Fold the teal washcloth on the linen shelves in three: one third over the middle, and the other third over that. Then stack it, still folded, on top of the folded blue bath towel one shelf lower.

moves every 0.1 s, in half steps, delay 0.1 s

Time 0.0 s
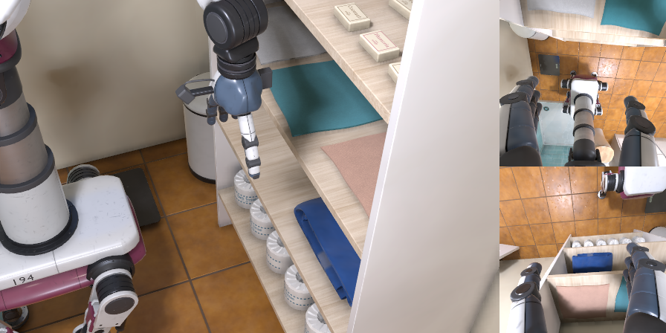C544 R493680450500600500464500593126t500425645i523574647m500574647r477574647e448569490 L461655558500600500536500407126t500576645i523426647m500426647r477426647e405574610

hold
L500502500
L501508497500498500500e506510504
L504518494499496498500e513524510
L506528489499492496500e519538516
L509536484496490495500e525554520
L514544480495486493500e529570525
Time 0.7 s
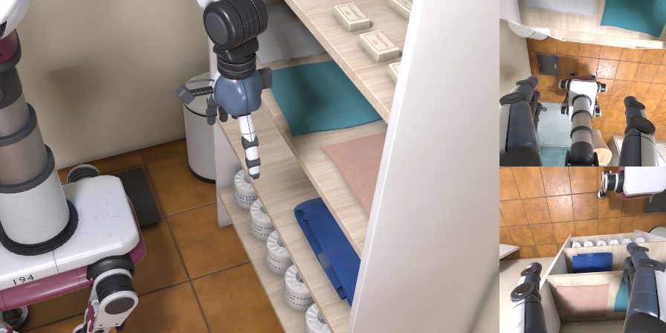C544 R493680450500600500464500593126t500425645i523574647m500574647r477574647e448569490 L462659557502600499540499408126t500576645i523426647m500426647r477426647e409582613

L517550476492480490500e530586527
L522552474489474487500e527600530
L525552475485468484500e522610530
L529550476482460481500e512614532
L531546481478454481500e505622530
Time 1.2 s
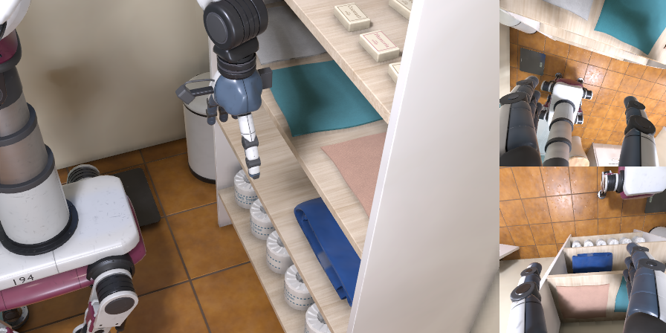C544 R493680450500600500464500593126t500425645i523574647m500574647r477574647e448569490 L468672550513599492559486420126t500576645i523426647m500426647r477426647e415608620

L535542491476450482500e495624526
L537538501474446482500e485620523
L535536512474444482500e479614517
L531532520475444484500e473606513
L528528528477446485500e468596510
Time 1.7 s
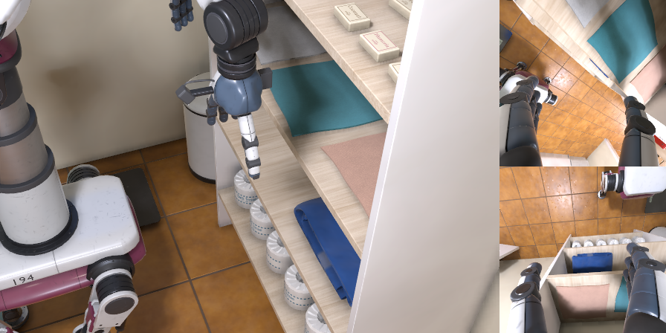C544 R493680450500600500464500593126t500425645i523574647m500574647r477574647e448569490 L477682550534592482584461461126t500576645i523426647m500426647r477426647e411638625

L523524532480450488500e468582506
L519520531484458491500e470566505
L513516527486468492500e475548503
L507512519492478495500e484532502
L504506511497488497500e491516499
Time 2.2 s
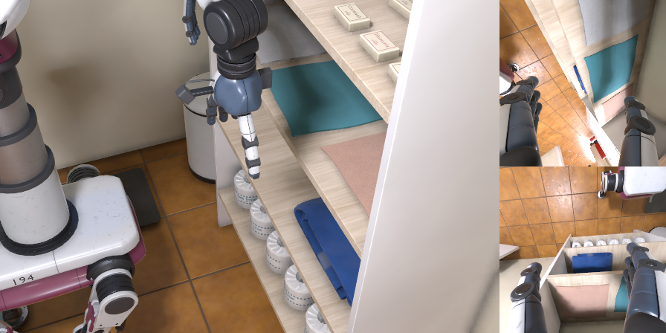C544 R493680450500600500464500593126t500425645i523574647m500574647r477574647e448569490 L483687557548586483587451501126t500576645i523426647m500426647r477426647e404654627

hold
hold
L499502498500500500500
hold
hold
R500506500e500508500 L500506500e503490507
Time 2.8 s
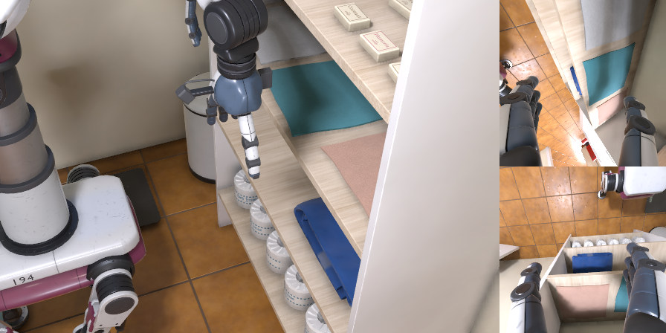C544 R493680450500600500464500593126t500425645i523574647m500574647r477574647e448569490 L483688558550585484587450505126t500576645i523426647m500426647r477426647e404655626

R500518500e501520502 L500520500e508480514
R500534500e503534501 L501534502e509484518
R500548500e507544502 L500548500e511494517
R500560500e513550501 L500558500e512502515
R501554502e511548502 L500554500e511508511
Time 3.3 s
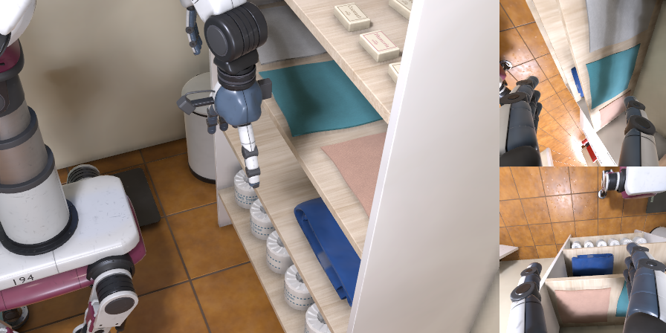C544 R492687450500600500464500593126t500425645i523574647m500574647r477574647e449575490 L483695558550585485587450505126t500576645i523426647m500426647r477426647e405652630

R503546501499500503500e510542503 L500546500499500503500e512514508
R500540500e508540503 L500542500e512518508
R500540500e508538503 L500540500e514520509
R502542499e508540505 L500542500e514520509
R500544500e511540506 L500542500e517518511
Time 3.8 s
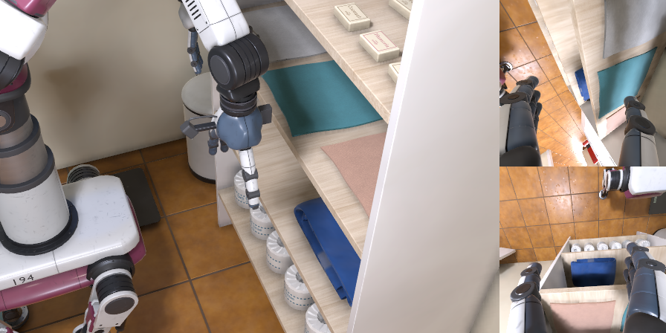C544 R493701450499600500464500593126t500425645i523574647m500574647r477574647e452589491 L483709558549586484587451505126t500576645i523426647m500426647r477426647e409657633

R500544500e513538506 L501544502e519516510
R500540500e510534505 L500540500e520512512
R500528500e505528507 L500528500e521506511
R500512500501500497500e498516505 L500510500502500499500e518490508
L500498500501500497500e510480503
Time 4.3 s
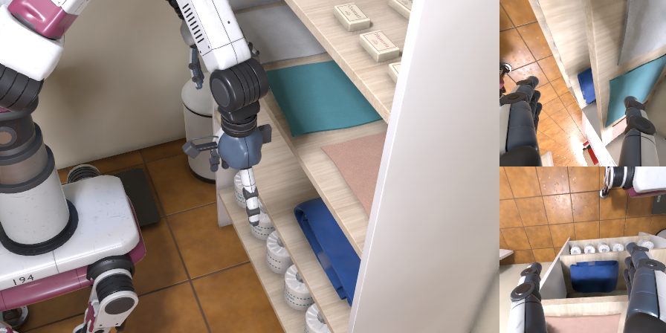C544 R493710450499600500464500593126t500425645i523574647m500574647r477574647e454597493 L483718558549586484587451505126t500576645i523426647m500426647r477426647e415659635

hold
hold
R500504500
L501504502
R498500501502502499500t500504500i500496500m500496500r500496500 Lt500496500i500504500m500504500r500504500
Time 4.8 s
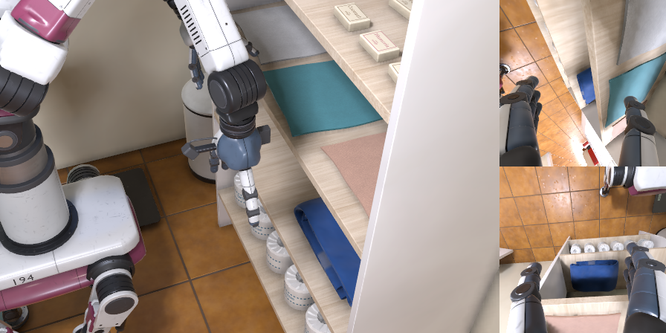C544 R493710450500600500464500593126t500425645i523574647m500574647r477574647e454596492 L483718558550585485587450505126t500576645i523426647m500426647r477426647e415657635

R498502501506510500500t500512500i500488500m500488500r500488500 L500498500t500488500i500512500m500512500r500512500
R500506504515520499500 L504498499t500488500i500512500m500512500r500512500
R498510507525532499500t500510499i500490499m500490499r500490499 L506496498500498500500t500490500i500511500m500511500r500511500
R497512510532542499500t500507499i500490499m500490499r500490499 L506494498502498499500t500493500i500511500m500511500r500511500
R497512510534546500500t500506500i500489500m500489500r500489500 L507492497502498499500t500494500i500511500m500511500r500511500
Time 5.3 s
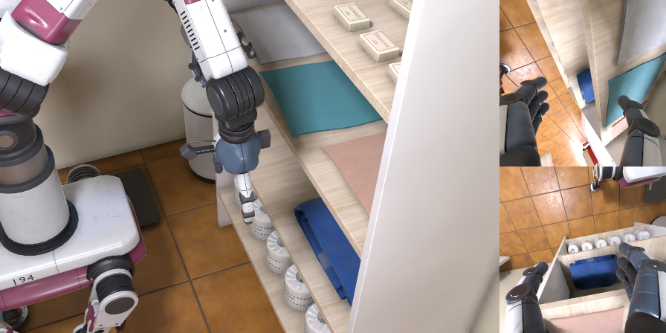C544 R492711452502599513481488597105t500437645i523560647m500560647r477560647e457595483 L484717558550585485586450506105t500563645i523440647m500440647r477440647e415657635

R499512513537546501500t500506500i500488500m500488500r500488500 L507494497t500494500i500511500m500511500r500511500
R501510513539546500500t500507500i500487500m500487500r500487500 L507494497500498500500t500493500i500511500m500511500r500511500
R499510513539546500500t500508500i500488500m500488500r500488500e513498411 L507492497502498499500t500492499i500511500m500511500r500511500
R499510513537546503500t500509499i500488500m500488500r500488500e510502410 L509492496501498497500t500492499i500511500m500511500r500511500
R499510515538544505500t500509499i500488500m500488500r500488500 L509494496501496497500t500491500i500512500m500512500r500512500
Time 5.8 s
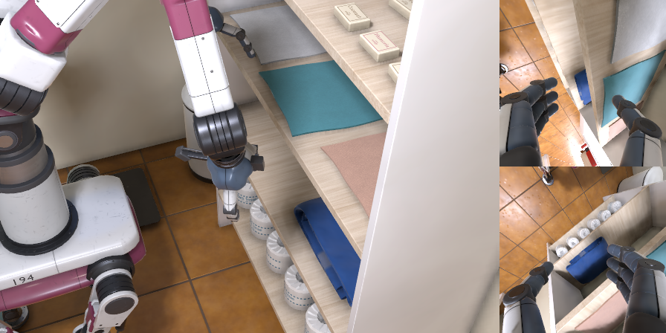C544 R492714455512591540518459589081t500445645i523544646m500544646r477544646e460594467 L486715557551585487586450506083t500555646i523455647m500455647r477455647e417656634

R502510516540544504500t500510500i500488500m500488500r500488500 L510494498t500490500i500512500m500512500r500512500
R501510519541542506500t500510500i500488500m500488500r500488500 L510492498502498499500t500490500i500512500m500512500r500512500
R503510520541542506500t500511500i500488500m500488500r500488500 L509492496502498499500t500490500i500512500m500512500r500512500
R503508520543542505500t500512500i500495500m500495500r500495500 L511492496t500490500i500507500m500507500r500507500
R503508520543540507500t500512500i500495500m500495500r500495500 L512492498502498499500t500488500i500506500m500506500r500506500
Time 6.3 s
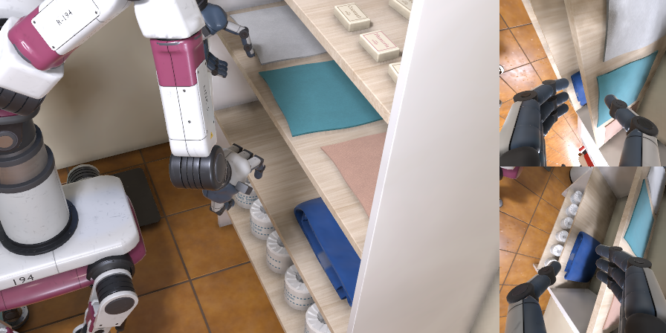C544 R493716460528574562550434556051t500458645i523527647m500527647r477527647e463597445 L488713557552585489585448508053t500543645i523472647m500472647r477472647e419655632

R507506523543540507500t500512500i500497500m500497500r500497500 L512492498501498497500t500488500i500504500m500504500r500504500
R508506525543540507500t500512500i500497500m500497500r500497500 L513492495501496497500t500488500
R508504527544538509500t500502500 L515492494t500498499
R511504528544536509500t500504498i500496499m500496499r500496499 L518492495502498499500t500495498i500504499m500504499r500504499
R512502532545536511500t500502500i500499500m500499500r500499500 L518492497501496497500t500497500i500501500m500501500r500501500
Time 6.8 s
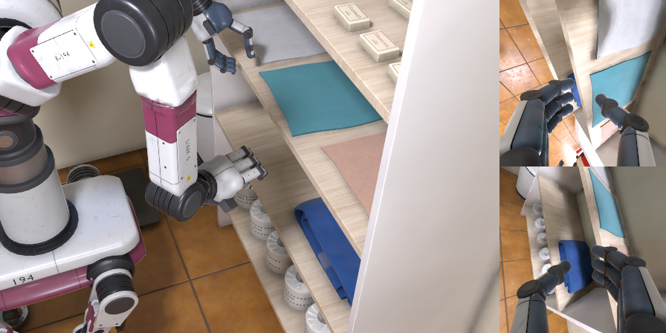C544 R495717467549549572567426505031t500473645i523522647m500522647r477522647e464609425 L492711556553584491584447509033t500529645i523478647m500478647r477478647e421653629

R513500534545536511500t500505499i500498500m500498500r500498500 L518492495503496497500t500494499i500502499m500502499r500502499
R518496536547536512500t500508498i500498499m500498499r500498499 L519492495t500491498i500503499m500503499r500503499
R521496539546536514500t500501500i500501500m500501500r500501500 L521492494501498497500t500499500i500499500m500499500r500499500
R525494542546534514500t500502500i500499500m500499500r500499500 L524494495501496497500t500498500i500501500m500501500r500501500
R526490546545534517500t500499502i500502501m500502501r500502501 L526494494503496497500t500501502i500498501m500498501r500498501
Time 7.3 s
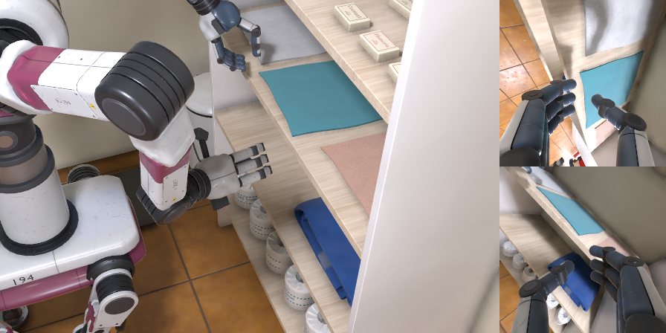C544 R501716477570525567567445450024t500478644i523519646m500519646r477519646e464630408 L497709554556583494583445511024t500523644i523481646m500481646r477481646e424652625

R531486548544532519500t500501500i500499500m500499500r500499500 L528494494503496497500t500500501
R535484553543532522500t500500501i500502500m500502500r500502500 L528494494502496495500
R539482556544532524500i500501500m500501500r500501500 L530496495502496495500i500499500m500499500r500499500
R541480557542532526500 L532498494505496496500
R545478555539532530500 L532500494505496496500
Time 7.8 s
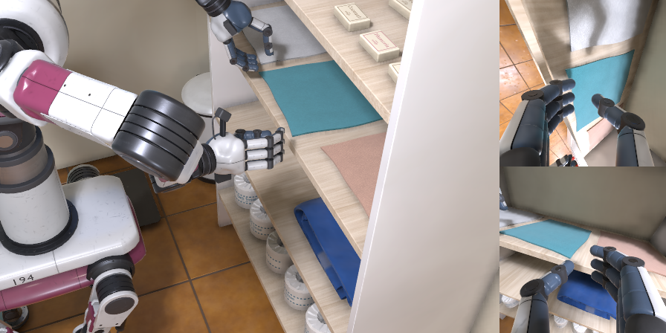C544 R511712490585516550553484416026t500477645i523520646m500520646r477520646e470642411 L505707553558581498581442512026t500523645i523480647m500480647r477480647e428651619

R545478555538532531500 L531500492502496495500
R542480554536532533500 L529502493502494495500
R540484549537530535500 L528504494504496494500
R538488543537528535500 L526506494504496494500
R534492538537528535500 L522508496504496494500
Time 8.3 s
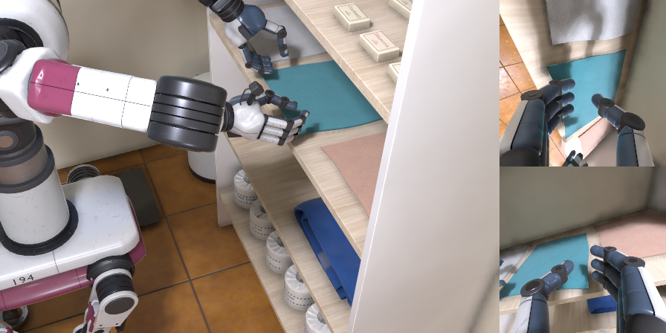C544 R521707502590526534528523407026t500477645i523521646m500521646r477521646e476641421 L512708551561579503578439513026t500523645i523479647m500479647r477479647e432652614

R530496533536528538500 L522508496503496497500
R525500527536526538500 L518508495503496497500
R521502522538524537500 L516508496503496497500
R518506519539524539500 L512510498505498496500
R515508516539522539500 L510510498503498497500
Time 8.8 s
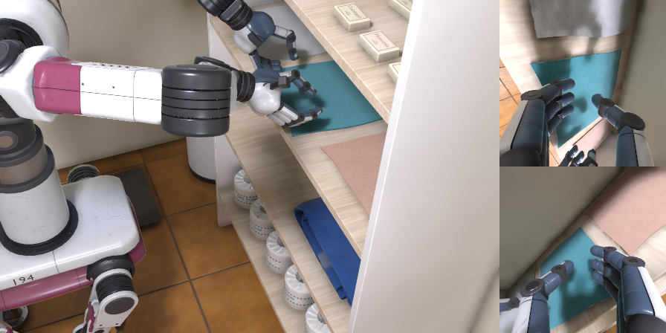C544 R529707510585546524492557418026t500477645i523521646m500521646r477521646e479640427 L517710550564577508576436514026t500523645i523479647m500479647r477479647e434653609

R511510513539520539500 L507508497502496495500
R510512509537520541500 L507506497
R509514507537520541500 L506508498503498497500
R507514506537518539500 L506508500503498497500
R503514503530514533500 L504508500
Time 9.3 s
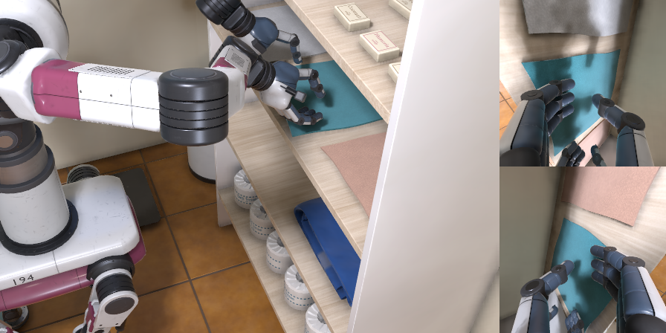C544 R532711514568567529451571450026t500477645i523521646m500521646r477521646e478642423 L520712550566574512573433514026t500523645i523479647m500479647r477479647e436655606

R503508501521508526500 L502506499502498499500
R501506502512504515500
hold
hold
hold
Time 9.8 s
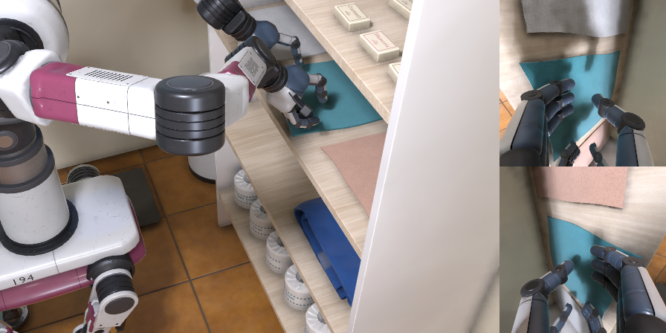C544 R532713514559573535437568463026t500477645i523521646m500521646r477521646e477643422 L520713550566574513572432514026t500523645i523479647m500479647r477479647e436655606

R500502500 L500502500
R500506500 L500506500
R500512500 L500512500
R500514500 L500512500
R500512500 L500512500
R500512500 L500512500
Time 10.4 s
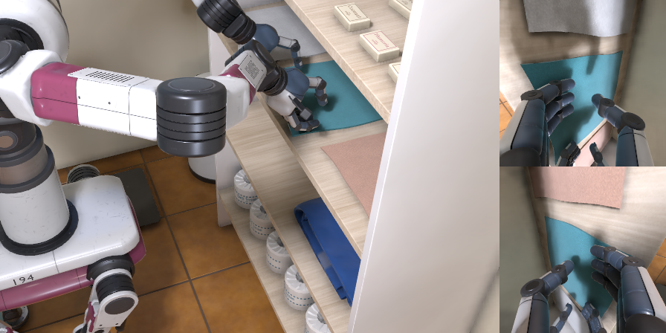C544 R532715514559573535437568463026t500477645i523521646m500521646r477521646e477644422 L520715550566574513572432514026t500523645i523479647m500479647r477479647e436657605

R500512500 L500512500
R500512500 L500512500
R500512500 L500512500
R500500500 L500500500i500499500m500499500r500499500
hold
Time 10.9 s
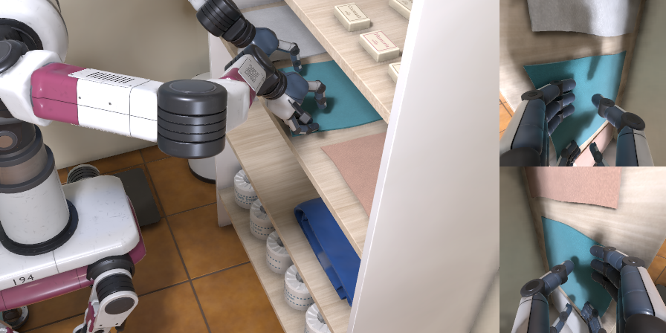C544 R532717514559573535438569462025t500477645i523520646m500520646r477519646e477645422 L520717550567573513572432514025t500523645i523481646m500481646r477481646e436658605

Ri500502501m500502501r500502501 Li500497501
Lm500498501r500498501
Rr500502501
Rm500501500
Lm500498500r500498500
R497502497497498503500i500501500 L494502496499498503500i500498500
R493502494494496507500 L488502492498496507500
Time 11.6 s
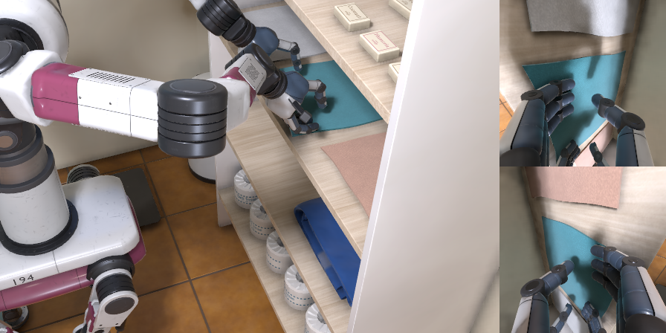C544 R532717514559573535437568462026t500477645i523521647m500521647r477521647e477645422 L520717550566574513572432514026t500523645i523479647m500479647r477479647e436657605

R489502489492494512500r500502500 L479502485496494512500
R486502486491492514500 L473502480498492516500
R487502488492492514500 L474502482497492514500
R491502493494494511500 L480502488498494511500
R497500497 L490502495i500498501m500498501
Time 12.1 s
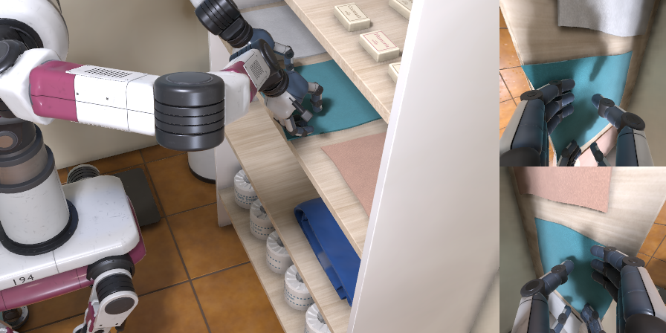C544 R529717511549580533434559455026t500477645i523521647m500520646r477520646e477641422 L515717546558580515578440520026t500523645i523479646m500479646r477479646e437656603

Ri500502500m500502500r500503500 Lr500498501
Li500497501
hold
R500502500m500502501r500502501
R499498498501502497500 L498498501r500497500
R496492495502510495500 L493492505500500496500
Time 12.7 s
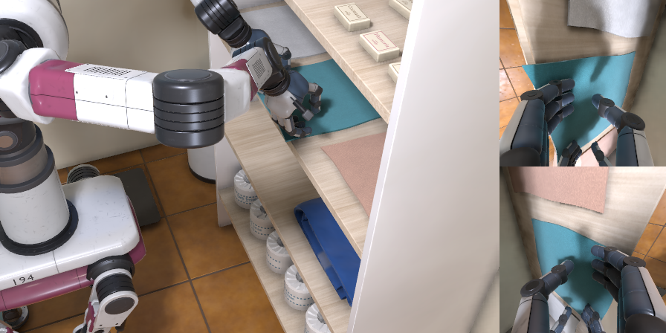C544 R528717511547582533433557453027t500477645i523521646m500521646r477522646e477640422 L513717546556582515579442521026t500523645i523479647m500479647r477479647e437656602

R487486490502518495500 L482486509502498493500
R473480487504526494500i500499500m500499500r500500501 L466480513502494493500i500499500r500500501
R458482480504528494500r500499500 L452482510502490495500i500501500m500501500r500502500
R445488474501524497500 L442488505501484497500i500502500
R442504473499514498500r500498499 L440502495500486500500m500501499
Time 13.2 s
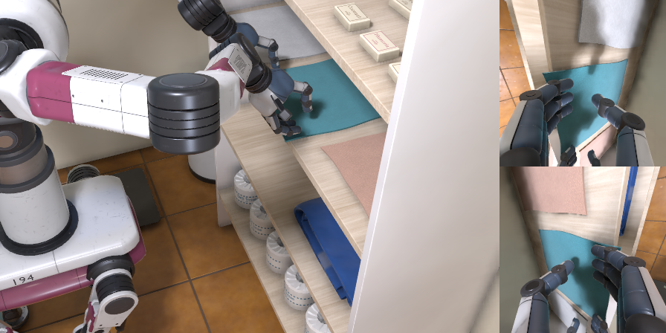C544 R521713507556579525428562468027t500477645i523521646m500522647r477522647e475640419 L505713548559579519575438524028t500523645i523477647m500478647r477478647e436654606

R444520477500506500500 L444520487
R460536485 L460536485
R485544495 L484544493501498502500
R505540502498500501500 L505540502
R517526506 L518526508
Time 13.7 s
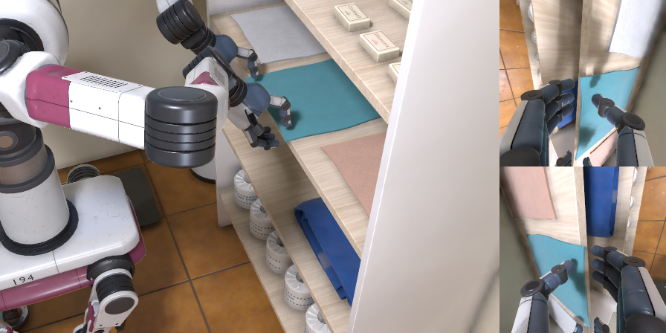C544 R512721503557579522427562471027t500477645i523521646m500521647r477521647e475644417 L496721546557579522574439529027t500523645i523479647m500479646r477478647e436658606

R521512509 L520512507
R517506506 L517504506
R512504504 L512504504
R505504502 L505506502
R500504500
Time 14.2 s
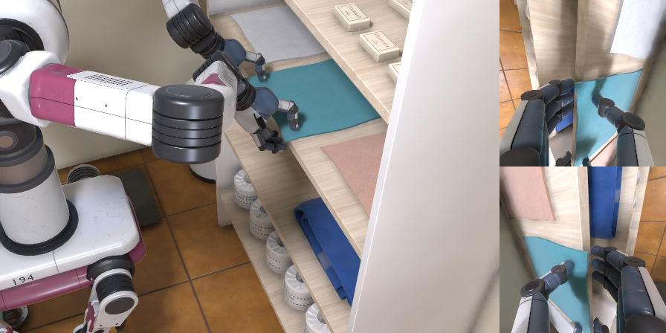C544 R516723505557579522427561471027t500477645i523521646m500521647r477521647e476645420 L500723548557579522574439528027t500523645i523479647m500479646r477478647e436659606

L500502500
hold
hold
R498500501t500505500i500496500m500494500r500495500 L497500499t500495500i500506500m500504501r500506500
R496500500 L495500498
R495498498t500506500i500496500m500494500r500495500 L495498498t500495500i500506499m500505500r500506500
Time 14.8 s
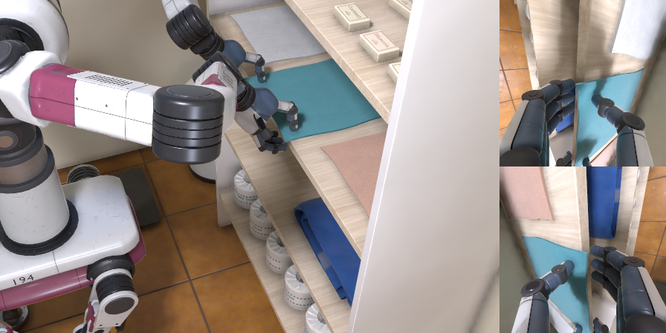C544 R516723505558579522427562471021t500479645i523519646m500518647r477518647e476645419 L499723547557579522574439528023t500521645i523482647m500481647r477482647e436659606

R494498496t500506499i500496500m500494499r500495500 L495498498t500494500i500506500m500506500r500506500
R492500497t500506499i500496500m500494499r500495500 L495500498t500494500i500506500m500506500r500506500
R493500498t500506500i500496500m500494500r500495500 L492500497t500494500i500505500m500506500r500506500
R495500498t500506500i500495500m500495500r500495500 L492500497t500496499i500506499m500506499r500506499
R495500498t500506500m500495500r500495500 L493500498t500498499i500506500m500506500r500506500
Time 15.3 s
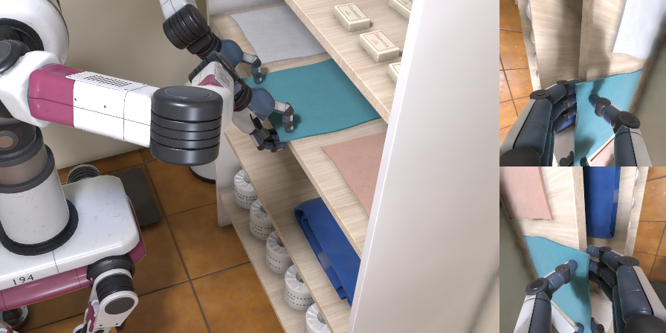C544 R514723504558579522427562471009t500483646i523513646m500510647r477511647e475645418 L498723547557579522574439528012t500518646i523490647m500489647r477490647e436658606

R495500498t500502499i500495500m500494500r500495500 L495500498500500500500i500506500m500506500r500506500
R493500498t500501499i500495500m500494500r500495500 L495500498i500505500m500505500r500505500
R492500497i500495500m500494500r500495500 L495500498i500506499m500506499r500506499
R494500496i500495500m500493499r500495500 L495498498i500505499m500506499
Ri500495500r500495500 Lt500496498i500501499m500502499r500501499
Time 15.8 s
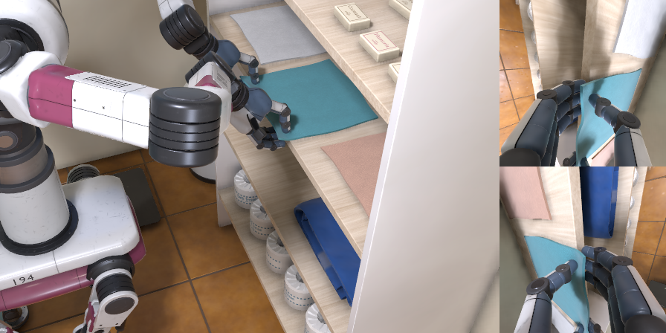C544 R512722503558579522427562471004t500483646i523506647m500504648r477504647e475645417 L496722546557579522573438528005t500518646i523498646m500496647r477498646e436658606

Ri500495500r500496500 L497500499t500492497i500502499m500503499r500502499
Ri500495500 Lt500488495i500503498m500504497r500503498
Rt500507498i500499499m500496498r500498499 Lt500487495i500504498m500505497r500504498
Rt500512496i500498498m500494497r500496498
R498498501t500515494i500497497m500492496r500495497 L500498500m500506498
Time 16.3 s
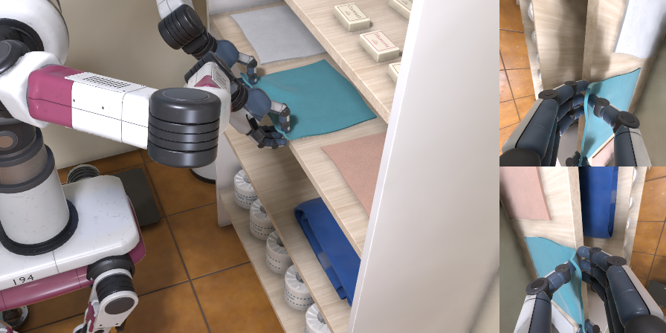C544 R512722503557579522427562471002t500483646i523501646m500502647r477501647e475645417 L496722546557579522574438528002t500515644i523500645m500495646r477500645e436658606

R490480497500500504500m500492497 L490478497498500505500t500490496
R481454495497500510500i500498499 L481454495497500510500
R472420489494500513500 L473422491496500512500
R470398488495502515500e475450480 L470400488494500513500
R470386490495502515500e473448480 L470386490494500513500
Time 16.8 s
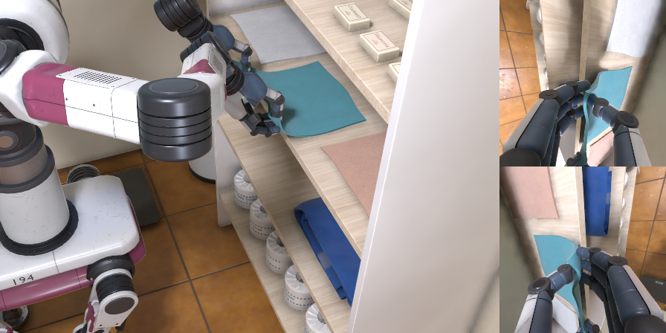C544 R507708501551584520422555470000t500487644i523500645m500504648r477498645e471636414 L491708544551584519578445530002t500514644i523502644m500494647r477501645e435650607

R475384490494500513500t500510496e472450483 L475384490496498512500e495462504
R479382491495500510500 L480382493496498512500e492444497
R484386493497500508500 L483388494497500510500
R490404495 L490404495
R493430498499500503500 L493432498
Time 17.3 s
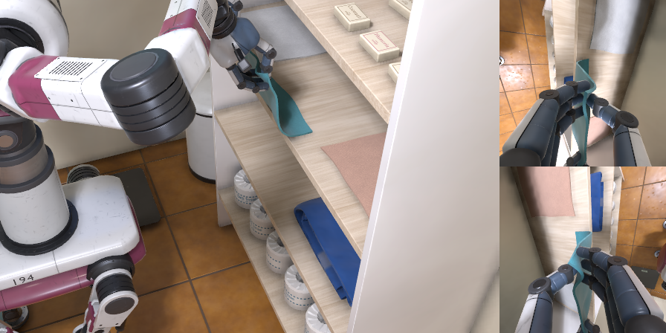C544 R501679499545588517418548468000t500488644i523500645m500504648r477498645e464624410 L485679542544588516582453532002t500514644i523502644m500494647r477501645e433635607

R500464500 L500464500
R502488499
hold
R500498500
hold
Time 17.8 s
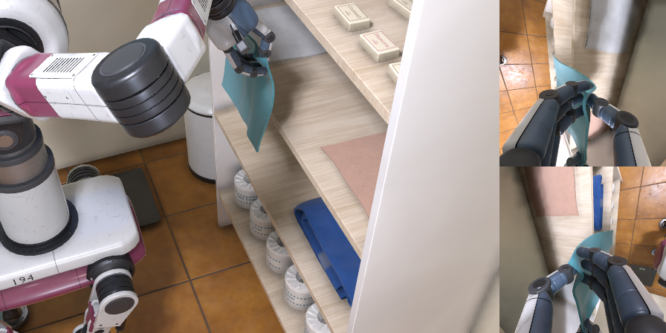C544 R501674499544588517418547468000t500488644i523500645m500504648r477498645e463623411 L485674542544588517582453532002t500514644i523502644m500494647r477501645e432632606

hold
R500524500501500497500 L501524502
R502552499500500496500 L501552502501498497500
R504584500502500493500 L501584504503498492500
R510602503505500490500e519548499 L506604504505500490500e510554505
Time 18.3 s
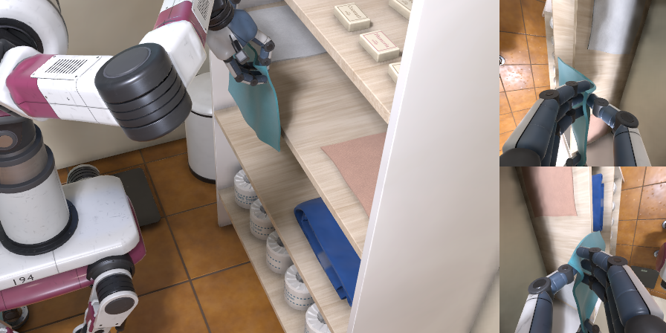C544 R502684499547587518419550468000t500488644i523500645m500504648r477498645e465626411 L485684542546587518581450532002t500514644i523502644m500494647r477501645e433637607

R517610506506500487500 L516610509506500487500e510562505
R534606510507500484500 L533606513507500484500
R557590521506500483500 L556590523506500483500
R575574529506500483500 L576574531504500483500
R590554534507500484500 L591552536504500483500
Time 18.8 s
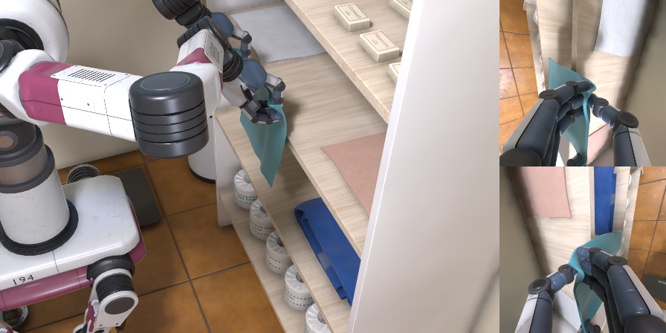C544 R513709504557579522426561471000t500488644i523500645m500504648r477498645e473638416 L497709547557579523574439529002t500514644i523502644m500494647r477501645e435650607

R597536535509500484500 L596536538506500483500
R600522536508500482500 L598522537506502483500
R597516535506500483500 L596516538507502484500
R590510534505500485500 L590510538505500485500
R581508531506500487500 L581508533504500488500
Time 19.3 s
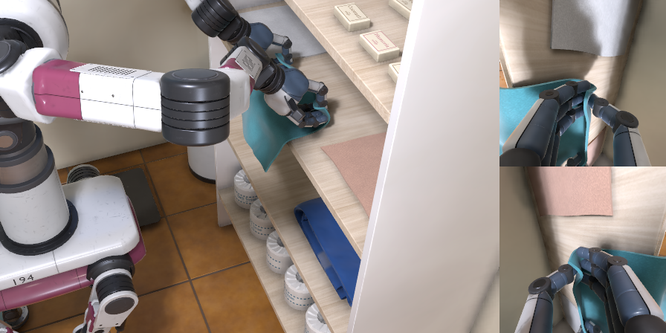C544 R536715513566570525435571474000t500488644i523500645m500504648r477498645e478642426 L519715555566571526566429525002t500514644i523502644m500494647r477501645e437655604

R570504526505500490500 L573506528503500490500
R560502522503500492500 L564504527503500490500
R547502516502500495500 L551502521
R532500511502500495500 L535500514502500495500
R517500504 L518498508
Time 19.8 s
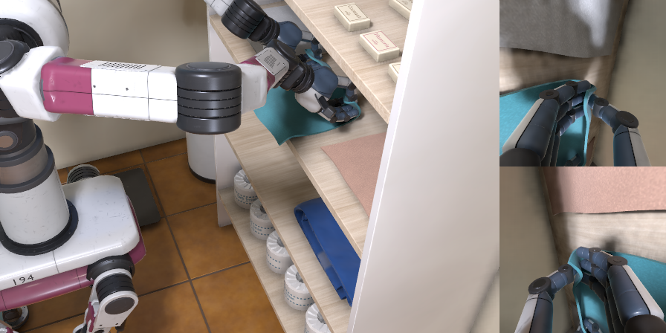C544 R552716519571565528440576476000t500488644i523500645m500504649r477498645e483646436 L536716562570565528561424524002t500514644i523502644m500494647r477501645e439658598

R504498500 L505498502
R495496498501502497500 L493498498500500496500
R484496493502502495500 L481498495
R474500489502500495500 L468500489502500493500
R469504486503500492500 L462502485503500492500
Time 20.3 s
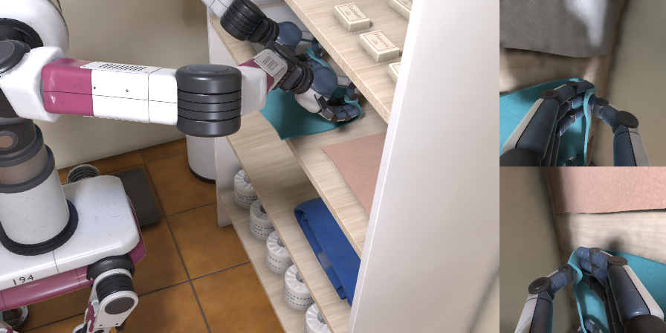C544 R550715518573562528442578478000t500488644i523500645m500504649r477498645e482647433 L533716561573562528558422523002t500514644i523502644m500494647r477501645e438658600

R472506487503500492500 L465506488503500492500
R479506491502500495500 L476506492502500495500
R490504495 L488506496
L496502500
hold
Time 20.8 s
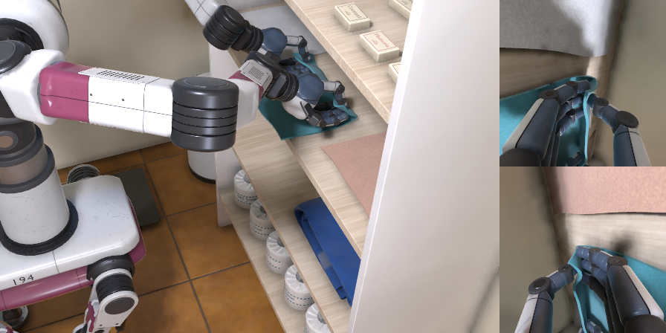C544 R545716516576559529445581479000t500488644i523500645m500504649r477498645e481649430 L528717559575559529555419521002t500514644i523502644m500494647r477501645e437659602

hold
R499500498499500503500 L499498498499500503500
R499498498498500505500t500504498i500504501m500496497r500504501 L499498498498500505500t500495498i500495502m500502499r500496501
R499494498497500510500t500496500i500514502m500508498r500515502 L497494499497500510500t500503500i500485503m500492500r500486502
R497494497496500512500t500490500i500518501m500514498r500520501 L497492499496500512500t500508501i500483502m500486500r500483502
R497494499495500510500t500488501i500518501m500515498r500518500 L497492499495500510500t500510501i500483501m500485500r500482501
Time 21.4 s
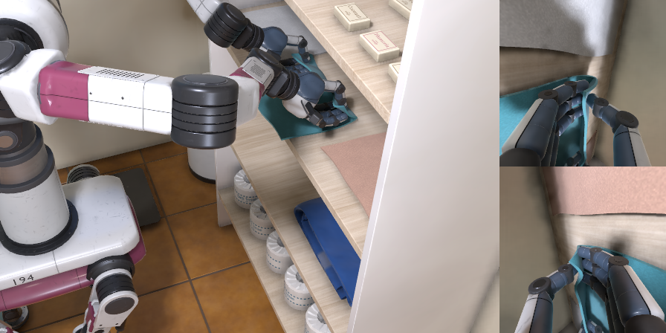C544 R545716516573563528441578478003t500487644i523507646m500508648r477506646e481646430 L527716559572563528559422523006t500514644i523494646m500491647r477494646e438657602

R496496500497500508500r500512500 L497494497497500508500t500508501i500488500m500490500
R490498497497500508500t500495501i500506501m500506500 L492496495498500505500t500504500
R482498492497500508500 L482498492497500508500m500499500
R470498488495500510500 L472498489495500510500
R460498485496500512500 L463498487496500512500
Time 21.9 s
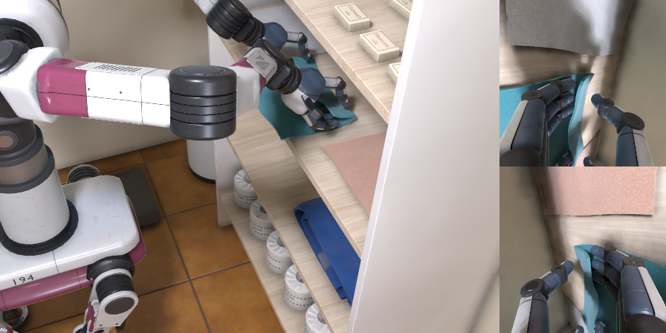C544 R542715514568569526436572475027t500477645i523521647m500521646r477521646e480643429 L525715557567569526565428525026t500522645i523479646m500479647r477479647e437656603

R455496483496500512500 L456498485496500512500
R451496478495500510500 L452496482495500510500
R445494479495500510500 L446494478497500510500
R440494478495500510500e486496469 L439492476497500510500
R437492477497500508500 L437492475497500508500
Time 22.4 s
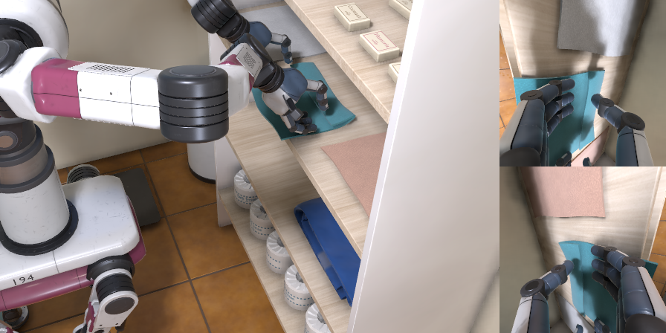C544 R530714510561576523429565473027t500477645i523521647m500521646r477521646e478640424 L513714553561576524570434527026t500522645i523479646m500479647r477479647e436654605

R434494474498500505500 L435496476497500508500
R435506476500500504500 L435508476
R442522477499500503500 L442522477
R465540488 L465538486
R492546497 L492546495
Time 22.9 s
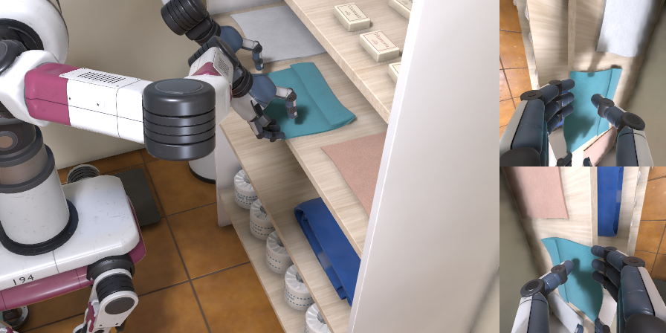C544 R513715503558579522427562472027t500477645i523521647m500521646r477521646e474641416 L497715547558579522573438528026t500522645i523479646m500479647r477479647e436653607

R510538505 L510538505
R520520507 L520520507
R521508509 L520508507
R516502507 L516504507
R510504503 L508504503
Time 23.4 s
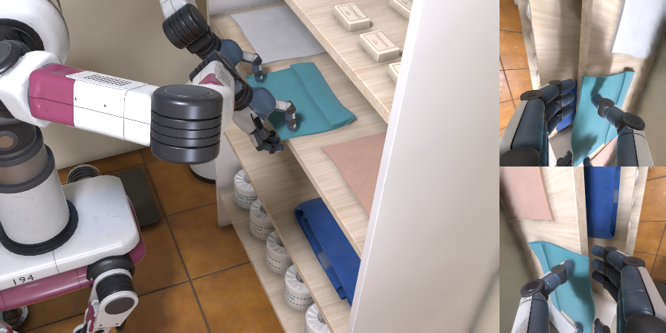C544 R515723504558579522427562472027t500477645i523521647m500521646r477521646e476644419 L499723547557579522574438528026t500522645i523479646m500479647r477479647e436657606

R503504501 L503504501
R500504500
hold
hold
hold
R497500499t500506500i500494500m500495500r500496500 L497500499t500495500i500505500m500505500r500505500e498508501
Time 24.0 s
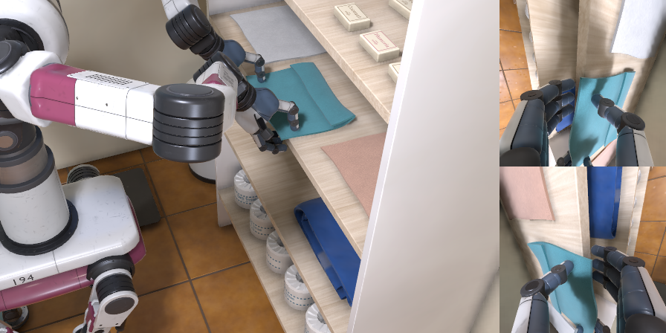C544 R516724505558579522427562472027t500477645i523521647m500521646r477521646e476645420 L499723548557579522574438528026t500522645i523479646m500479647r477479647e436658606

R495498498 L495500498
R492498497i500494500r500496500 L495500498m500505500r500505500
R492500497t500506499i500494499m500495500r500496500 L495498498t500495500i500505500m500505500r500505500
R495500498t500506499i500494499m500495500r500496500 L495498498t500495500i500505500m500505500r500505500
R495498498t500506500i500495500m500495500r500496500 L493500498t500494500i500505500m500505500r500505500
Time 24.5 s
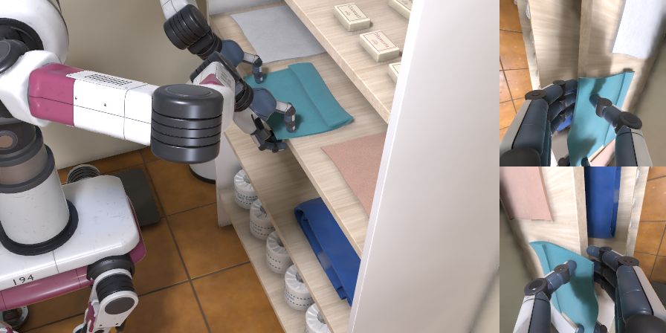C544 R515723504558579522427562472015t500482645i523513646m500515647r477515646e476644419 L498723547557579522574438528015t500518645i523486647m500486647r477486647e436658606

R493498498t500506500i500495500m500495500r500496500 L492500497t500494500i500505500m500506500r500505500
R493500498t500506500i500496500m500495500r500496500 L494500496t500496499i500505500m500506500r500505500
R495500498t500507499i500495500m500495500r500496500 L495500498t500498499i500505500m500506500r500505500
R494500496t500502499i500495500m500495500r500495500 L495500498t500499499i500505500m500506500r500506500
R494500496t500502499i500495500m500495500r500495500 L495500498i500505500m500506500r500506500
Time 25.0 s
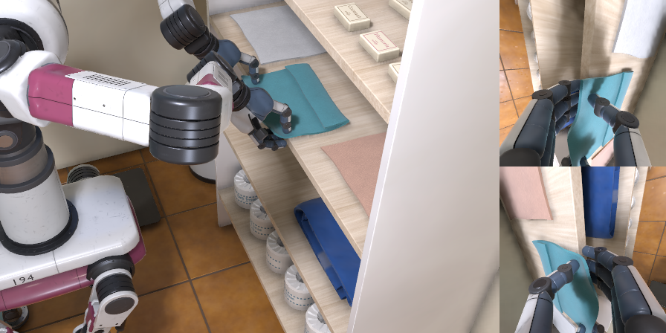C544 R513722503558579522427562472004t500487646i523507647m500508647r477510646e475644418 L496723547558579522574438528007t500517646i523493647m500493647r477492647e436658606

R495500498i500494500m500495500r500495500 L495498498i500505500m500506499r500506500
Ri500494500m500494500r500495500 Li500505500m500505499r500506499
Rm500494499r500495500 L497500499t500495498i500501499m500503499r500502499
R500500500r500495500 Lt500491497i500502498m500504498r500503498
Rt500506498i500498499m500496498r500499499 Lt500487495i500504498m500506497r500504498
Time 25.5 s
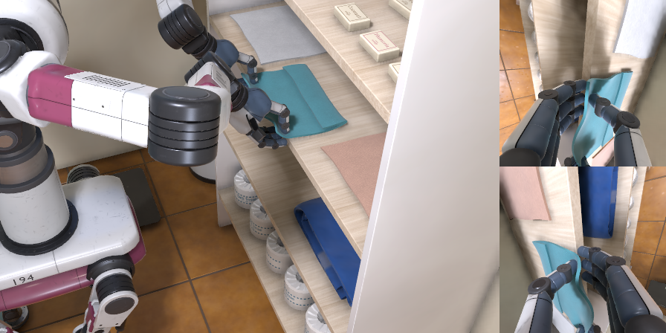C544 R512722503558579522427562472002t500485646i523501647m500505648r477504647e475644418 L496722546557579522574438528003t500517646i523498646m500497647r477498646e436658606

Rt500510496i500496498m500494497r500498498 Lt500486495i500504498m500507497r500504498
Rt500514495i500494497m500492497r500497498
R503494501499500503500t500514494m500492496r500496498 L503494501499500503500
R505482502497500510500t500514494 L508482503497500508500
R511466506495500515500 L513466506494500513500
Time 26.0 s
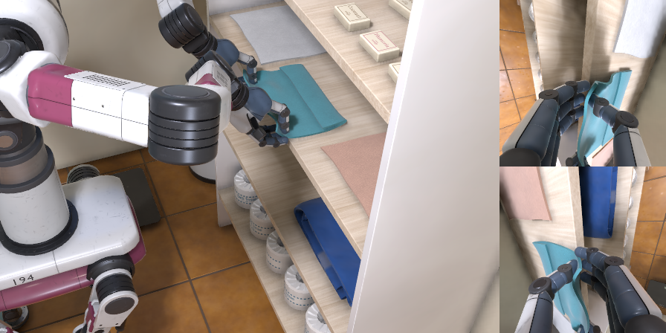C544 R513721503555580521425559471001t500487646i523496645m500505647r477501645e475643418 L496721546555580521575441529001t500515645i523501644m500496647r477501645e436657606

R516450507495500515500 L517452506495500515500
R521446509495500510500 L523446508496500512500
R525452510497500508500 L526450511
R533466513 L536466516
R543484516500500500500 L548486520
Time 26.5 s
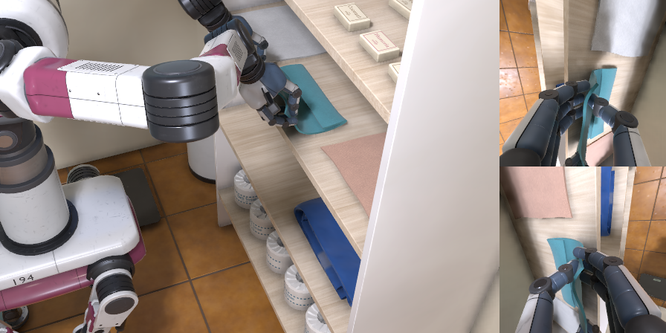C544 R519709506548586519420552469001t500487645i523495644m500506647r477500645e475634421 L502709549549585519580448530001t500515645i523501644m500496647r477501645e435650607

R545504517501500497500 L555504520501500497500
R545518517502500495500 L553516520
R538522515 L543522518500500496500
R528524511500500496500 L530524512
R517518504 L517520506501500497500
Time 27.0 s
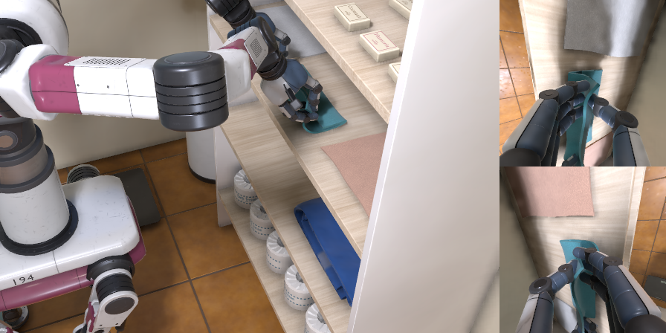C544 R529713510550584519421554470001t500487645i523495644m500506647r477500645e478636427 L514713553550584519579446530001t500515645i523501644m500496647r477501645e437653604

R507510502 L508510503
hold
hold
hold
R502498499r500499500 L503500501
R505496502502500499500t500507497i500506501m500496498r500504501 L505498502499500498500t500493497i500495501m500502498r500496501
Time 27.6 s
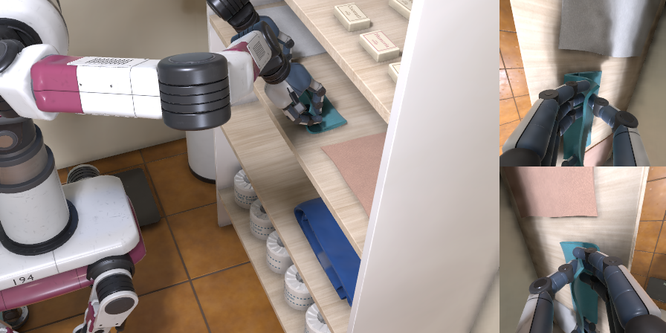C544 R530714510551584519422554470001t500487645i523495644m500506647r477500645e478637428 L516714554551584520579446530001t500515645i523501644m500496647r477501645e437654604

R510494503t500497499i500517502m500507499r500514502 L510496503501500497500t500502499i500485503m500492500r500486502
R512496504501500497500t500491499i500518501m500514499r500517501 L512496504501498497500t500507500i500482502m500485499r500480502
R510496505t500489500i500523502m500514499r500517501 L510496503t500509500i500482501m500484499r500482501
R508496503i500515501 L508496503501500497500
R510496505501502497500t500495500 L512496504500500496500m500495500
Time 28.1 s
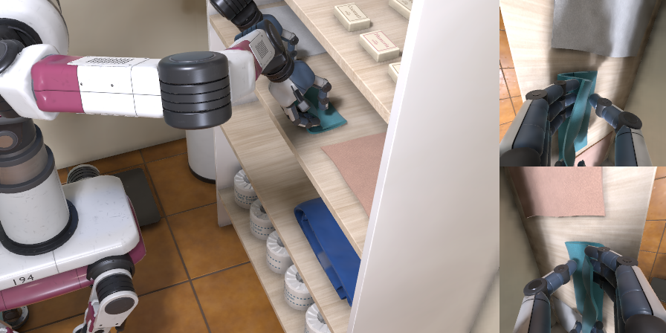C544 R532713511552583520422556470020t500480645i523515646m500518646r477517646e478637428 L518713555552583520577444530021t500520645i523483646m500482646r477482647e437653603

R517498506502502495500t500498500 L517498504502500493500
R524500512503500490500i500501500e505516502 L524500506503500490500
R530500516506498487500m500500501e507518506 L528500506504502488500
R531500518506496487500m500499500 L532500505506504487500
R527500520506492487500m500499500 L529500504506508487500
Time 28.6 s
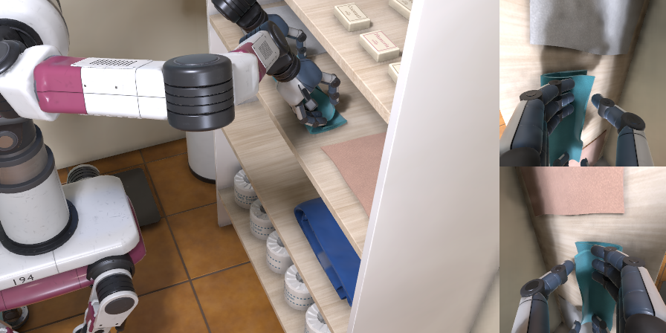C544 R538712514558579523427562472027t500477645i523521646m500522647r477521647e480639430 L524713556558578522573438528026t500523645i523479646m500479646r477479647e437654602

R517508515505492490500 L517508500503508490500
R509514507 L509514501502506493500
R503514503501498497500 L504514500
R500510500 L502510499
Li500500501
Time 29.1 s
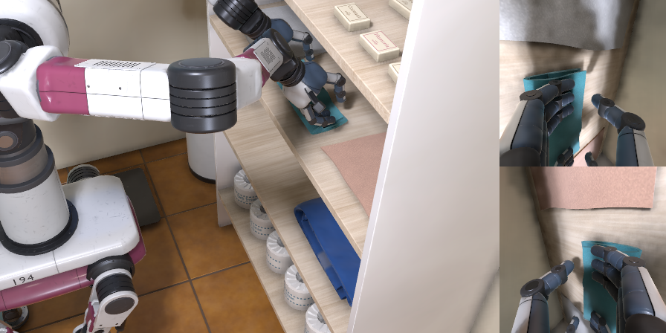C544 R542715517561574527432567470026t500477645i523521646m500521646r477520647e481642431 L527715556564574521570433523026t500523645i523479646m500479646r477479647e438656602

L500504500
Rr500501500
R502502499m500501500
Li500499500
R495502498499496503500 L495502498499500503500i500498500m500498501
R485502495498492505500r500502501 L482502492498502505500
R473502491497488508500i500501501m500502501 L466502485497506510500r500498500
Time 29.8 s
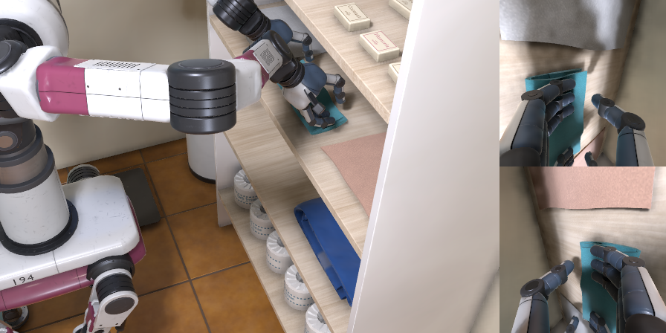C544 R541715516560575528432566469025t500477645i523520646m500520646r477520646e481642431 L527715556564574521571433523025t500523645i523480646m500480646r477480646e438656602

R461502487494482511500r500503501 L452502480497510514500i500497501
R457502484492480512500i500502501 L450502481498510516500
R465502488494482511500m500502501 L457502484497508514500m500497501r500498501
R478502493497488508500 L472502489r500497501
R492502497 L488502496500502504500i500497501
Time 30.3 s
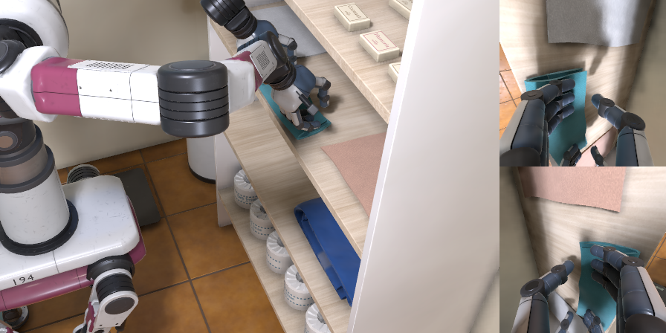C544 R531715513549581532432558455026t500477645i523520647m500521647r477520647e478638425 L516715551556581514579442520026t500523645i523479647m500480647r477480646e436654606

Rr500503500 L497502499
Ri500502500
Lm500497500
Ri500503500m500503500r500504501 Li500497500m500496500r500496501
R502494499499506498500t500491500i500512500m500513500r500514501 L499494503499498498500t500509500i500487500m500487500r500487501
R502482499500512496500t500488500i500518500m500518499r500519500 L498484505500496496500t500512500i500482500m500482500r500482500
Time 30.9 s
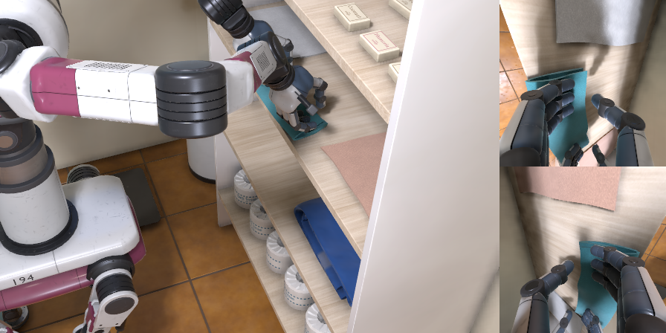C544 R531715513548582532432557455026t500477645i523521646m500521647r477521646e478638425 L515715551555582514580443519027t500523645i523479647m500479646r477479646e436654606

R502474499502518495500i500518500m500518499r500519500 L499476509502496493500i500482500m500482500r500481500
R501472497504520494500i500513499m500514499r500514499 L499472509502496493500i500486499m500486499r500486499
R494476496502516495500i500503500m500502500 L490476506502500495500m500494499
R480484493501512497500i500496500m500495501r500497500 L477484500501508497500i500502500m500503500r500503500
R460490485499510498500i500493501r500492501 L457492495499518498500i500507500m500507500r500507500
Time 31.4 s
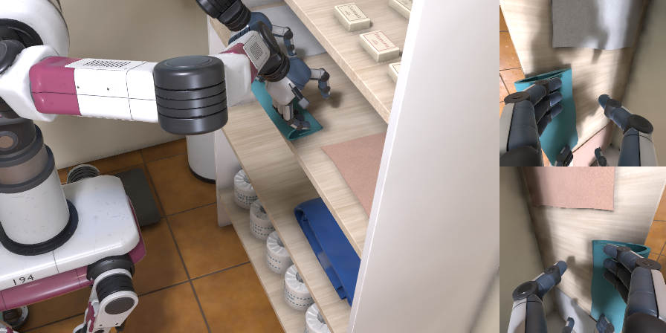C544 R530709512555579526429561466056t500466645i523539646m500539646r477542646e477636425 L513709553559579516576439520058t500534645i523458646m500459646r477459646e434650609

R445494479499512498500i500495500 L441494491500524500500i500508500r500508500
R435502476500510500500i500497500r500495500 L434502485500520500500m500504500r500505500
R437512475501506502500m500499500 L436512480500512500500i500503500
R447530480 L447530480
R462546485 L462546485
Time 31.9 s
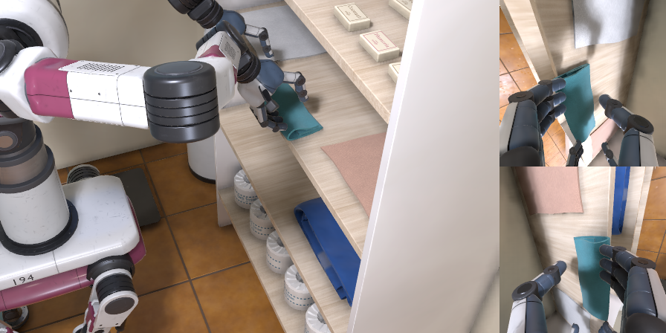C544 R515710506557579522426562472051t500465645i523533647m500534647r477533646e474637419 L498710549562578506578438508051t500535645i523466646m500466646r477467646e430650617

R483554494 L483552494
R504550500 L503548501
R518536508500500500500 L518536508
R525520510 L525520510
R523508508 L523510508
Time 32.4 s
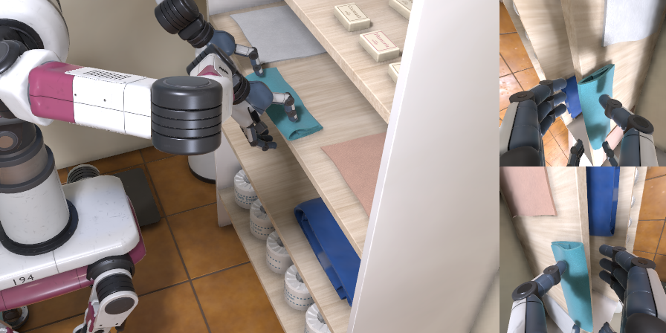C544 R514721506557579522426561472051t500465645i523533647m500534647r477533646e477642421 L497721549561579506578438508051t500535645i523467646m500466646r477467646e431656616

R517502506 L517504506
R510506505 L510506505
R505514502 L505514502
R500516500 L500514500
L500508500
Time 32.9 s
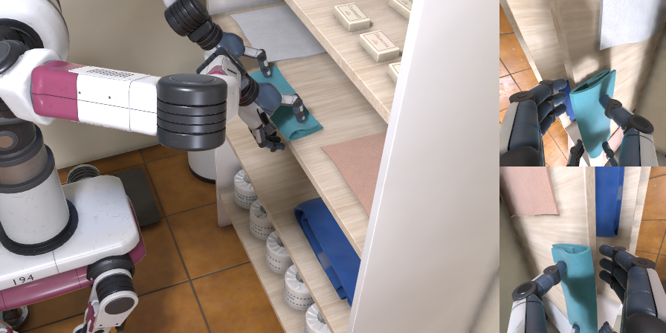C544 R518723507557579522426561472051t500465645i523533647m500534647r477533646e477642423 L500723550561579506578438508051t500535645i523467646m500466646r477467646e431657615

R500502500 L500502500
Lt500499500
hold
Rt500505500i500495500m500495500r500495500 Lt500495500i500504500m500505500r500505500
R497500499 L497500499
R495500498i500495500m500495500 L495500498i500504500
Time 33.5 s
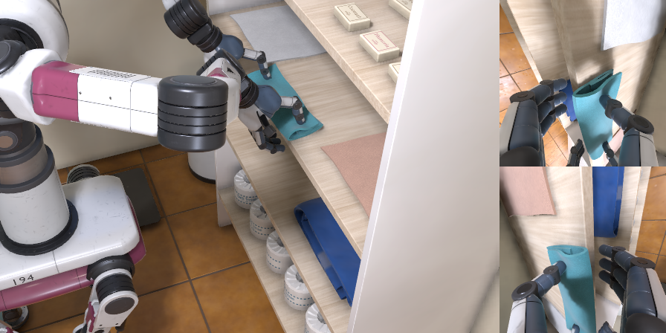C544 R517724507557579522426562472049t500466645i523531647m500532647r477532646e478643423 L500724550562579506578438508049t500535645i523468646m500468646r477469646e431657615

R494502496t500505500i500495500m500494500r500495500 L495500498t500495500i500504500m500504500r500505500
R494502496t500505500i500495500m500494500r500495500 L495502498t500495500i500504500m500504500r500505500
R493502498t500505500i500495500m500494500r500495500 L493502498t500495500i500504500m500504500
R493500498t500501500i500495500m500494500r500495500 L492502497t500499499i500504500m500504500r500505500
R493500498i500495500m500494500r500495500 L493500498i500504500m500504500r500504500
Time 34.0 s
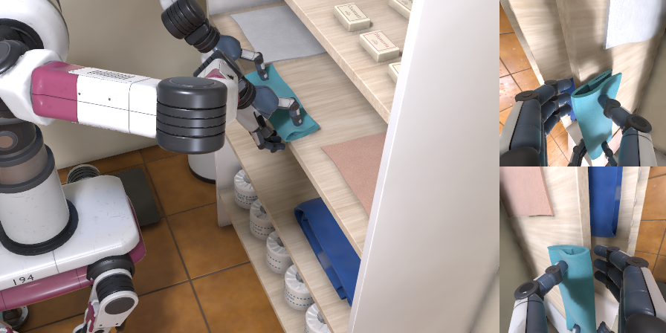C544 R516724507557579522426562472038t500468645i523524647m500524647r477525646e477643422 L498724549562578506578438508041t500533645i523474646m500474646r477475646e431657615

R494500496i500495500m500494499r500495500 L494500496i500504500m500504500r500504500
R495500498i500495500m500494499r500495500 L495500498t500499500i500504500m500504500r500504500
R495500498i500495500m500495500r500495500 L494500496t500500501i500504500m500504500r500504500
R493500498i500495500m500496500r500495500 L493500498t500500501i500504500m500504500r500504500
R493500498i500495500m500496500r500495500 L495498498t500499500i500504500m500504500r500504500
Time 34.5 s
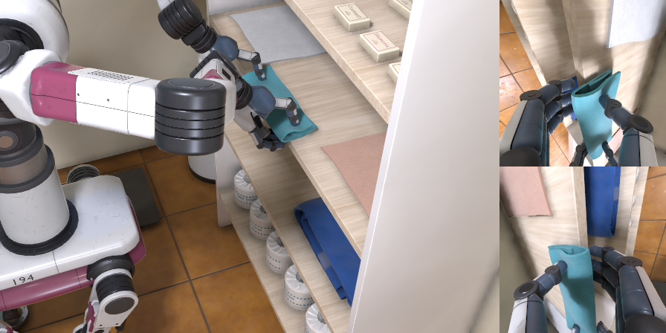C544 R514723506557579522426561472031t500467645i523517647m500515647r477517646e477643421 L496724548562579506578438508037t500535645i523480646m500480646r477482646e431657615

R495498498i500495500m500495500r500495500 L496498500i500504500m500504500r500504500
R497498497i500495500r500495500 L495498498i500504500m500504500r500504500
R495498498i500495500m500495500r500495500 L495498498i500504500m500504500r500504500
R495498498i500495500m500495500r500495500 L495498498i500504500m500504500r500505500
R496498500i500495500m500495500r500495500 L495498498i500504500m500504500r500505500
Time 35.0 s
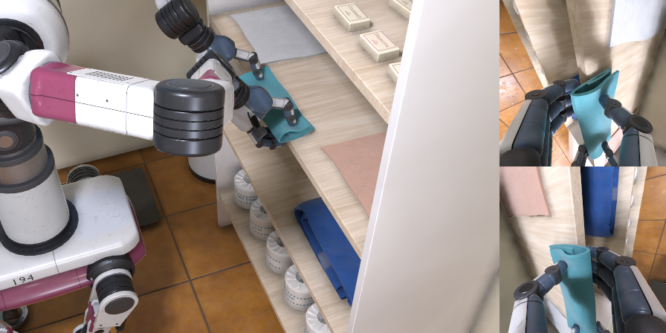C544 R513723505557579522426561472025t500467645i523510647m500509647r477510647e476643421 L495723548561579506578438508031t500534645i523486646m500486646r477487646e431657616

R496498500i500495500m500495500r500495500 Li500504500m500504500r500505500
R496498500i500495500m500495500r500495500 L497498499i500504500m500504500r500505500
R497498497i500494500m500494500r500495500 L497498499i500504500m500504500r500505500
R497498499i500494500m500495500r500495500 L497496499i500504500m500504500r500505500
R497498499t500504499i500498499m500498499r500499499 L497496499i500504500m500504500r500505500
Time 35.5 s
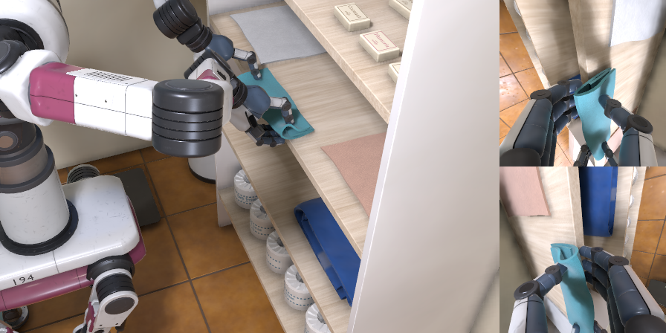C544 R512722505557579522426561472018t500467645i523503647m500503647r477504647e476643420 L494722548561579506578438508026t500534645i523491646m500491646r477494647e431656616

Rt500509498i500497498m500497498r500497498 L497498499i500504500m500504500r500505500
Rt500514497i500496497m500495497r500495497 Li500504500m500504500r500504500
Li500504500m500504500
Rm500495498 Li500505500m500505500
R500500500t500509498i500496499r500497499 Lt500499500i500499500m500499500
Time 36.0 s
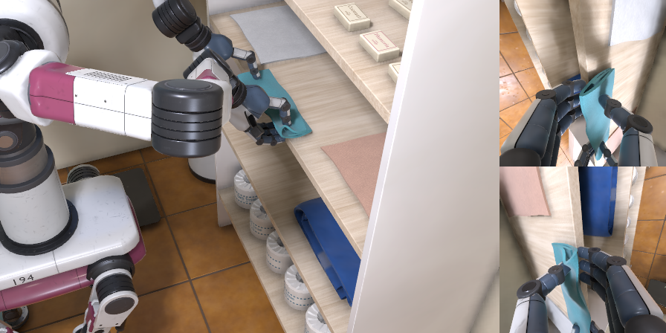C544 R512722505557579522426561472010t500474644i523499645m500501646r477500645e476642420 L494722547561579506578438508019t500534645i523497647m500498647r477499647e431656616

Rm500494498 Lt500494499i500501499m500501499r500503499
R500500500r500497499 Lt500490498i500503498m500503498r500505498
Rt500509497 Lt500488497i500505498m500505498r500506497
Rt500510497r500497499 Lt500490498
Li500504499m500504499
Rr500497499 Lt500494499i500504499m500504499
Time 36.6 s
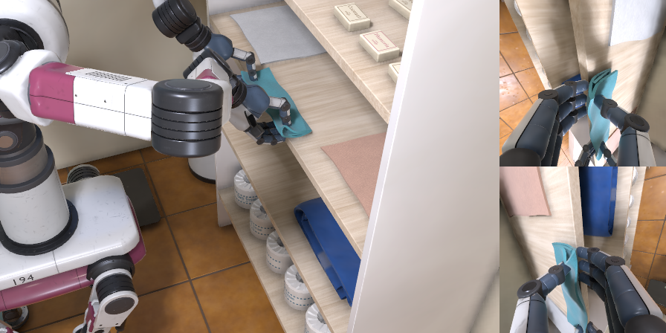C544 R512722505557579522426561472009t500474645i523499645m500500646r477499645e476642420 L494722547561579506578438508007t500524643i523501645m500500645r477505644e431656616

Lm500505499
Lt500494499
R492496497 L492496497501500502500
R484492491m500494498 L482492492i500503499m500505498
R471490479499500503500 L471490479499502503500e502500495
R462492463i500496499 L463492465500502504500t500493498e508502486
R469508443500502504500r500497499 L472508444500506504500
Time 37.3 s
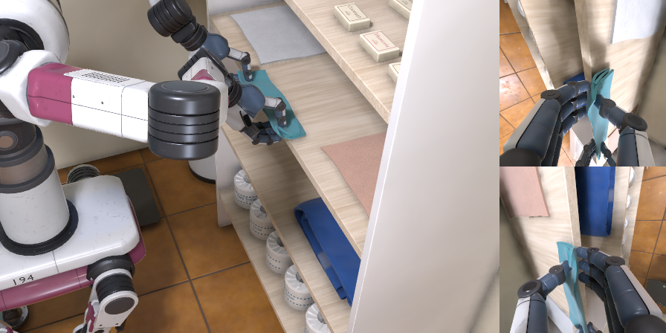C544 R507720502557580522426561471007t500475644i523498645m500500646r477498645e473642415 L489720544560580506579439508006t500524644i523503645m500501646r477505644e432656614

R486530424 L488528425500508504500
R505546412499502503500 L507544414501512502500
R520550408r500497499 L520548408500512500500
R530548405500502496500 L530550407500514494500
R533546403503502490500 L537548406500514489500
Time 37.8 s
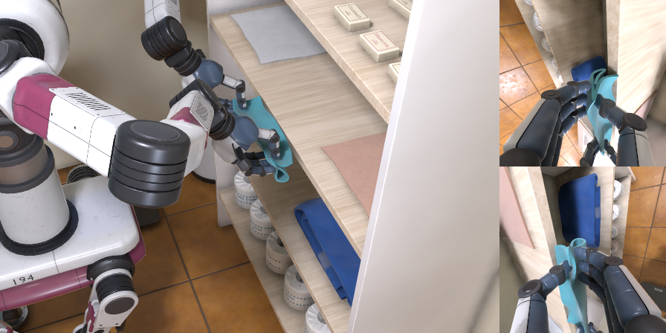C544 R507729481556580521425559472007t500475644i523497645m500500646r477497645e459650396 L490729524559581501581441501006t500524644i523503645m500501646r477505644e439663596

R530540416504502488500t500509498 L533540419499512485500
R525530437506502487500 L527528438499510485500
R513516463503502490500 L517516466498508490500
R505506485
Rt500510497
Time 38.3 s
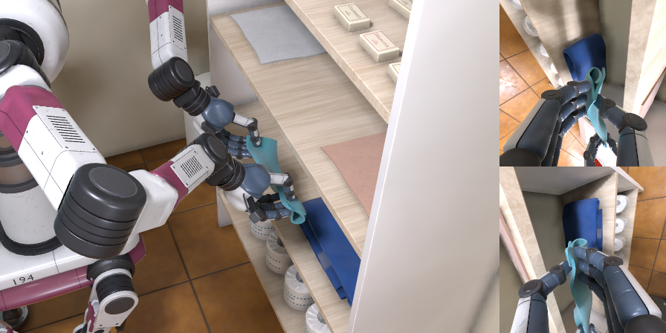C544 R513737464563575522430567475007t500475645i523497645m500500647r477497645e448656388 L496737507566575495575434494006t500524644i523503645m500501646r477505644e441669584

R501500502 L501500502
hold
R500500500
R500504500 L500504500
R500516500e502516499 L500516500e505522502
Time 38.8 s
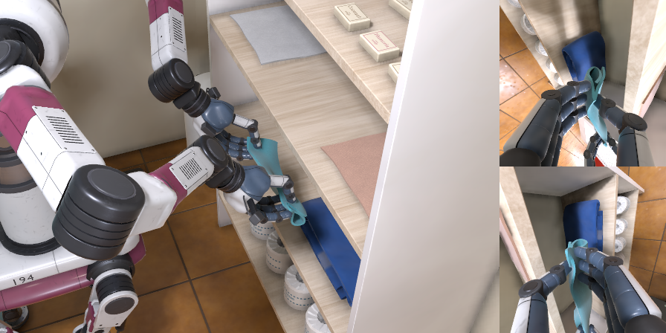C544 R513737464563574522430567475007t500475645i523497645m500500647r477497645e448656388 L497737507566575495574433494006t500524644i523503645m500501646r477505644e441669584

R499534498499500503500e503534497 L500534500499500503500e513542506
R499550498e505548496 L500552500e521560509
R500558500501500502500e508554499 L500558500e523568508
R498560501e508556499 L497558499500500500500e523572508
R500552500500500500500e506554498 L500552500e523566508
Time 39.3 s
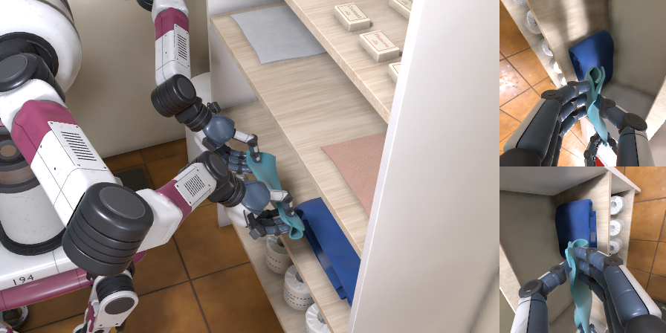C544 R513750464562576522429565475007t500476645i523497645m500500647r477497645e450667388 L496750507565576494576435495006t500524644i523503645m500501646r477505644e445685586

R499546498e500554496 L500546500e524562508
R500540500500500500500e495556493 L500540500500500500500e526560507
R500540500e493558492 L500538500e527562509
R500540500e491558493 L502540499e526566507
R502538499e489558494 L503538501e526568507
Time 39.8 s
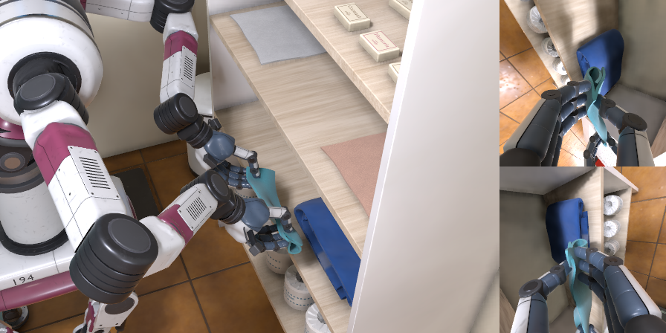C544 R513761464561576521428565474007t500476645i523497645m500500647r477497645e450679387 L496761507565576494576435495006t500524644i523503645m500501646r477505644e451698588

R503530501501500497500e482560492 L503530501501500497500e526566505
R503516501502500495500e473558491 L503516501e526558505
R503502501e478536493 L503502501502500495500e515534501
R502496499501500497500 L500496500
hold
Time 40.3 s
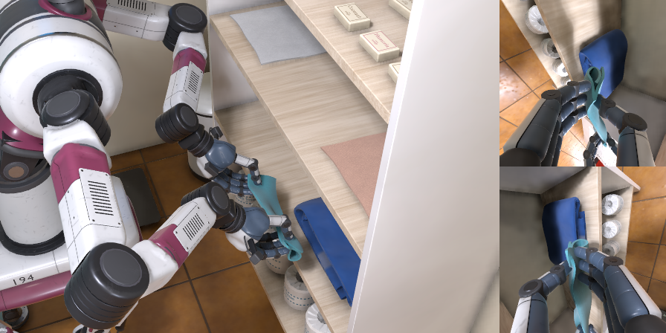C544 R513765465563574522430567475007t500476645i523497645m500500647r477497645e445693385 L497765508567574495574433494006t500524644i523503645m500501646r477505644e457713589

hold
hold
hold
R498500501
Le496510501
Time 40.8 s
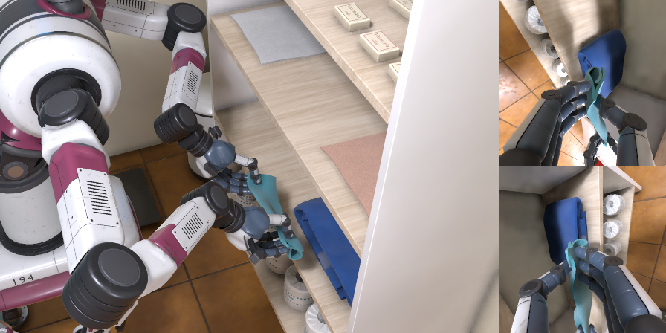C544 R513765464563574522430567475007t500476645i523497645m500500647r477497645e445692385 L497765507567574495574433494006t500524644i523503645m500501646r477505644e457713589

Le486536503
L500500500e477556502
Le472564500
R502500499 L502502499e471560496
R512502493503500492500 L513502495499500492500e481538495
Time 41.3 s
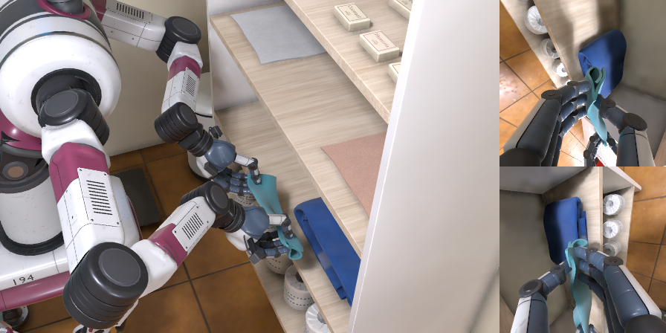C544 R513766464563575522430567475007t500476645i523497645m500500647r477497645e445692385 L497766507566575495575434494006t500524644i523503645m500501646r477505644e451725589

R529502487505500485500 L530502488498502484500
R552506480508502476500 L551504482497504475500
R572506481510502470500 L570508481497506469500
R584510495511500472500 L587512497495504470500
R593514513508500477500 L598514514497504475500
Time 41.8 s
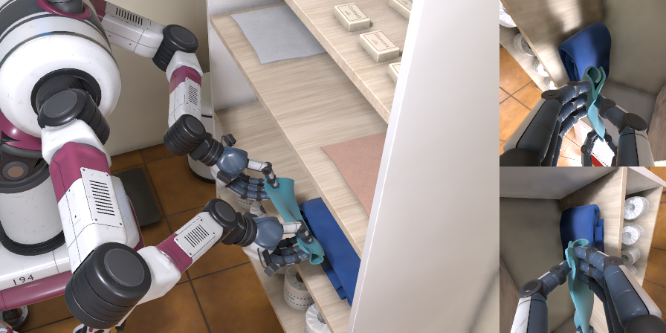C544 R528767461577559526445581481007t500476645i523497645m500500647r477497645e450692386 L512767504580559491559420494005t500524644i523503645m500501646r477505644e451727587

R599520528505500485500 L600520530497502482500
R597524535505500490500 L598524537498502488500
R589528536503500492500 L591528536497500493500
R582528535 L584528534498500494500
R574526529 L574528529499502498500
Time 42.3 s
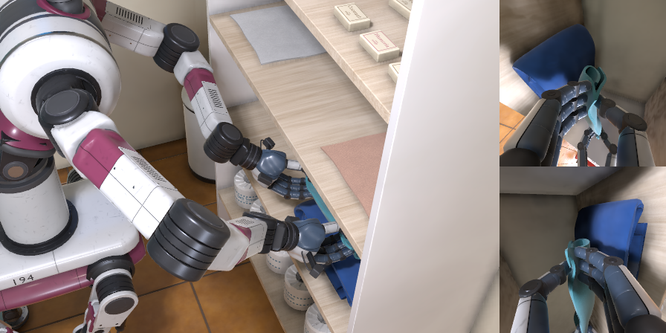C544 R553773469581550529453586484007t500476645i523497645m500500647r477497645e479686404 L536773512585551490551414495005t500524644i523504644m500501646r477505644e451726587

R565524524499502503500 L567524528501502502500
R553526520498502505500 L555524521500500506500
R543528518497500508500 L543526518501500508500
R530530510496500512500 L528530513500500511500
R517528506496500512500 L517528506501500513500
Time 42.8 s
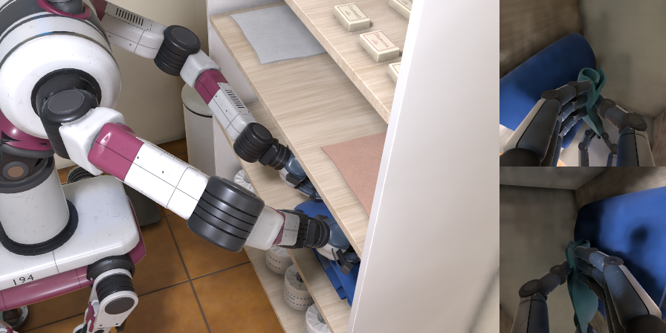C544 R566780475579555528448583482007t500476645i523497645m500500647r477497645e489687417 L550780518583556490555417494005t500524644i523504644m500501646r477505644e453724581

R507524502495500510500 L507524502502500510500
R502518499497500508500 L503516501500500506500e497508486
R500510500 L501510502500500504500e496510495
hold
hold
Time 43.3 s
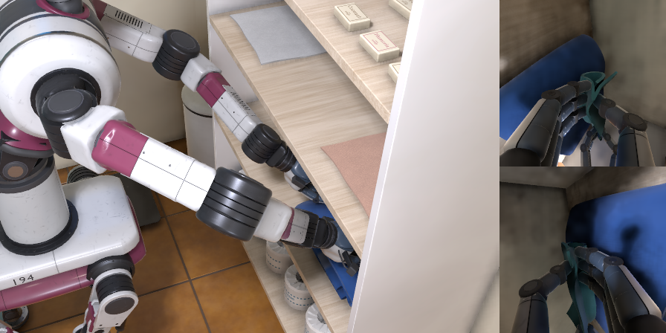C544 R567784475576560527444580480007t500476644i523497646m500500647r477497645e492687420 L551784518579560490560420493005t500524644i523503645m500501646r477504644e452725578

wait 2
L500500500
R499500498t500508498i500502499m500499498r500501500 Lt500494498i500498500m500500499r500497500
R499498498t500504499i500514501m500510500r500513501 L499496498t500498500i500486502m500488501r500485502
R497496497t500499500i500524501m500518500r500522501 L497494499t500501501i500478502m500481501r500475502
R497494497498502501500i500519500m500516499r500518500 L497494499t500502501i500481501m500477501r500480501
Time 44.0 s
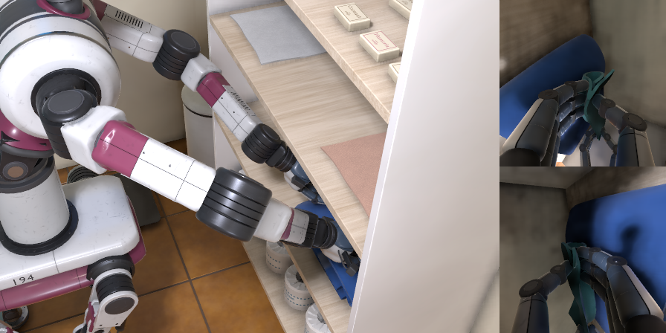C544 R566783475575560527443580480014t500477644i523508646m500508647r477507646e491687419 L550783518579560491560420493013t500523644i523493646m500493646r477493646e452725579

R499494496t500497501i500517501m500519500r500518501 L497494499502500499500t500503501i500483501r500483501
R500496500i500512501m500511500 L500494500r500489500
R497498499501500502500i500510501 L497498499m500492500r500491500
R490502497500500504500m500505501r500506500 L492502497499500503500i500495500m500494500r500493500
R483504494498500505500i500506500m500505501r500505500 L484502493500500504500m500495500r500494501
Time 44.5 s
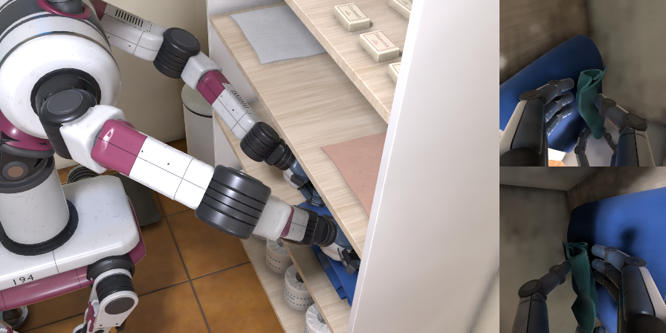C544 R566782474575561525442579480031t500474645i523523646m500522646r477522646e491685419 L549782518579561491560421493031t500526645i523477647m500477646r477477646e453724580

R474502489498500507500i500506500r500505500 L475502490501500508500m500495501
R466502485499500509500 L467502487501500508500i500497500
R460500485498500507500i500505501 L462500485501500508500r500496501
R455498483498500505500r500503501 L457498482
R450496481 L452496480501500504500i500500501
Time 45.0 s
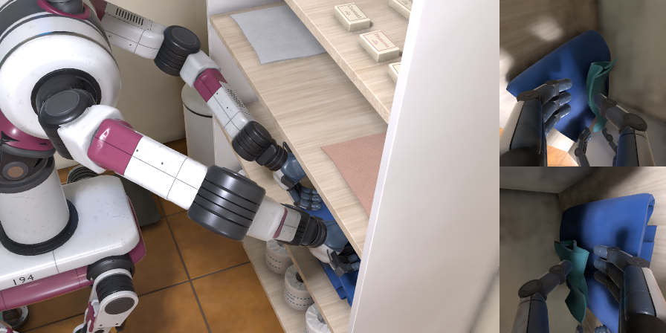C544 R557782471571566524438575479034t500474645i523526647m500526647r477526646e488682414 L541781514575565491565424492035t500526645i523474647m500473647r477473647e453724582

R445494479499500503500m500499500 L445494479i500501500m500501500r500500501
R439492476i500499500m500498500r500498500 L439492476501500502500i500502500m500503500r500503500
R434490474499500503500i500496500r500497500 L434492474499500503500
R428484470500500504500e443496447 L426484471500500504500
R426476471500500504500 L426476471502500506500
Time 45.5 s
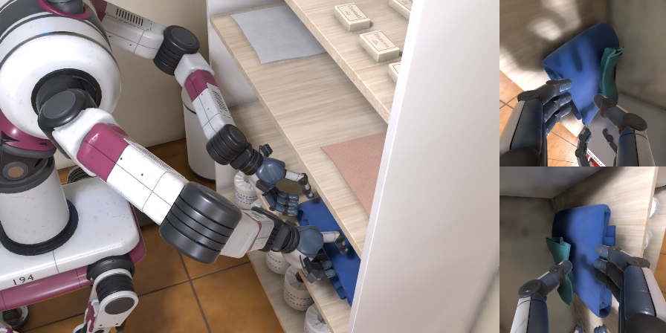C544 R540779464569568523436573478033t500474645i523526647m500524647r477525647e476681402 L524779508573567491567426492033t500526645i523476647m500476647r477475647e451726585

R437474475500500504500e424512442 L439474476502500506500
R453476484497500503500e415536441 L454476481
R463480493500498504500 L462478485500500504500
R463478488500500504500e388586449 L464476484500500504500
R463474487e408558467 L464474484501500504500
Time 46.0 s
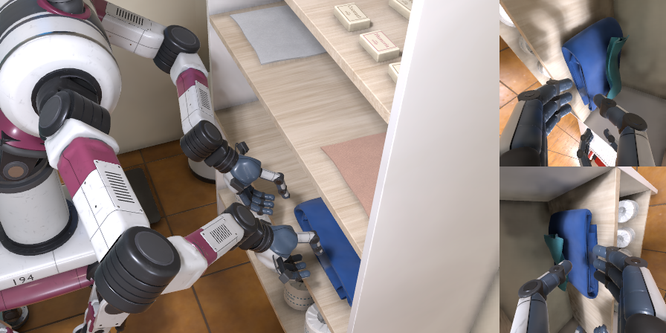C544 R527772460567571523433571478033t500474645i523524647m500524647r477524647e451694387 L511772503571570491569429492032t500526645i523476647m500476647r477475647e451725585

R460472481497500503500 L465472486502500506500
R471478486 L470478488
R487486494 L484486493
R497498499
hold
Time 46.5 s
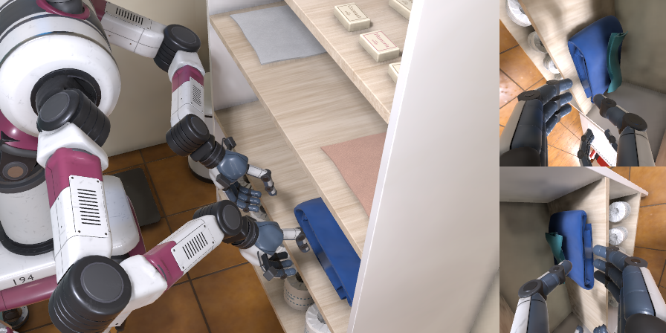C544 R521768457566572522432570477033t500474645i523524647m500524647r477524647e439698384 L505768500569572492571430491032t500526645i523476647m500476647r477475647e452724584

hold
R518500508501498497500 L516498502499500496500
R538500515502496495500 L534498506498500488500
R559500526503496492500 L556498513497500482500
R573500534506496487500 L569496516495502476500
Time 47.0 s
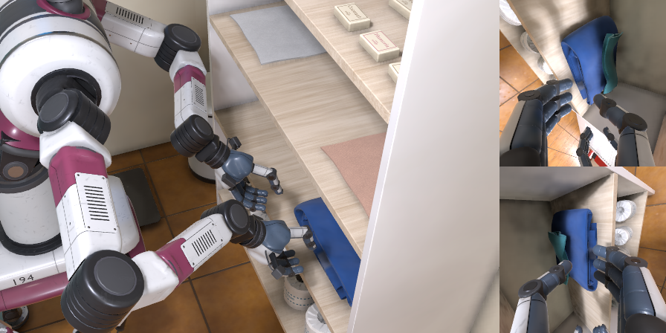C544 R528768460568569525435572477033t500474645i523524647m500524647r477524647e448694386 L512767502574566491566425492032t500526645i523476647m500476647r477475647e453724584

R584500538506496483500 L578496524494504474500
R582502541506494483500e616440567 L578500530496504474500
R579506549507494480500e593480563 L576502537495504472500
R575510550510496477500e576510558 L577504543495506470500
R570512554510496477500 L573510551493508471500
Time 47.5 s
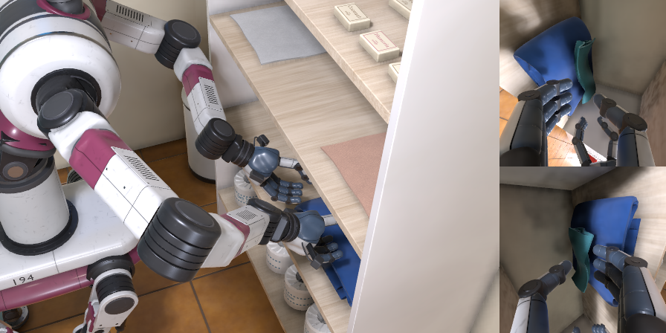C544 R548768470576557531448582478033t500474645i523524647m500524647r477524647e472683398 L530766508586549487548413493032t500526645i523476647m500476647r477475647e452724588

R566512554509496479500 L570510548494508474500
R560510545507498484500 L566510539498508484500
R556510539 L564510527499506492500
R550508530501500497500 L559512514499504498500
R542508526 L552512501501504502500
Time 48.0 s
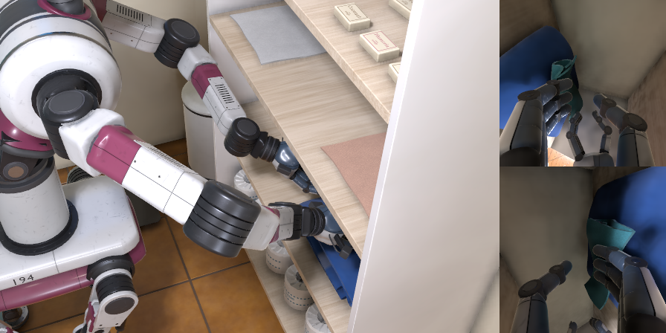C544 R565771484582544536460590482033t500474645i523524647m500524647r477524647e488688415 L550769518592535480534406493032t500526645i523476647m500476647r477475647e451725591

R532512517500498500500 L544514496501502504500
R526514511 L533518498500502506500
R517516506499500503500 L523522498501500508500
R510516505498500505500 L515522499502500510500
R507518502498500505500 L508522499502500512500
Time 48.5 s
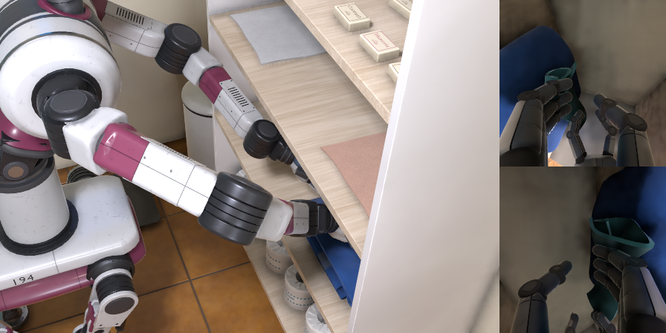C544 R572775487581546537458589481033t500474645i523523647m500524647r477524647e492690421 L558774517589540479539408492032t500526645i523476647m500476647r477475647e453723582

R504520500498500505500 L507522502502500512500
R503518501i500503500 L506520498504500509500
R502516499499500503500i500506501 L504514499503500507500i500496501e499502485
R501512497499502503500i500509502 L500508500i500493502
Ri500512502 L500502500i500498501
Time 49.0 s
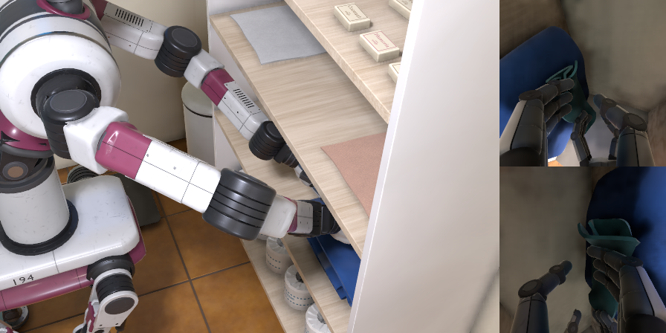C544 R573777487580549536456587480033t500474645i523515645m500524647r477524647e494691424 L559778517586547480546412490032t500526645i523477647m500476647r477475647e453723579

Ri500514503 Li500499500
Ri500516503
Ri500518503
R497504497502500499500i500519502r500501499 L502498499
R496498495503500497500i500520502 L502494499499500498500
R495490493504500494500i500520502 L499486498500500494500
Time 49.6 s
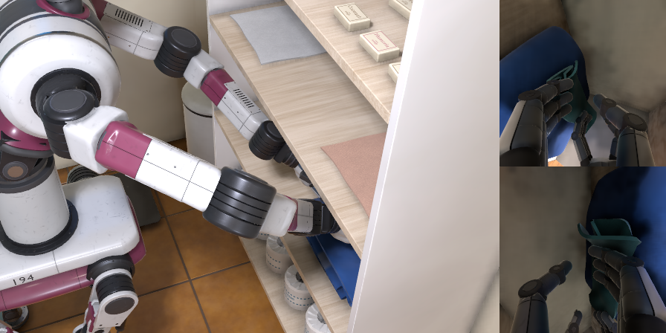C544 R573777488580548536456588480033t500474645i523518646m500524647r477524646e494691424 L559778517586547480546412490032t500526645i523477647m500477647r477476647e453723579

R494480490505500492500i500520502 L496480500498500490500
R495476481507502491500 L492476501498500488500
R501478470507504491500r500500501 L485476501498498488500
R505484464505504492500i500507501 L483480500499498492500
R508490465502504495500i500501500 L483488500499498496500
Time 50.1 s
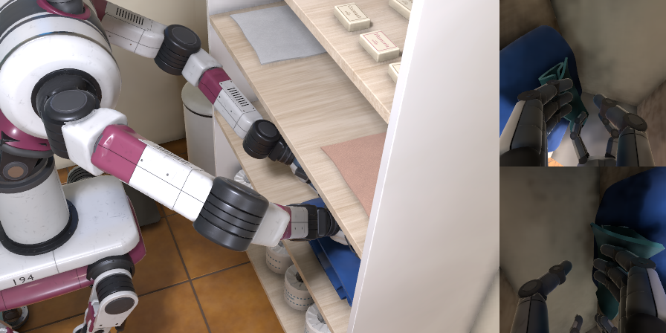C544 R572771482584540536463592485033t500474645i523538648m500524647r477525647e489691417 L556772517590539480538408491032t500526645i523476647m500476647r477476647e452724584

R508496476501504497500i500490499 L489496500499498498500
R504500488i500487499
Ri500488499 L498502501
hold
hold
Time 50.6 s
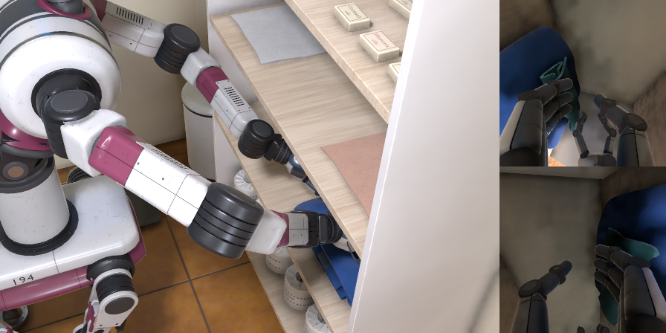C544 R573771478585539535464592486033t500474645i523525647m500524647r477524647e488691415 L554771517591538481537407492032t500526645i523476647m500476647r477476647e452725586

R497500499 L497502499
R488500496 L488502496
R472498489499500503500 L473500496499498503500
R456498481497500508500 L457496493500496504500
R443496475495500510500 L445494491500496506500
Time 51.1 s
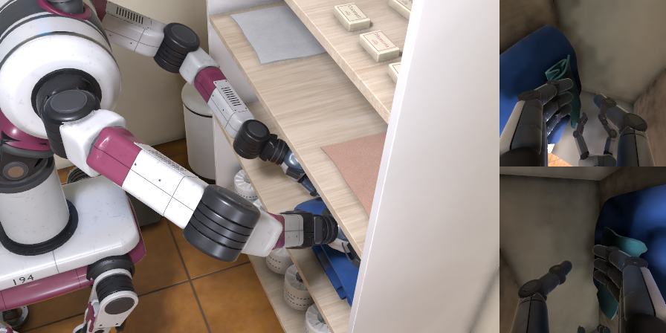C544 R568770476584542534461591485033t500474645i523524647m500524647r477524647e485690411 L549771516590539482539408493032t500526645i523476647m500476647r477476647e451726588

R436494473494500513500 L441494491502496510500
R436496473493502516500 L440496489502496512500
R446496478493502516500 L451496489502496512500
R459498484494502513500 L464496490502496510500
R479500491 L483498496
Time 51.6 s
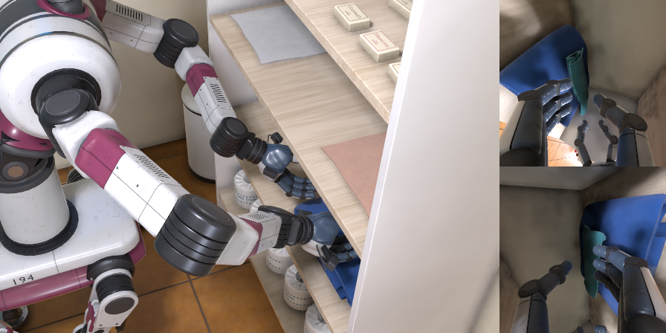C544 R553769470579553531451585481033t500474645i523524647m500524647r477524647e476685402 L535770514587547486547412493032t500526645i523476647m500476647r477476647e451725592

L495500498
R500500500501500502500 L500502500501500502500
hold
hold
hold
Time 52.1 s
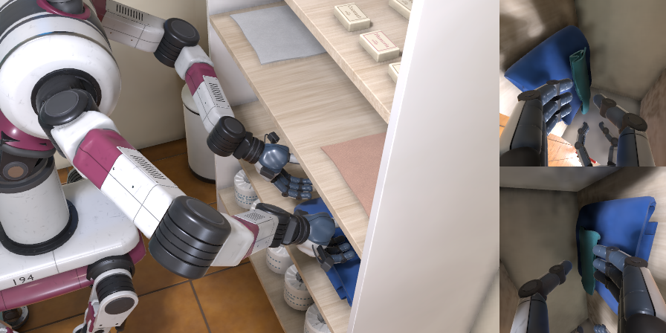C544 R552769469578554530449584481033t500474645i523524647m500524647r477524647e475685401 L535770514586549486548413493032t500526645i523476647m500476647r477476647e451725592

Le495510498
Le488524496
L500500500e481534496
R508502503499500498500 L510500503500500496500e483530496
R520506512502500493500 L526504505498502488500
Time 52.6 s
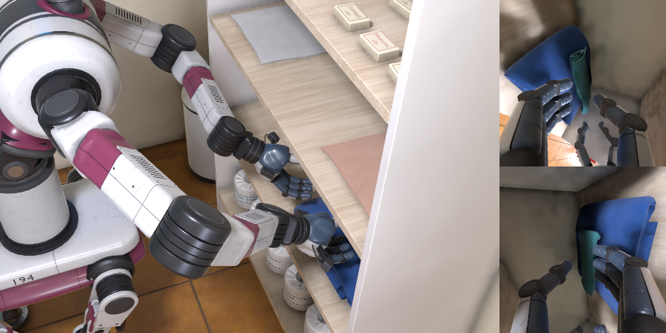C544 R553769470578554530449584481033t500474645i523524647m500524647r477524647e476685402 L535770514587548486547412493032t500526645i523476647m500476647r477476647e448730592

R537510522503500490500 L547508510498506484500
R551514532503500492500 L564512512498508484500
R559514537502500495500e552506557 L571512511498508488500
R557512536 L568510508
R548512531 L559510507500504500500
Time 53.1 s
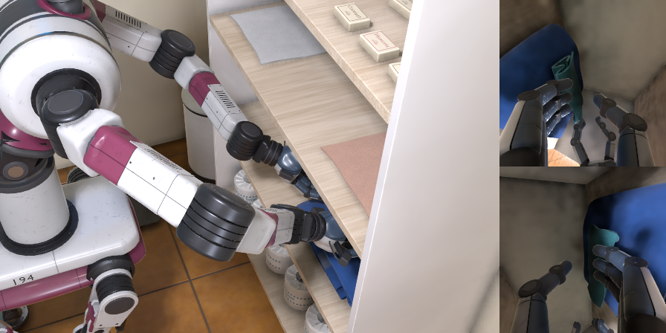C544 R566772478581549532455587482033t500474645i523524647m500524647r477524647e487687413 L551772516590538481537408492032t500526645i523476647m500476647r477476647e449730586

R537514524499500503500 L547512505
R526518518498500505500 L534518504500502506500
R514518509497500508500 L520522501502500512500
R505518502497500508500 L508518499502500512500
R503516501498500505500 L504514499504500509500
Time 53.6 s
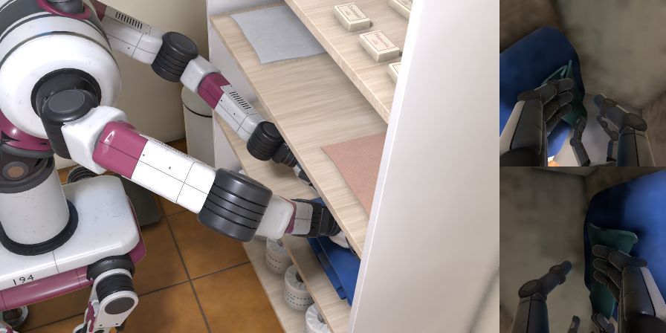C544 R572777482579553531451585481033t500474645i523524647m500524647r477524647e492688421 L559777517588544480543410490032t500526645i523476647m500476647r477476647e451726579

R501512502 L503510501503500507500
hold
hold
hold
hold
R500500500
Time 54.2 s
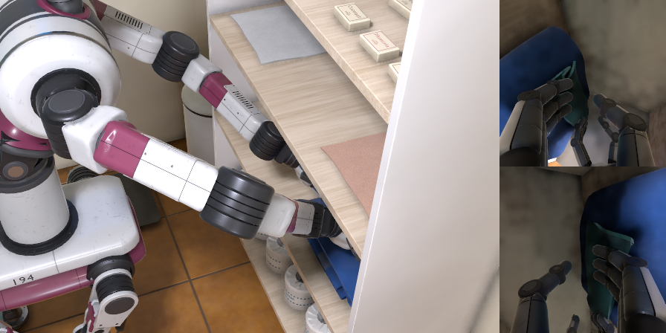C544 R572778482578554530450584480032t500474645i523524647m500524647r477524647e493688422 L559778517586547481546412489032t500526645i523476647m500476647r477476647e452725578

hold
R493502498499500503500 L491500499
R484502498r500500499 L480502497499498503500
R474500495500502504500i500501500 L467502493500496506500
R468500495500502504500 L460502492501496508500
R466500494498500505500 L454502492501494508500
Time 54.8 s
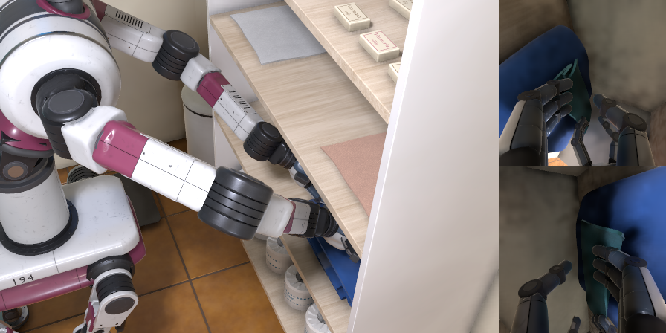C544 R568778481577556530448583480032t500474645i523524647m500524647r477524646e492687420 L554778516585549482548413490032t500526645i523476647m500476647r477476647e451726580

R466502494498500505500r500500501 L452504493502494510500
R466504494498500507500 L453504490502494510500
R464504495498500507500 L456504491502494512500
R464502497497500508500 L456504491502492512500
R464502497497500508500 L456502491502492512500
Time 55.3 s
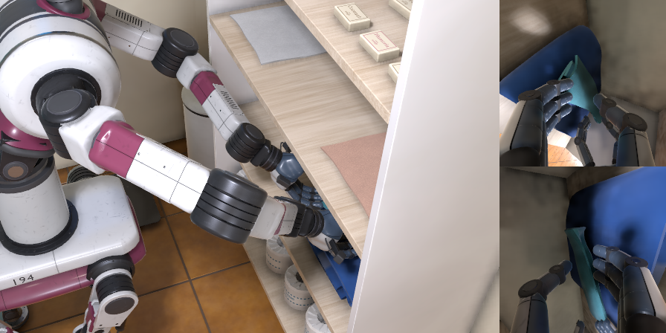C544 R558779480574561528443579478032t500474645i523524647m500524647r477524647e489685417 L542779514581557488556418492032t500526645i523477646m500476647r477476647e450727585

R471504498498500507500 L463502493502492510500
R480504497498500505500 L474502495501494508500
R489502498 L488502496
hold
hold
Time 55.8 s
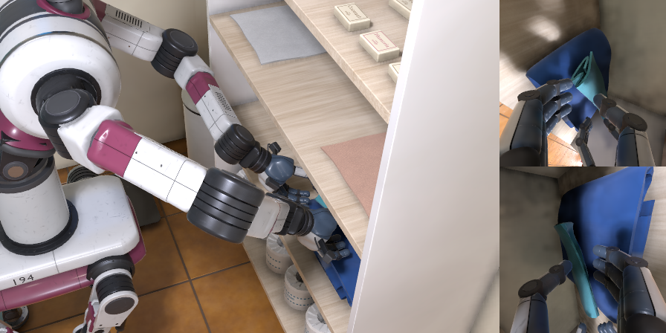C544 R552780479571565527440576477032t500474645i523524647m500524647r477524647e488683415 L535780513578562492562422494032t500526645i523476647m500476647r477476647e450728585

L500500500
hold
R506500498502496499500
R510502494501488497500
R517504489503480497500
R525504486504470494500
R530504488504466494500
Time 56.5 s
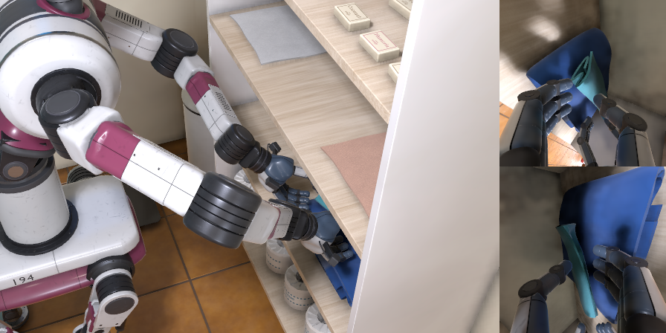C544 R555780478569563536444578472032t500474645i523524647m500524647r477524647e485685411 L534780513578562492562422494032t500526645i523476647m500476647r477476647e450728585

R533504496504468494500
R532502505502474495500
R525502510503480497500
R520500514503486497500 L500500500
R518500512501490497500
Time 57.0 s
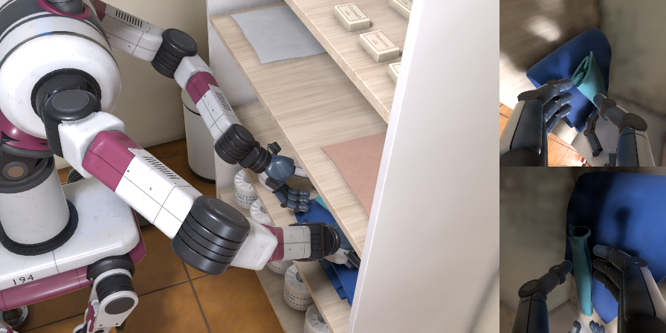C544 R563781479561559553455581462032t500474645i523524647m500524647r477524647e482695408 L534780513578562492562422494032t500526645i523476647m500476647r477476647e450728585

R514500514501494497500
R510500513
R505500509502498499500
hold
hold
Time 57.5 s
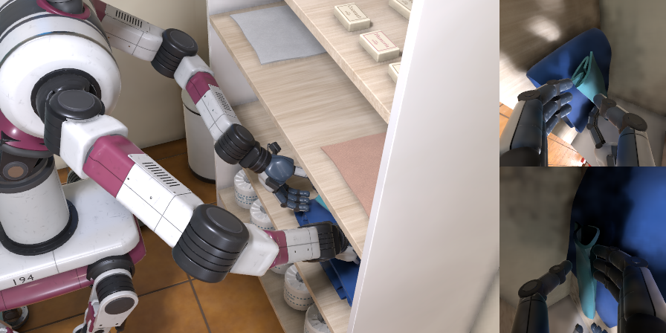C544 R566781482560557556458582461032t500474645i523524647m500524647r477524647e482699409 L534780513578562492562422494032t500526645i523476647m500476647r477476647e450728585

hold
hold
R500504504495500504500t500506500i500495500m500494500r500494500
R501504504492500507500
R503502501491500510500i500495500r500494500
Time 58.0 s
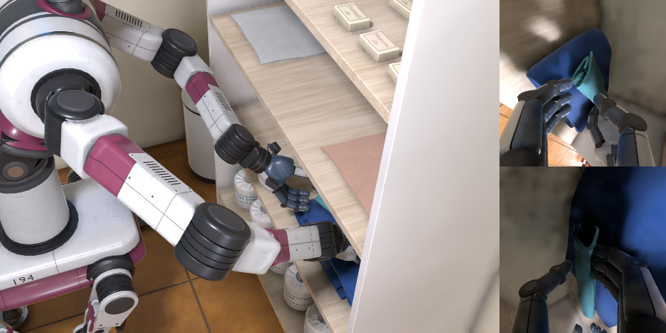C544 R565781482558559555457580459028t500476645i523522647m500522647r477522647e483698410 L534780513578562492562422494032t500526645i523476647m500476647r477476647e450728585

R500504496491502510500t500506500i500495500m500494500r500494500
R499504496t500505500i500495500m500494500r500494500
R499506496495500504500t500505500i500495500m500494500r500494500
R496508495t500505500i500495500m500494500r500494500
R499504498t500505500i500495500m500494500r500494500
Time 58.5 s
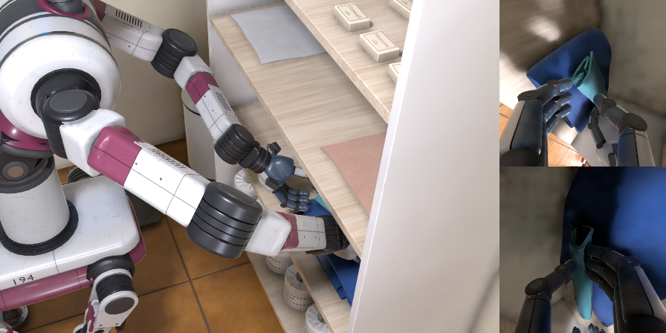C544 R565782481555566551452575455013t500483645i523515647m500513647r477513647e488690414 L534780513578562492562422494032t500526645i523476647m500476647r477476647e450728585

R497504497t500506500i500495500m500494500r500494500
Rt500506500i500495500m500494500r500494500
Rt500506500i500495500m500493500r500494500
R500502500t500507499i500495500m500492499r500493499
Rt500503499i500494500m500491498
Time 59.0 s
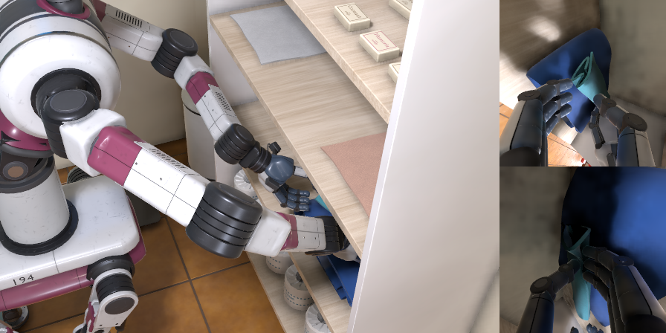C544 R565783481555566551452575455004t500487646i523508647m500509649r477505647e487690414 L534780513578562492562422494032t500526645i523476647m500476647r477476647e450728585

Ri500494500m500495498
Ri500494500
Rt500508497i500499499m500493497
Rt500512495i500498498m500490496r500497499
Rt500516493i500496497m500488495r500495498
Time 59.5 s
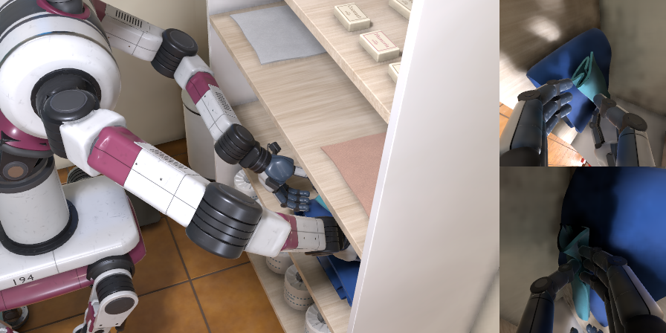C544 R565783481555566551452575455004t500487646i523504647m500508649r477500646e487691414 L534780513578562492562422494032t500526645i523476647m500476647r477476647e450728585

hold
hold
hold
hold
R497496497501502497500
R492490495505506496500
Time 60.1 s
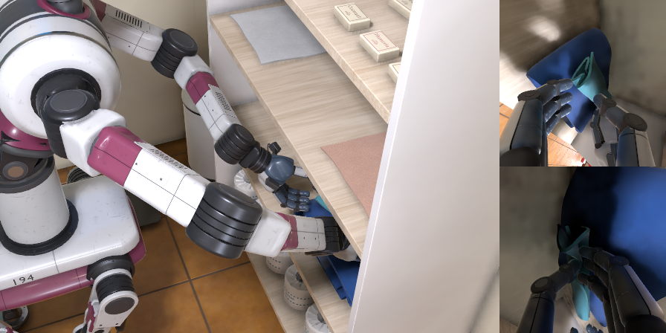C544 R565783481556565551452576455003t500488646i523503646m500509649r477496645e487690414 L534780513578562492562422494032t500526645i523476647m500476647r477476647e450728585

R484484493506508493500
R482480492506510493500
R480480493504512494500
R477480492504514494500
R477482492504514494500
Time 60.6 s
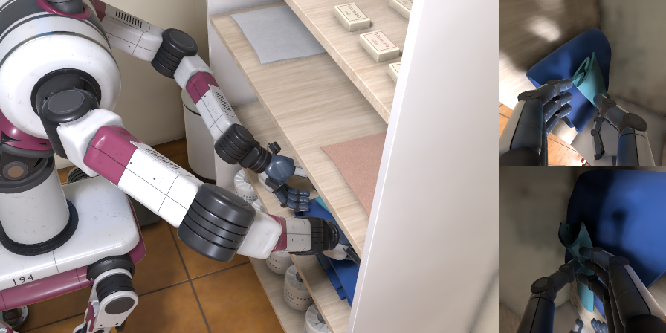C544 R560778479564560548452580464003t500488646i523503646m500509649r477496644e484686410 L534780513578562492562422494032t500526645i523476647m500476647r477476647e450728585

R476484492503514497500
R476484492501514497500
R476486492501514497500e493482492
R480490493501512497500e496488495
R485492495
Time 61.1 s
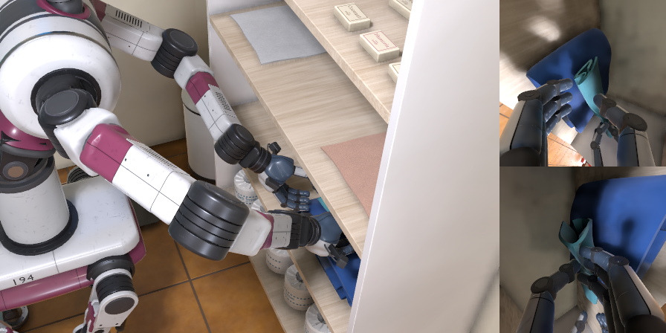C544 R554774476571557541451582471003t500488646i523503646m500509649r477496644e482683408 L534780513578562492562422494032t500526645i523476647m500476647r477476647e450728585

R492498497500504500500
R497498499
hold
hold
R500500500
R498498501
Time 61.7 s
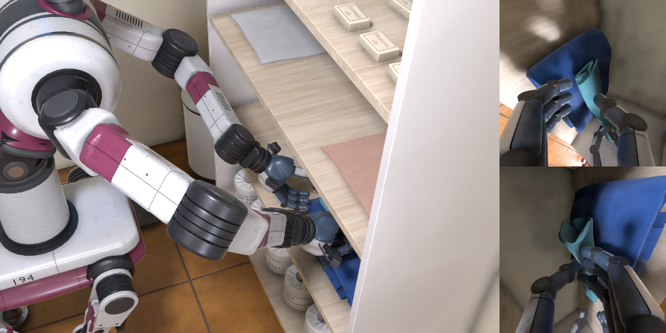C544 R553774476572557540450582472003t500488646i523503646m500509649r477496644e482682407 L534780513578562492562422494032t500526645i523476647m500476647r477476647e450728585

R492494501499504498500
R483488500497506497500
R473480502494508496500
R469476503494512496500
R467474504494512496500
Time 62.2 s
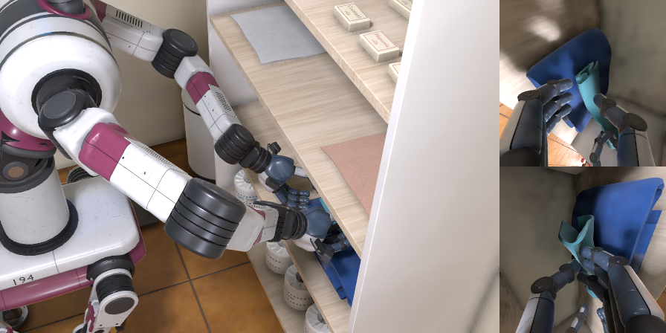C544 R548770476576556533451583473003t500488646i523503646m500509649r477496644e481680407 L534780513578562492562422494032t500526645i523476647m500476647r477476647e450728585

R467474504494510496500
R469474508495510493500
R468474510495510493500
R468476512493510494500
R473476513494508496500
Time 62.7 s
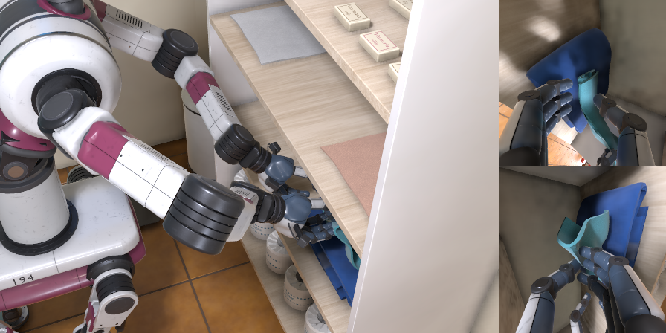C544 R539763478581554523452583473003t500488646i523503646m500509649r477496644e481677407 L534780513578562492562422494032t500526645i523476647m500476647r477476647e450728585

R480480510496506495500
R488486507
R493494505499502498500
hold
hold
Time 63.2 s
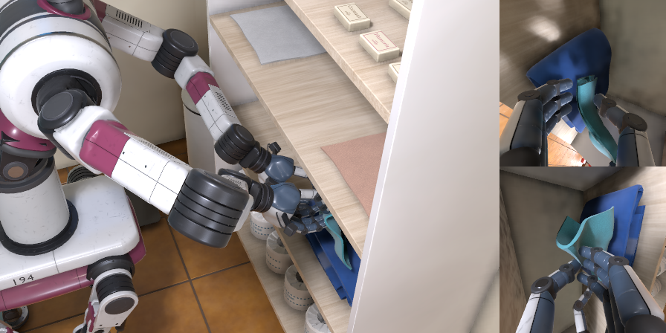C544 R536760479583553519453584472003t500488646i523503646m500509649r477496644e482677409 L534780513578562492562422494032t500526645i523476647m500476647r477476647e450728585

hold
hold
hold
hold
hold
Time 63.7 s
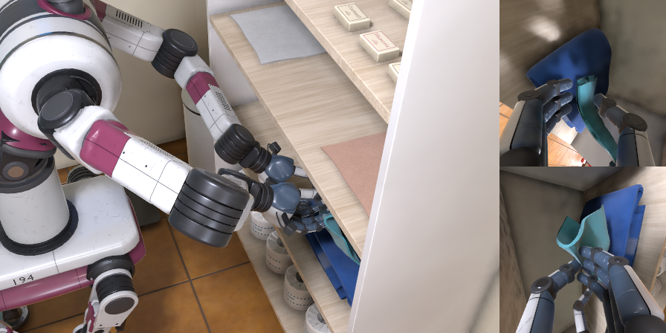C544 R536760479583552520453584472003t500488646i523503646m500509649r477496644e482677409 L534780513578562492562422494032t500526645i523476647m500476647r477476647e450728585

hold
hold
hold
hold
hold
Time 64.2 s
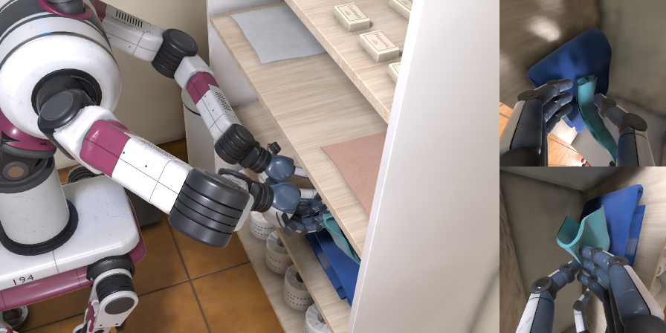C544 R536760479583552520453584472003t500488646i523503646m500509649r477496644e482677409 L534780513578562492562422494032t500526645i523476647m500476647r477476647e450728585

hold
hold
hold
hold
hold
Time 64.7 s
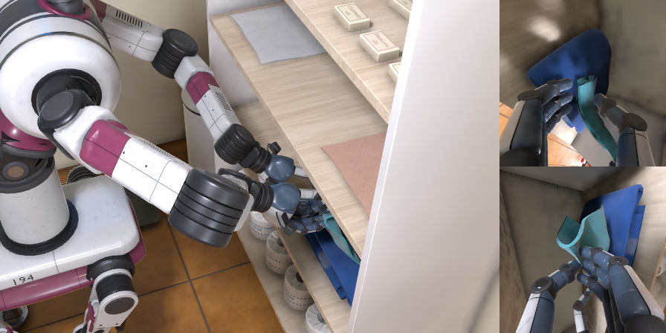C544 R536760479583552520453584472003t500488646i523503646m500509649r477496644e482677409 L534780513578562492562422494032t500526645i523476647m500476647r477476647e450728585

hold
hold
R493502494 L489498504501500502500
R487502488499500503500 L476494509
R479502480 L462488513
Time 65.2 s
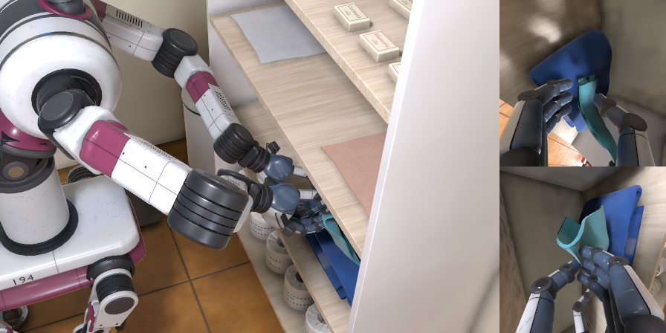C544 R535760478582553519453584472003t500488646i523503646m500509649r477496644e481677407 L532779514577563492563422493032t500526645i523476647m500476647r477476647e450728587

R476504477500500504500e475498473 L453486516499498503500
R472506472498500505500e469500469 L446486516
R471504475498498505500e461508466 L446486515501498502500
R470506473497498508500 L445484513501498502500
R470506473497500508500 L444486511501496502500
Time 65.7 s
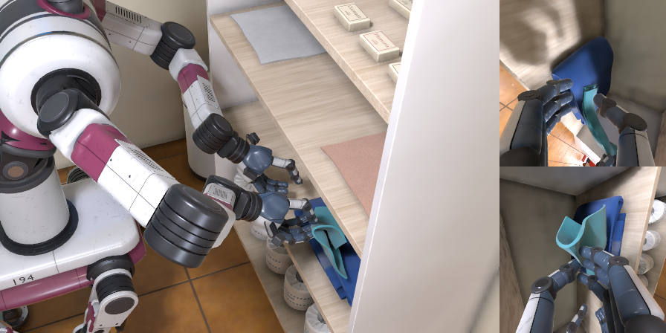C544 R528761472580557519450581471003t500488646i523503646m500509649r477496644e474678401 L520776517577564493564423494032t500526645i523476647m500476647r477476647e448729595

R473506474497500508500e440534455 L445486508501496504500
R472506477497500508500e418560448 L445486506501496504500
R472508477497500508500e399580449 L444484505499496503500
R471508475497498510500e398578458 L444484505499494503500
R472508479499498509500 L443486503501494504500
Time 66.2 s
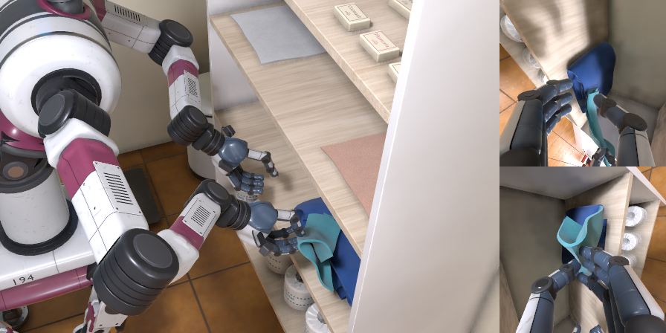C544 R520764465575564518443575468003t500489646i523503646m500509649r477496644e451694387 L503771520575566495566425497032t500526645i523476647m500476647r477476647e445731600

R474506478497498508500 L445484502501494504500
R478506481497500508500 L453488501501494502500
R484504487498500505500 L468494500
R493502492499500503500 L483498496
L495498498
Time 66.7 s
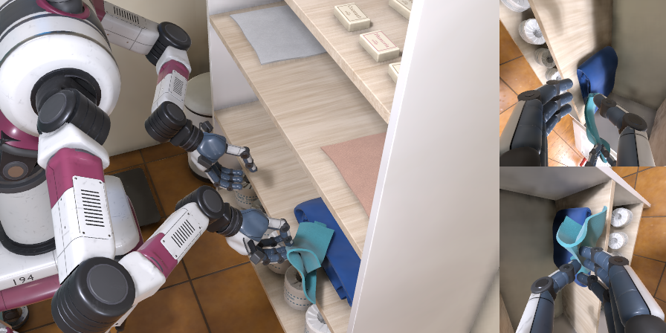C544 R515765461571568517439572466003t500489646i523503646m500509649r477496644e439700384 L493769520574567498567426499032t500526645i523476647m500476647r477476647e444733600

hold
hold
hold
hold
hold
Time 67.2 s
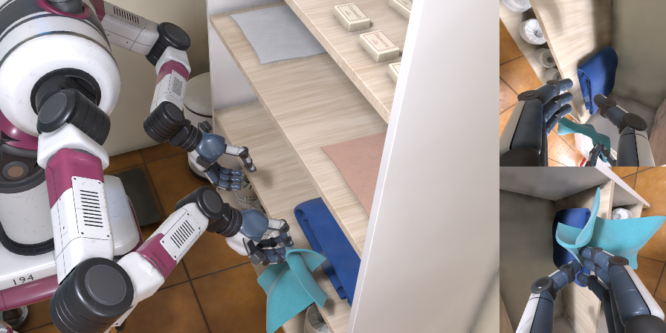C544 R515765461571568517439572466003t500489646i523503646m500509649r477496644e439700384 L493769520574567498567426499032t500526645i523476647m500476647r477476647e444733600

hold
hold
hold
hold
hold
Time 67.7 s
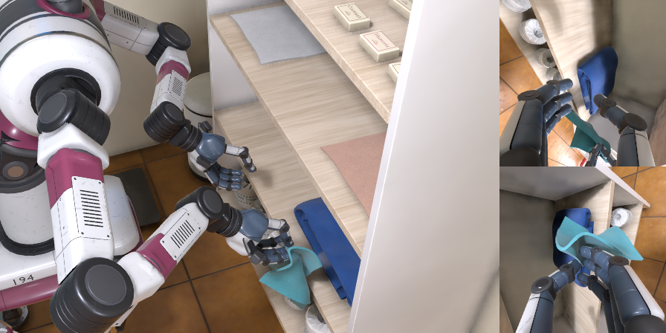C544 R515765461571568517439572466003t500489646i523503646m500509649r477496644e439700384 L493769520574567498567426499032t500526645i523476647m500476647r477476647e444733600

hold
hold
hold
hold
hold
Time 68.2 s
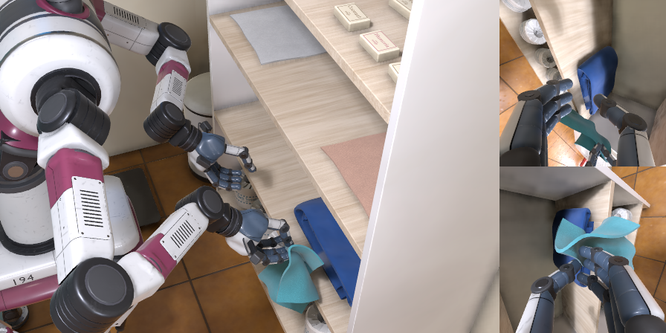C544 R515765461571568517439572466003t500489646i523503646m500509649r477496644e439700384 L493769520574567498567426499032t500526645i523476647m500476647r477476647e444733600

hold
hold
hold
hold
hold
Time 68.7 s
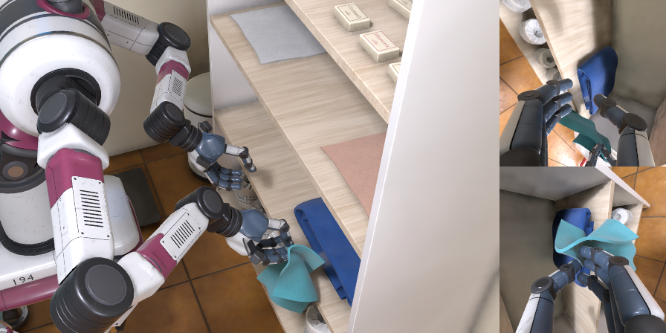C544 R515765461571568517439572466003t500489646i523503646m500509649r477496644e439700384 L493769520574567498567426499032t500526645i523476647m500476647r477476647e444733600

hold
hold
hold
hold
hold
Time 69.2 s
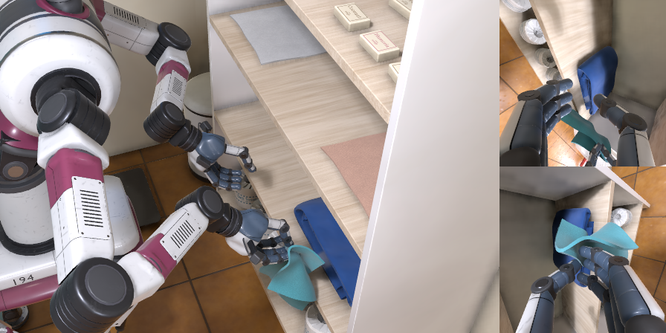C544 R515765461571568517439572466003t500489646i523503646m500509649r477496644e439700384 L493769520574567498567426499032t500526645i523476647m500476647r477476647e444733600

hold
hold
hold
hold
hold
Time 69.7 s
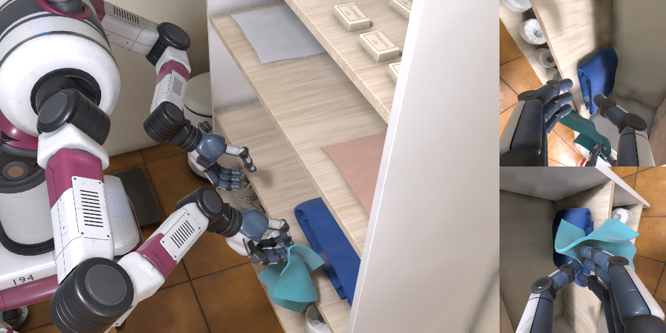C544 R515765461571568517439572466003t500489646i523503646m500509649r477496644e439700384 L493769520574567498567426499032t500526645i523476647m500476647r477476647e444733600

hold
hold
hold
hold
hold
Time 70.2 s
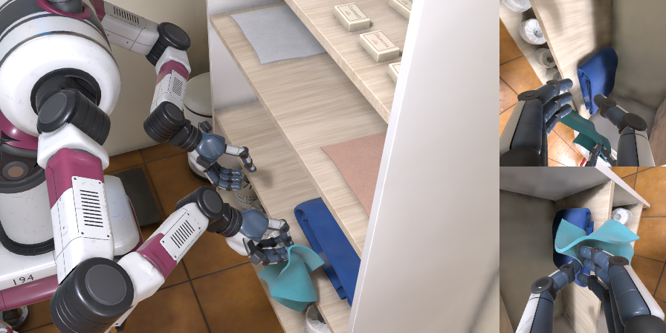C544 R515765461571568517439572466003t500489646i523503646m500509649r477496644e439700384 L493769520574567498567426499032t500526645i523476647m500476647r477476647e444733600

R500490500e502490499 L500488500
R501472502501500497500e506468498 L503472501501498497500e495470498
R501454502e512446498 L503454501e488446496
R500442500e512434498 L500444500501500497500e482430498
R500440500500500500500e510428498 L500440500e480422499
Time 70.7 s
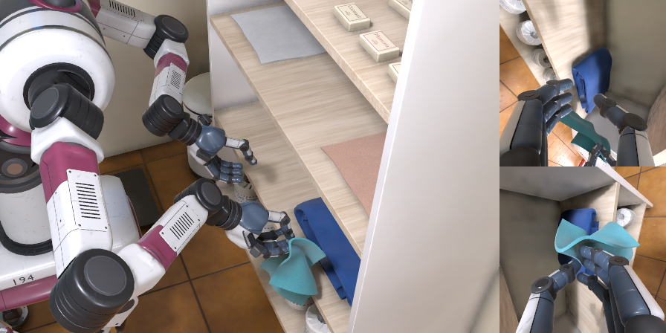C544 R516756461572567518440573466003t500489646i523503646m500509649r477496644e440691383 L494759520576565499565424499032t500526645i523476647m500476647r477476647e442723599

R499448498500500500500e515422501 L498448501e480426499
R499456498e524414506 L498456501e480432497
R499462498e532406511 L500462500e480436497
R500460500e532402516 L500462500e480436497
R500460500e528406517 L497462499e480436497
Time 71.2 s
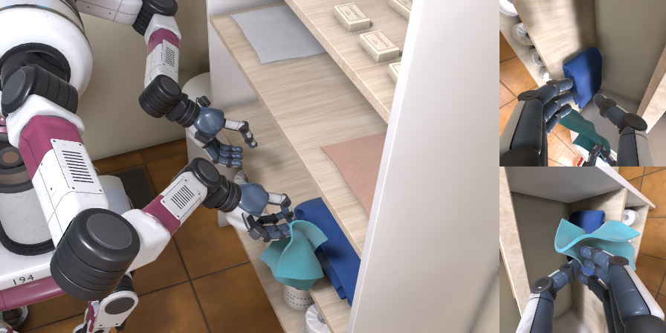C544 R516743461573567518441573467003t500489646i523503646m500509649r477496644e446668385 L494747520576565500565424499032t500526645i523476647m500476647r477476647e437704598

R498464501499500503500e525414520 L498462501499500503500e480436497
R498466501e521422520 L497466499e481436495
R498472501499500503500e519430521 L500474500499500503500e481440495
R497486499500500504500e516448519 L497488499e483454494
R500500500e511474511 L498498501499500503500
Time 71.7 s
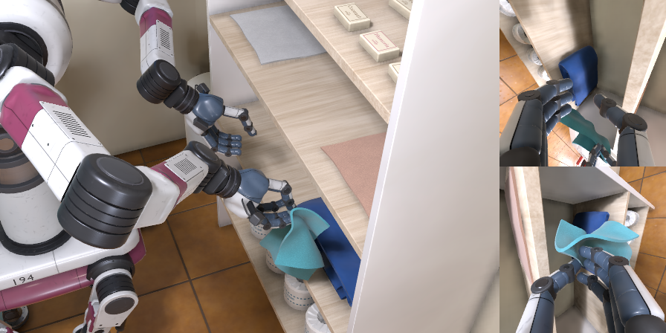C544 R515736461571568517439572466003t500489646i523503646m500509649r477496644e452649390 L493739520575566499566425499032t500526645i523476647m500476647r477476647e432689597

R500504500499500503500e503498503 L500502500
hold
hold
hold
hold
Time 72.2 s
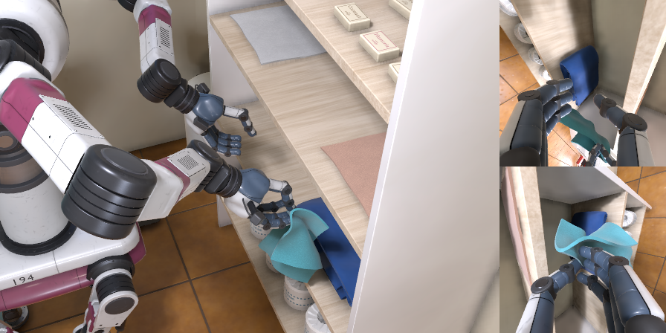C544 R515736461570569517439571466003t500489646i523503646m500509649r477496644e452649391 L493740520574567499567426499032t500526645i523476647m500476647r477476647e432689597

hold
L500500500
hold
hold
hold
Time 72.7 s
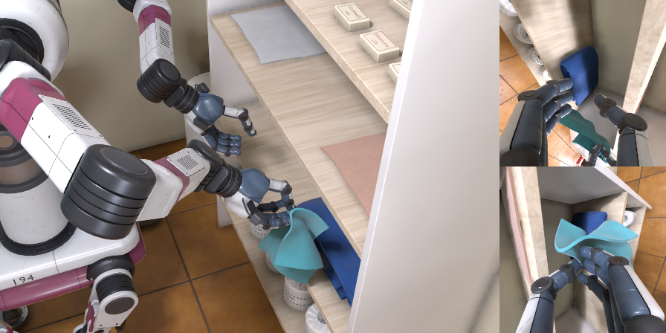C544 R515736461570569517439571466003t500489646i523503646m500509649r477496644e452649391 L493740520574567499567426499032t500526645i523476647m500476647r477476647e432689597

hold
hold
hold
hold
hold
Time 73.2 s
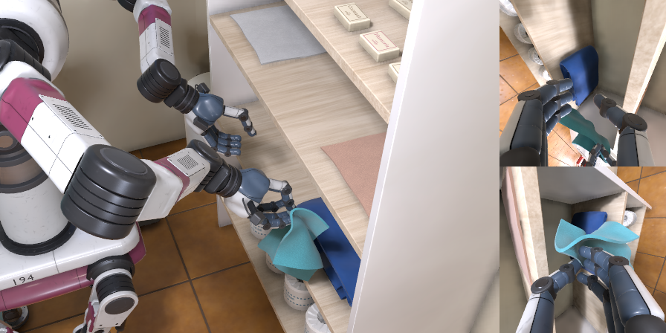C544 R515736461570569517439571466003t500489646i523503646m500509649r477496644e452649391 L493740520574567499567426499032t500526645i523476647m500476647r477476647e432689597

hold
hold
hold
hold
hold
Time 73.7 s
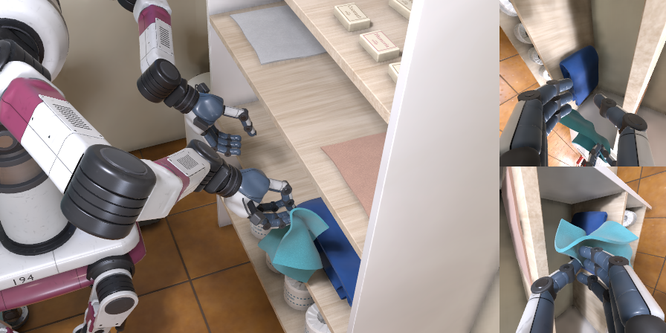C544 R515736461570569517439571466003t500489646i523503646m500509649r477496644e452649391 L493740520574567499567426499032t500526645i523476647m500476647r477476647e432689597

hold
hold
hold
hold
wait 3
R497492503 L491500504494500500500t500508500i500492500m500491500r500492500
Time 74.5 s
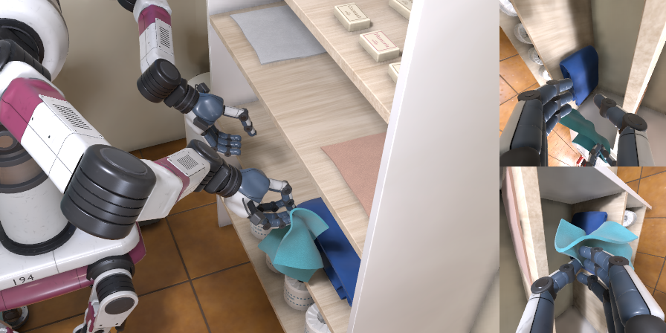C544 R515736461570569517439571466003t500489646i523503646m500509649r477496644e452649391 L493740520574567499567426499032t500526645i523476647m500476647r477476647e432689597

R494482507499500503500 L482500509487498501500t500516500i500483500m500483500r500484500
R492470512498500505500 L473498515479494502500t500520500i500480500m500480500r500480500
R491462514498500505500 L469498514475492501500
R489460515498502505500 L466498513472492500500
R488460518497502508500 L468498510470492499500
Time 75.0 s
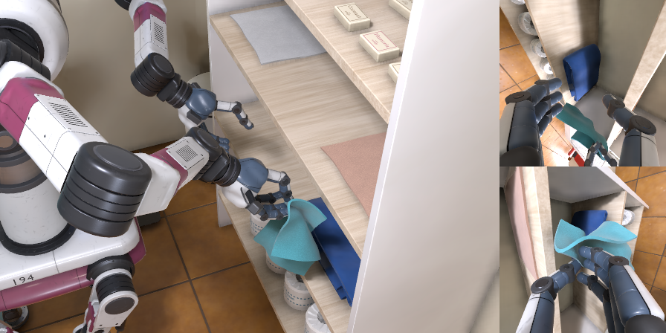C544 R513730463568571516436569465003t500489646i523503646m500509649r477496644e451646390 L487740522574567491567427514069t500544645i523457647m500457647r477457647e426693605

R488460520 L471496509470492499500
R489460521498500505500 L475496508470492501500
R490460519498500505500 L478494504470492501500
R491460521498500505500 L480494503470492501500
R490460523498502505500 L484494502470494501500
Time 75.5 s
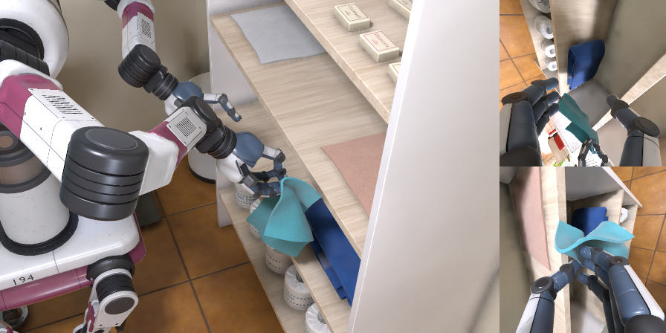C544 R510719468565575514433565464003t500489646i523503646m500510649r477496644e452639392 L480738524575563479565435538074t500546645i523455647m500455647r477455647e417700614

R490460525 L487494501471494498500
R492460524499500503500 L491492499471492498500
R492460524499500503500 L492490495470492501500
R491460527498500505500 L495488491470492501500
R490462530 L498484490471492498500
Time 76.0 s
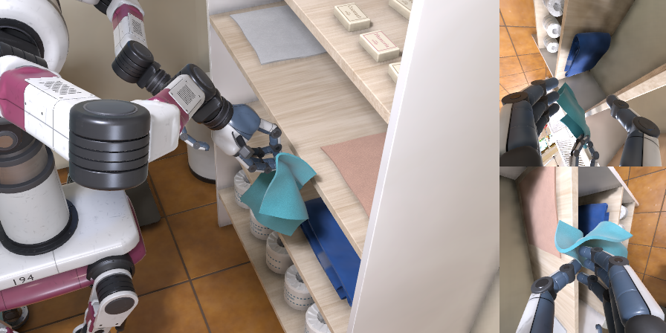C544 R508710474563577512431562464003t500489646i523503646m500510649r477496644e454632396 L478736523577557469562446557074t500546645i523455647m500455647r477455647e411705617

R490462530499500503500 L499482485471492498500
R490460530 L499480481470492501500
R491460531499502503500 L501476480470492501500
R491462533 L504474477470492499500
R492462535499500503500 L507474474470492499500
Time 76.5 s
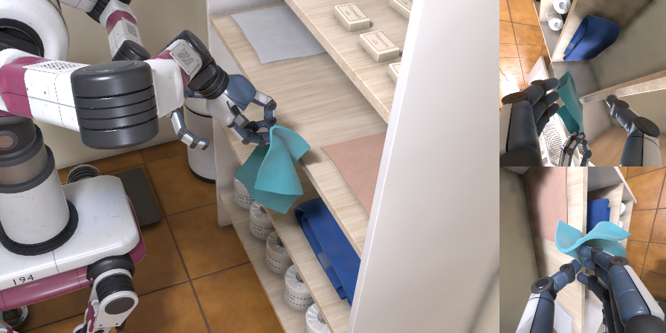C544 R505699483560579511429560463003t500489646i523503646m500510649r477496644e457619406 L478730518579547461557466575074t500546645i523455647m500455647r477455647e404712615

R491462533 L507474474472492500500
R493468526501500502500 L506476476477494500500
R495478521501500502500 L506482483483496500500
R498488511 L505492490491498499500
R500496504
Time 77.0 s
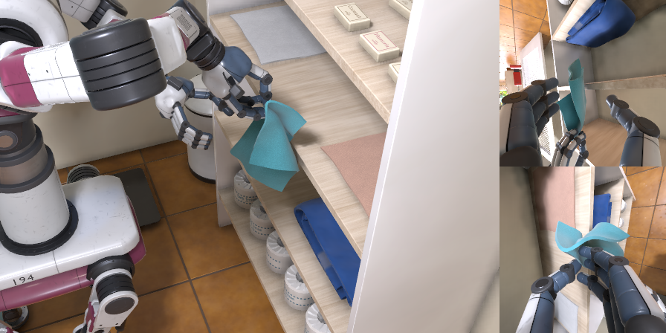C544 R503691490559580511428559463003t500489646i523503646m500510649r477496644e458612411 L479724512582538456553482583074t500546645i523455647m500455647r477455647e403717610

hold
hold
hold
hold
hold
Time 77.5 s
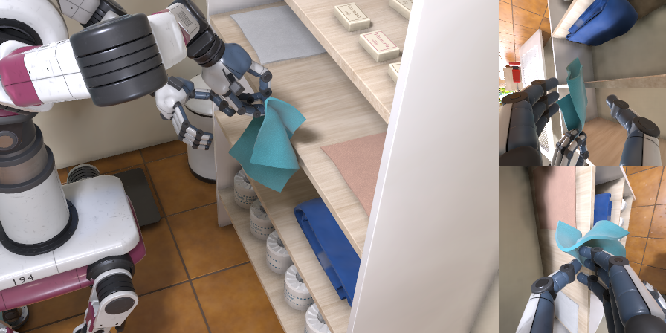C544 R503691490559580511428558463003t500489646i523503646m500510649r477496644e458612411 L479724512582538456553483583074t500546645i523455647m500455647r477455647e403717610

hold
hold
hold
hold
hold
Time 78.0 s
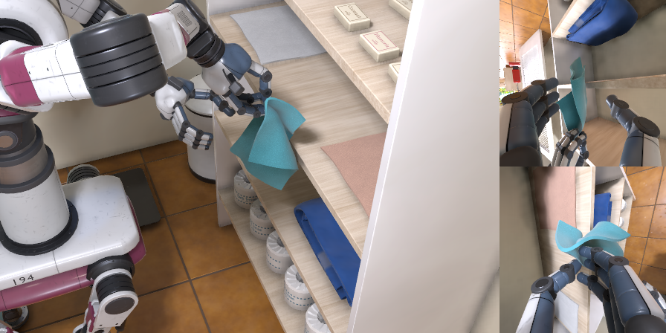C544 R503691490559580511428558463003t500489646i523503646m500510649r477496644e458612411 L479724512582538456553483583074t500546645i523455647m500455647r477455647e403717610

hold
hold
hold
hold
hold
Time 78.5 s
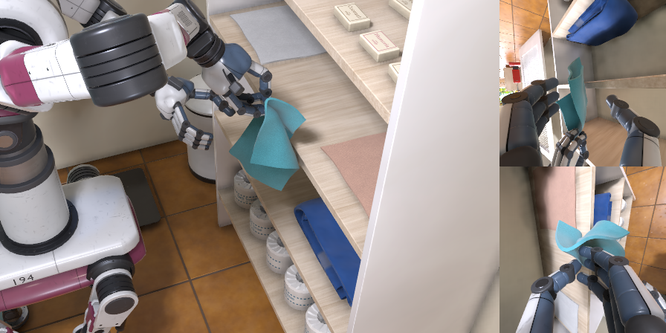C544 R503691490559580511428558463003t500489646i523503646m500510649r477496644e458612411 L479724512582538456553483583074t500546645i523455647m500455647r477455647e403717610

hold
hold
hold
hold
hold
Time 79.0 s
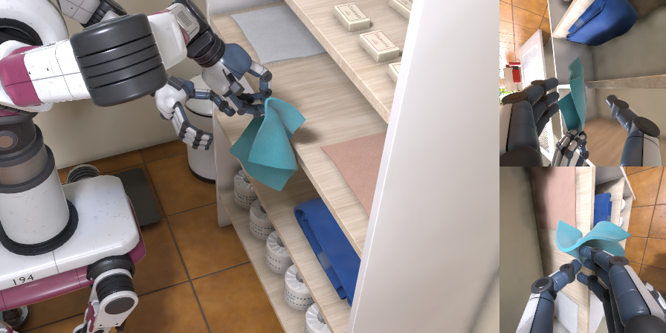C544 R503691490559580511428558463003t500489646i523503646m500510649r477496644e458612411 L479724512582538456553483583074t500546645i523455647m500455647r477455647e403717610

hold
hold
hold
hold
hold
L502500493500494500500t500495500i500505500m500505500r500504500
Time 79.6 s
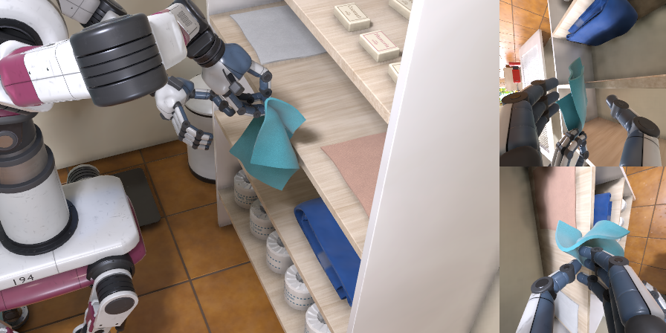C544 R503691490559580511428558463003t500489646i523503646m500510649r477496644e458612411 L479724512582538456553483583074t500546645i523455647m500455647r477455647e403717610

L502500484501486502500
L503500473501476504500i500505500r500504500
L505500468500470504500t500495500i500505500m500505500r500505500
L507498463500468504500t500495500i500505500m500505500r500505500
L511500461501468504500t500495500i500505500m500505500r500505500
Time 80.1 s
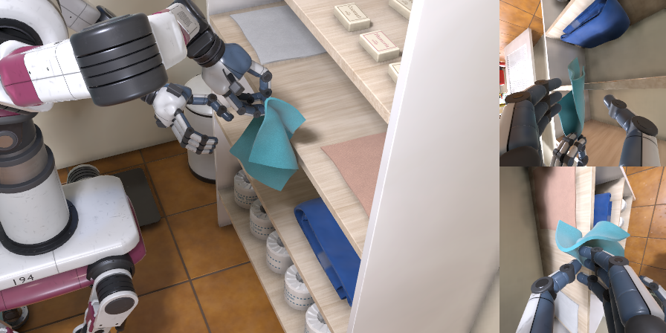C544 R503691490559580511428558463003t500489646i523503646m500510649r477496644e458612411 L481725507587540471538484591063t500541645i523461647m500461647r477460647e405723593

L513502463501476504500t500495500i500505500m500505500r500505500
L517504468501486502500t500495500i500505500m500505500r500505500
L524510478t500495500i500505500m500505500r500505500
L529514487t500495500i500505500m500506500r500506500
L533516496t500495500i500505500m500506500r500506500
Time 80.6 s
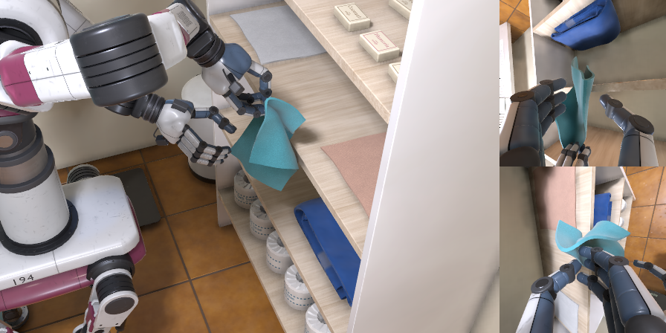C544 R503691490559580511428558463003t500489646i523503646m500510649r477496644e458612411 L486726499590542485524484596049t500535645i523468647m500468647r477467647e408724580

L532516500t500495500i500505500m500506500r500506500
L527512503t500495500i500505500m500506500r500506500
L518508502t500495500i500505500m500506500r500506500
L509504501t500494500i500505500m500506500r500506500
Lt500494500i500505500m500506500r500506500
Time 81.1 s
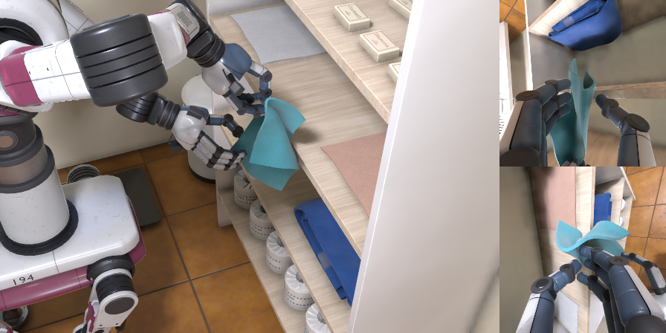C544 R503691490559580511428558463003t500489646i523503646m500510649r477496644e458612411 L492729499590542485524484596034t500528645i523475647m500477647r477475647e409723579

L501500502t500494500i500505500m500506500r500506500
Lt500494500i500505500m500506500r500506500
Lt500494500i500505500m500506500r500506500
Lt500494500i500505500m500506500r500506500
Lt500495500i500505500m500506500r500506500
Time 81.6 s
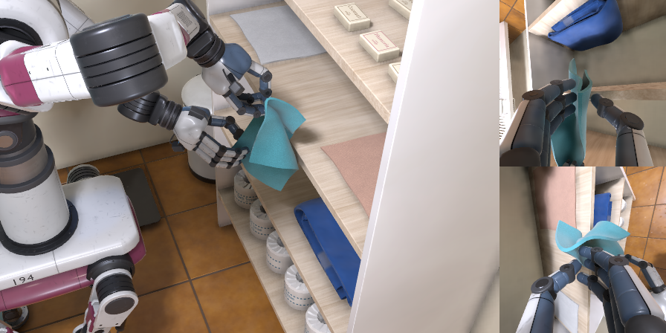C544 R503691490559580511428558463003t500489646i523503646m500510649r477496644e458612411 L492729499590542484524484596017t500520645i523482647m500485647r477484647e409723579

Lt500495500i500505500m500506500r500506500
Lt500494500i500505500m500506500r500506500
Lt500494500i500506500m500507500r500507500
Lt500494499i500506499m500507499r500507499
Lt500493499i500506500m500508499r500507499
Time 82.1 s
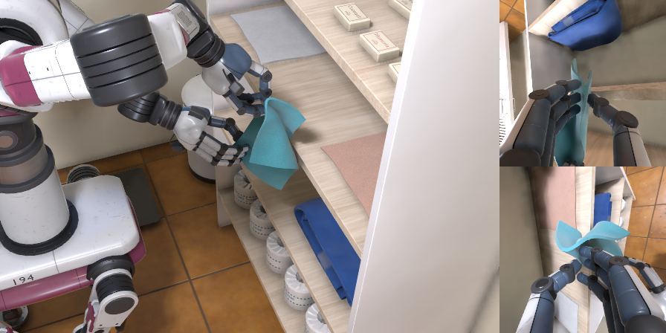C544 R503691490559580511428558463003t500489646i523503646m500510649r477496644e458612411 L492729499590542484524484596007t500515646i523488647m500491648r477491647e409723579

Lt500497499i500506500m500504498r500507499
Li500505500
Li500507499
Lt500494498i500502499m500506498r500502499
Lt500490496i500503498m500508497r500503498
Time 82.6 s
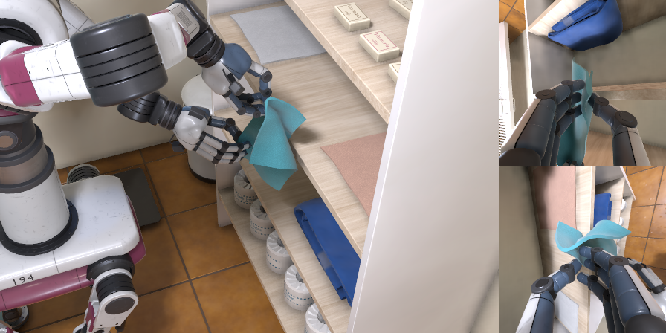C544 R503691490559580511428558463003t500489646i523504646m500510649r477496644e458612411 L492729499590542484524484596007t500516646i523495647m500491648r477498647e409723580

Lt500486494i500505497m500510496r500505497
Lt500485494m500511496r500506497
hold
hold
hold
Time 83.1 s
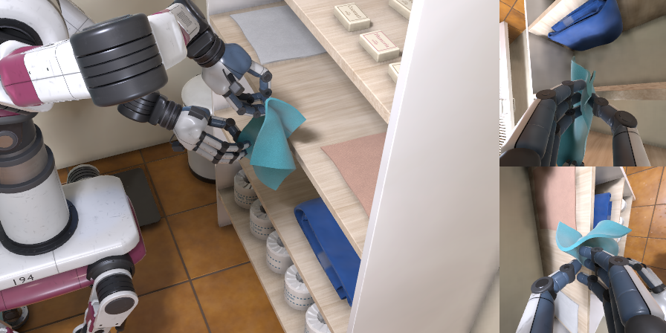C544 R503691490559580511428558463003t500489646i523504646m500510649r477496644e458612411 L492729499590542484524484596006t500515646i523496646m500491648r477499646e409723579

hold
hold
hold
hold
hold
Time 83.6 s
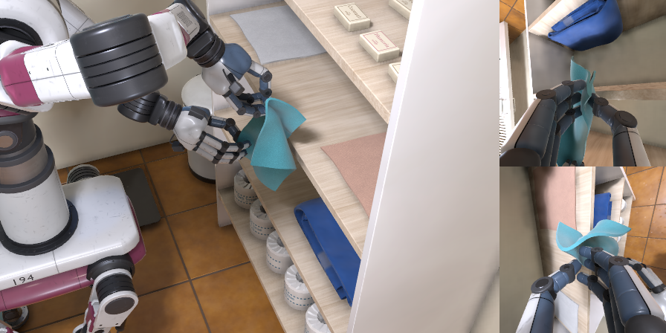C544 R503691490559580511428558463003t500489646i523504646m500510649r477496644e458612411 L492729499590542484524484596006t500515646i523496646m500491648r477499646e409723579

hold
hold
hold
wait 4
R499500503 L495496510505502502500
R498500505502500499500 L492490524513504506500
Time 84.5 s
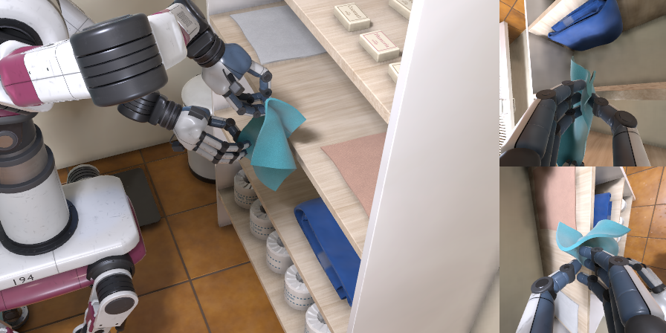C544 R503691490559580511428558463003t500489646i523504646m500510649r477496644e458612412 L492729500589542485525483595006t500515646i523496646m500491648r477499646e410722580

R497500510504500499500 L487484539521506509500
R496500512504500499500 L486478546526508511500
R497502514504500499500 L485476551528510513500
R498502516504498499500 L485472551530510512500
R495502515506500498500 L487472550530510512500
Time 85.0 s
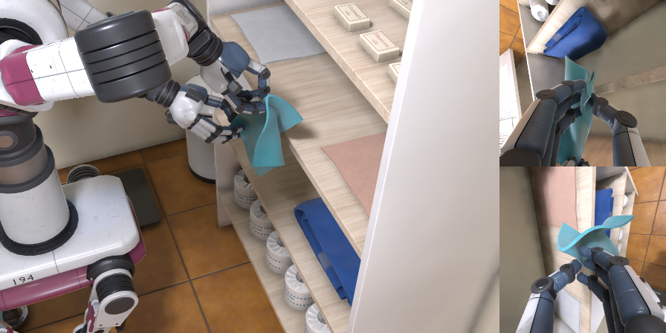C544 R502691493560579514428560465003t500489646i523504647m500510649r477496644e459612413 L488724512584553489534465587006t500515646i523496646m500491649r477500646e414716590

R494500513506500498500 L488470547528508513500
R497502514504500499500 L489466545528508513500
R497502514504500499500 L491464542530508512500
R497502514506500498500 L492464542530510512500
R497500514506498498500 L492464540530510512500
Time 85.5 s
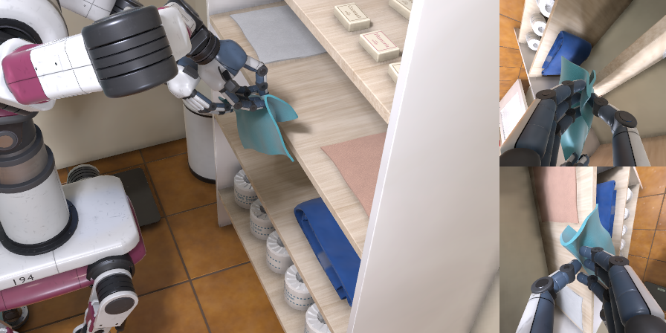C544 R501691497561577517429563468003t500489646i523504647m500510649r477496644e461612416 L485715524577564497546448572006t500514646i523496646m500491649r477500646e421706597

R497500514504500500500 L493462537528508513500
R496502512504500500500 L494460534528508513500
R496502512504500499500 L494460534529508514500
R496502512506500498500 L495460532531508514500
R497500514506500498500 L496458529530510512500e529434508
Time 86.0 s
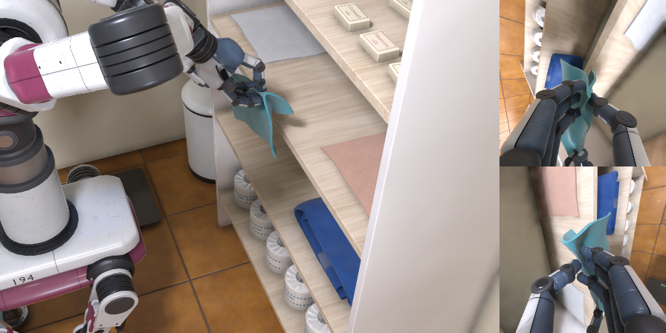C544 R500692501562576520430565470003t500489646i523504647m500509649r477496644e463613417 L483705533569571509558437552006t500514646i523496646m500491649r477500646e428694600

R497500514 L497456527528510513500e531418514
R495502515504500499500 L499456526528508513500e530410512
R496504512504500499500 L500458523528508513500e526414507
R498502507504500499500 L502464516523508510500e519430504
R498500505 L500474511517504506500e511448502
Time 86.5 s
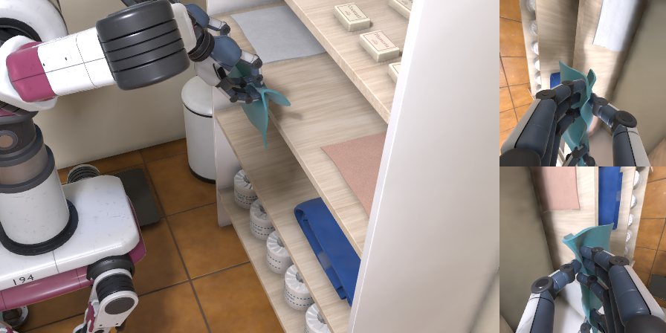C544 R499692505562574523431567473003t500489646i523504647m500509649r477495644e464613420 L483694540563574522568433530005t500514646i523496646m500491649r477500646e435673602

R499500503502500499500r500501500 L498486507510502503500
hold
L501500502
hold
hold
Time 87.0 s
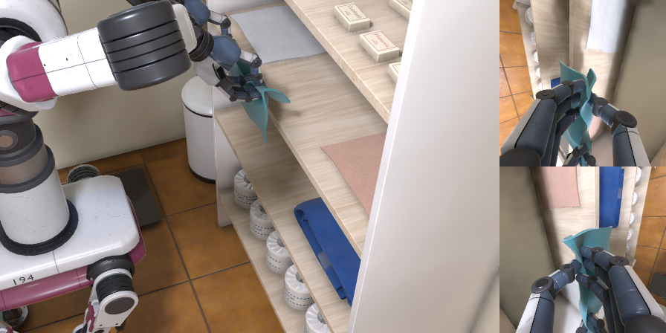C544 R499692505563574524431567473003t500489646i523504647m500509649r477494643e464613420 L483692541562574524569433526005t500514646i523496646m500491649r477499646e436669602

hold
hold
hold
hold
hold
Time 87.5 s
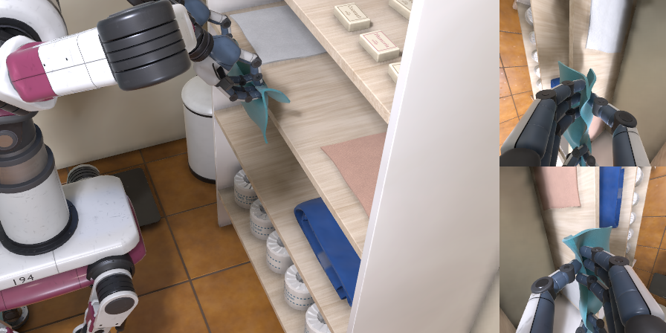C544 R499692505563574524431567473003t500489646i523504647m500509649r477494643e464613420 L483692541562574524569433526005t500514646i523496646m500491649r477499646e436669602

hold
hold
hold
hold
hold
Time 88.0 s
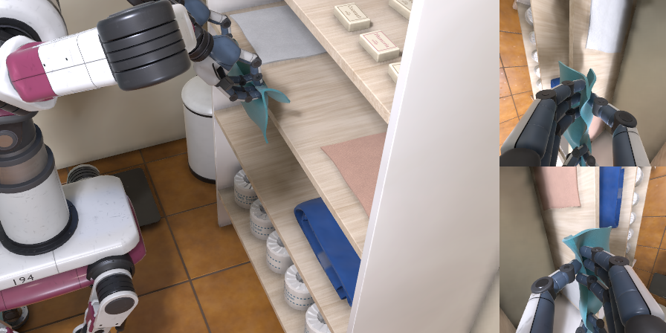C544 R499692505563574524431567473003t500489646i523504647m500509649r477494643e464613420 L483692541562574524569433526005t500514646i523496646m500491649r477499646e436669602

hold
R504514499 L504514499499500498500e500492504
R509530501500500496500 L510528498500500496500e501482508
R518546502502502493500 L521544498502498493500e501476508
R527554504503502490500 L532552500501500491500e502470506
R545546511504500488500 L550544507501500487500e501470504
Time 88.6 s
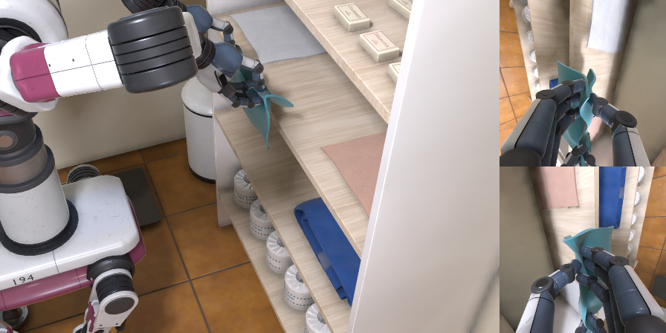C544 R501699506565572525433570474003t500489646i523504647m500509649r477495643e469618423 L486699540565572526567430526005t500514646i523496646m500491649r477500646e436664603

R561532515506500487500 L565530513503500486500e503484501
R574518519506500487500 L575518516503500486500
R576512520504500488500 L576514520504502488500
R575508522504500488500 L575510522502502489500
R571506524505500490500 L570508525502502489500
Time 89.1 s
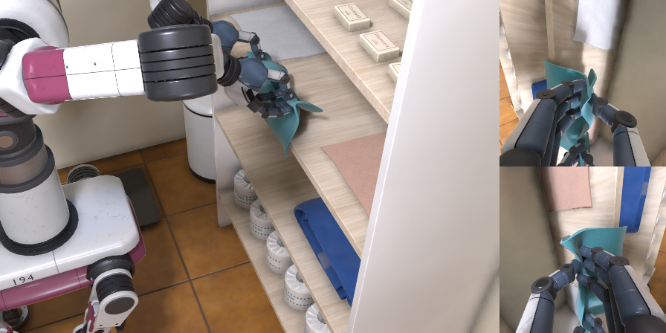C544 R519705510572563527441577477003t500489646i523504647m500509649r477495644e475625428 L504705545572563529559422523005t500514646i523496646m500491649r477500646e437662603

R567506523505500492500 L565506524503502490500
R560506522503500492500 L560506522502500493500
R548512518 L549514515
R535520512500500500500 L534522510497502499500
R522528507498500505500 L520530507497502503500
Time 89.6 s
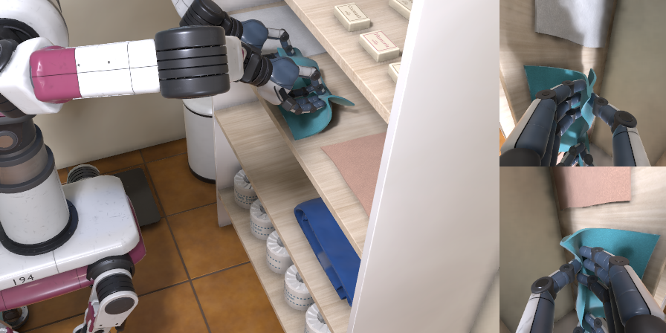C544 R534707516576559529445581479003t500489646i523504647m500509649r477495644e479629434 L519707550575559530555419522005t500515646i523496646m500492648r477500646e437663602

R512532504497500508500 L513534506497500508500
R507532502495500510500 L507534502495500508500
R505528502495500510500 L504530500495500508500
R505522502497500508500 L503522501497500508500
R503516501498500507500 L503514501498502507500
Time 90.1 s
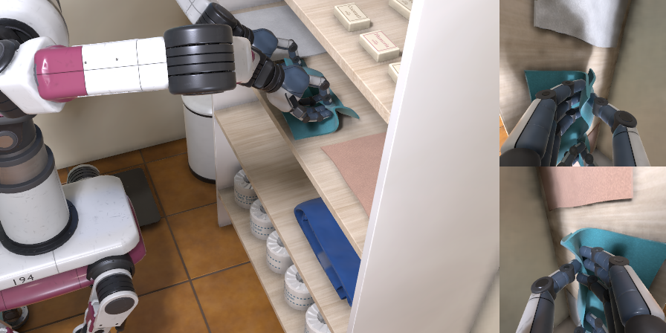C544 R536715517571565527439576477003t500489646i523504647m500509649r477495644e480631439 L522715551571565528560424524005t500514646i523496646m500491649r477500646e437667601

L502508499
R500502500 L500504500499500503500
hold
hold
R500498500498500501500 L500496500m500511495
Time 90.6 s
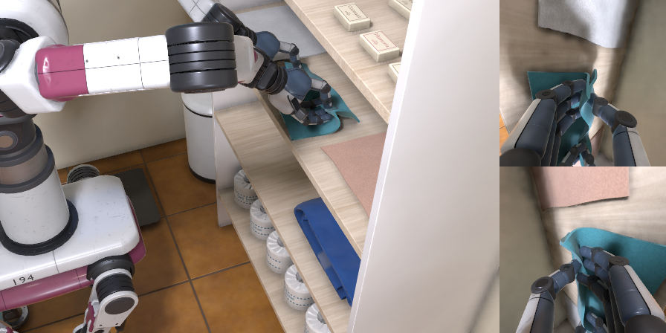C544 R537717517569567526437574477003t500489646i523504647m500509649r477495644e480631439 L522717551569567527563426525005t500514646i523496646m500491649r477500646e437667601

R500494500t500508496i500500499m500493497r500507502 L500494500t500491496i500500499m500505497r500498500
R500490500t500497498i500510500m500504498r500518503 L501490502t500501498i500490500m500495498r500487501
R500488500t500489499i500516500m500511498r500523503 L500488500t500508499i500484500m500489498r500485500
R502486499499498503500t500487500i500516500m500511498r500522502 L502486499t500509499i500485500m500488498r500482500
R502486499i500510500m500511498r500519501 L502486499501500502500t500509500r500485500
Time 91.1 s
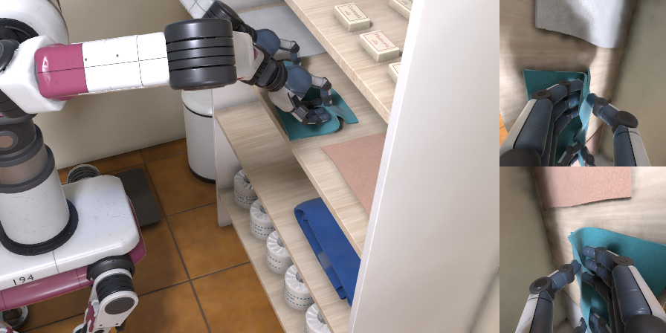C544 R537715517569568526437574476013t500485645i523514647m500515647r477511646e480629439 L522715551569567527563426525014t500517645i523486646m500485647r477489646e437666601

R500490500t500495500m500507498r500514500 L500488500t500504500i500496500m500495500r500492500
R500494500i500501500m500504499r500510500 L500492500501502502500m500499500
R494496496499496503500 L500496500499508503500
R488498492497492503500m500499500 L501500497497514503500
R480502486496488506500m500498500r500501501 L501500497498520505500
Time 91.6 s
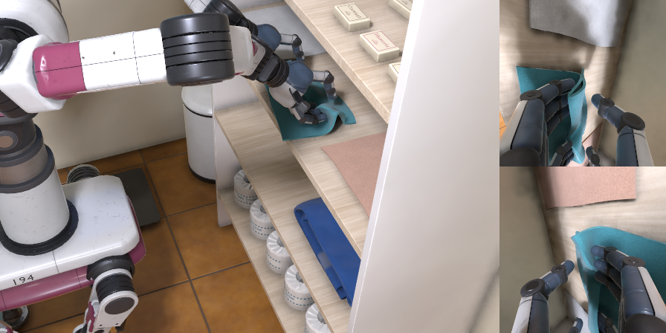C544 R536713517567569527436572473030t500478645i523521647m500525646r477526646e479627438 L522712551569569524565427522027t500523645i523479646m500479646r477479646e437664602

R476504483497486508500m500497500r500500501 L500502496498524507500
R479502485498486507500m500497500r500499501 L500502496498524507500
R483502489498490505500m500496501r500498501 L499502498498518505500
R492500495499494503500r500498501 L500500500499510503500
Rm500497500r500498500
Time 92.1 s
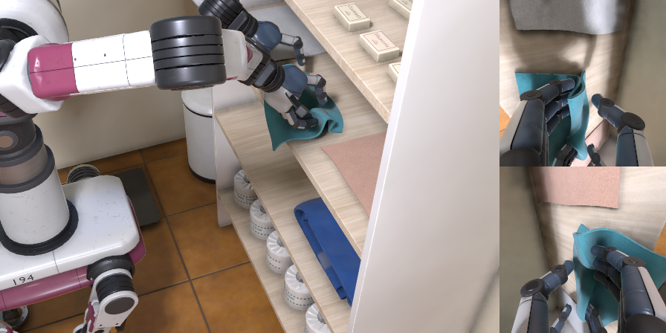C544 R531713513561573532436569466028t500478645i523521647m500523646r477525647e476625433 L522713550568572511571431512026t500523645i523479646m500479646r477479646e435663607

Rr500498500
L500500500
Rr500499500 L500500500
Rm500501500r500499500
hold
R500504500 L500504500
R500510500 L500508500
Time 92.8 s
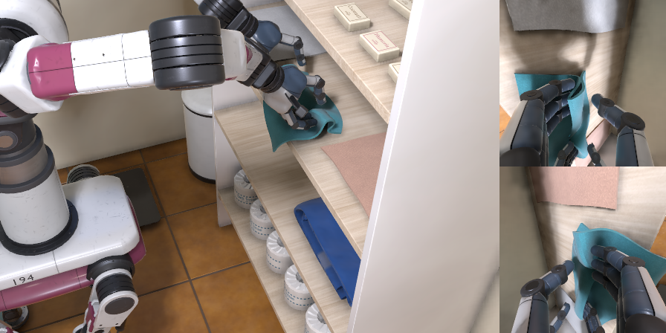C544 R531713513560573532436568465026t500478645i523521647m500521646r477521647e476625433 L522713550568572510572431511026t500523645i523479646m500479646r477479646e435663607

R500512500 L500512500
R500512500 L500512500
R500512500m500499500 L500512500
R500512500r500501500 L500512500
R500512500 L500512500
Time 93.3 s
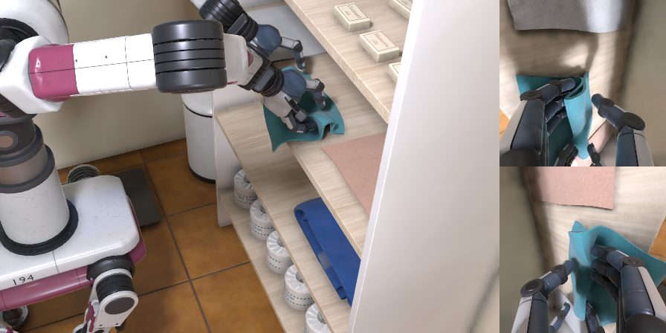C544 R531716513560573533436568465026t500478645i523521647m500521646r477519646e477627433 L522716550568572510572431511026t500523645i523479646m500479646r477479646e435665607

R500514500 L500512500
R500498500r500505501 L500498500
Lm500499501r500499501
Rr500507502 Li500499501r500499501
Rm500501500r500506502
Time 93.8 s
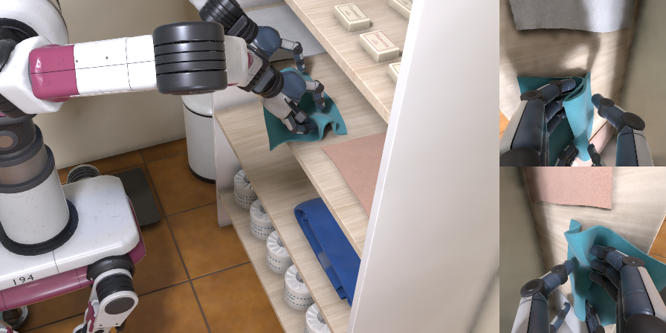C544 R531717513560573532436568465025t500478645i523521646m500521646r477518645e477627433 L522717550568573510572431511026t500523645i523480646m500479646r477479646e435665607

Rr500507502
Rr500507502
Rr500507502
Rr500507502
R504502505499494503500m500499500r500508502 L496502501499494503500
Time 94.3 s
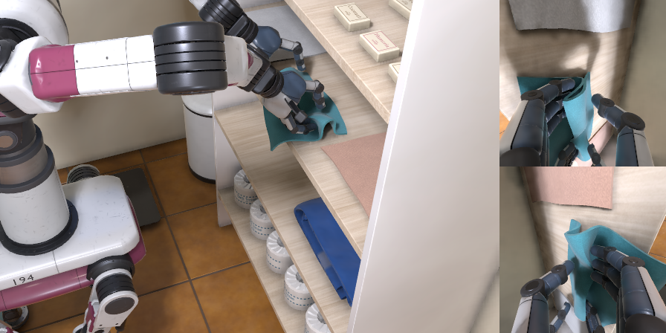C544 R531716513560573533436568465027t500478645i523521647m500522647r477519646e477627433 L522716550568573510572431511026t500523645i523479647m500479647r477479647e435665607

R508502510497486503500 L488502502500486504500
R516504519495476504500 L480504503498476507500
R522504528494468507500m500498500r500508502 L474504506497468510500
R522502528494468507500 L475502508497468510500
R518502523496474506500 L479502508498474507500
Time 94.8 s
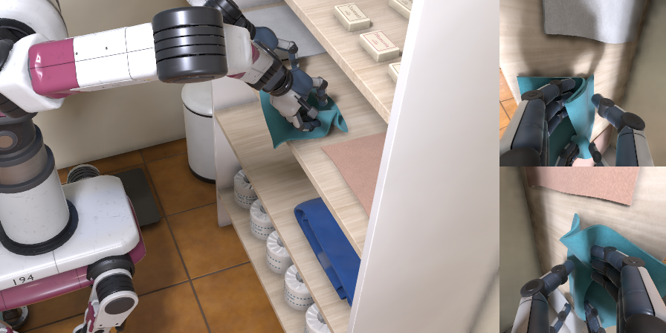C544 R534717518550577540441564451026t500478645i523521647m500521647r477520646e477620441 L517717551561576521572435526026t500523645i523479647m500480647r477479647e436665603

R512502515499484503500 L488502502500484504500m500499500
R507500508m500500499
Rm500501500 Li500499499
Rm500501500
Rr500507502 Lm500498500r500499500
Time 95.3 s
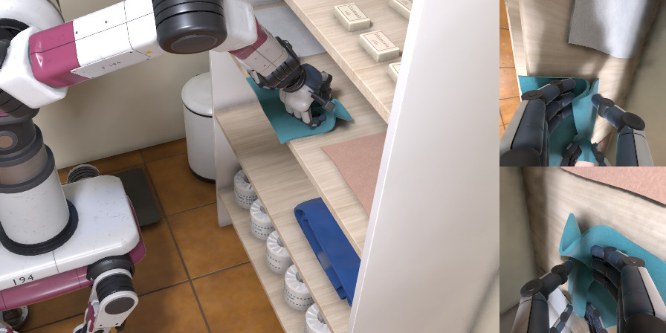C544 R535716520544578544445563445026t500478645i523521647m500521647r477522646e476617446 L515717552557578526571438533025t500523645i523479646m500480646r477480647e437665602

Li500499500
R505504502 L501502502
R508502505 Li500500501
R514502508r500506502 L501502504m500498501
R516502509m500499500 L504502505
R514504508
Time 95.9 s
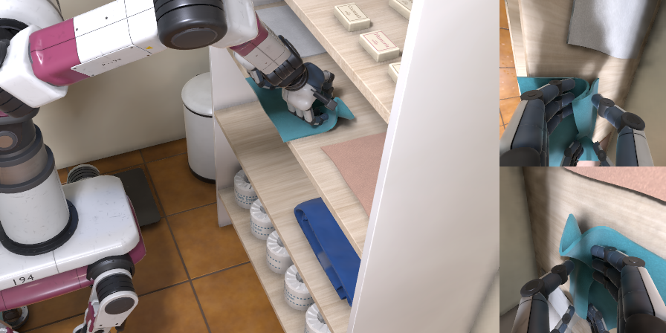C544 R537716521544578544445563445026t500478645i523521647m500522647r477522647e476616449 L515717552557578526571438533026t500523645i523479647m500479646r477479646e437665602

Rr500505502 Li500499500
Lr500499500
Rr500505502 Lm500498501
Rr500505502
hold
R503500501r500505501 L501500502
R503496501 L501496502
R501490497499504498500r500504501 L498488501
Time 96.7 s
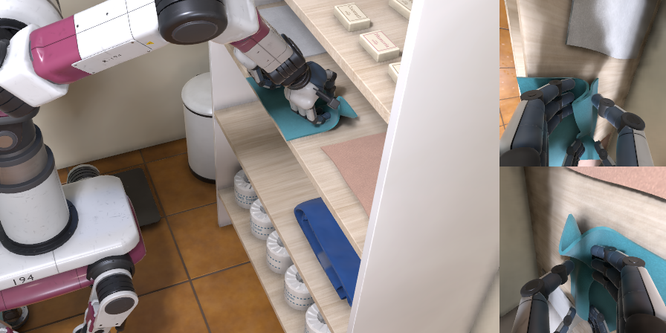C544 R538716522544578544445563445026t500478645i523521647m500521647r477522647e476616451 L515717552557578526571438533026t500523645i523479646m500479647r477479646e437665602

R497484493499508498500 L495480498500502500500m500498500
R495484487500516500500 L490480497499504498500m500500499
R495488481500524500500r500501500 L488486496501506497500m500501499
R497494482500524500500r500497499 L489492498502506499500
R499498485499520498500r500496499 L493496498m500501500
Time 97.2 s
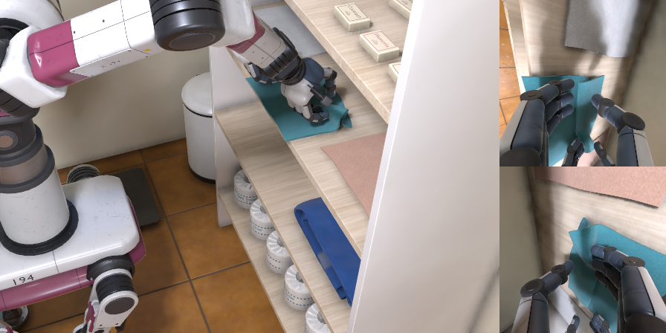C544 R537713518551578537437563454026t500478645i523521647m500521647r477524648e476616445 L513713552558577524572437530027t500523645i523479647m500478646r477479646e436663604

R500500494 L497498499500502500500
R499500498500504500500r500498499
L500502500
hold
hold
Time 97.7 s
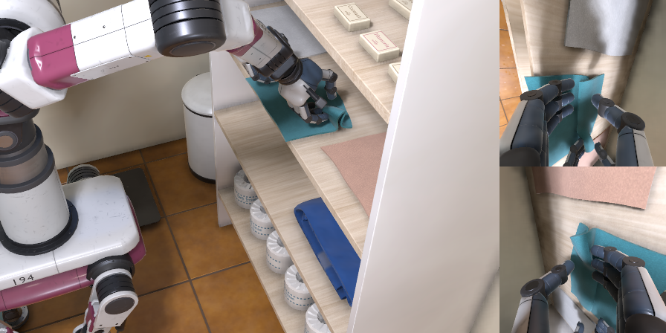C544 R537713517553578534435563457026t500478645i523521647m500521647r477521646e476617444 L512713552559577524572437529026t500523645i523479647m500479646r477479646e436662605

L500500500
R499500498
R492500490498506501500 L494500500
R482500481499514503500 L487500501499502503500
R466500474501520502500 L480500499
R451502467501522502500 L473498496499502503500
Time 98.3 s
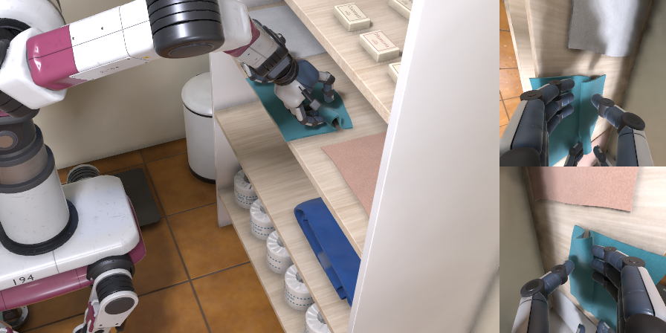C544 R533712513555578529431562463026t500478645i523521647m500521647r477521646e475617440 L510712552558578523573438529026t500523645i523479647m500479646r477479646e435662606

R442502467499520503500 L467500491499502503500
R438500473498514501500 L463500488
R437502477500510500500 L460504485
R437506477 L457506482
R445520479 L457518482
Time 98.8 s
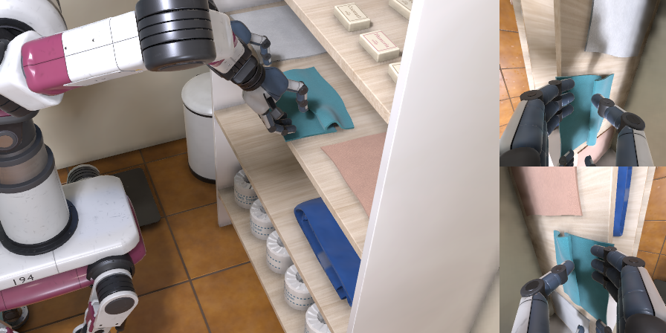C544 R517713506558578523427562471026t500478645i523521647m500521647r477521646e473617432 L500713548558579522573438528026t500523645i523479647m500479646r477479646e434663608

R454532481498502501500 L459532484
R477542490 L477542492
R500542500 L497542499
R515532505 L515530505
R520518507 L521516509
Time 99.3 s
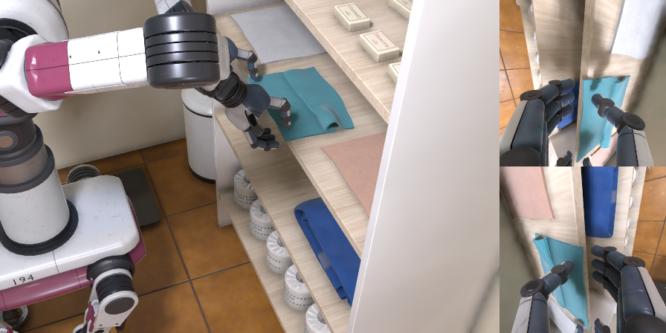C544 R513722504558579522426562472026t500478645i523521647m500521647r477521646e475624431 L496722547557579522574439528026t500523645i523479647m500479646r477479646e434667608

R518506508 L520506507
R516502507 L515504505
R510502503 L508504503
R503506501 L503504501
L500504500
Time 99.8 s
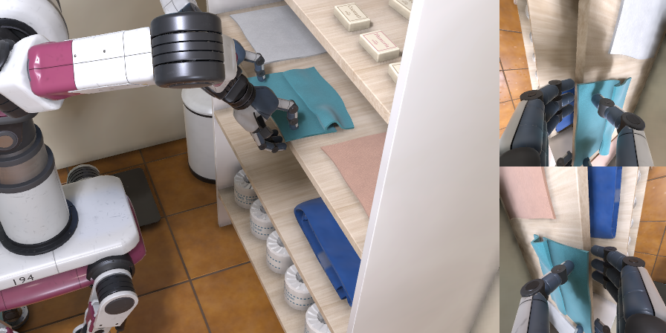C544 R516723505558579522426561472026t500478645i523521647m500521647r477521646e476624433 L499723548557579522574439528026t500523645i523479647m500479646r477479646e434668607

L500502500
hold
hold
R497500499t500505500i500495500m500495500r500495500 L497500499t500495500i500505500m500505500r500504500
R495500498 L495498498
R495498498i500495500m500495500 L495498498t500495500i500505500m500505500r500504500
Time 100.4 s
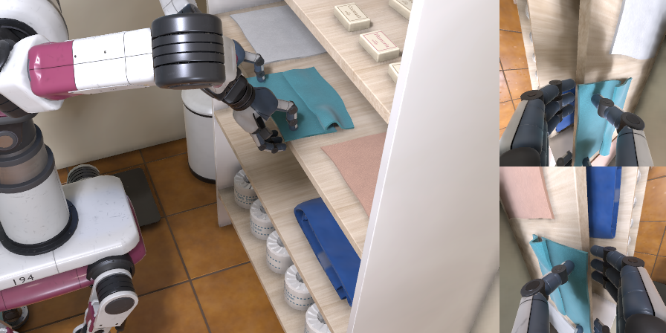C544 R515723505558579522427562472021t500479645i523518647m500518647r477518646e476625433 L499723548557579522574439528021t500521645i523482647m500482647r477481646e434668607

R493498498t500505500i500495500m500495500r500495500 L495498498t500495500i500505500m500505500r500505500
R493500498t500505500i500495500m500495500r500495500 L493500498t500495500i500505500m500505500
R494500496t500505500i500495500m500495500r500495500 L493500498t500494500i500505500m500505500r500505500
R494498496t500506500i500495500m500495500r500495500 L495500498t500494500i500505500m500505500r500505500
R494500496t500507499i500495500m500495500r500495500 L494498496t500493499i500505500m500505500r500505500
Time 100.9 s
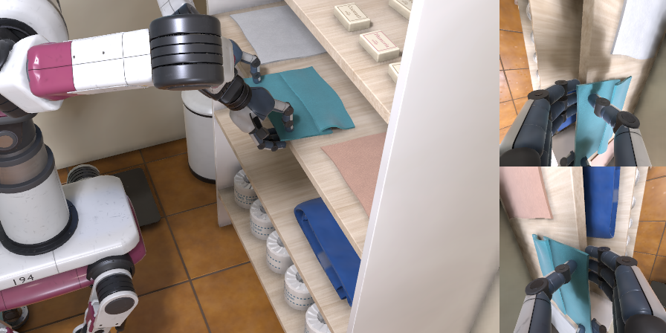C544 R514723504558579522427562472012t500483646i523512647m500512647r477512647e476624432 L497723548557579522573438528012t500517646i523487647m500488647r477486646e434668608

R495500498t500507499i500495500m500494500r500495500 L492500497t500498499i500506500m500505500r500505500
R495500498t500502499i500495500m500494500r500495500 L493500498i500506500m500505500r500505500
R493500498i500495500m500493499r500495500 L495500498i500506499m500505500r500505500
R493500498i500494500m500493499r500495500 L495500498i500507499m500506500r500505500
Ri500494500m500493499r500495500 Li500506499m500506500r500505500
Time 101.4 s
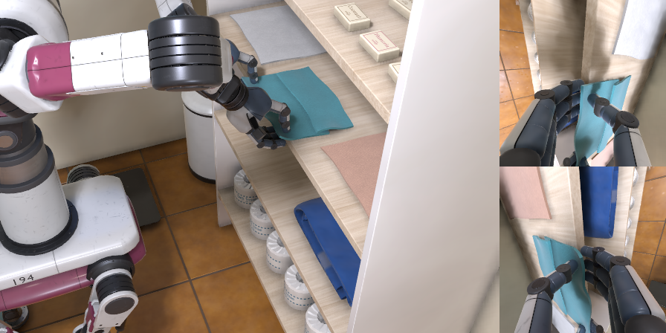C544 R512722504558579522427562472005t500483646i523504647m500505647r477505647e476624431 L496722547557579522573438529005t500517646i523495647m500495647r477494647e434668608

Rt500505498i500499499m500497499r500499499 Li500505500r500505500
Rt500510496i500498498m500496497r500498498 L500500500t500496499i500501500m500502499r500501500
Rt500514495i500497498m500494497r500496498 Lt500491497i500503499m500504498r500502499
Rt500514495i500496498m500493497r500496498 Lt500487495i500505497m500506496r500504497
R500498500t500513495 L500498500t500486495m500507497
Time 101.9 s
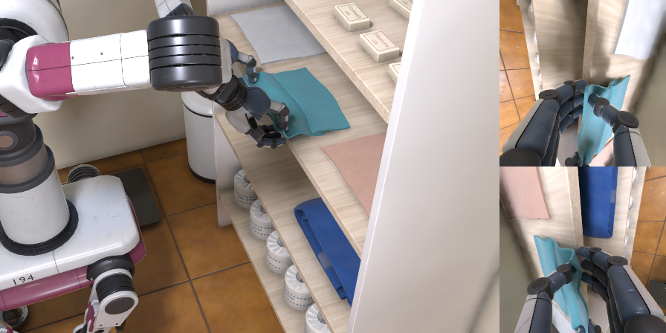C544 R512722504558579522426562472001t500486645i523501645m500505647r477500645e476624431 L495722547557579522574439528001t500515645i523499646m500497647r477498646e434668608

R492480497500500504500 L492480497498500505500
R482458492497500510500e474448495 L482458492497500508500
R472426489496498512500e455422489 L475426490496500512500t500489495
R468400489495498515500e439408485 L470400488495500515500i500502499m500509496e503454501
R470388488495500515500e426408481 L470388488495500515500r500502500e504448499
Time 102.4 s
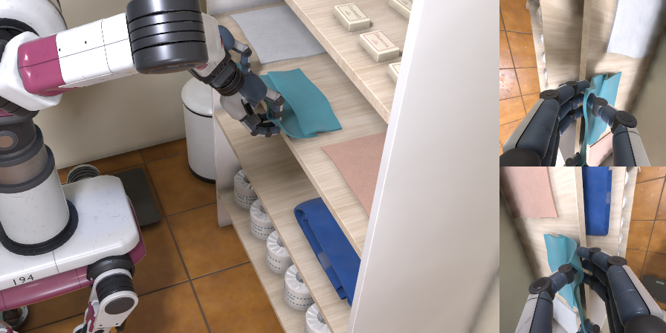C544 R507708502551584520422555470000t500488645i523500645m500506648r477499644e467610428 L491708545551584519578445530000t500513645i523501645m500495648r477500644e435660608

R475384490494502513500e426420479 L474386489496500512500e503428497
R480384493495502510500e436452467 L479384491497500510500e499406496
R483384496497500508500e456490448 L484384493497500508500e490388495
R487402494498498507500e479514450 L487402494e487408494
R494428496e493518464 L495428498e490432495
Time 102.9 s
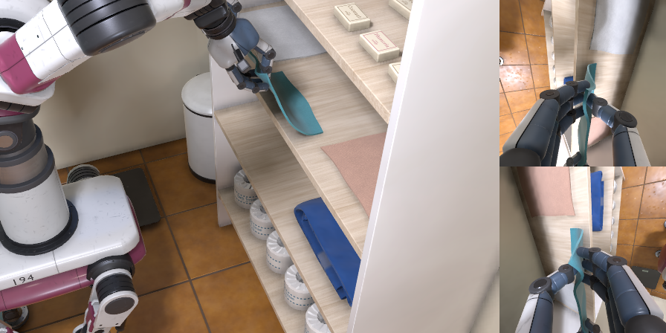C544 R501679500544588518418548468000t500488645i523500645m500506648r477499644e453601418 L485679542545588517582452532000t500513645i523501645m500495648r477501645e433638607

R500460500e498512484 L498462501499500503500e494462496
R500486500498500501500e502508495 L501486502
hold
hold
hold
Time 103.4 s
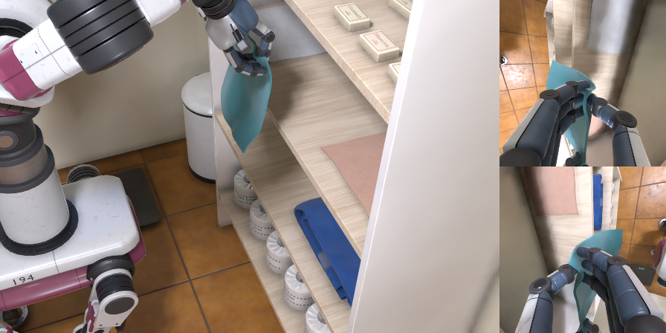C544 R501674499543588517418547468000t500488645i523500645m500506648r477499644e453603416 L485674542544589516583453532000t500513645i523501645m500495648r477501645e432633607

hold
hold
R500524500501502497500e513514499 L500524500501500497500
R503552501502502495500e527532498 L500552500503500497500
R505584502503502492500e537540503 L503584501506498493500
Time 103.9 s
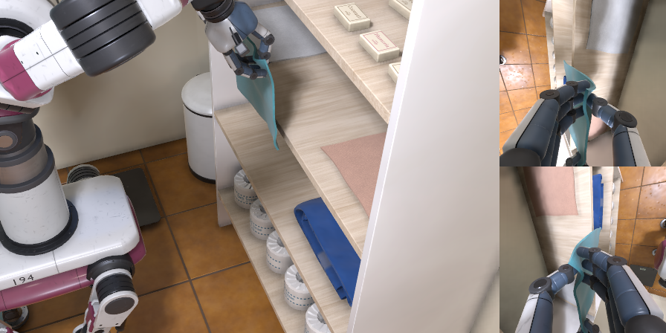C544 R501679500545588517418548469000t500488645i523500645m500506648r477499644e456605416 L485679542545588517582452531000t500513645i523501645m500495648r477501645e433635607

R510602503504500488500e541540512 L508604503506498489500
R517608506505500485500e548544524 L518610508505500485500
R531606514507500484500e552544534 L531606514504500483500
R555592521507500484500e552542546 L556590523506500483500
R575574529507500484500e551548549 L576572531507500484500
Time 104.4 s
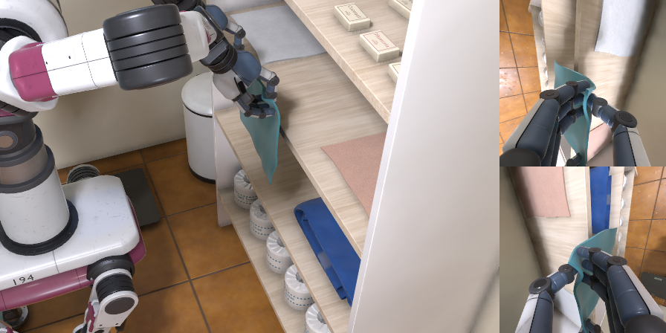C544 R509705503555581521424559471000t500488645i523500645m500506648r477499644e468616423 L492706545555580522575441529000t500513645i523501645m500495648r477501645e435649607

R590552534506500483500 L591550536507502484500
R597536535506500483500 L596536538504502483500
R600522536506498483500 L599522539504500483500
R598514537507500484500 L596514538504500483500
R590510534505500485500 L588510534505500485500
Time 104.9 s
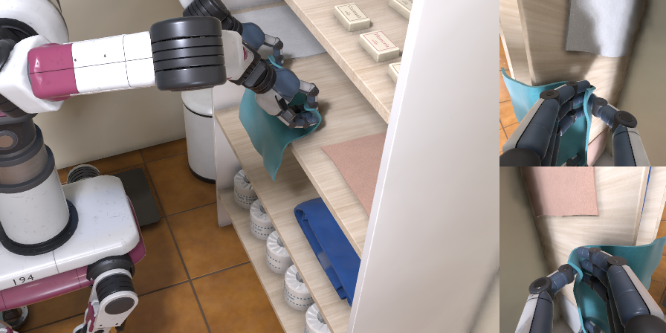C544 R533714512565571525433570475000t500488645i523500645m500506648r477499644e478627435 L517715555565571526567430526000t500513645i523501645m500495648r477501645e436655604

R581508531506500487500 L581508533504500488500
R570504526505500490500 L574504529505500490500
R563502523503500492500 L566502526503500490500
R548500518502500493500 L551500521502500493500
R533500513502500495500 L536500516500500496500
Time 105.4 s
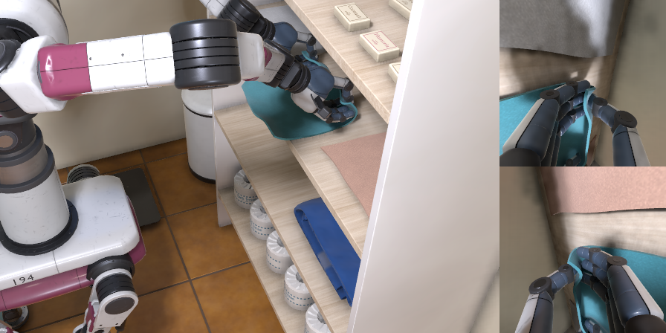C544 R551716519571565527439576477000t500488645i523500645m500506648r477499644e482633444 L535716562570565528561424523000t500513645i523502645m500495648r477501645e438658599

R517498506 L518498508
L504498500501500497500
R492498497501500497500 L492498497501500497500
R482498492500500496500 L481498495502500495500
R472500487502500493500 L468498489502500493500
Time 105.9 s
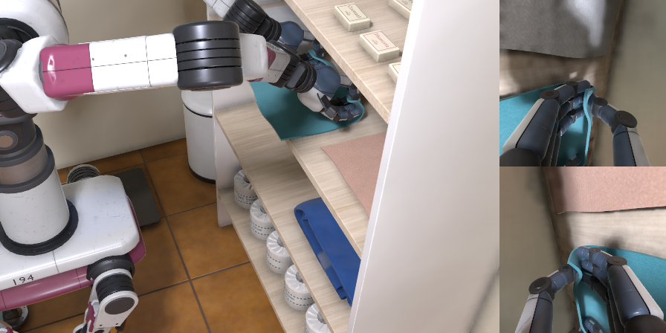C544 R551716519572563527441577478000t500489644i523500645m500506648r477499644e482634443 L535716562572563529559422523000t500513645i523501645m500495648r477501645e438659599

R465502488503500492500 L460502485503500492500
R470506488503500492500 L467506487503500492500
R479508491502500495500 L477508490
R490506495 L488506496
L496502500
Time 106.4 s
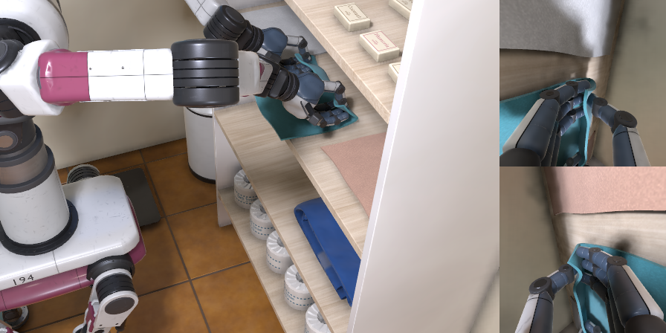C544 R545717516576559529445581479000t500489644i523500645m500506648r477499644e481637437 L528717559575559530555419521000t500513645i523502645m500495648r477501645e437659602

hold
R500500500
hold
R500498500t500508496i500499499m500493496r500501500 L500498500t500491496i500499500m500507497r500499500
R500496500499500503500t500500499i500508501m500502498r500509502 L499496498499500503500t500499498i500491501m500498498r500490501
R497496499497500508500t500492500i500517501m500511498r500518502 L497494499497500508500t500507499i500483501m500488499r500483501
R497494499496500512500t500488501i500517501m500514499r500518502 L497494499495502510500t500510500i500479501m500485499r500480501
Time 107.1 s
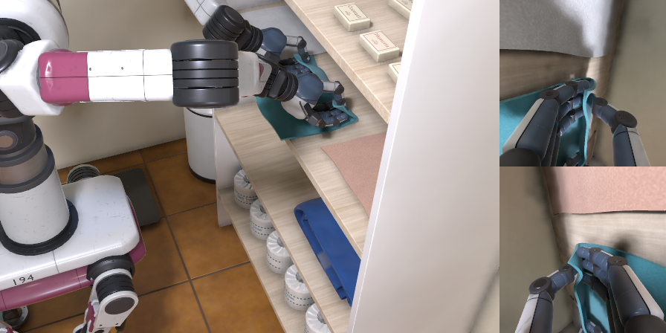C544 R545716516575560528444580479002t500489644i523504646m500508647r477503645e481635438 L528716559574560529556420522002t500513644i523498645m500493647r477497645e437658602

R497492499496498512500t500488501i500515501m500513500r500515501 L497494499495502510500t500511501i500484501m500486500r500485501
R497492499497498508500t500493501m500507501 L497494499495500510500t500506501m500492500
R493496498497500508500i500504500r500504500 L495494498497500508500
R485498495497500508500 L488496496498500507500
R475498490497500510500 L476498492497500508500
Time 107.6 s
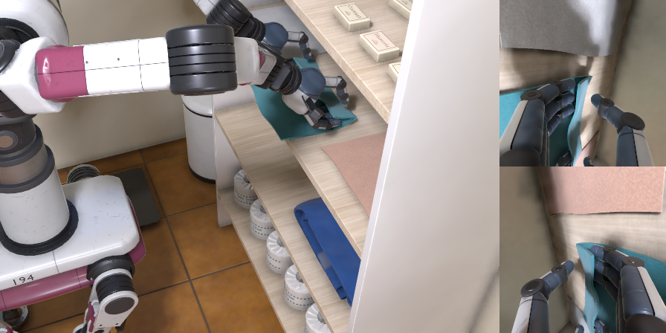C544 R543715516569567527437574476026t500477645i523521647m500521647r477521647e480630439 L526715558569567526563426524026t500522645i523479646m500479646r477479646e437656603

R465498486495500510500 L467498487495500510500
R457496484495500510500 L459498484496500512500
R452496482495500510500 L454496481496500512500
R449496479496500512500 L450494481495500510500
R442494477495500510500 L443494479495500510500
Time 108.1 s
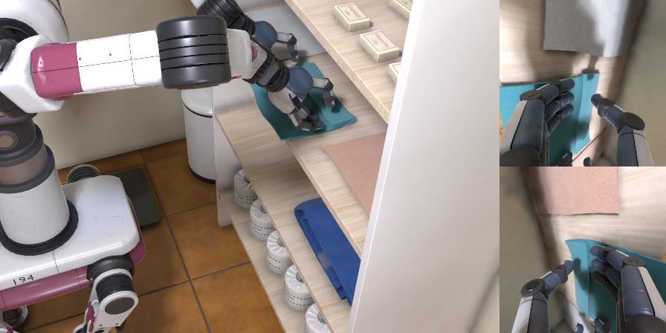C544 R534714512564573525432568474026t500477645i523521646m500521647r477521647e478626435 L517715555563574524569432526026t500522645i523479646m500479646r477479646e436654605

R437494477497500508500e483476479 L437494477497500510500e497492508
R435492476497500508500e482478475 L434492474498500507500e497498508
R434500474e485492472 L434500474498498505500
R437514475 L437516477
R454532481499502503500 L455532483
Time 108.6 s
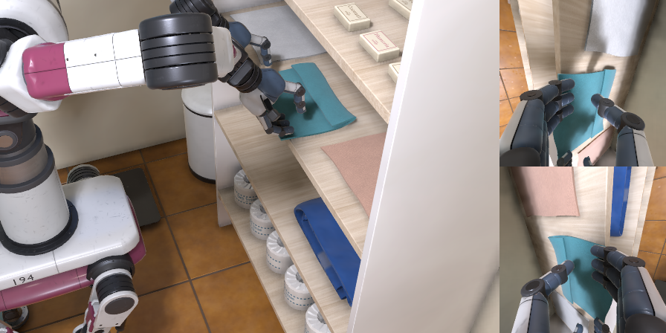C544 R516713505558578523427563472026t500477645i523521646m500521647r477521647e473623427 L499714548558578522573438528026t500522645i523479646m500479646r477479646e435654607

R480546493 L479544491501500502500
R503542503 L503542501
R517528506 L517528506
R520512507 L520514507
R518504508 L517504506
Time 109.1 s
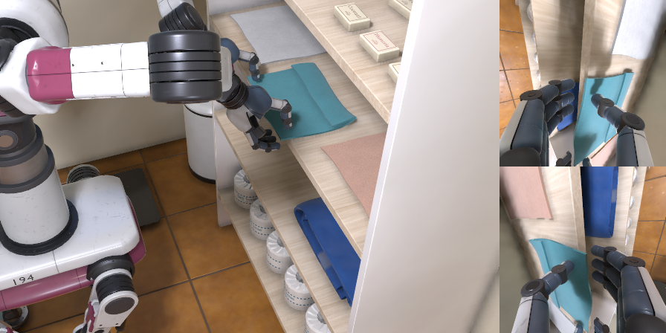C544 R514722504558579522426562472026t500477645i523521646m500521647r477521647e476628429 L497722547558579522573438528026t500522645i523479646m500479646r477479646e435658606

R513502506 L512502504
R505504502 L505504502
R500504500
R500502500 L500502500
hold
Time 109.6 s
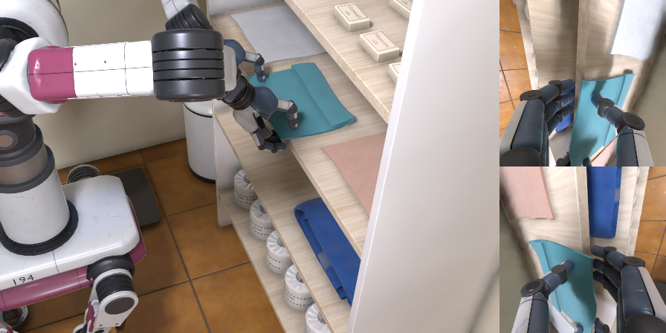C544 R516723505558579522426562472026t500477645i523521646m500521647r477521647e477628430 L499723548558579522573438528026t500522645i523479646m500479646r477479646e435658606

hold
R497500499t500506500i500496500m500494500r500495500 L497500499t500495500i500504500m500504500r500505500
R495500498 L495500498
R495498498i500496500m500494499r500495500 L495498498i500504500m500504500
R495498498t500506499i500496500m500494499r500495500 L495498498t500495500i500504500m500505500r500505500
R495500498t500506499i500496500m500494499r500495500 L493498498t500495500i500504500r500505500
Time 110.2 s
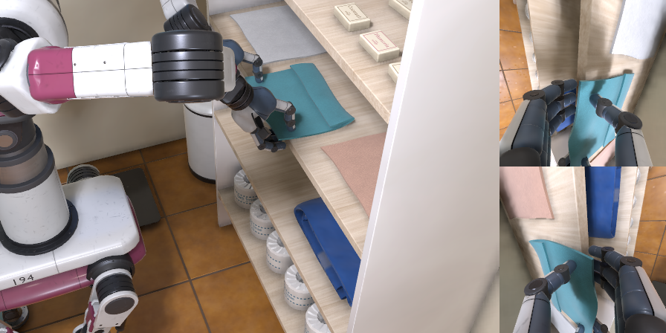C544 R515723505558579522426562472015t500482645i523517646m500515647r477516647e476628429 L498723548558579522573438528018t500519645i523483646m500483646r477484646e435658606

R493500498t500506499i500496500m500495500r500495500 L493500498t500494500i500504500m500504500r500505500
R492498497t500506500i500495500m500496500r500495500 L495500498t500494499i500504500m500505500r500505500
R492498497m500496500r500495500 L495500498t500493499i500504500m500505500r500505500
R495500498t500505500i500495500m500495500r500495500 L494500496t500498499i500504500m500505500r500505500
R495500498t500506500i500495500r500495500 L493500498i500504500m500506500r500505500
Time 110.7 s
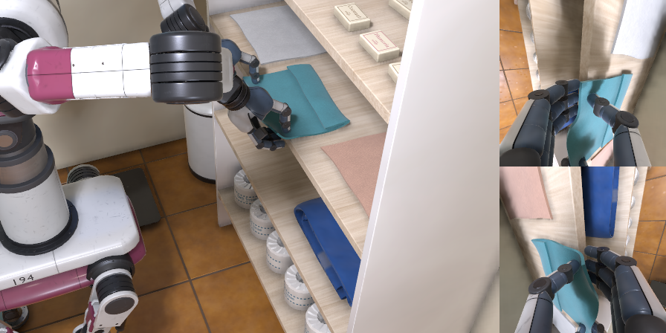C544 R513722504558579522427562472004t500487646i523511646m500508647r477509647e476628429 L497722547558578522573438528010t500516646i523489646m500488647r477491647e435658606

R495500498t500507499i500495500m500495500r500495500 L493500498i500504500m500506500r500505500
R495500498t500502499i500495500m500494500r500495500 L495500498i500504500m500506499r500505500
Ri500495500m500493499r500494500 L497500497i500505500m500507499r500505500
Ri500494500m500497499 Li500505500m500507499r500505500
R500500500i500494499 Li500505500
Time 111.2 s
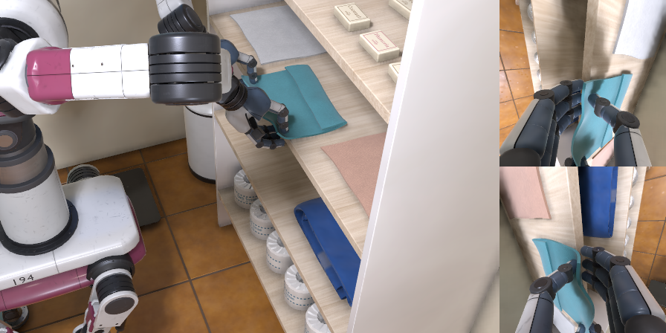C544 R512722504558579522426562472003t500485647i523505647m500506648r477502647e476628428 L496722547558579522573438528006t500518646i523495647m500495647r477498647e435658606

Rt500509497i500498499m500495498r500498499 L500500500t500498499i500505500m500505499
Rt500513495i500497498m500492497r500497498 Lt500494498i500501499m500503498r500502499
Rt500516493i500497497m500490496r500495497 Lt500489496i500502498m500505497r500504497
Lt500485495i500503498m500507497r500506497
Lt500486495
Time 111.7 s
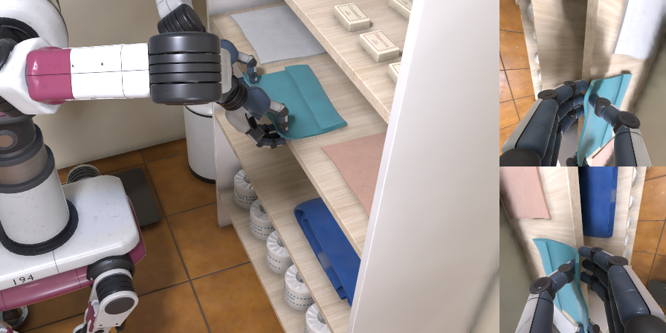C544 R512722504558579522427562472002t500487646i523503646m500506648r477499646e476628428 L496722547558579522573438528004t500517645i523499645m500496647r477502645e435658606

hold
hold
hold
R504488500498500507500 L505488502497500508500
R511474502496500512500 L510474505494500513500
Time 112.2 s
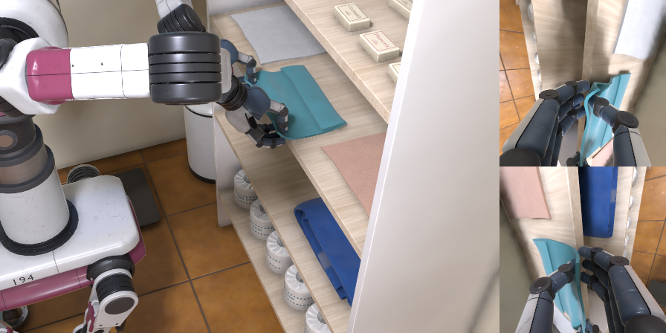C544 R512722504557579522426561472002t500487646i523503646m500506648r477499646e476628428 L495722546557579522574439528003t500515645i523501645m500495648r477503645e435658606

R517456506495500515500t500515494 L516458507495500515500
R518448508494500513500 L519448510494500513500
R523448508497500510500m500490496 L526448511497500510500
R530458512 L534458515
R539478513500500500500 L545478517500500500500
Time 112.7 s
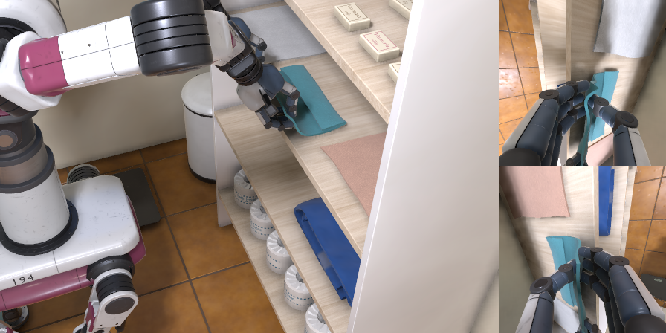C544 R518710506548585519420552470002t500487646i523503645m500507648r477499646e472616431 L501710549548586519580448530003t500515645i523501645m500495648r477503645e435651607

R544494515 L553496520
R545510517500500496500 L554512522500500496500
R543520516 L551520521
R530526512 L538526515502498495500
R522524507501500497500 L526524511
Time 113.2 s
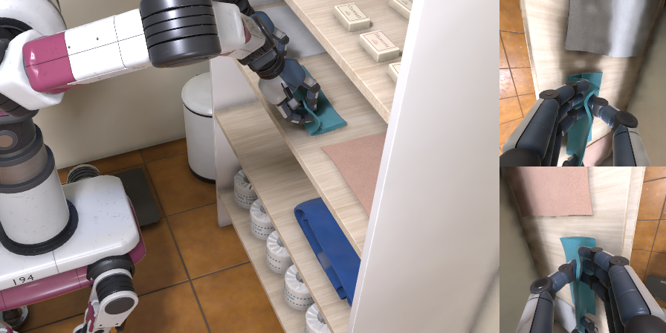C544 R528712510550584519421554470002t500487646i523503645m500507648r477499646e475618438 L514712554550585519579447530002t500513645i523501645m500494648r477503645e436653604

R511514502 L513514506t500490496
hold
L500502500i500501500
hold
hold
hold
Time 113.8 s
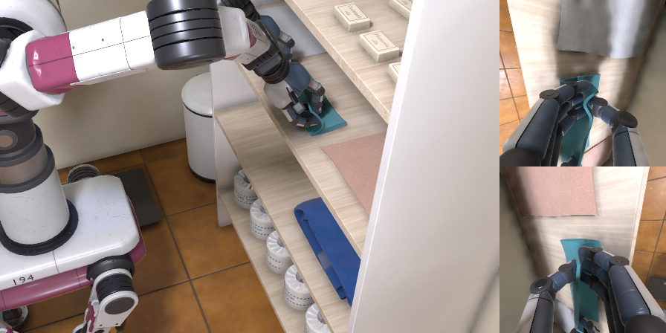C544 R530714510551584520422555470002t500487646i523503645m500507648r477499646e476619438 L516714554551584520578446530001t500512644i523502645m500493648r477503645e437654604

R503500501t500512495i500498500m500492497r500499499 L503500501t500493497i500498500m500508496r500500499
R505498502t500503497i500506500m500501498r500508500 L505498502499500498500t500500499i500490502m500499498r500490501
R510496503501500497500t500494499i500515501m500510499r500516501 L508496503t500508500i500483502m500489498r500484501
R510496505t500490499i500517501m500513499r500516501 L510494505501502497500t500511501i500483501m500486498r500479501
R508496505t500488500i500514501m500514500r500516501 L510496503t500511501i500485501m500487499r500483501
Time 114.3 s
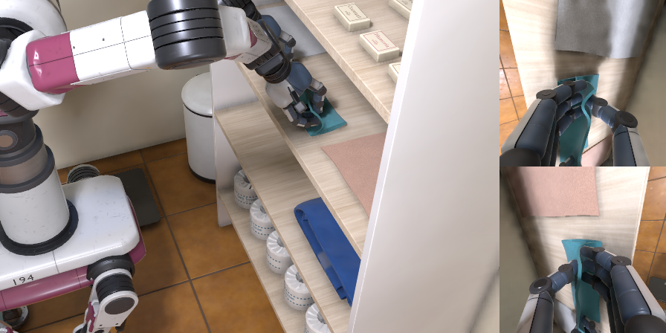C544 R531713511552583520422555470008t500486645i523511646m500511647r477508646e476620439 L517714555551584520578445530008t500514644i523491646m500489647r477493646e437653604

R508496503t500493500m500508500 L510498503501500497500m500493500
R512496504501500497500i500503500m500503500 L512498504t500503500
R517498506502500495500 L515496505502500495500i500497500
R524500512503500490500 L522498507503500490500
R528500517504500488500 L528498506504500488500
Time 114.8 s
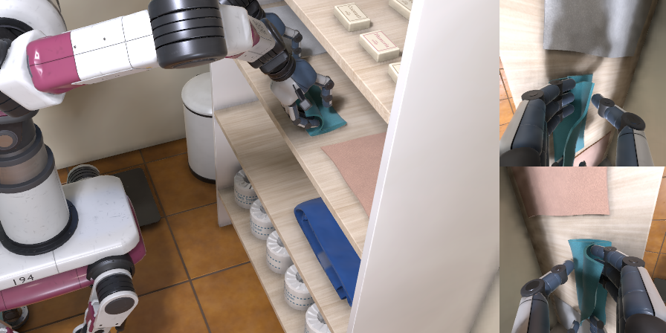C544 R534713512554582521424558471026t500477645i523521647m500521647r477521647e477621440 L521713556554581521576442529026t500523645i523480647m500479646r477479647e437654603

R531500520506496487500 L529500504505504485500
R529502519506492487500 L526502501505508485500
R518508514505492490500 L517510500503508490500
R509512507504494494500 L509514501502506495500
R503512503 L504514500
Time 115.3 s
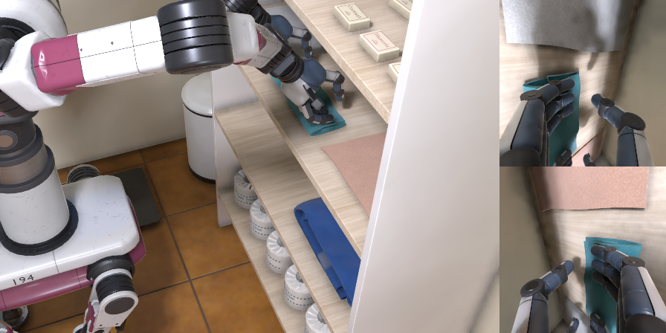C544 R541714517560575526431566470026t500477645i523521647m500521647r477521647e479625441 L527714557563575521571434524026t500523645i523479647m500479646r477479647e437655602

R500510500 L500510500
hold
hold
hold
Rr500501500 L500502500r500498501
R490504497499496503500 L490502497499502503500m500498501
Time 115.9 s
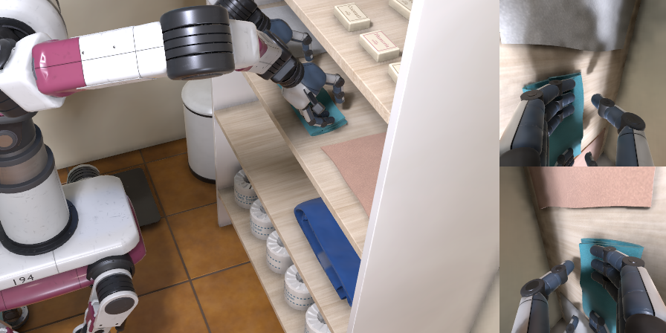C544 R541715517561574528432567470025t500477645i523520646m500520646r477520646e479626441 L527715557564574520571433523025t500523645i523480646m500480646r477480646e437656602

R477504492496492506500r500502500 L477502492498506507500
R462502485493488509500i500502500 L462502485496510512500i500498501
R452502482492486512500r500503501 L453500479495514515500r500497500
R457502484494486511500i500503501m500502501 L457500482497512514500m500497500
R470502488495490510500m500503501r500503501 L467502487498510511500i500498501m500497501r500496501
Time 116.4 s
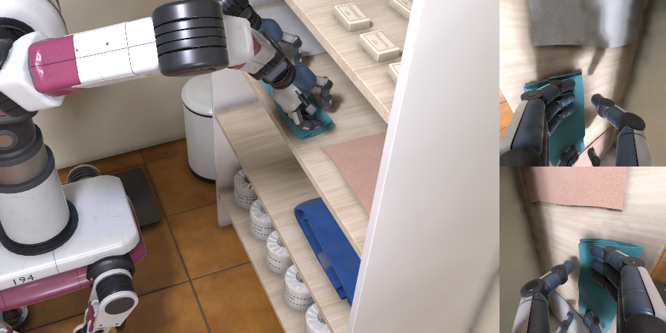C544 R533715514553580529431561461025t500477645i523520646m500520646r477520646e477623438 L519715554559580514577439519025t500523645i523480647m500480647r477480646e436654606

R484502493i500503501r500503501 Lr500497501
R492504497499498503500 L495502498
Rr500503501 Li500498500
hold
R502502499m500503500 Lm500497500
R504496499499504498500t500492500i500512500m500512500r500513501 L501496502500498500500t500508500i500489500m500488500r500488500
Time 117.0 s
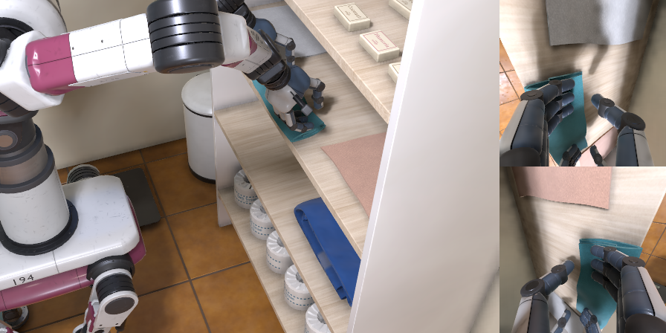C544 R530715513549582530430558457025t500477645i523521647m500520647r477520646e476620437 L516715552556582511580443517026t500523645i523479647m500479647r477479647e435654607

R505484496501508497500t500488500i500518500m500518500r500519501 L501486502501494497500t500512501i500483500m500482500r500482500
R504474494502512495500i500518500m500519500r500520500 L501476502502490493500t500511500i500482499m500481499r500481499
R504472494503512492500i500514499m500515499r500516499 L500472504503488492500i500486499m500485499r500485499
R497476493502512495500i500507500m500507500 L492476501502494495500i500493500
R487484490501510497500i500497500m500497500r500498500 L479486495501506497500i500503500m500503500r500503500
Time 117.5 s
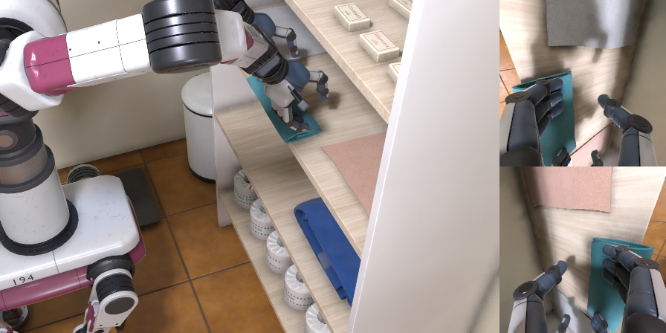C544 R530711512555579527429561464056t500466645i523540646m500540646r477541647e475619435 L516710553559579516577439521056t500534645i523461646m500460646r477460646e435651607

R470490484500510500500i500493500m500493500r500493500 L461492489500516500500i500507501m500507501r500507501
R456492476500512500500i500493500m500493500r500491500 L442494484500522500500m500508501r500508501
R447498473500510500500 L432498479500520500500
R441508474500506500500 L430508475500514500500i500502500
R446526478500504500500 L440524478
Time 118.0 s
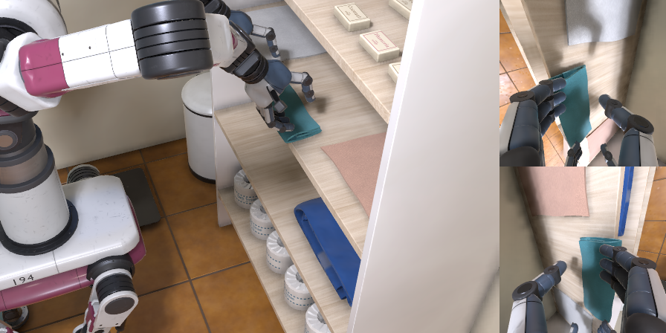C544 R518709505557579522427562471051t500466645i523534646m500534646r477534646e472618428 L501709548561579507578438509051t500535645i523466647m500466647r477466647e431649614

R457544482 L457544482r500501500
R477552492 L477554492
R500552500 L500552500e504536499
R516540507 L516538507
R525524510 L525524510
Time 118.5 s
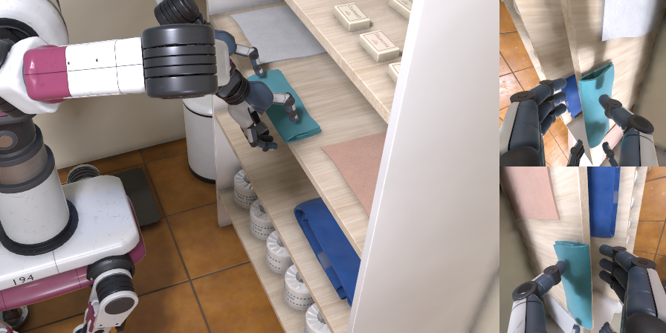C544 R514721504557579522426561472050t500466645i523533646m500534646r477533646e475626428 L497720546561579507578439509050t500535645i523467647m500467647r477467647e432656614

R525508510 L524510508
R517504506 L517504506
R512506504 L510506505
R505514502 L505514502
R500514500 L502514499
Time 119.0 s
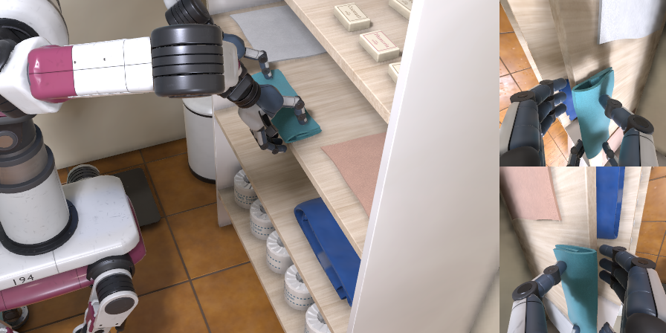C544 R519723505557579522426561472050t500466645i523533646m500534646r477533646e477627431 L501723548561579507578439509050t500535645i523467647m500467647r477467647e432657613

L500508500
R500504500
hold
hold
R497500499t500502500i500499500m500499500r500499500 L497502499t500499501i500502500m500502500r500502500
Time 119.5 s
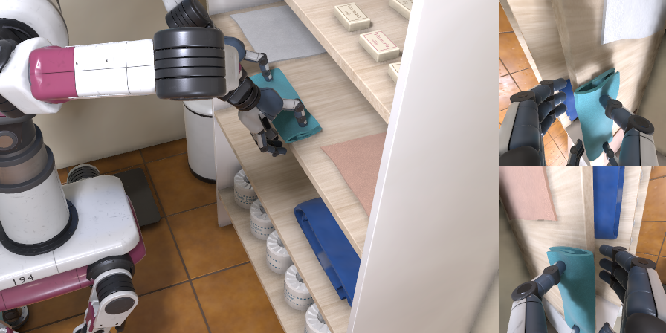C544 R518724505558579522427562472051t500465645i523533646m500534646r477533646e477628431 L501724548561579507578438509051t500535645i523467647m500467647r477467647e432658613

R495500498t500505500i500495500m500495500r500495500 L495502498t500495500i500505500m500505500r500505500
R495500498 L495500498t500495500i500505500m500505500r500505500
R495500498i500495500m500495500r500495500 L495500498i500505500m500505500r500505500
R492502497t500505500i500495500m500495500r500495500 L493500498t500494500i500505500m500506500r500505500
R492502497t500505500i500495500m500495500r500495500 L492502497i500505500m500506500r500506500
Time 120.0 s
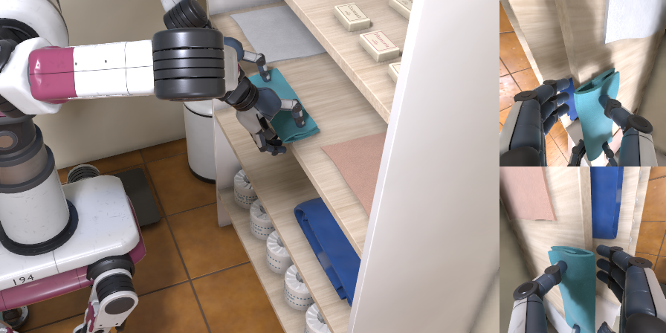C544 R517724505558579522427562472044t500467645i523529647m500529646r477528646e477628430 L499724547561579507578438509045t500534645i523472647m500472647r477472647e432658613

R492502497t500506500i500495500m500495500r500495500 L494500496t500499500i500505500m500506500r500505500
R495500498t500501499i500495500m500495500r500495500 L494500496i500505500m500506500r500506500
R495500498i500495500m500496500r500495500 L493500498i500505500m500506500r500506500
R495502498i500495500m500495500r500495500 L493500498i500505500m500506500r500506500
R493500498t500501500i500495500m500496500r500495500 L495500498i500505500m500506500r500506500
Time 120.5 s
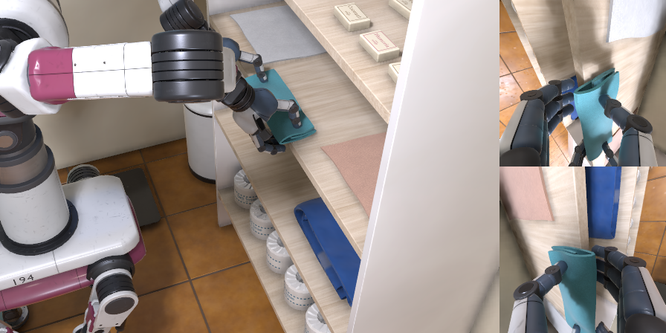C544 R516724504558579522427562472037t500467645i523521646m500522646r477521646e476628429 L498724547561579507578438509036t500535645i523479647m500481647r477480647e432658614

R493500498t500501500i500495500m500496500r500495500 L495500498i500505500m500506500r500506500
R495498498t500501500i500495500m500496500r500495500 L495498498i500505500m500506500r500506500
R495498498i500495500m500496500r500495500 L495498498i500505500m500506500r500506500
R495498498i500495500m500496500r500495500 L495498498i500505500m500506500r500506500
Ri500495500m500496500r500495500 L495498498i500505500m500506500r500506500
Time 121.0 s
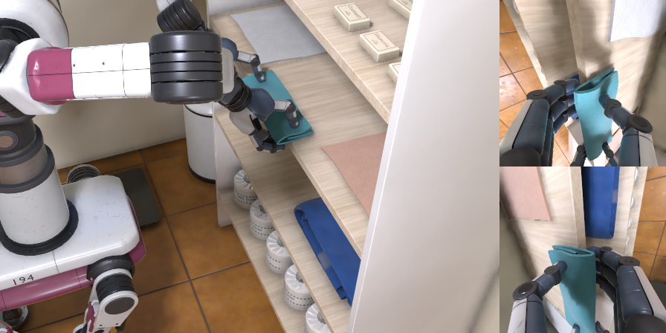C544 R514723504557579522426562472032t500466645i523514647m500516646r477514646e476628429 L496723546561579507578438509028t500534645i523486647m500489647r477489647e432657614

R497498499i500495500m500496500r500495500 Li500506500m500506500r500506500
R495498498i500495500m500495500r500495500 L497498499i500506500m500506500r500506500
R495498498i500495500m500495500r500495500 L497498499i500506500m500506500r500506500
R497498499i500495500m500495500r500495500 L495498498i500506499m500505499r500506499
R497498499i500495500m500495500r500495500 L497498499i500506499
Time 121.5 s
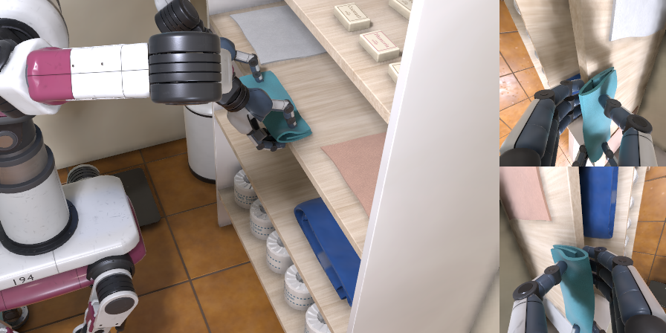C544 R513723503557579522426562472025t500467645i523507647m500509647r477507647e476628428 L495723546561579507578438509019t500534645i523495647m500498647r477498647e432657614

R497498499i500495500m500495500r500495500 L497498499t500497499i500501499r500502499
Ri500495500m500495500r500495500 Lt500493499i500502499m500503499r500503499
Ri500496500m500495500r500496500 Lt500489498i500503499m500505498r500504498
Rm500495500 L500500500t500489497i500504498m500506497r500505497
R500500500t500505499i500498499m500498499r500498499 Lt500490498i500505499m500505498r500505498
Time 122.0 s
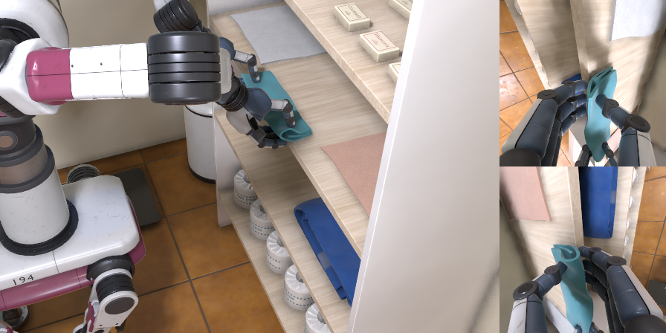C544 R512722503557579522426561472018t500467645i523501647m500503647r477501647e475627428 L495722546561579507578438509008t500527644i523499645m500501646r477502645e432657614

Rt500509498i500496498m500497498r500496498 Lt500492498i500504499r500503499
Rt500513497i500495497m500496497r500494497 L500500500
Ri500495498 Lt500493498i500503499
R497498499m500496498 L497498499
R487494494m500496499 L487494494
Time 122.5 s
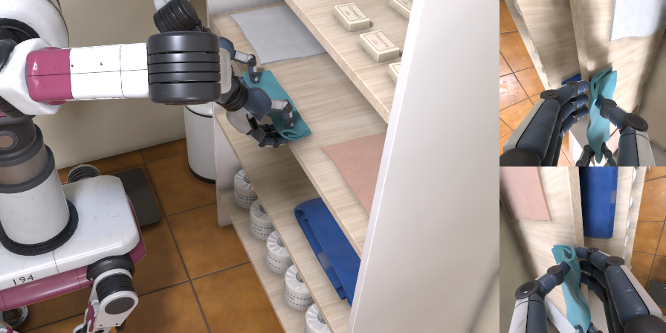C544 R512722503558579522426562472011t500472644i523497645m500501645r477497645e475627427 L495722545561579507578438509006t500525644i523502645m500501646r477504645e432657614

R477490485499500503500t500509498 L478488487499502503500
R464488473m500496499 L466486474500504504500
R463494459499500503500 L463494459500506504500
R475516437500500504500m500495498 L476516438500508504500
R495538420500502504500t500508498 L496538422499510503500
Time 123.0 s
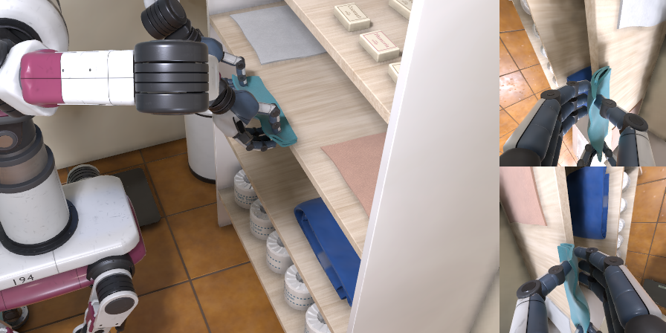C544 R505721494556580521425560471009t500474644i523497645m500500646r477497645e470628417 L487721537559581504580441506006t500525644i523502645m500501646r477504645e434656609

R511550412 L514548413501512502500
R523550410499502498500 L526550411501512497500
R530546407501502491500 L531548409499514492500
R532544410504502488500 L533544412499514485500
R528536427506502487500 L529534431499512485500t500493498
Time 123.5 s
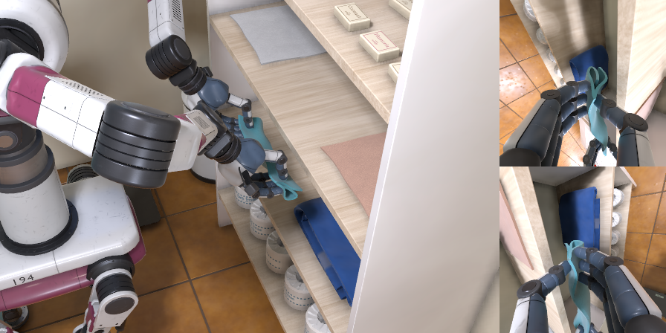C544 R511734471559578522427563473008t500474644i523497645m500500646r477496645e458641397 L494734514562578498578438496006t500525644i523502645m500501646r477504645e440665589

R519524450505502490500 L522522451498508488500
R508510477502502493500 L512512476
L504504494
R500500500
hold
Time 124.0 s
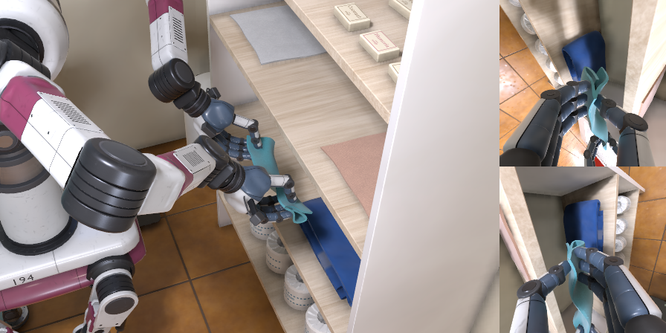C544 R513737464563574523430567475008t500474644i523497645m500500645r477496645e452647391 L497737507566575495575434494006t500525644i523502645m500501646r477504645e441669583

hold
R500500500
hold
L501500502
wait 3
R500508500 L500508500e501512502
R498524501499500503500e504524499 L500522500e508530503
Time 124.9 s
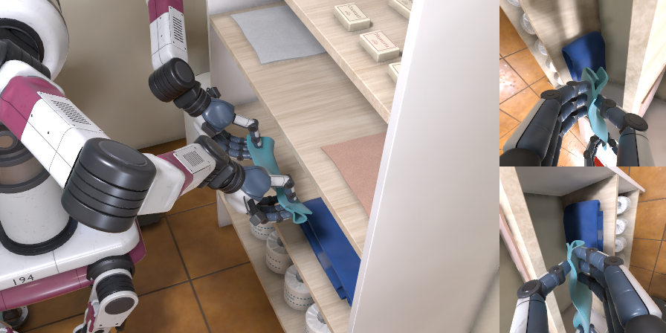C544 R513737464563574522430567475008t500474644i523497645m500500645r477496645e453647391 L497737507566575494574434494006t500525644i523502645m500501646r477504645e441669584

R498542501e501550491 L500542500501500502500e516550507
R500554500e498568488 L500554500499500503500e521564509
R502560499500500500500e501572491 L499560498e523570508
R500556500e498570490 L497556499500500500500i500502499e524568508
R500550500500500500500e492574486 L498552501e524566508
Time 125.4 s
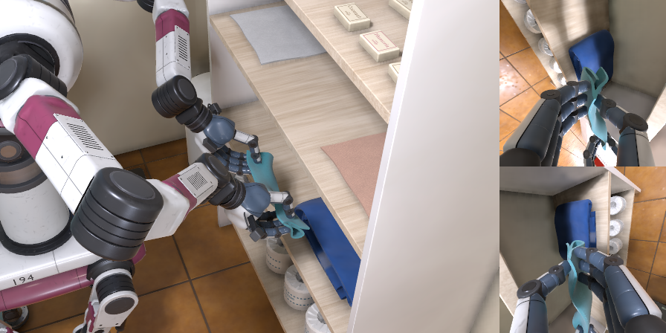C544 R513751464562576522429565474008t500474644i523497645m500500645r477496645e453663390 L496751507565576494576435495006t500524644i523502645m500501646r477504645e446686586

R500544500e483578483 L500544500e524562508
R498540501500500500500e476582483 L502538499500500500500e524560508
R500538500e472584483 L500538500e524562508
R502536499e466588485 L500536500e526562507
R503536501501500497500e468586489 L500536500501500497500e526564505
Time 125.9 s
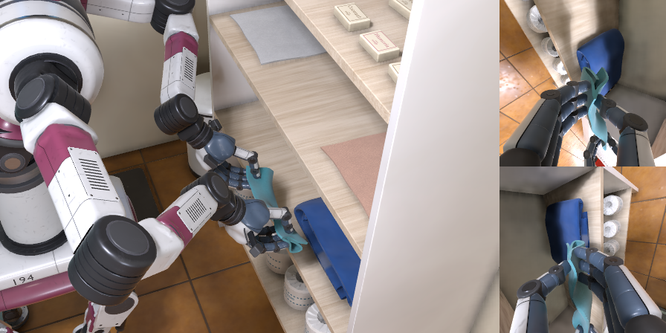C544 R513762464561576522428565474008t500474644i523497645m500500646r477496645e448684386 L496762507565576494576435495006t500524644i523502645m500501646r477504645e452702588

R500528500e467578491 L503528501e526562505
R501514502503500497500e466568494 L503514501501500497500e525556503
R502500499500500496500 L504500500503500497500e513530501
R504496499500500496500 L502496499e504508499
hold
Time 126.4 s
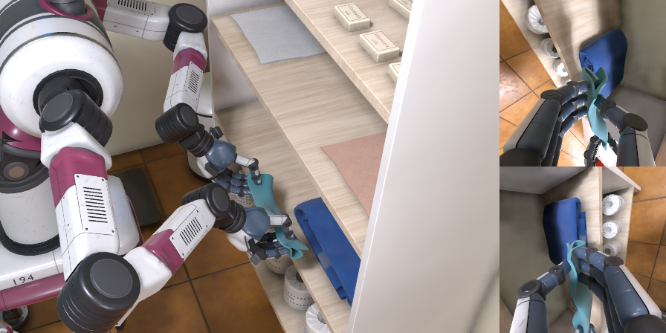C544 R514765464563574522430567475008t500474644i523497645m500500645r477496645e441697384 L497765507566575495574433494006t500524644i523503645m500501646r477504645e457712589

hold
hold
hold
R498500501
hold
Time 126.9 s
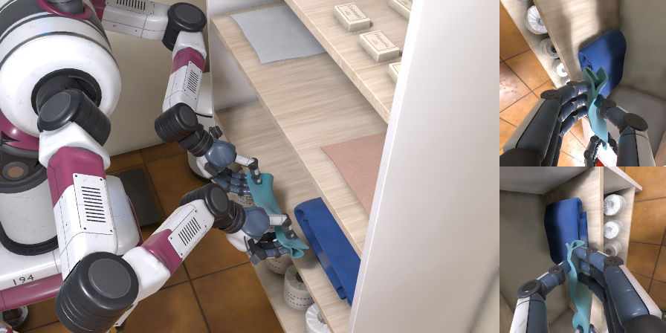C544 R513765464563574522430567475008t500474644i523497645m500500645r477496645e441697384 L497765507566575495574433494006t500524644i523503645m500501646r477504645e457712589

hold
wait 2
L500500500e494514502
Le484540504
Le475558503
Le472564500
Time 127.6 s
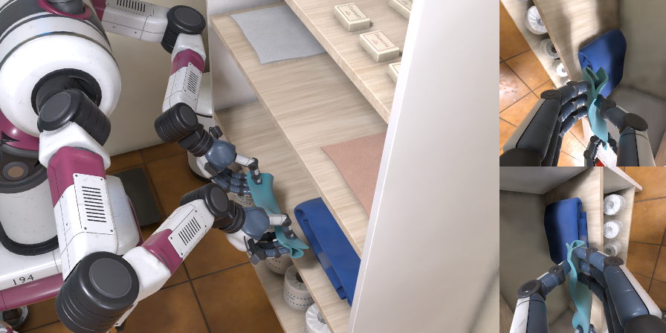C544 R513765464563574522430567475008t500474644i523497645m500500645r477496645e442697384 L497765507566575495575434494006t500524644i523503645m500501646r477504645e454719590

R504500499 L504502499499500496500e473556497
R518502491503500492500 L519504493498502490500e484534493
R539506485507500484500 L538506487498502484500
R566512481510502477500 L566510481496504474500
R587514486511502472500e551484515 L587514486496506467500
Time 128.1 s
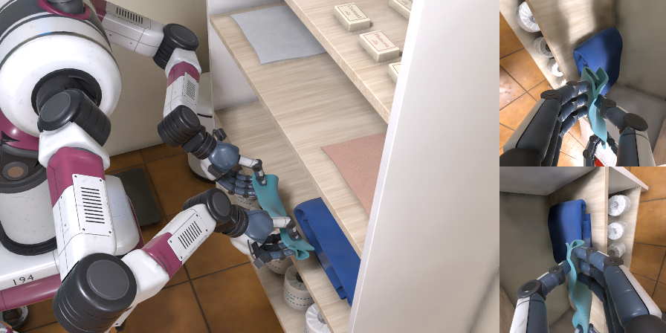C544 R517766462567570524434571476008t500474644i523497645m500500645r477496645e441698384 L501766506570571494571429494006t500525644i523503645m500501646r477504645e451727589

R592516501508502476500 L594516504497504471500
R591514518505500481500e651410564 L590516523497502480500
R593512530504500483500 L592516533496502484500
R593522541506500487500 L596518538497502486500
R595522540 L596520538498500490500
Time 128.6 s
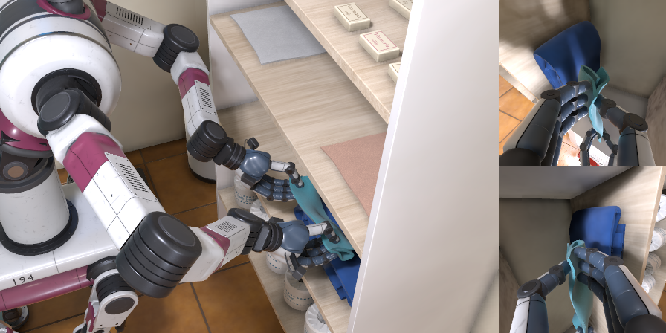C544 R543770465580553528450585482008t500474644i523497645m500500645r477496645e474683400 L527770509584553490553415494006t500525644i523503645m500501646r477504645e451726588

R590520538503500497500 L592518537500500494500
R582516535501500497500 L583516532
R575518529 L576518531
R563522523499502503500 L561522526498500501500
R547524516498502505500 L547524521500500504500
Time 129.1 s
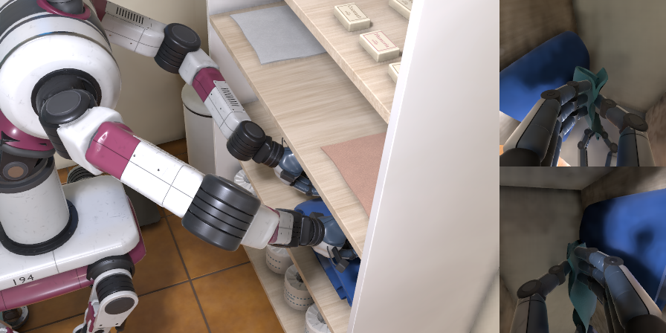C544 R566775475581550529453587484008t500474644i523497645m500500645r477496645e490685417 L549775518586550490550414494006t500525644i523503645m500501646r477504645e453724583

R524526508497500508500 L524528508501500508500
R504528499496500512500 L504528500501500513500
R486528492494502513500 L487526494501500513500e496510491
R482520492495502510500 L483520494502500510500e495512498
R482516492498500507500 L482516492501500508500e496508500
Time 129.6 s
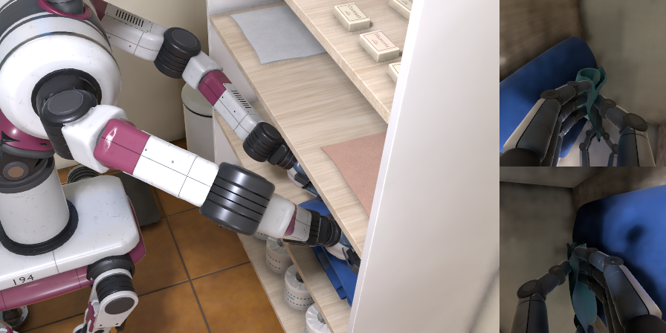C544 R569782476577557527446582481008t500474644i523497645m500500646r477496645e493686422 L553782519582557490556418494006t500524644i523503645m500501646r477504645e453724579

R484510493500500504500 L487508494
L490504497
hold
hold
R500500500
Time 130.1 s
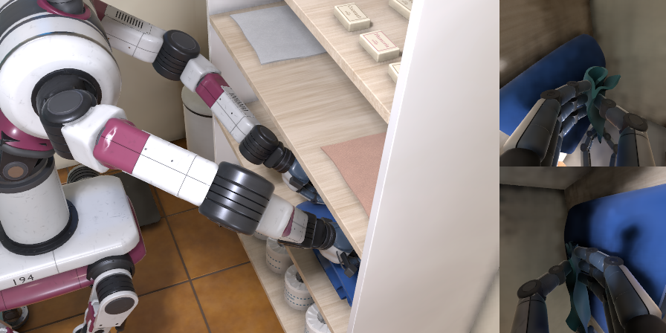C544 R566784474575560526443580481008t500475644i523497645m500500646r477496645e492685421 L549784518580560491559420493006t500524644i523503645m500501646r477504645e452726579

hold
Ri500499499r500499500 Li500501500m500504498r500500499
R500498500t500505499i500507501m500504500r500508501 L500500500t500496499i500493501m500495499r500492501
R499496498t500502500i500516501m500516501r500516501 L499498498501500502500t500499501i500483502m500485501r500484502
R497494499t500500501i500526502m500521501r500526502 L497496499t500502501i500479501m500481500r500474502
R497494499t500498501i500521501m500519500 L497494499m500482500
R497494499498498501500t500498501i500514500m500513500r500515501 L498492501t500503501i500486500m500486500
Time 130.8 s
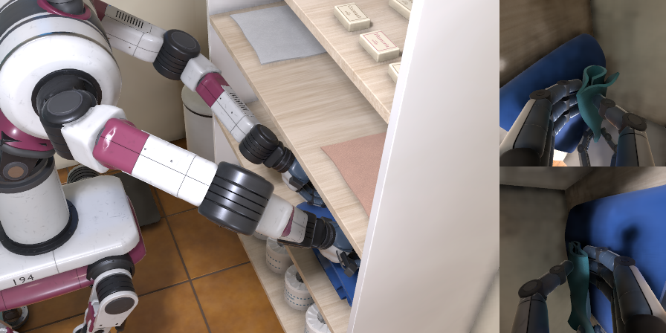C544 R566782474576560526443580481024t500475644i523517647m500517646r477517647e492684421 L549783518579560491560420493022t500524644i523485646m500485646r477485646e452725580

R495498498i500508500m500510500 L497496499t500501501i500489501m500489501r500489501
R497500499i500507500m500508500r500506500 Li500490501m500490501r500491501
R497500499m500508500r500505500 L499500498500502500500i500492501m500492501r500492501
Ri500505500m500507501r500504500 Li500492501m500492501
Rr500503500
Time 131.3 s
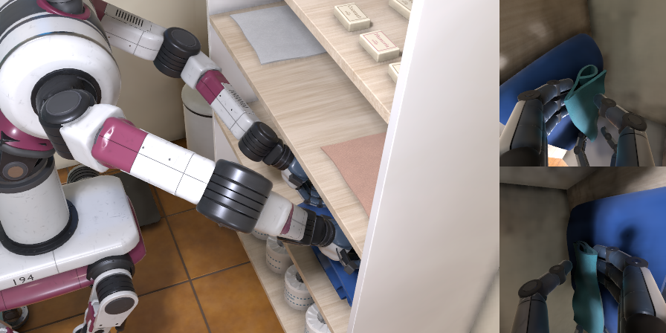C544 R565781474575561527443580480033t500474645i523524646m500525646r477524646e492683420 L549781517579560490560420493032t500526645i523476646m500476646r477476647e453724581

Ri500503501 Lr500495501
Rm500504501
Lr500496500
R497504497 L495504498501500502500i500496501m500496501
R492502495499502503500i500501500m500503501r500501501 L490504495500500504500r500497500
R481500490498502505500e497486497 L482502492500500506500
R474500489498500505500m500502501e492482490 L475500490500498506500i500497500m500497500
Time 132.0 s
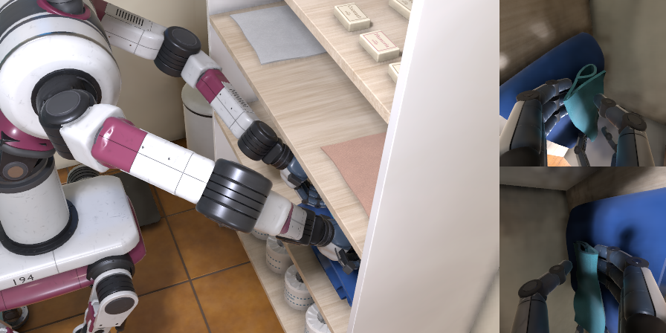C544 R564781474574562526442579480034t500474645i523526647m500526647r477525647e492683420 L547781517578562490562422493034t500526645i523474647m500474647r477474646e453724581

R469500486498500505500i500499500e490486487 L467500487500500506500i500498500m500498500r500498500
R465500486498500507500i500498500m500500501r500498500e487486484 L465500486500500506500
R460498485m500499500e483488479 L459500484500500506500i500501500m500501500r500502500
R454496481500500504500m500498500 L454498481i500502500m500502500r500503500
R457498482m500497499 L457498482501500504500i500503500m500503500
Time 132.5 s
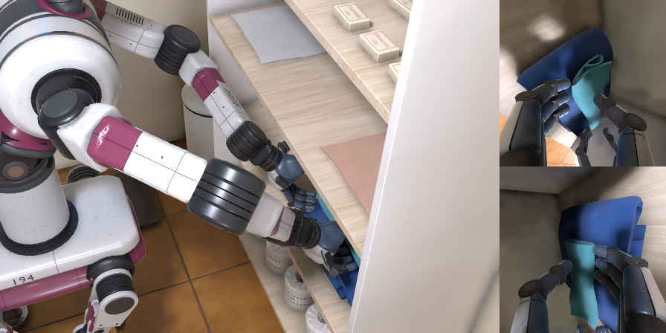C544 R553781469571566525438575478034t500474645i523524647m500526648r477524647e487678415 L537781513574566491566425492035t500526645i523473647m500473647r477474647e452725584

R467498487 L467498487r500502500
R480498493 L480498493m500502500
L490500497
R500502500
hold
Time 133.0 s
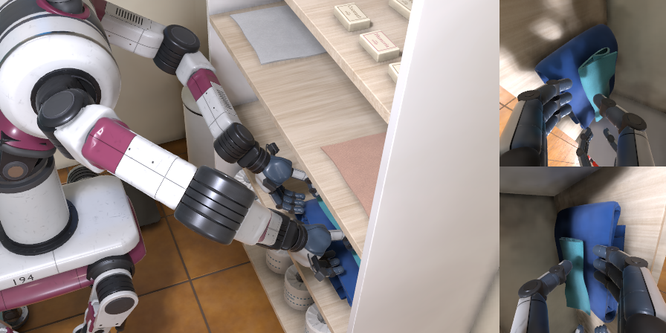C544 R548780467571566525437575478032t500474645i523524647m500524647r477524647e485678411 L532780511574567491567426492032t500526645i523475647m500476647r477476647e452725584

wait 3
L499502498
hold
hold
L507490502498502494500
L517480504497504486500
L532474511497504475500
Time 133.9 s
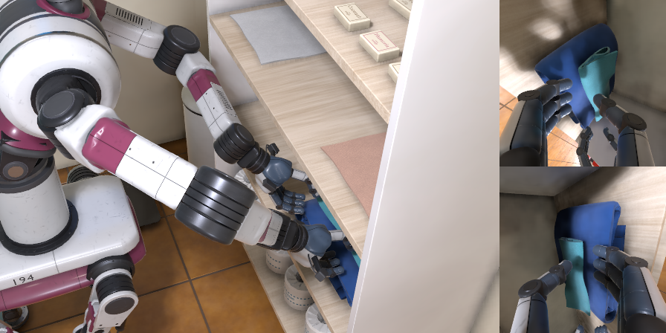C544 R548780467571566525437575478032t500474645i523524647m500524647r477524647e485678411 L533779511575565490564424492032t500526645i523476647m500476647r477476647e452725585

L544474515495502470500
L553478516495502470500
L558484516497500475500
L557488514498500484500
L553488514498500490500
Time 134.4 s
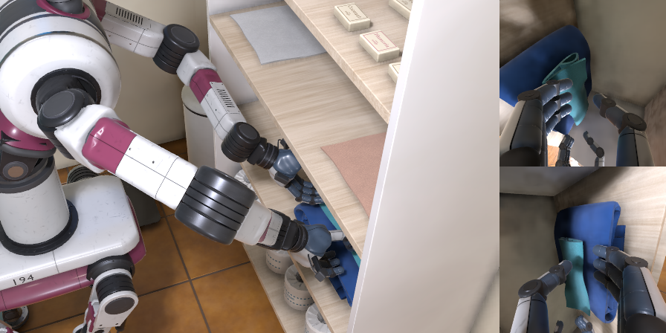C544 R548780467571566525437575478032t500474645i523524647m500524647r477524647e485678411 L546773515588546487545411493032t500525645i523476647m500476647r477476647e451726585

L544492513498500494500
L534500510
L524508508500500500500
L518510508501500502500
L513514506502500506500
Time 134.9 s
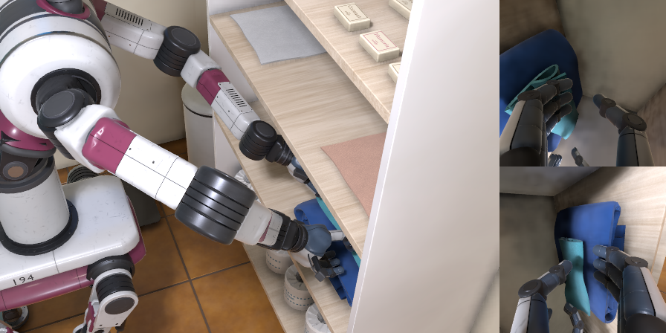C544 R548780467571566525437575478032t500474645i523524647m500524647r477524647e485678411 L556773518589543487543410494032t500525645i523476647m500476647r477476647e452724581

L512514504501500508500
L509512501501500508500
L505508502500500506500
hold
hold
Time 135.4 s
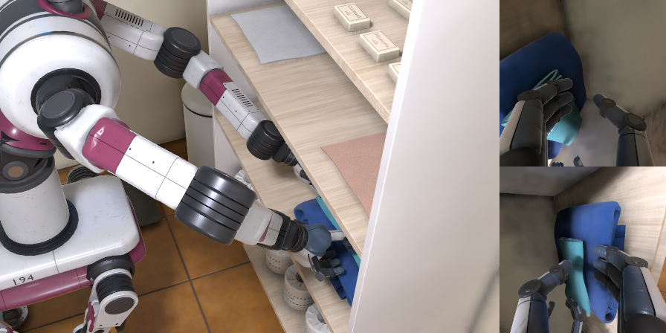C544 R548780467571566525437575478032t500474645i523524647m500524647r477524647e485678411 L558776518587548487548412494032t500525645i523476647m500476647r477476647e453723578

hold
L500496500501500497500
R497498499 L498490501500500496500
R495494498 L493482498500500494500
R490490497 L486476497500500494500
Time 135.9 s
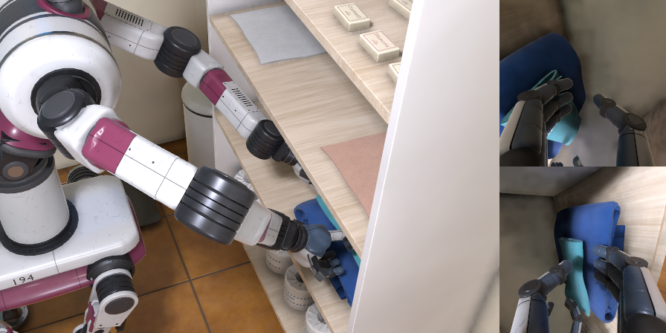C544 R548780467571566525437575478032t500474645i523524647m500524647r477524647e484678411 L557774518588546487546411493032t500525645i523476647m500476647r477476647e453723580

R485486495 L467480491501500497500
R477486492 L449488483501500504500
R472486489499500503500 L431496477502498510500
R470484488 L421500473501498515500
R465484486499500503500 L414500471503496520500
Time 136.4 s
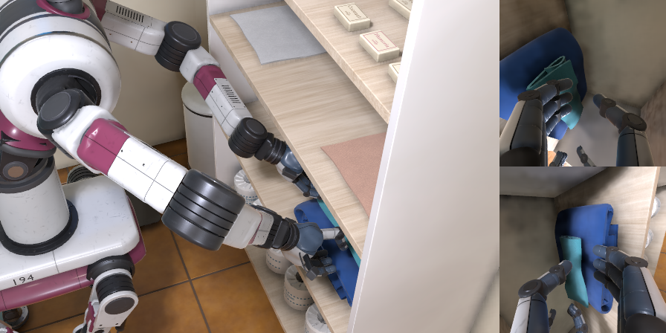C544 R542776465570567524436574478032t500474645i523524647m500524647r477524647e479675405 L543771514586550488550413493032t500525645i523476647m500476647r477476647e452723587

R459484484497500503500 L408500467502496523500
R454482481498500505500e466482472 L405496464502498523500
R448478482498500505500e464478473 L403494465502500523500
R446478482500500504500e485448499 L403490465503500520500e502500493
R445478480500500504500e526404550 L405488466503500520500e498504484
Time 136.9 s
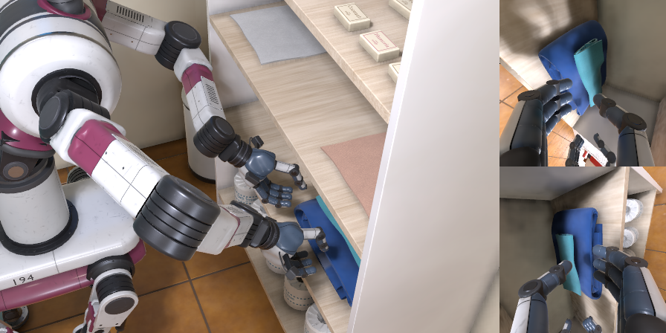C544 R529771460567570524434571477032t500474645i523524647m500524647r477524647e471669400 L518769505575565491565424492032t500525645i523476647m500476647r477476647e452724587

R452478480498500505500e540398575 L423488472503500518500
R464482484e536422570 L442490477503498514500
R479492491499502503500e520462540 L466496485
Re508486516 L487498494501500502500
hold
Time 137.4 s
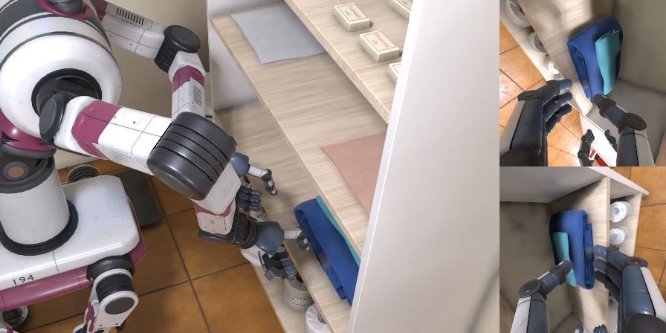C544 R521767457566572522432570477032t500474645i523524647m500524647r477524647e477653412 L505767500569572492571430491032t500525645i523476647m500476647r477476647e452725584

hold
hold
hold
R516500513502498495500t500497500i500503500m500503500r500503500 L497500508498498501500
R536498531504494488500t500488500i500511500m500511500r500511500 L494500517
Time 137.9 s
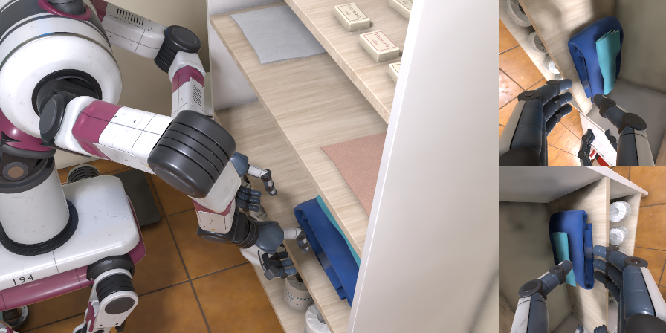C544 R522767458567571523433570477033t500474645i523524647m500525647r477524647e478654412 L505767501569572492571431491032t500525645i523476647m500476647r477476647e452725584

R555496554506492483500t500483500i500517500m500516500r500517500e526538507 L491500527500496500500
R567496573508492477500i500514500m500514500e537548518 L488500537500494500500e497498514
R565498586511494474500e546558529 L486500542498494501500e492502535
R559500591511494474500e551558544 L486500546498494501500e492506540
R549502599510494475500t500498500e556554562 L486498546500494500500
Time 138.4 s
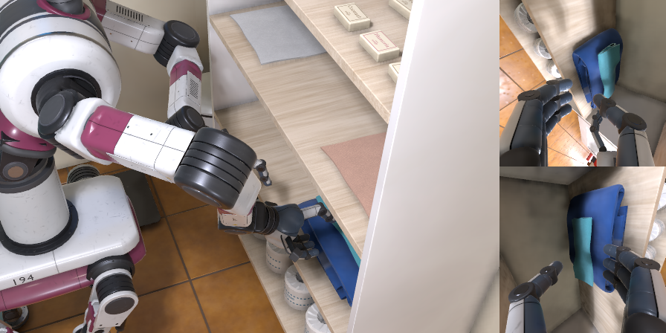C544 R538767477577555532450584479065t500458645i523540647m500540647r477541647e488666418 L501767511569572494572431495032t500525645i523476647m500476647r477476647e451726593

R538502603510496477500e557552575 L485498544502494499500
R530502604511496479500e550548579 L486498542
R530504600508496482500e544542580 L488500537501496502500
R533502590508496486500e533534575 L490498530500496500500
R535504579505496490500 L492502523500496500500
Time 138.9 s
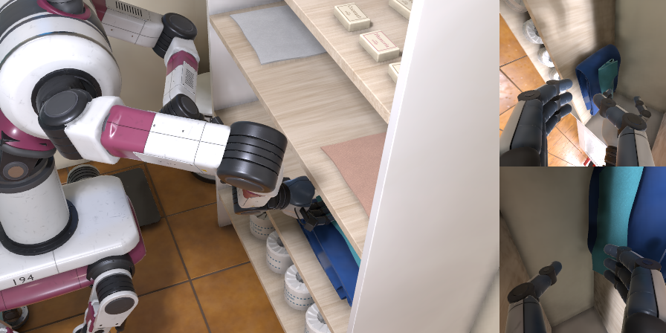C544 R548767503584538538465592484066t500458645i523541647m500541647r477541647e500677438 L498767521569572497572431498032t500525645i523476647m500476647r477476647e449726601

R539502567503498492500 L494500517500496500500
R536504555502498495500 L496500512
R532508539 L498500507
R526514524501500502500
R520520514500500504500
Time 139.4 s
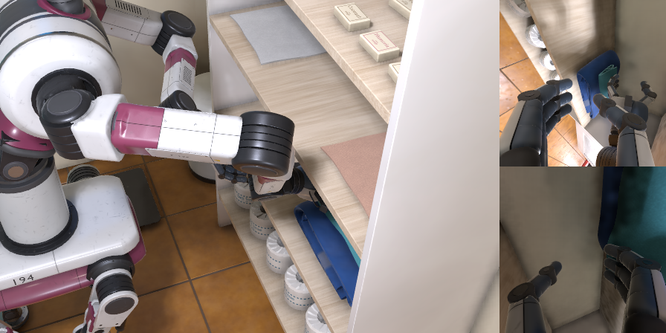C544 R556768515585534540469594485066t500458645i523541647m500541647r477541647e503681448 L497767524569572498572431499032t500525645i523476647m500476647r477476647e448726603

R513522506498500505500
R506522504496498506500
R503518503496500506500
R502514499498500505500
R502510499
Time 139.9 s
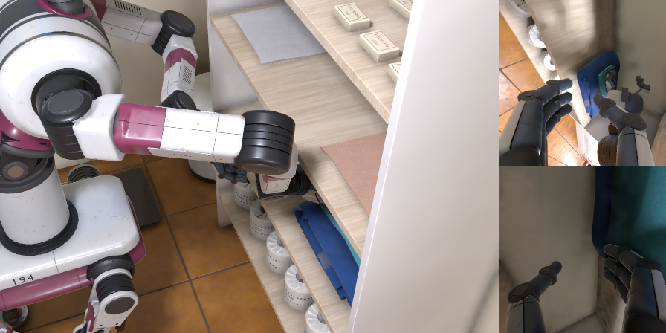C544 R559774517583539539465592483066t500458645i523541647m500541647r477541647e504684452 L497767524569572499572431499032t500525645i523476647m500476647r477476647e448726603

R500508500499500503500
R500504500
hold
Rr500501499
hold
R500500500i500502500m500502499
R499496498501500497500
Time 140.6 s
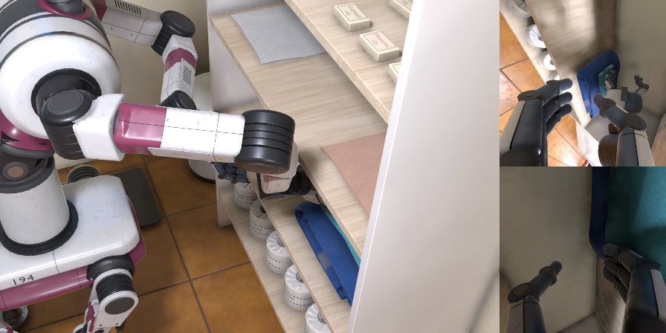C544 R559774517583540539464591483065t500458645i523540647m500540647r477540646e504684452 L497767524569572499572431499032t500525645i523476647m500476647r477476647e448726603

R499488498502500495500
R497482499503500492500m500502500r500502500e499494498
R492476495505500492500r500501500
R481472490503500492500i500500499m500500501
R468476478i500499500
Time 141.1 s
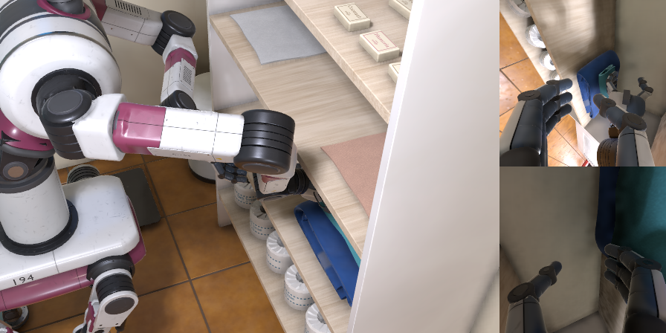C544 R557769516585535540469594485067t500458645i523542647m500542646r477541646e504682450 L497767524569572499572431499032t500525645i523476647m500476647r477476647e448726603

R455484468500500500500
R445492453498500505500m500499500
R438494440495500510500e482474449
R433496432493500516500
R434494425491500521500
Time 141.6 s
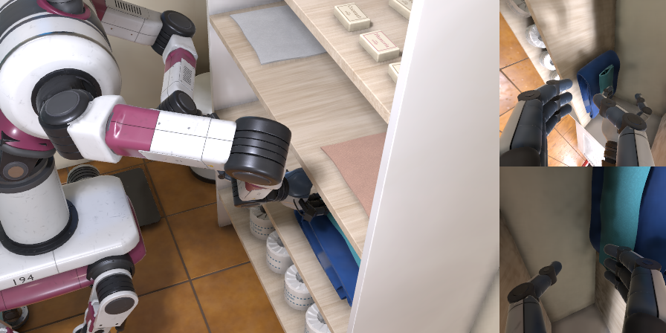C544 R542767503583541539463591482066t500458645i523541647m500541647r477541646e500676437 L497767524569572498572431499032t500525645i523476647m500476647r477476647e448726603

R435496420489500526500
R432494419489500526500e454450432
R427494421489500521500e451456435
R425492424492500518500e448458438
R430492435495502515500e451468446 L500500500
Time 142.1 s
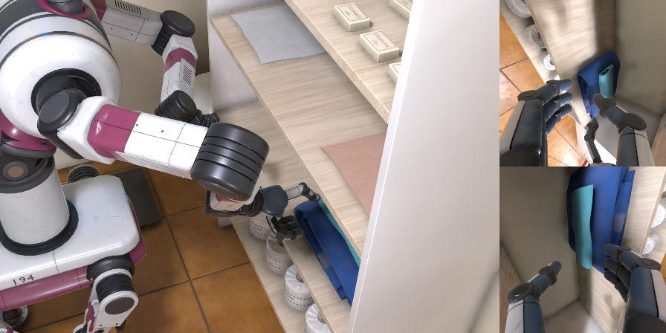C544 R523765482573560534446580475066t500457645i523541647m500541647r477541646e487664418 L497767524569572498572431499032t500525645i523476647m500476647r477476647e448726603

R444492451495502510500e461474461
R465494471496500506500e474484476
R486498486e487494490
hold
hold
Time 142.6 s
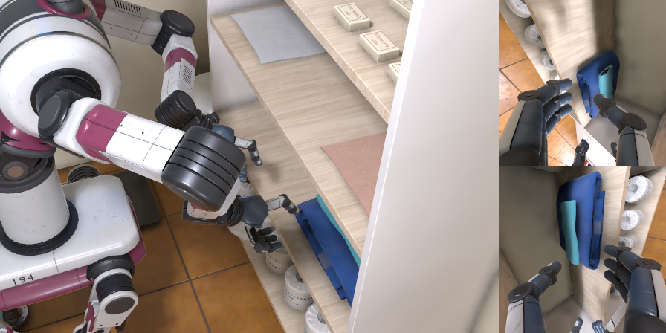C544 R515764475570564533442577473066t500457645i523541647m500541647r477541646e481660412 L497767524569572499572431499032t500525645i523476647m500476647r477476647e448726603

hold
hold
hold
hold
hold
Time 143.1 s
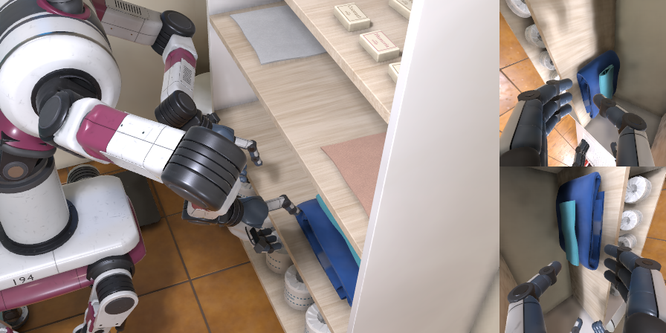C544 R515764475570564533442577473066t500457645i523541647m500541647r477541646e481660412 L497767524569572499572431499032t500525645i523476647m500476647r477476647e448726603

hold
hold
hold
hold
hold
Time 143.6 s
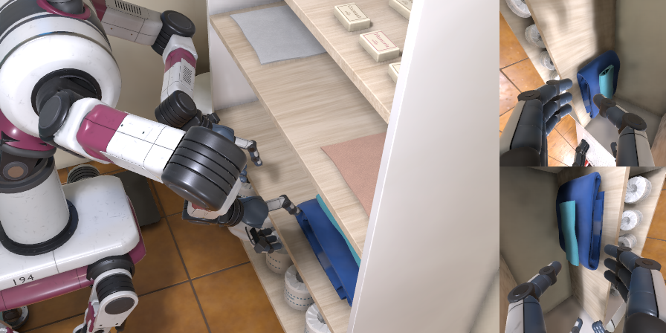C544 R515764475570564533442577473066t500457645i523541647m500541647r477541646e481660412 L497767524569572499572431499032t500525645i523476647m500476647r477476647e448726603

done
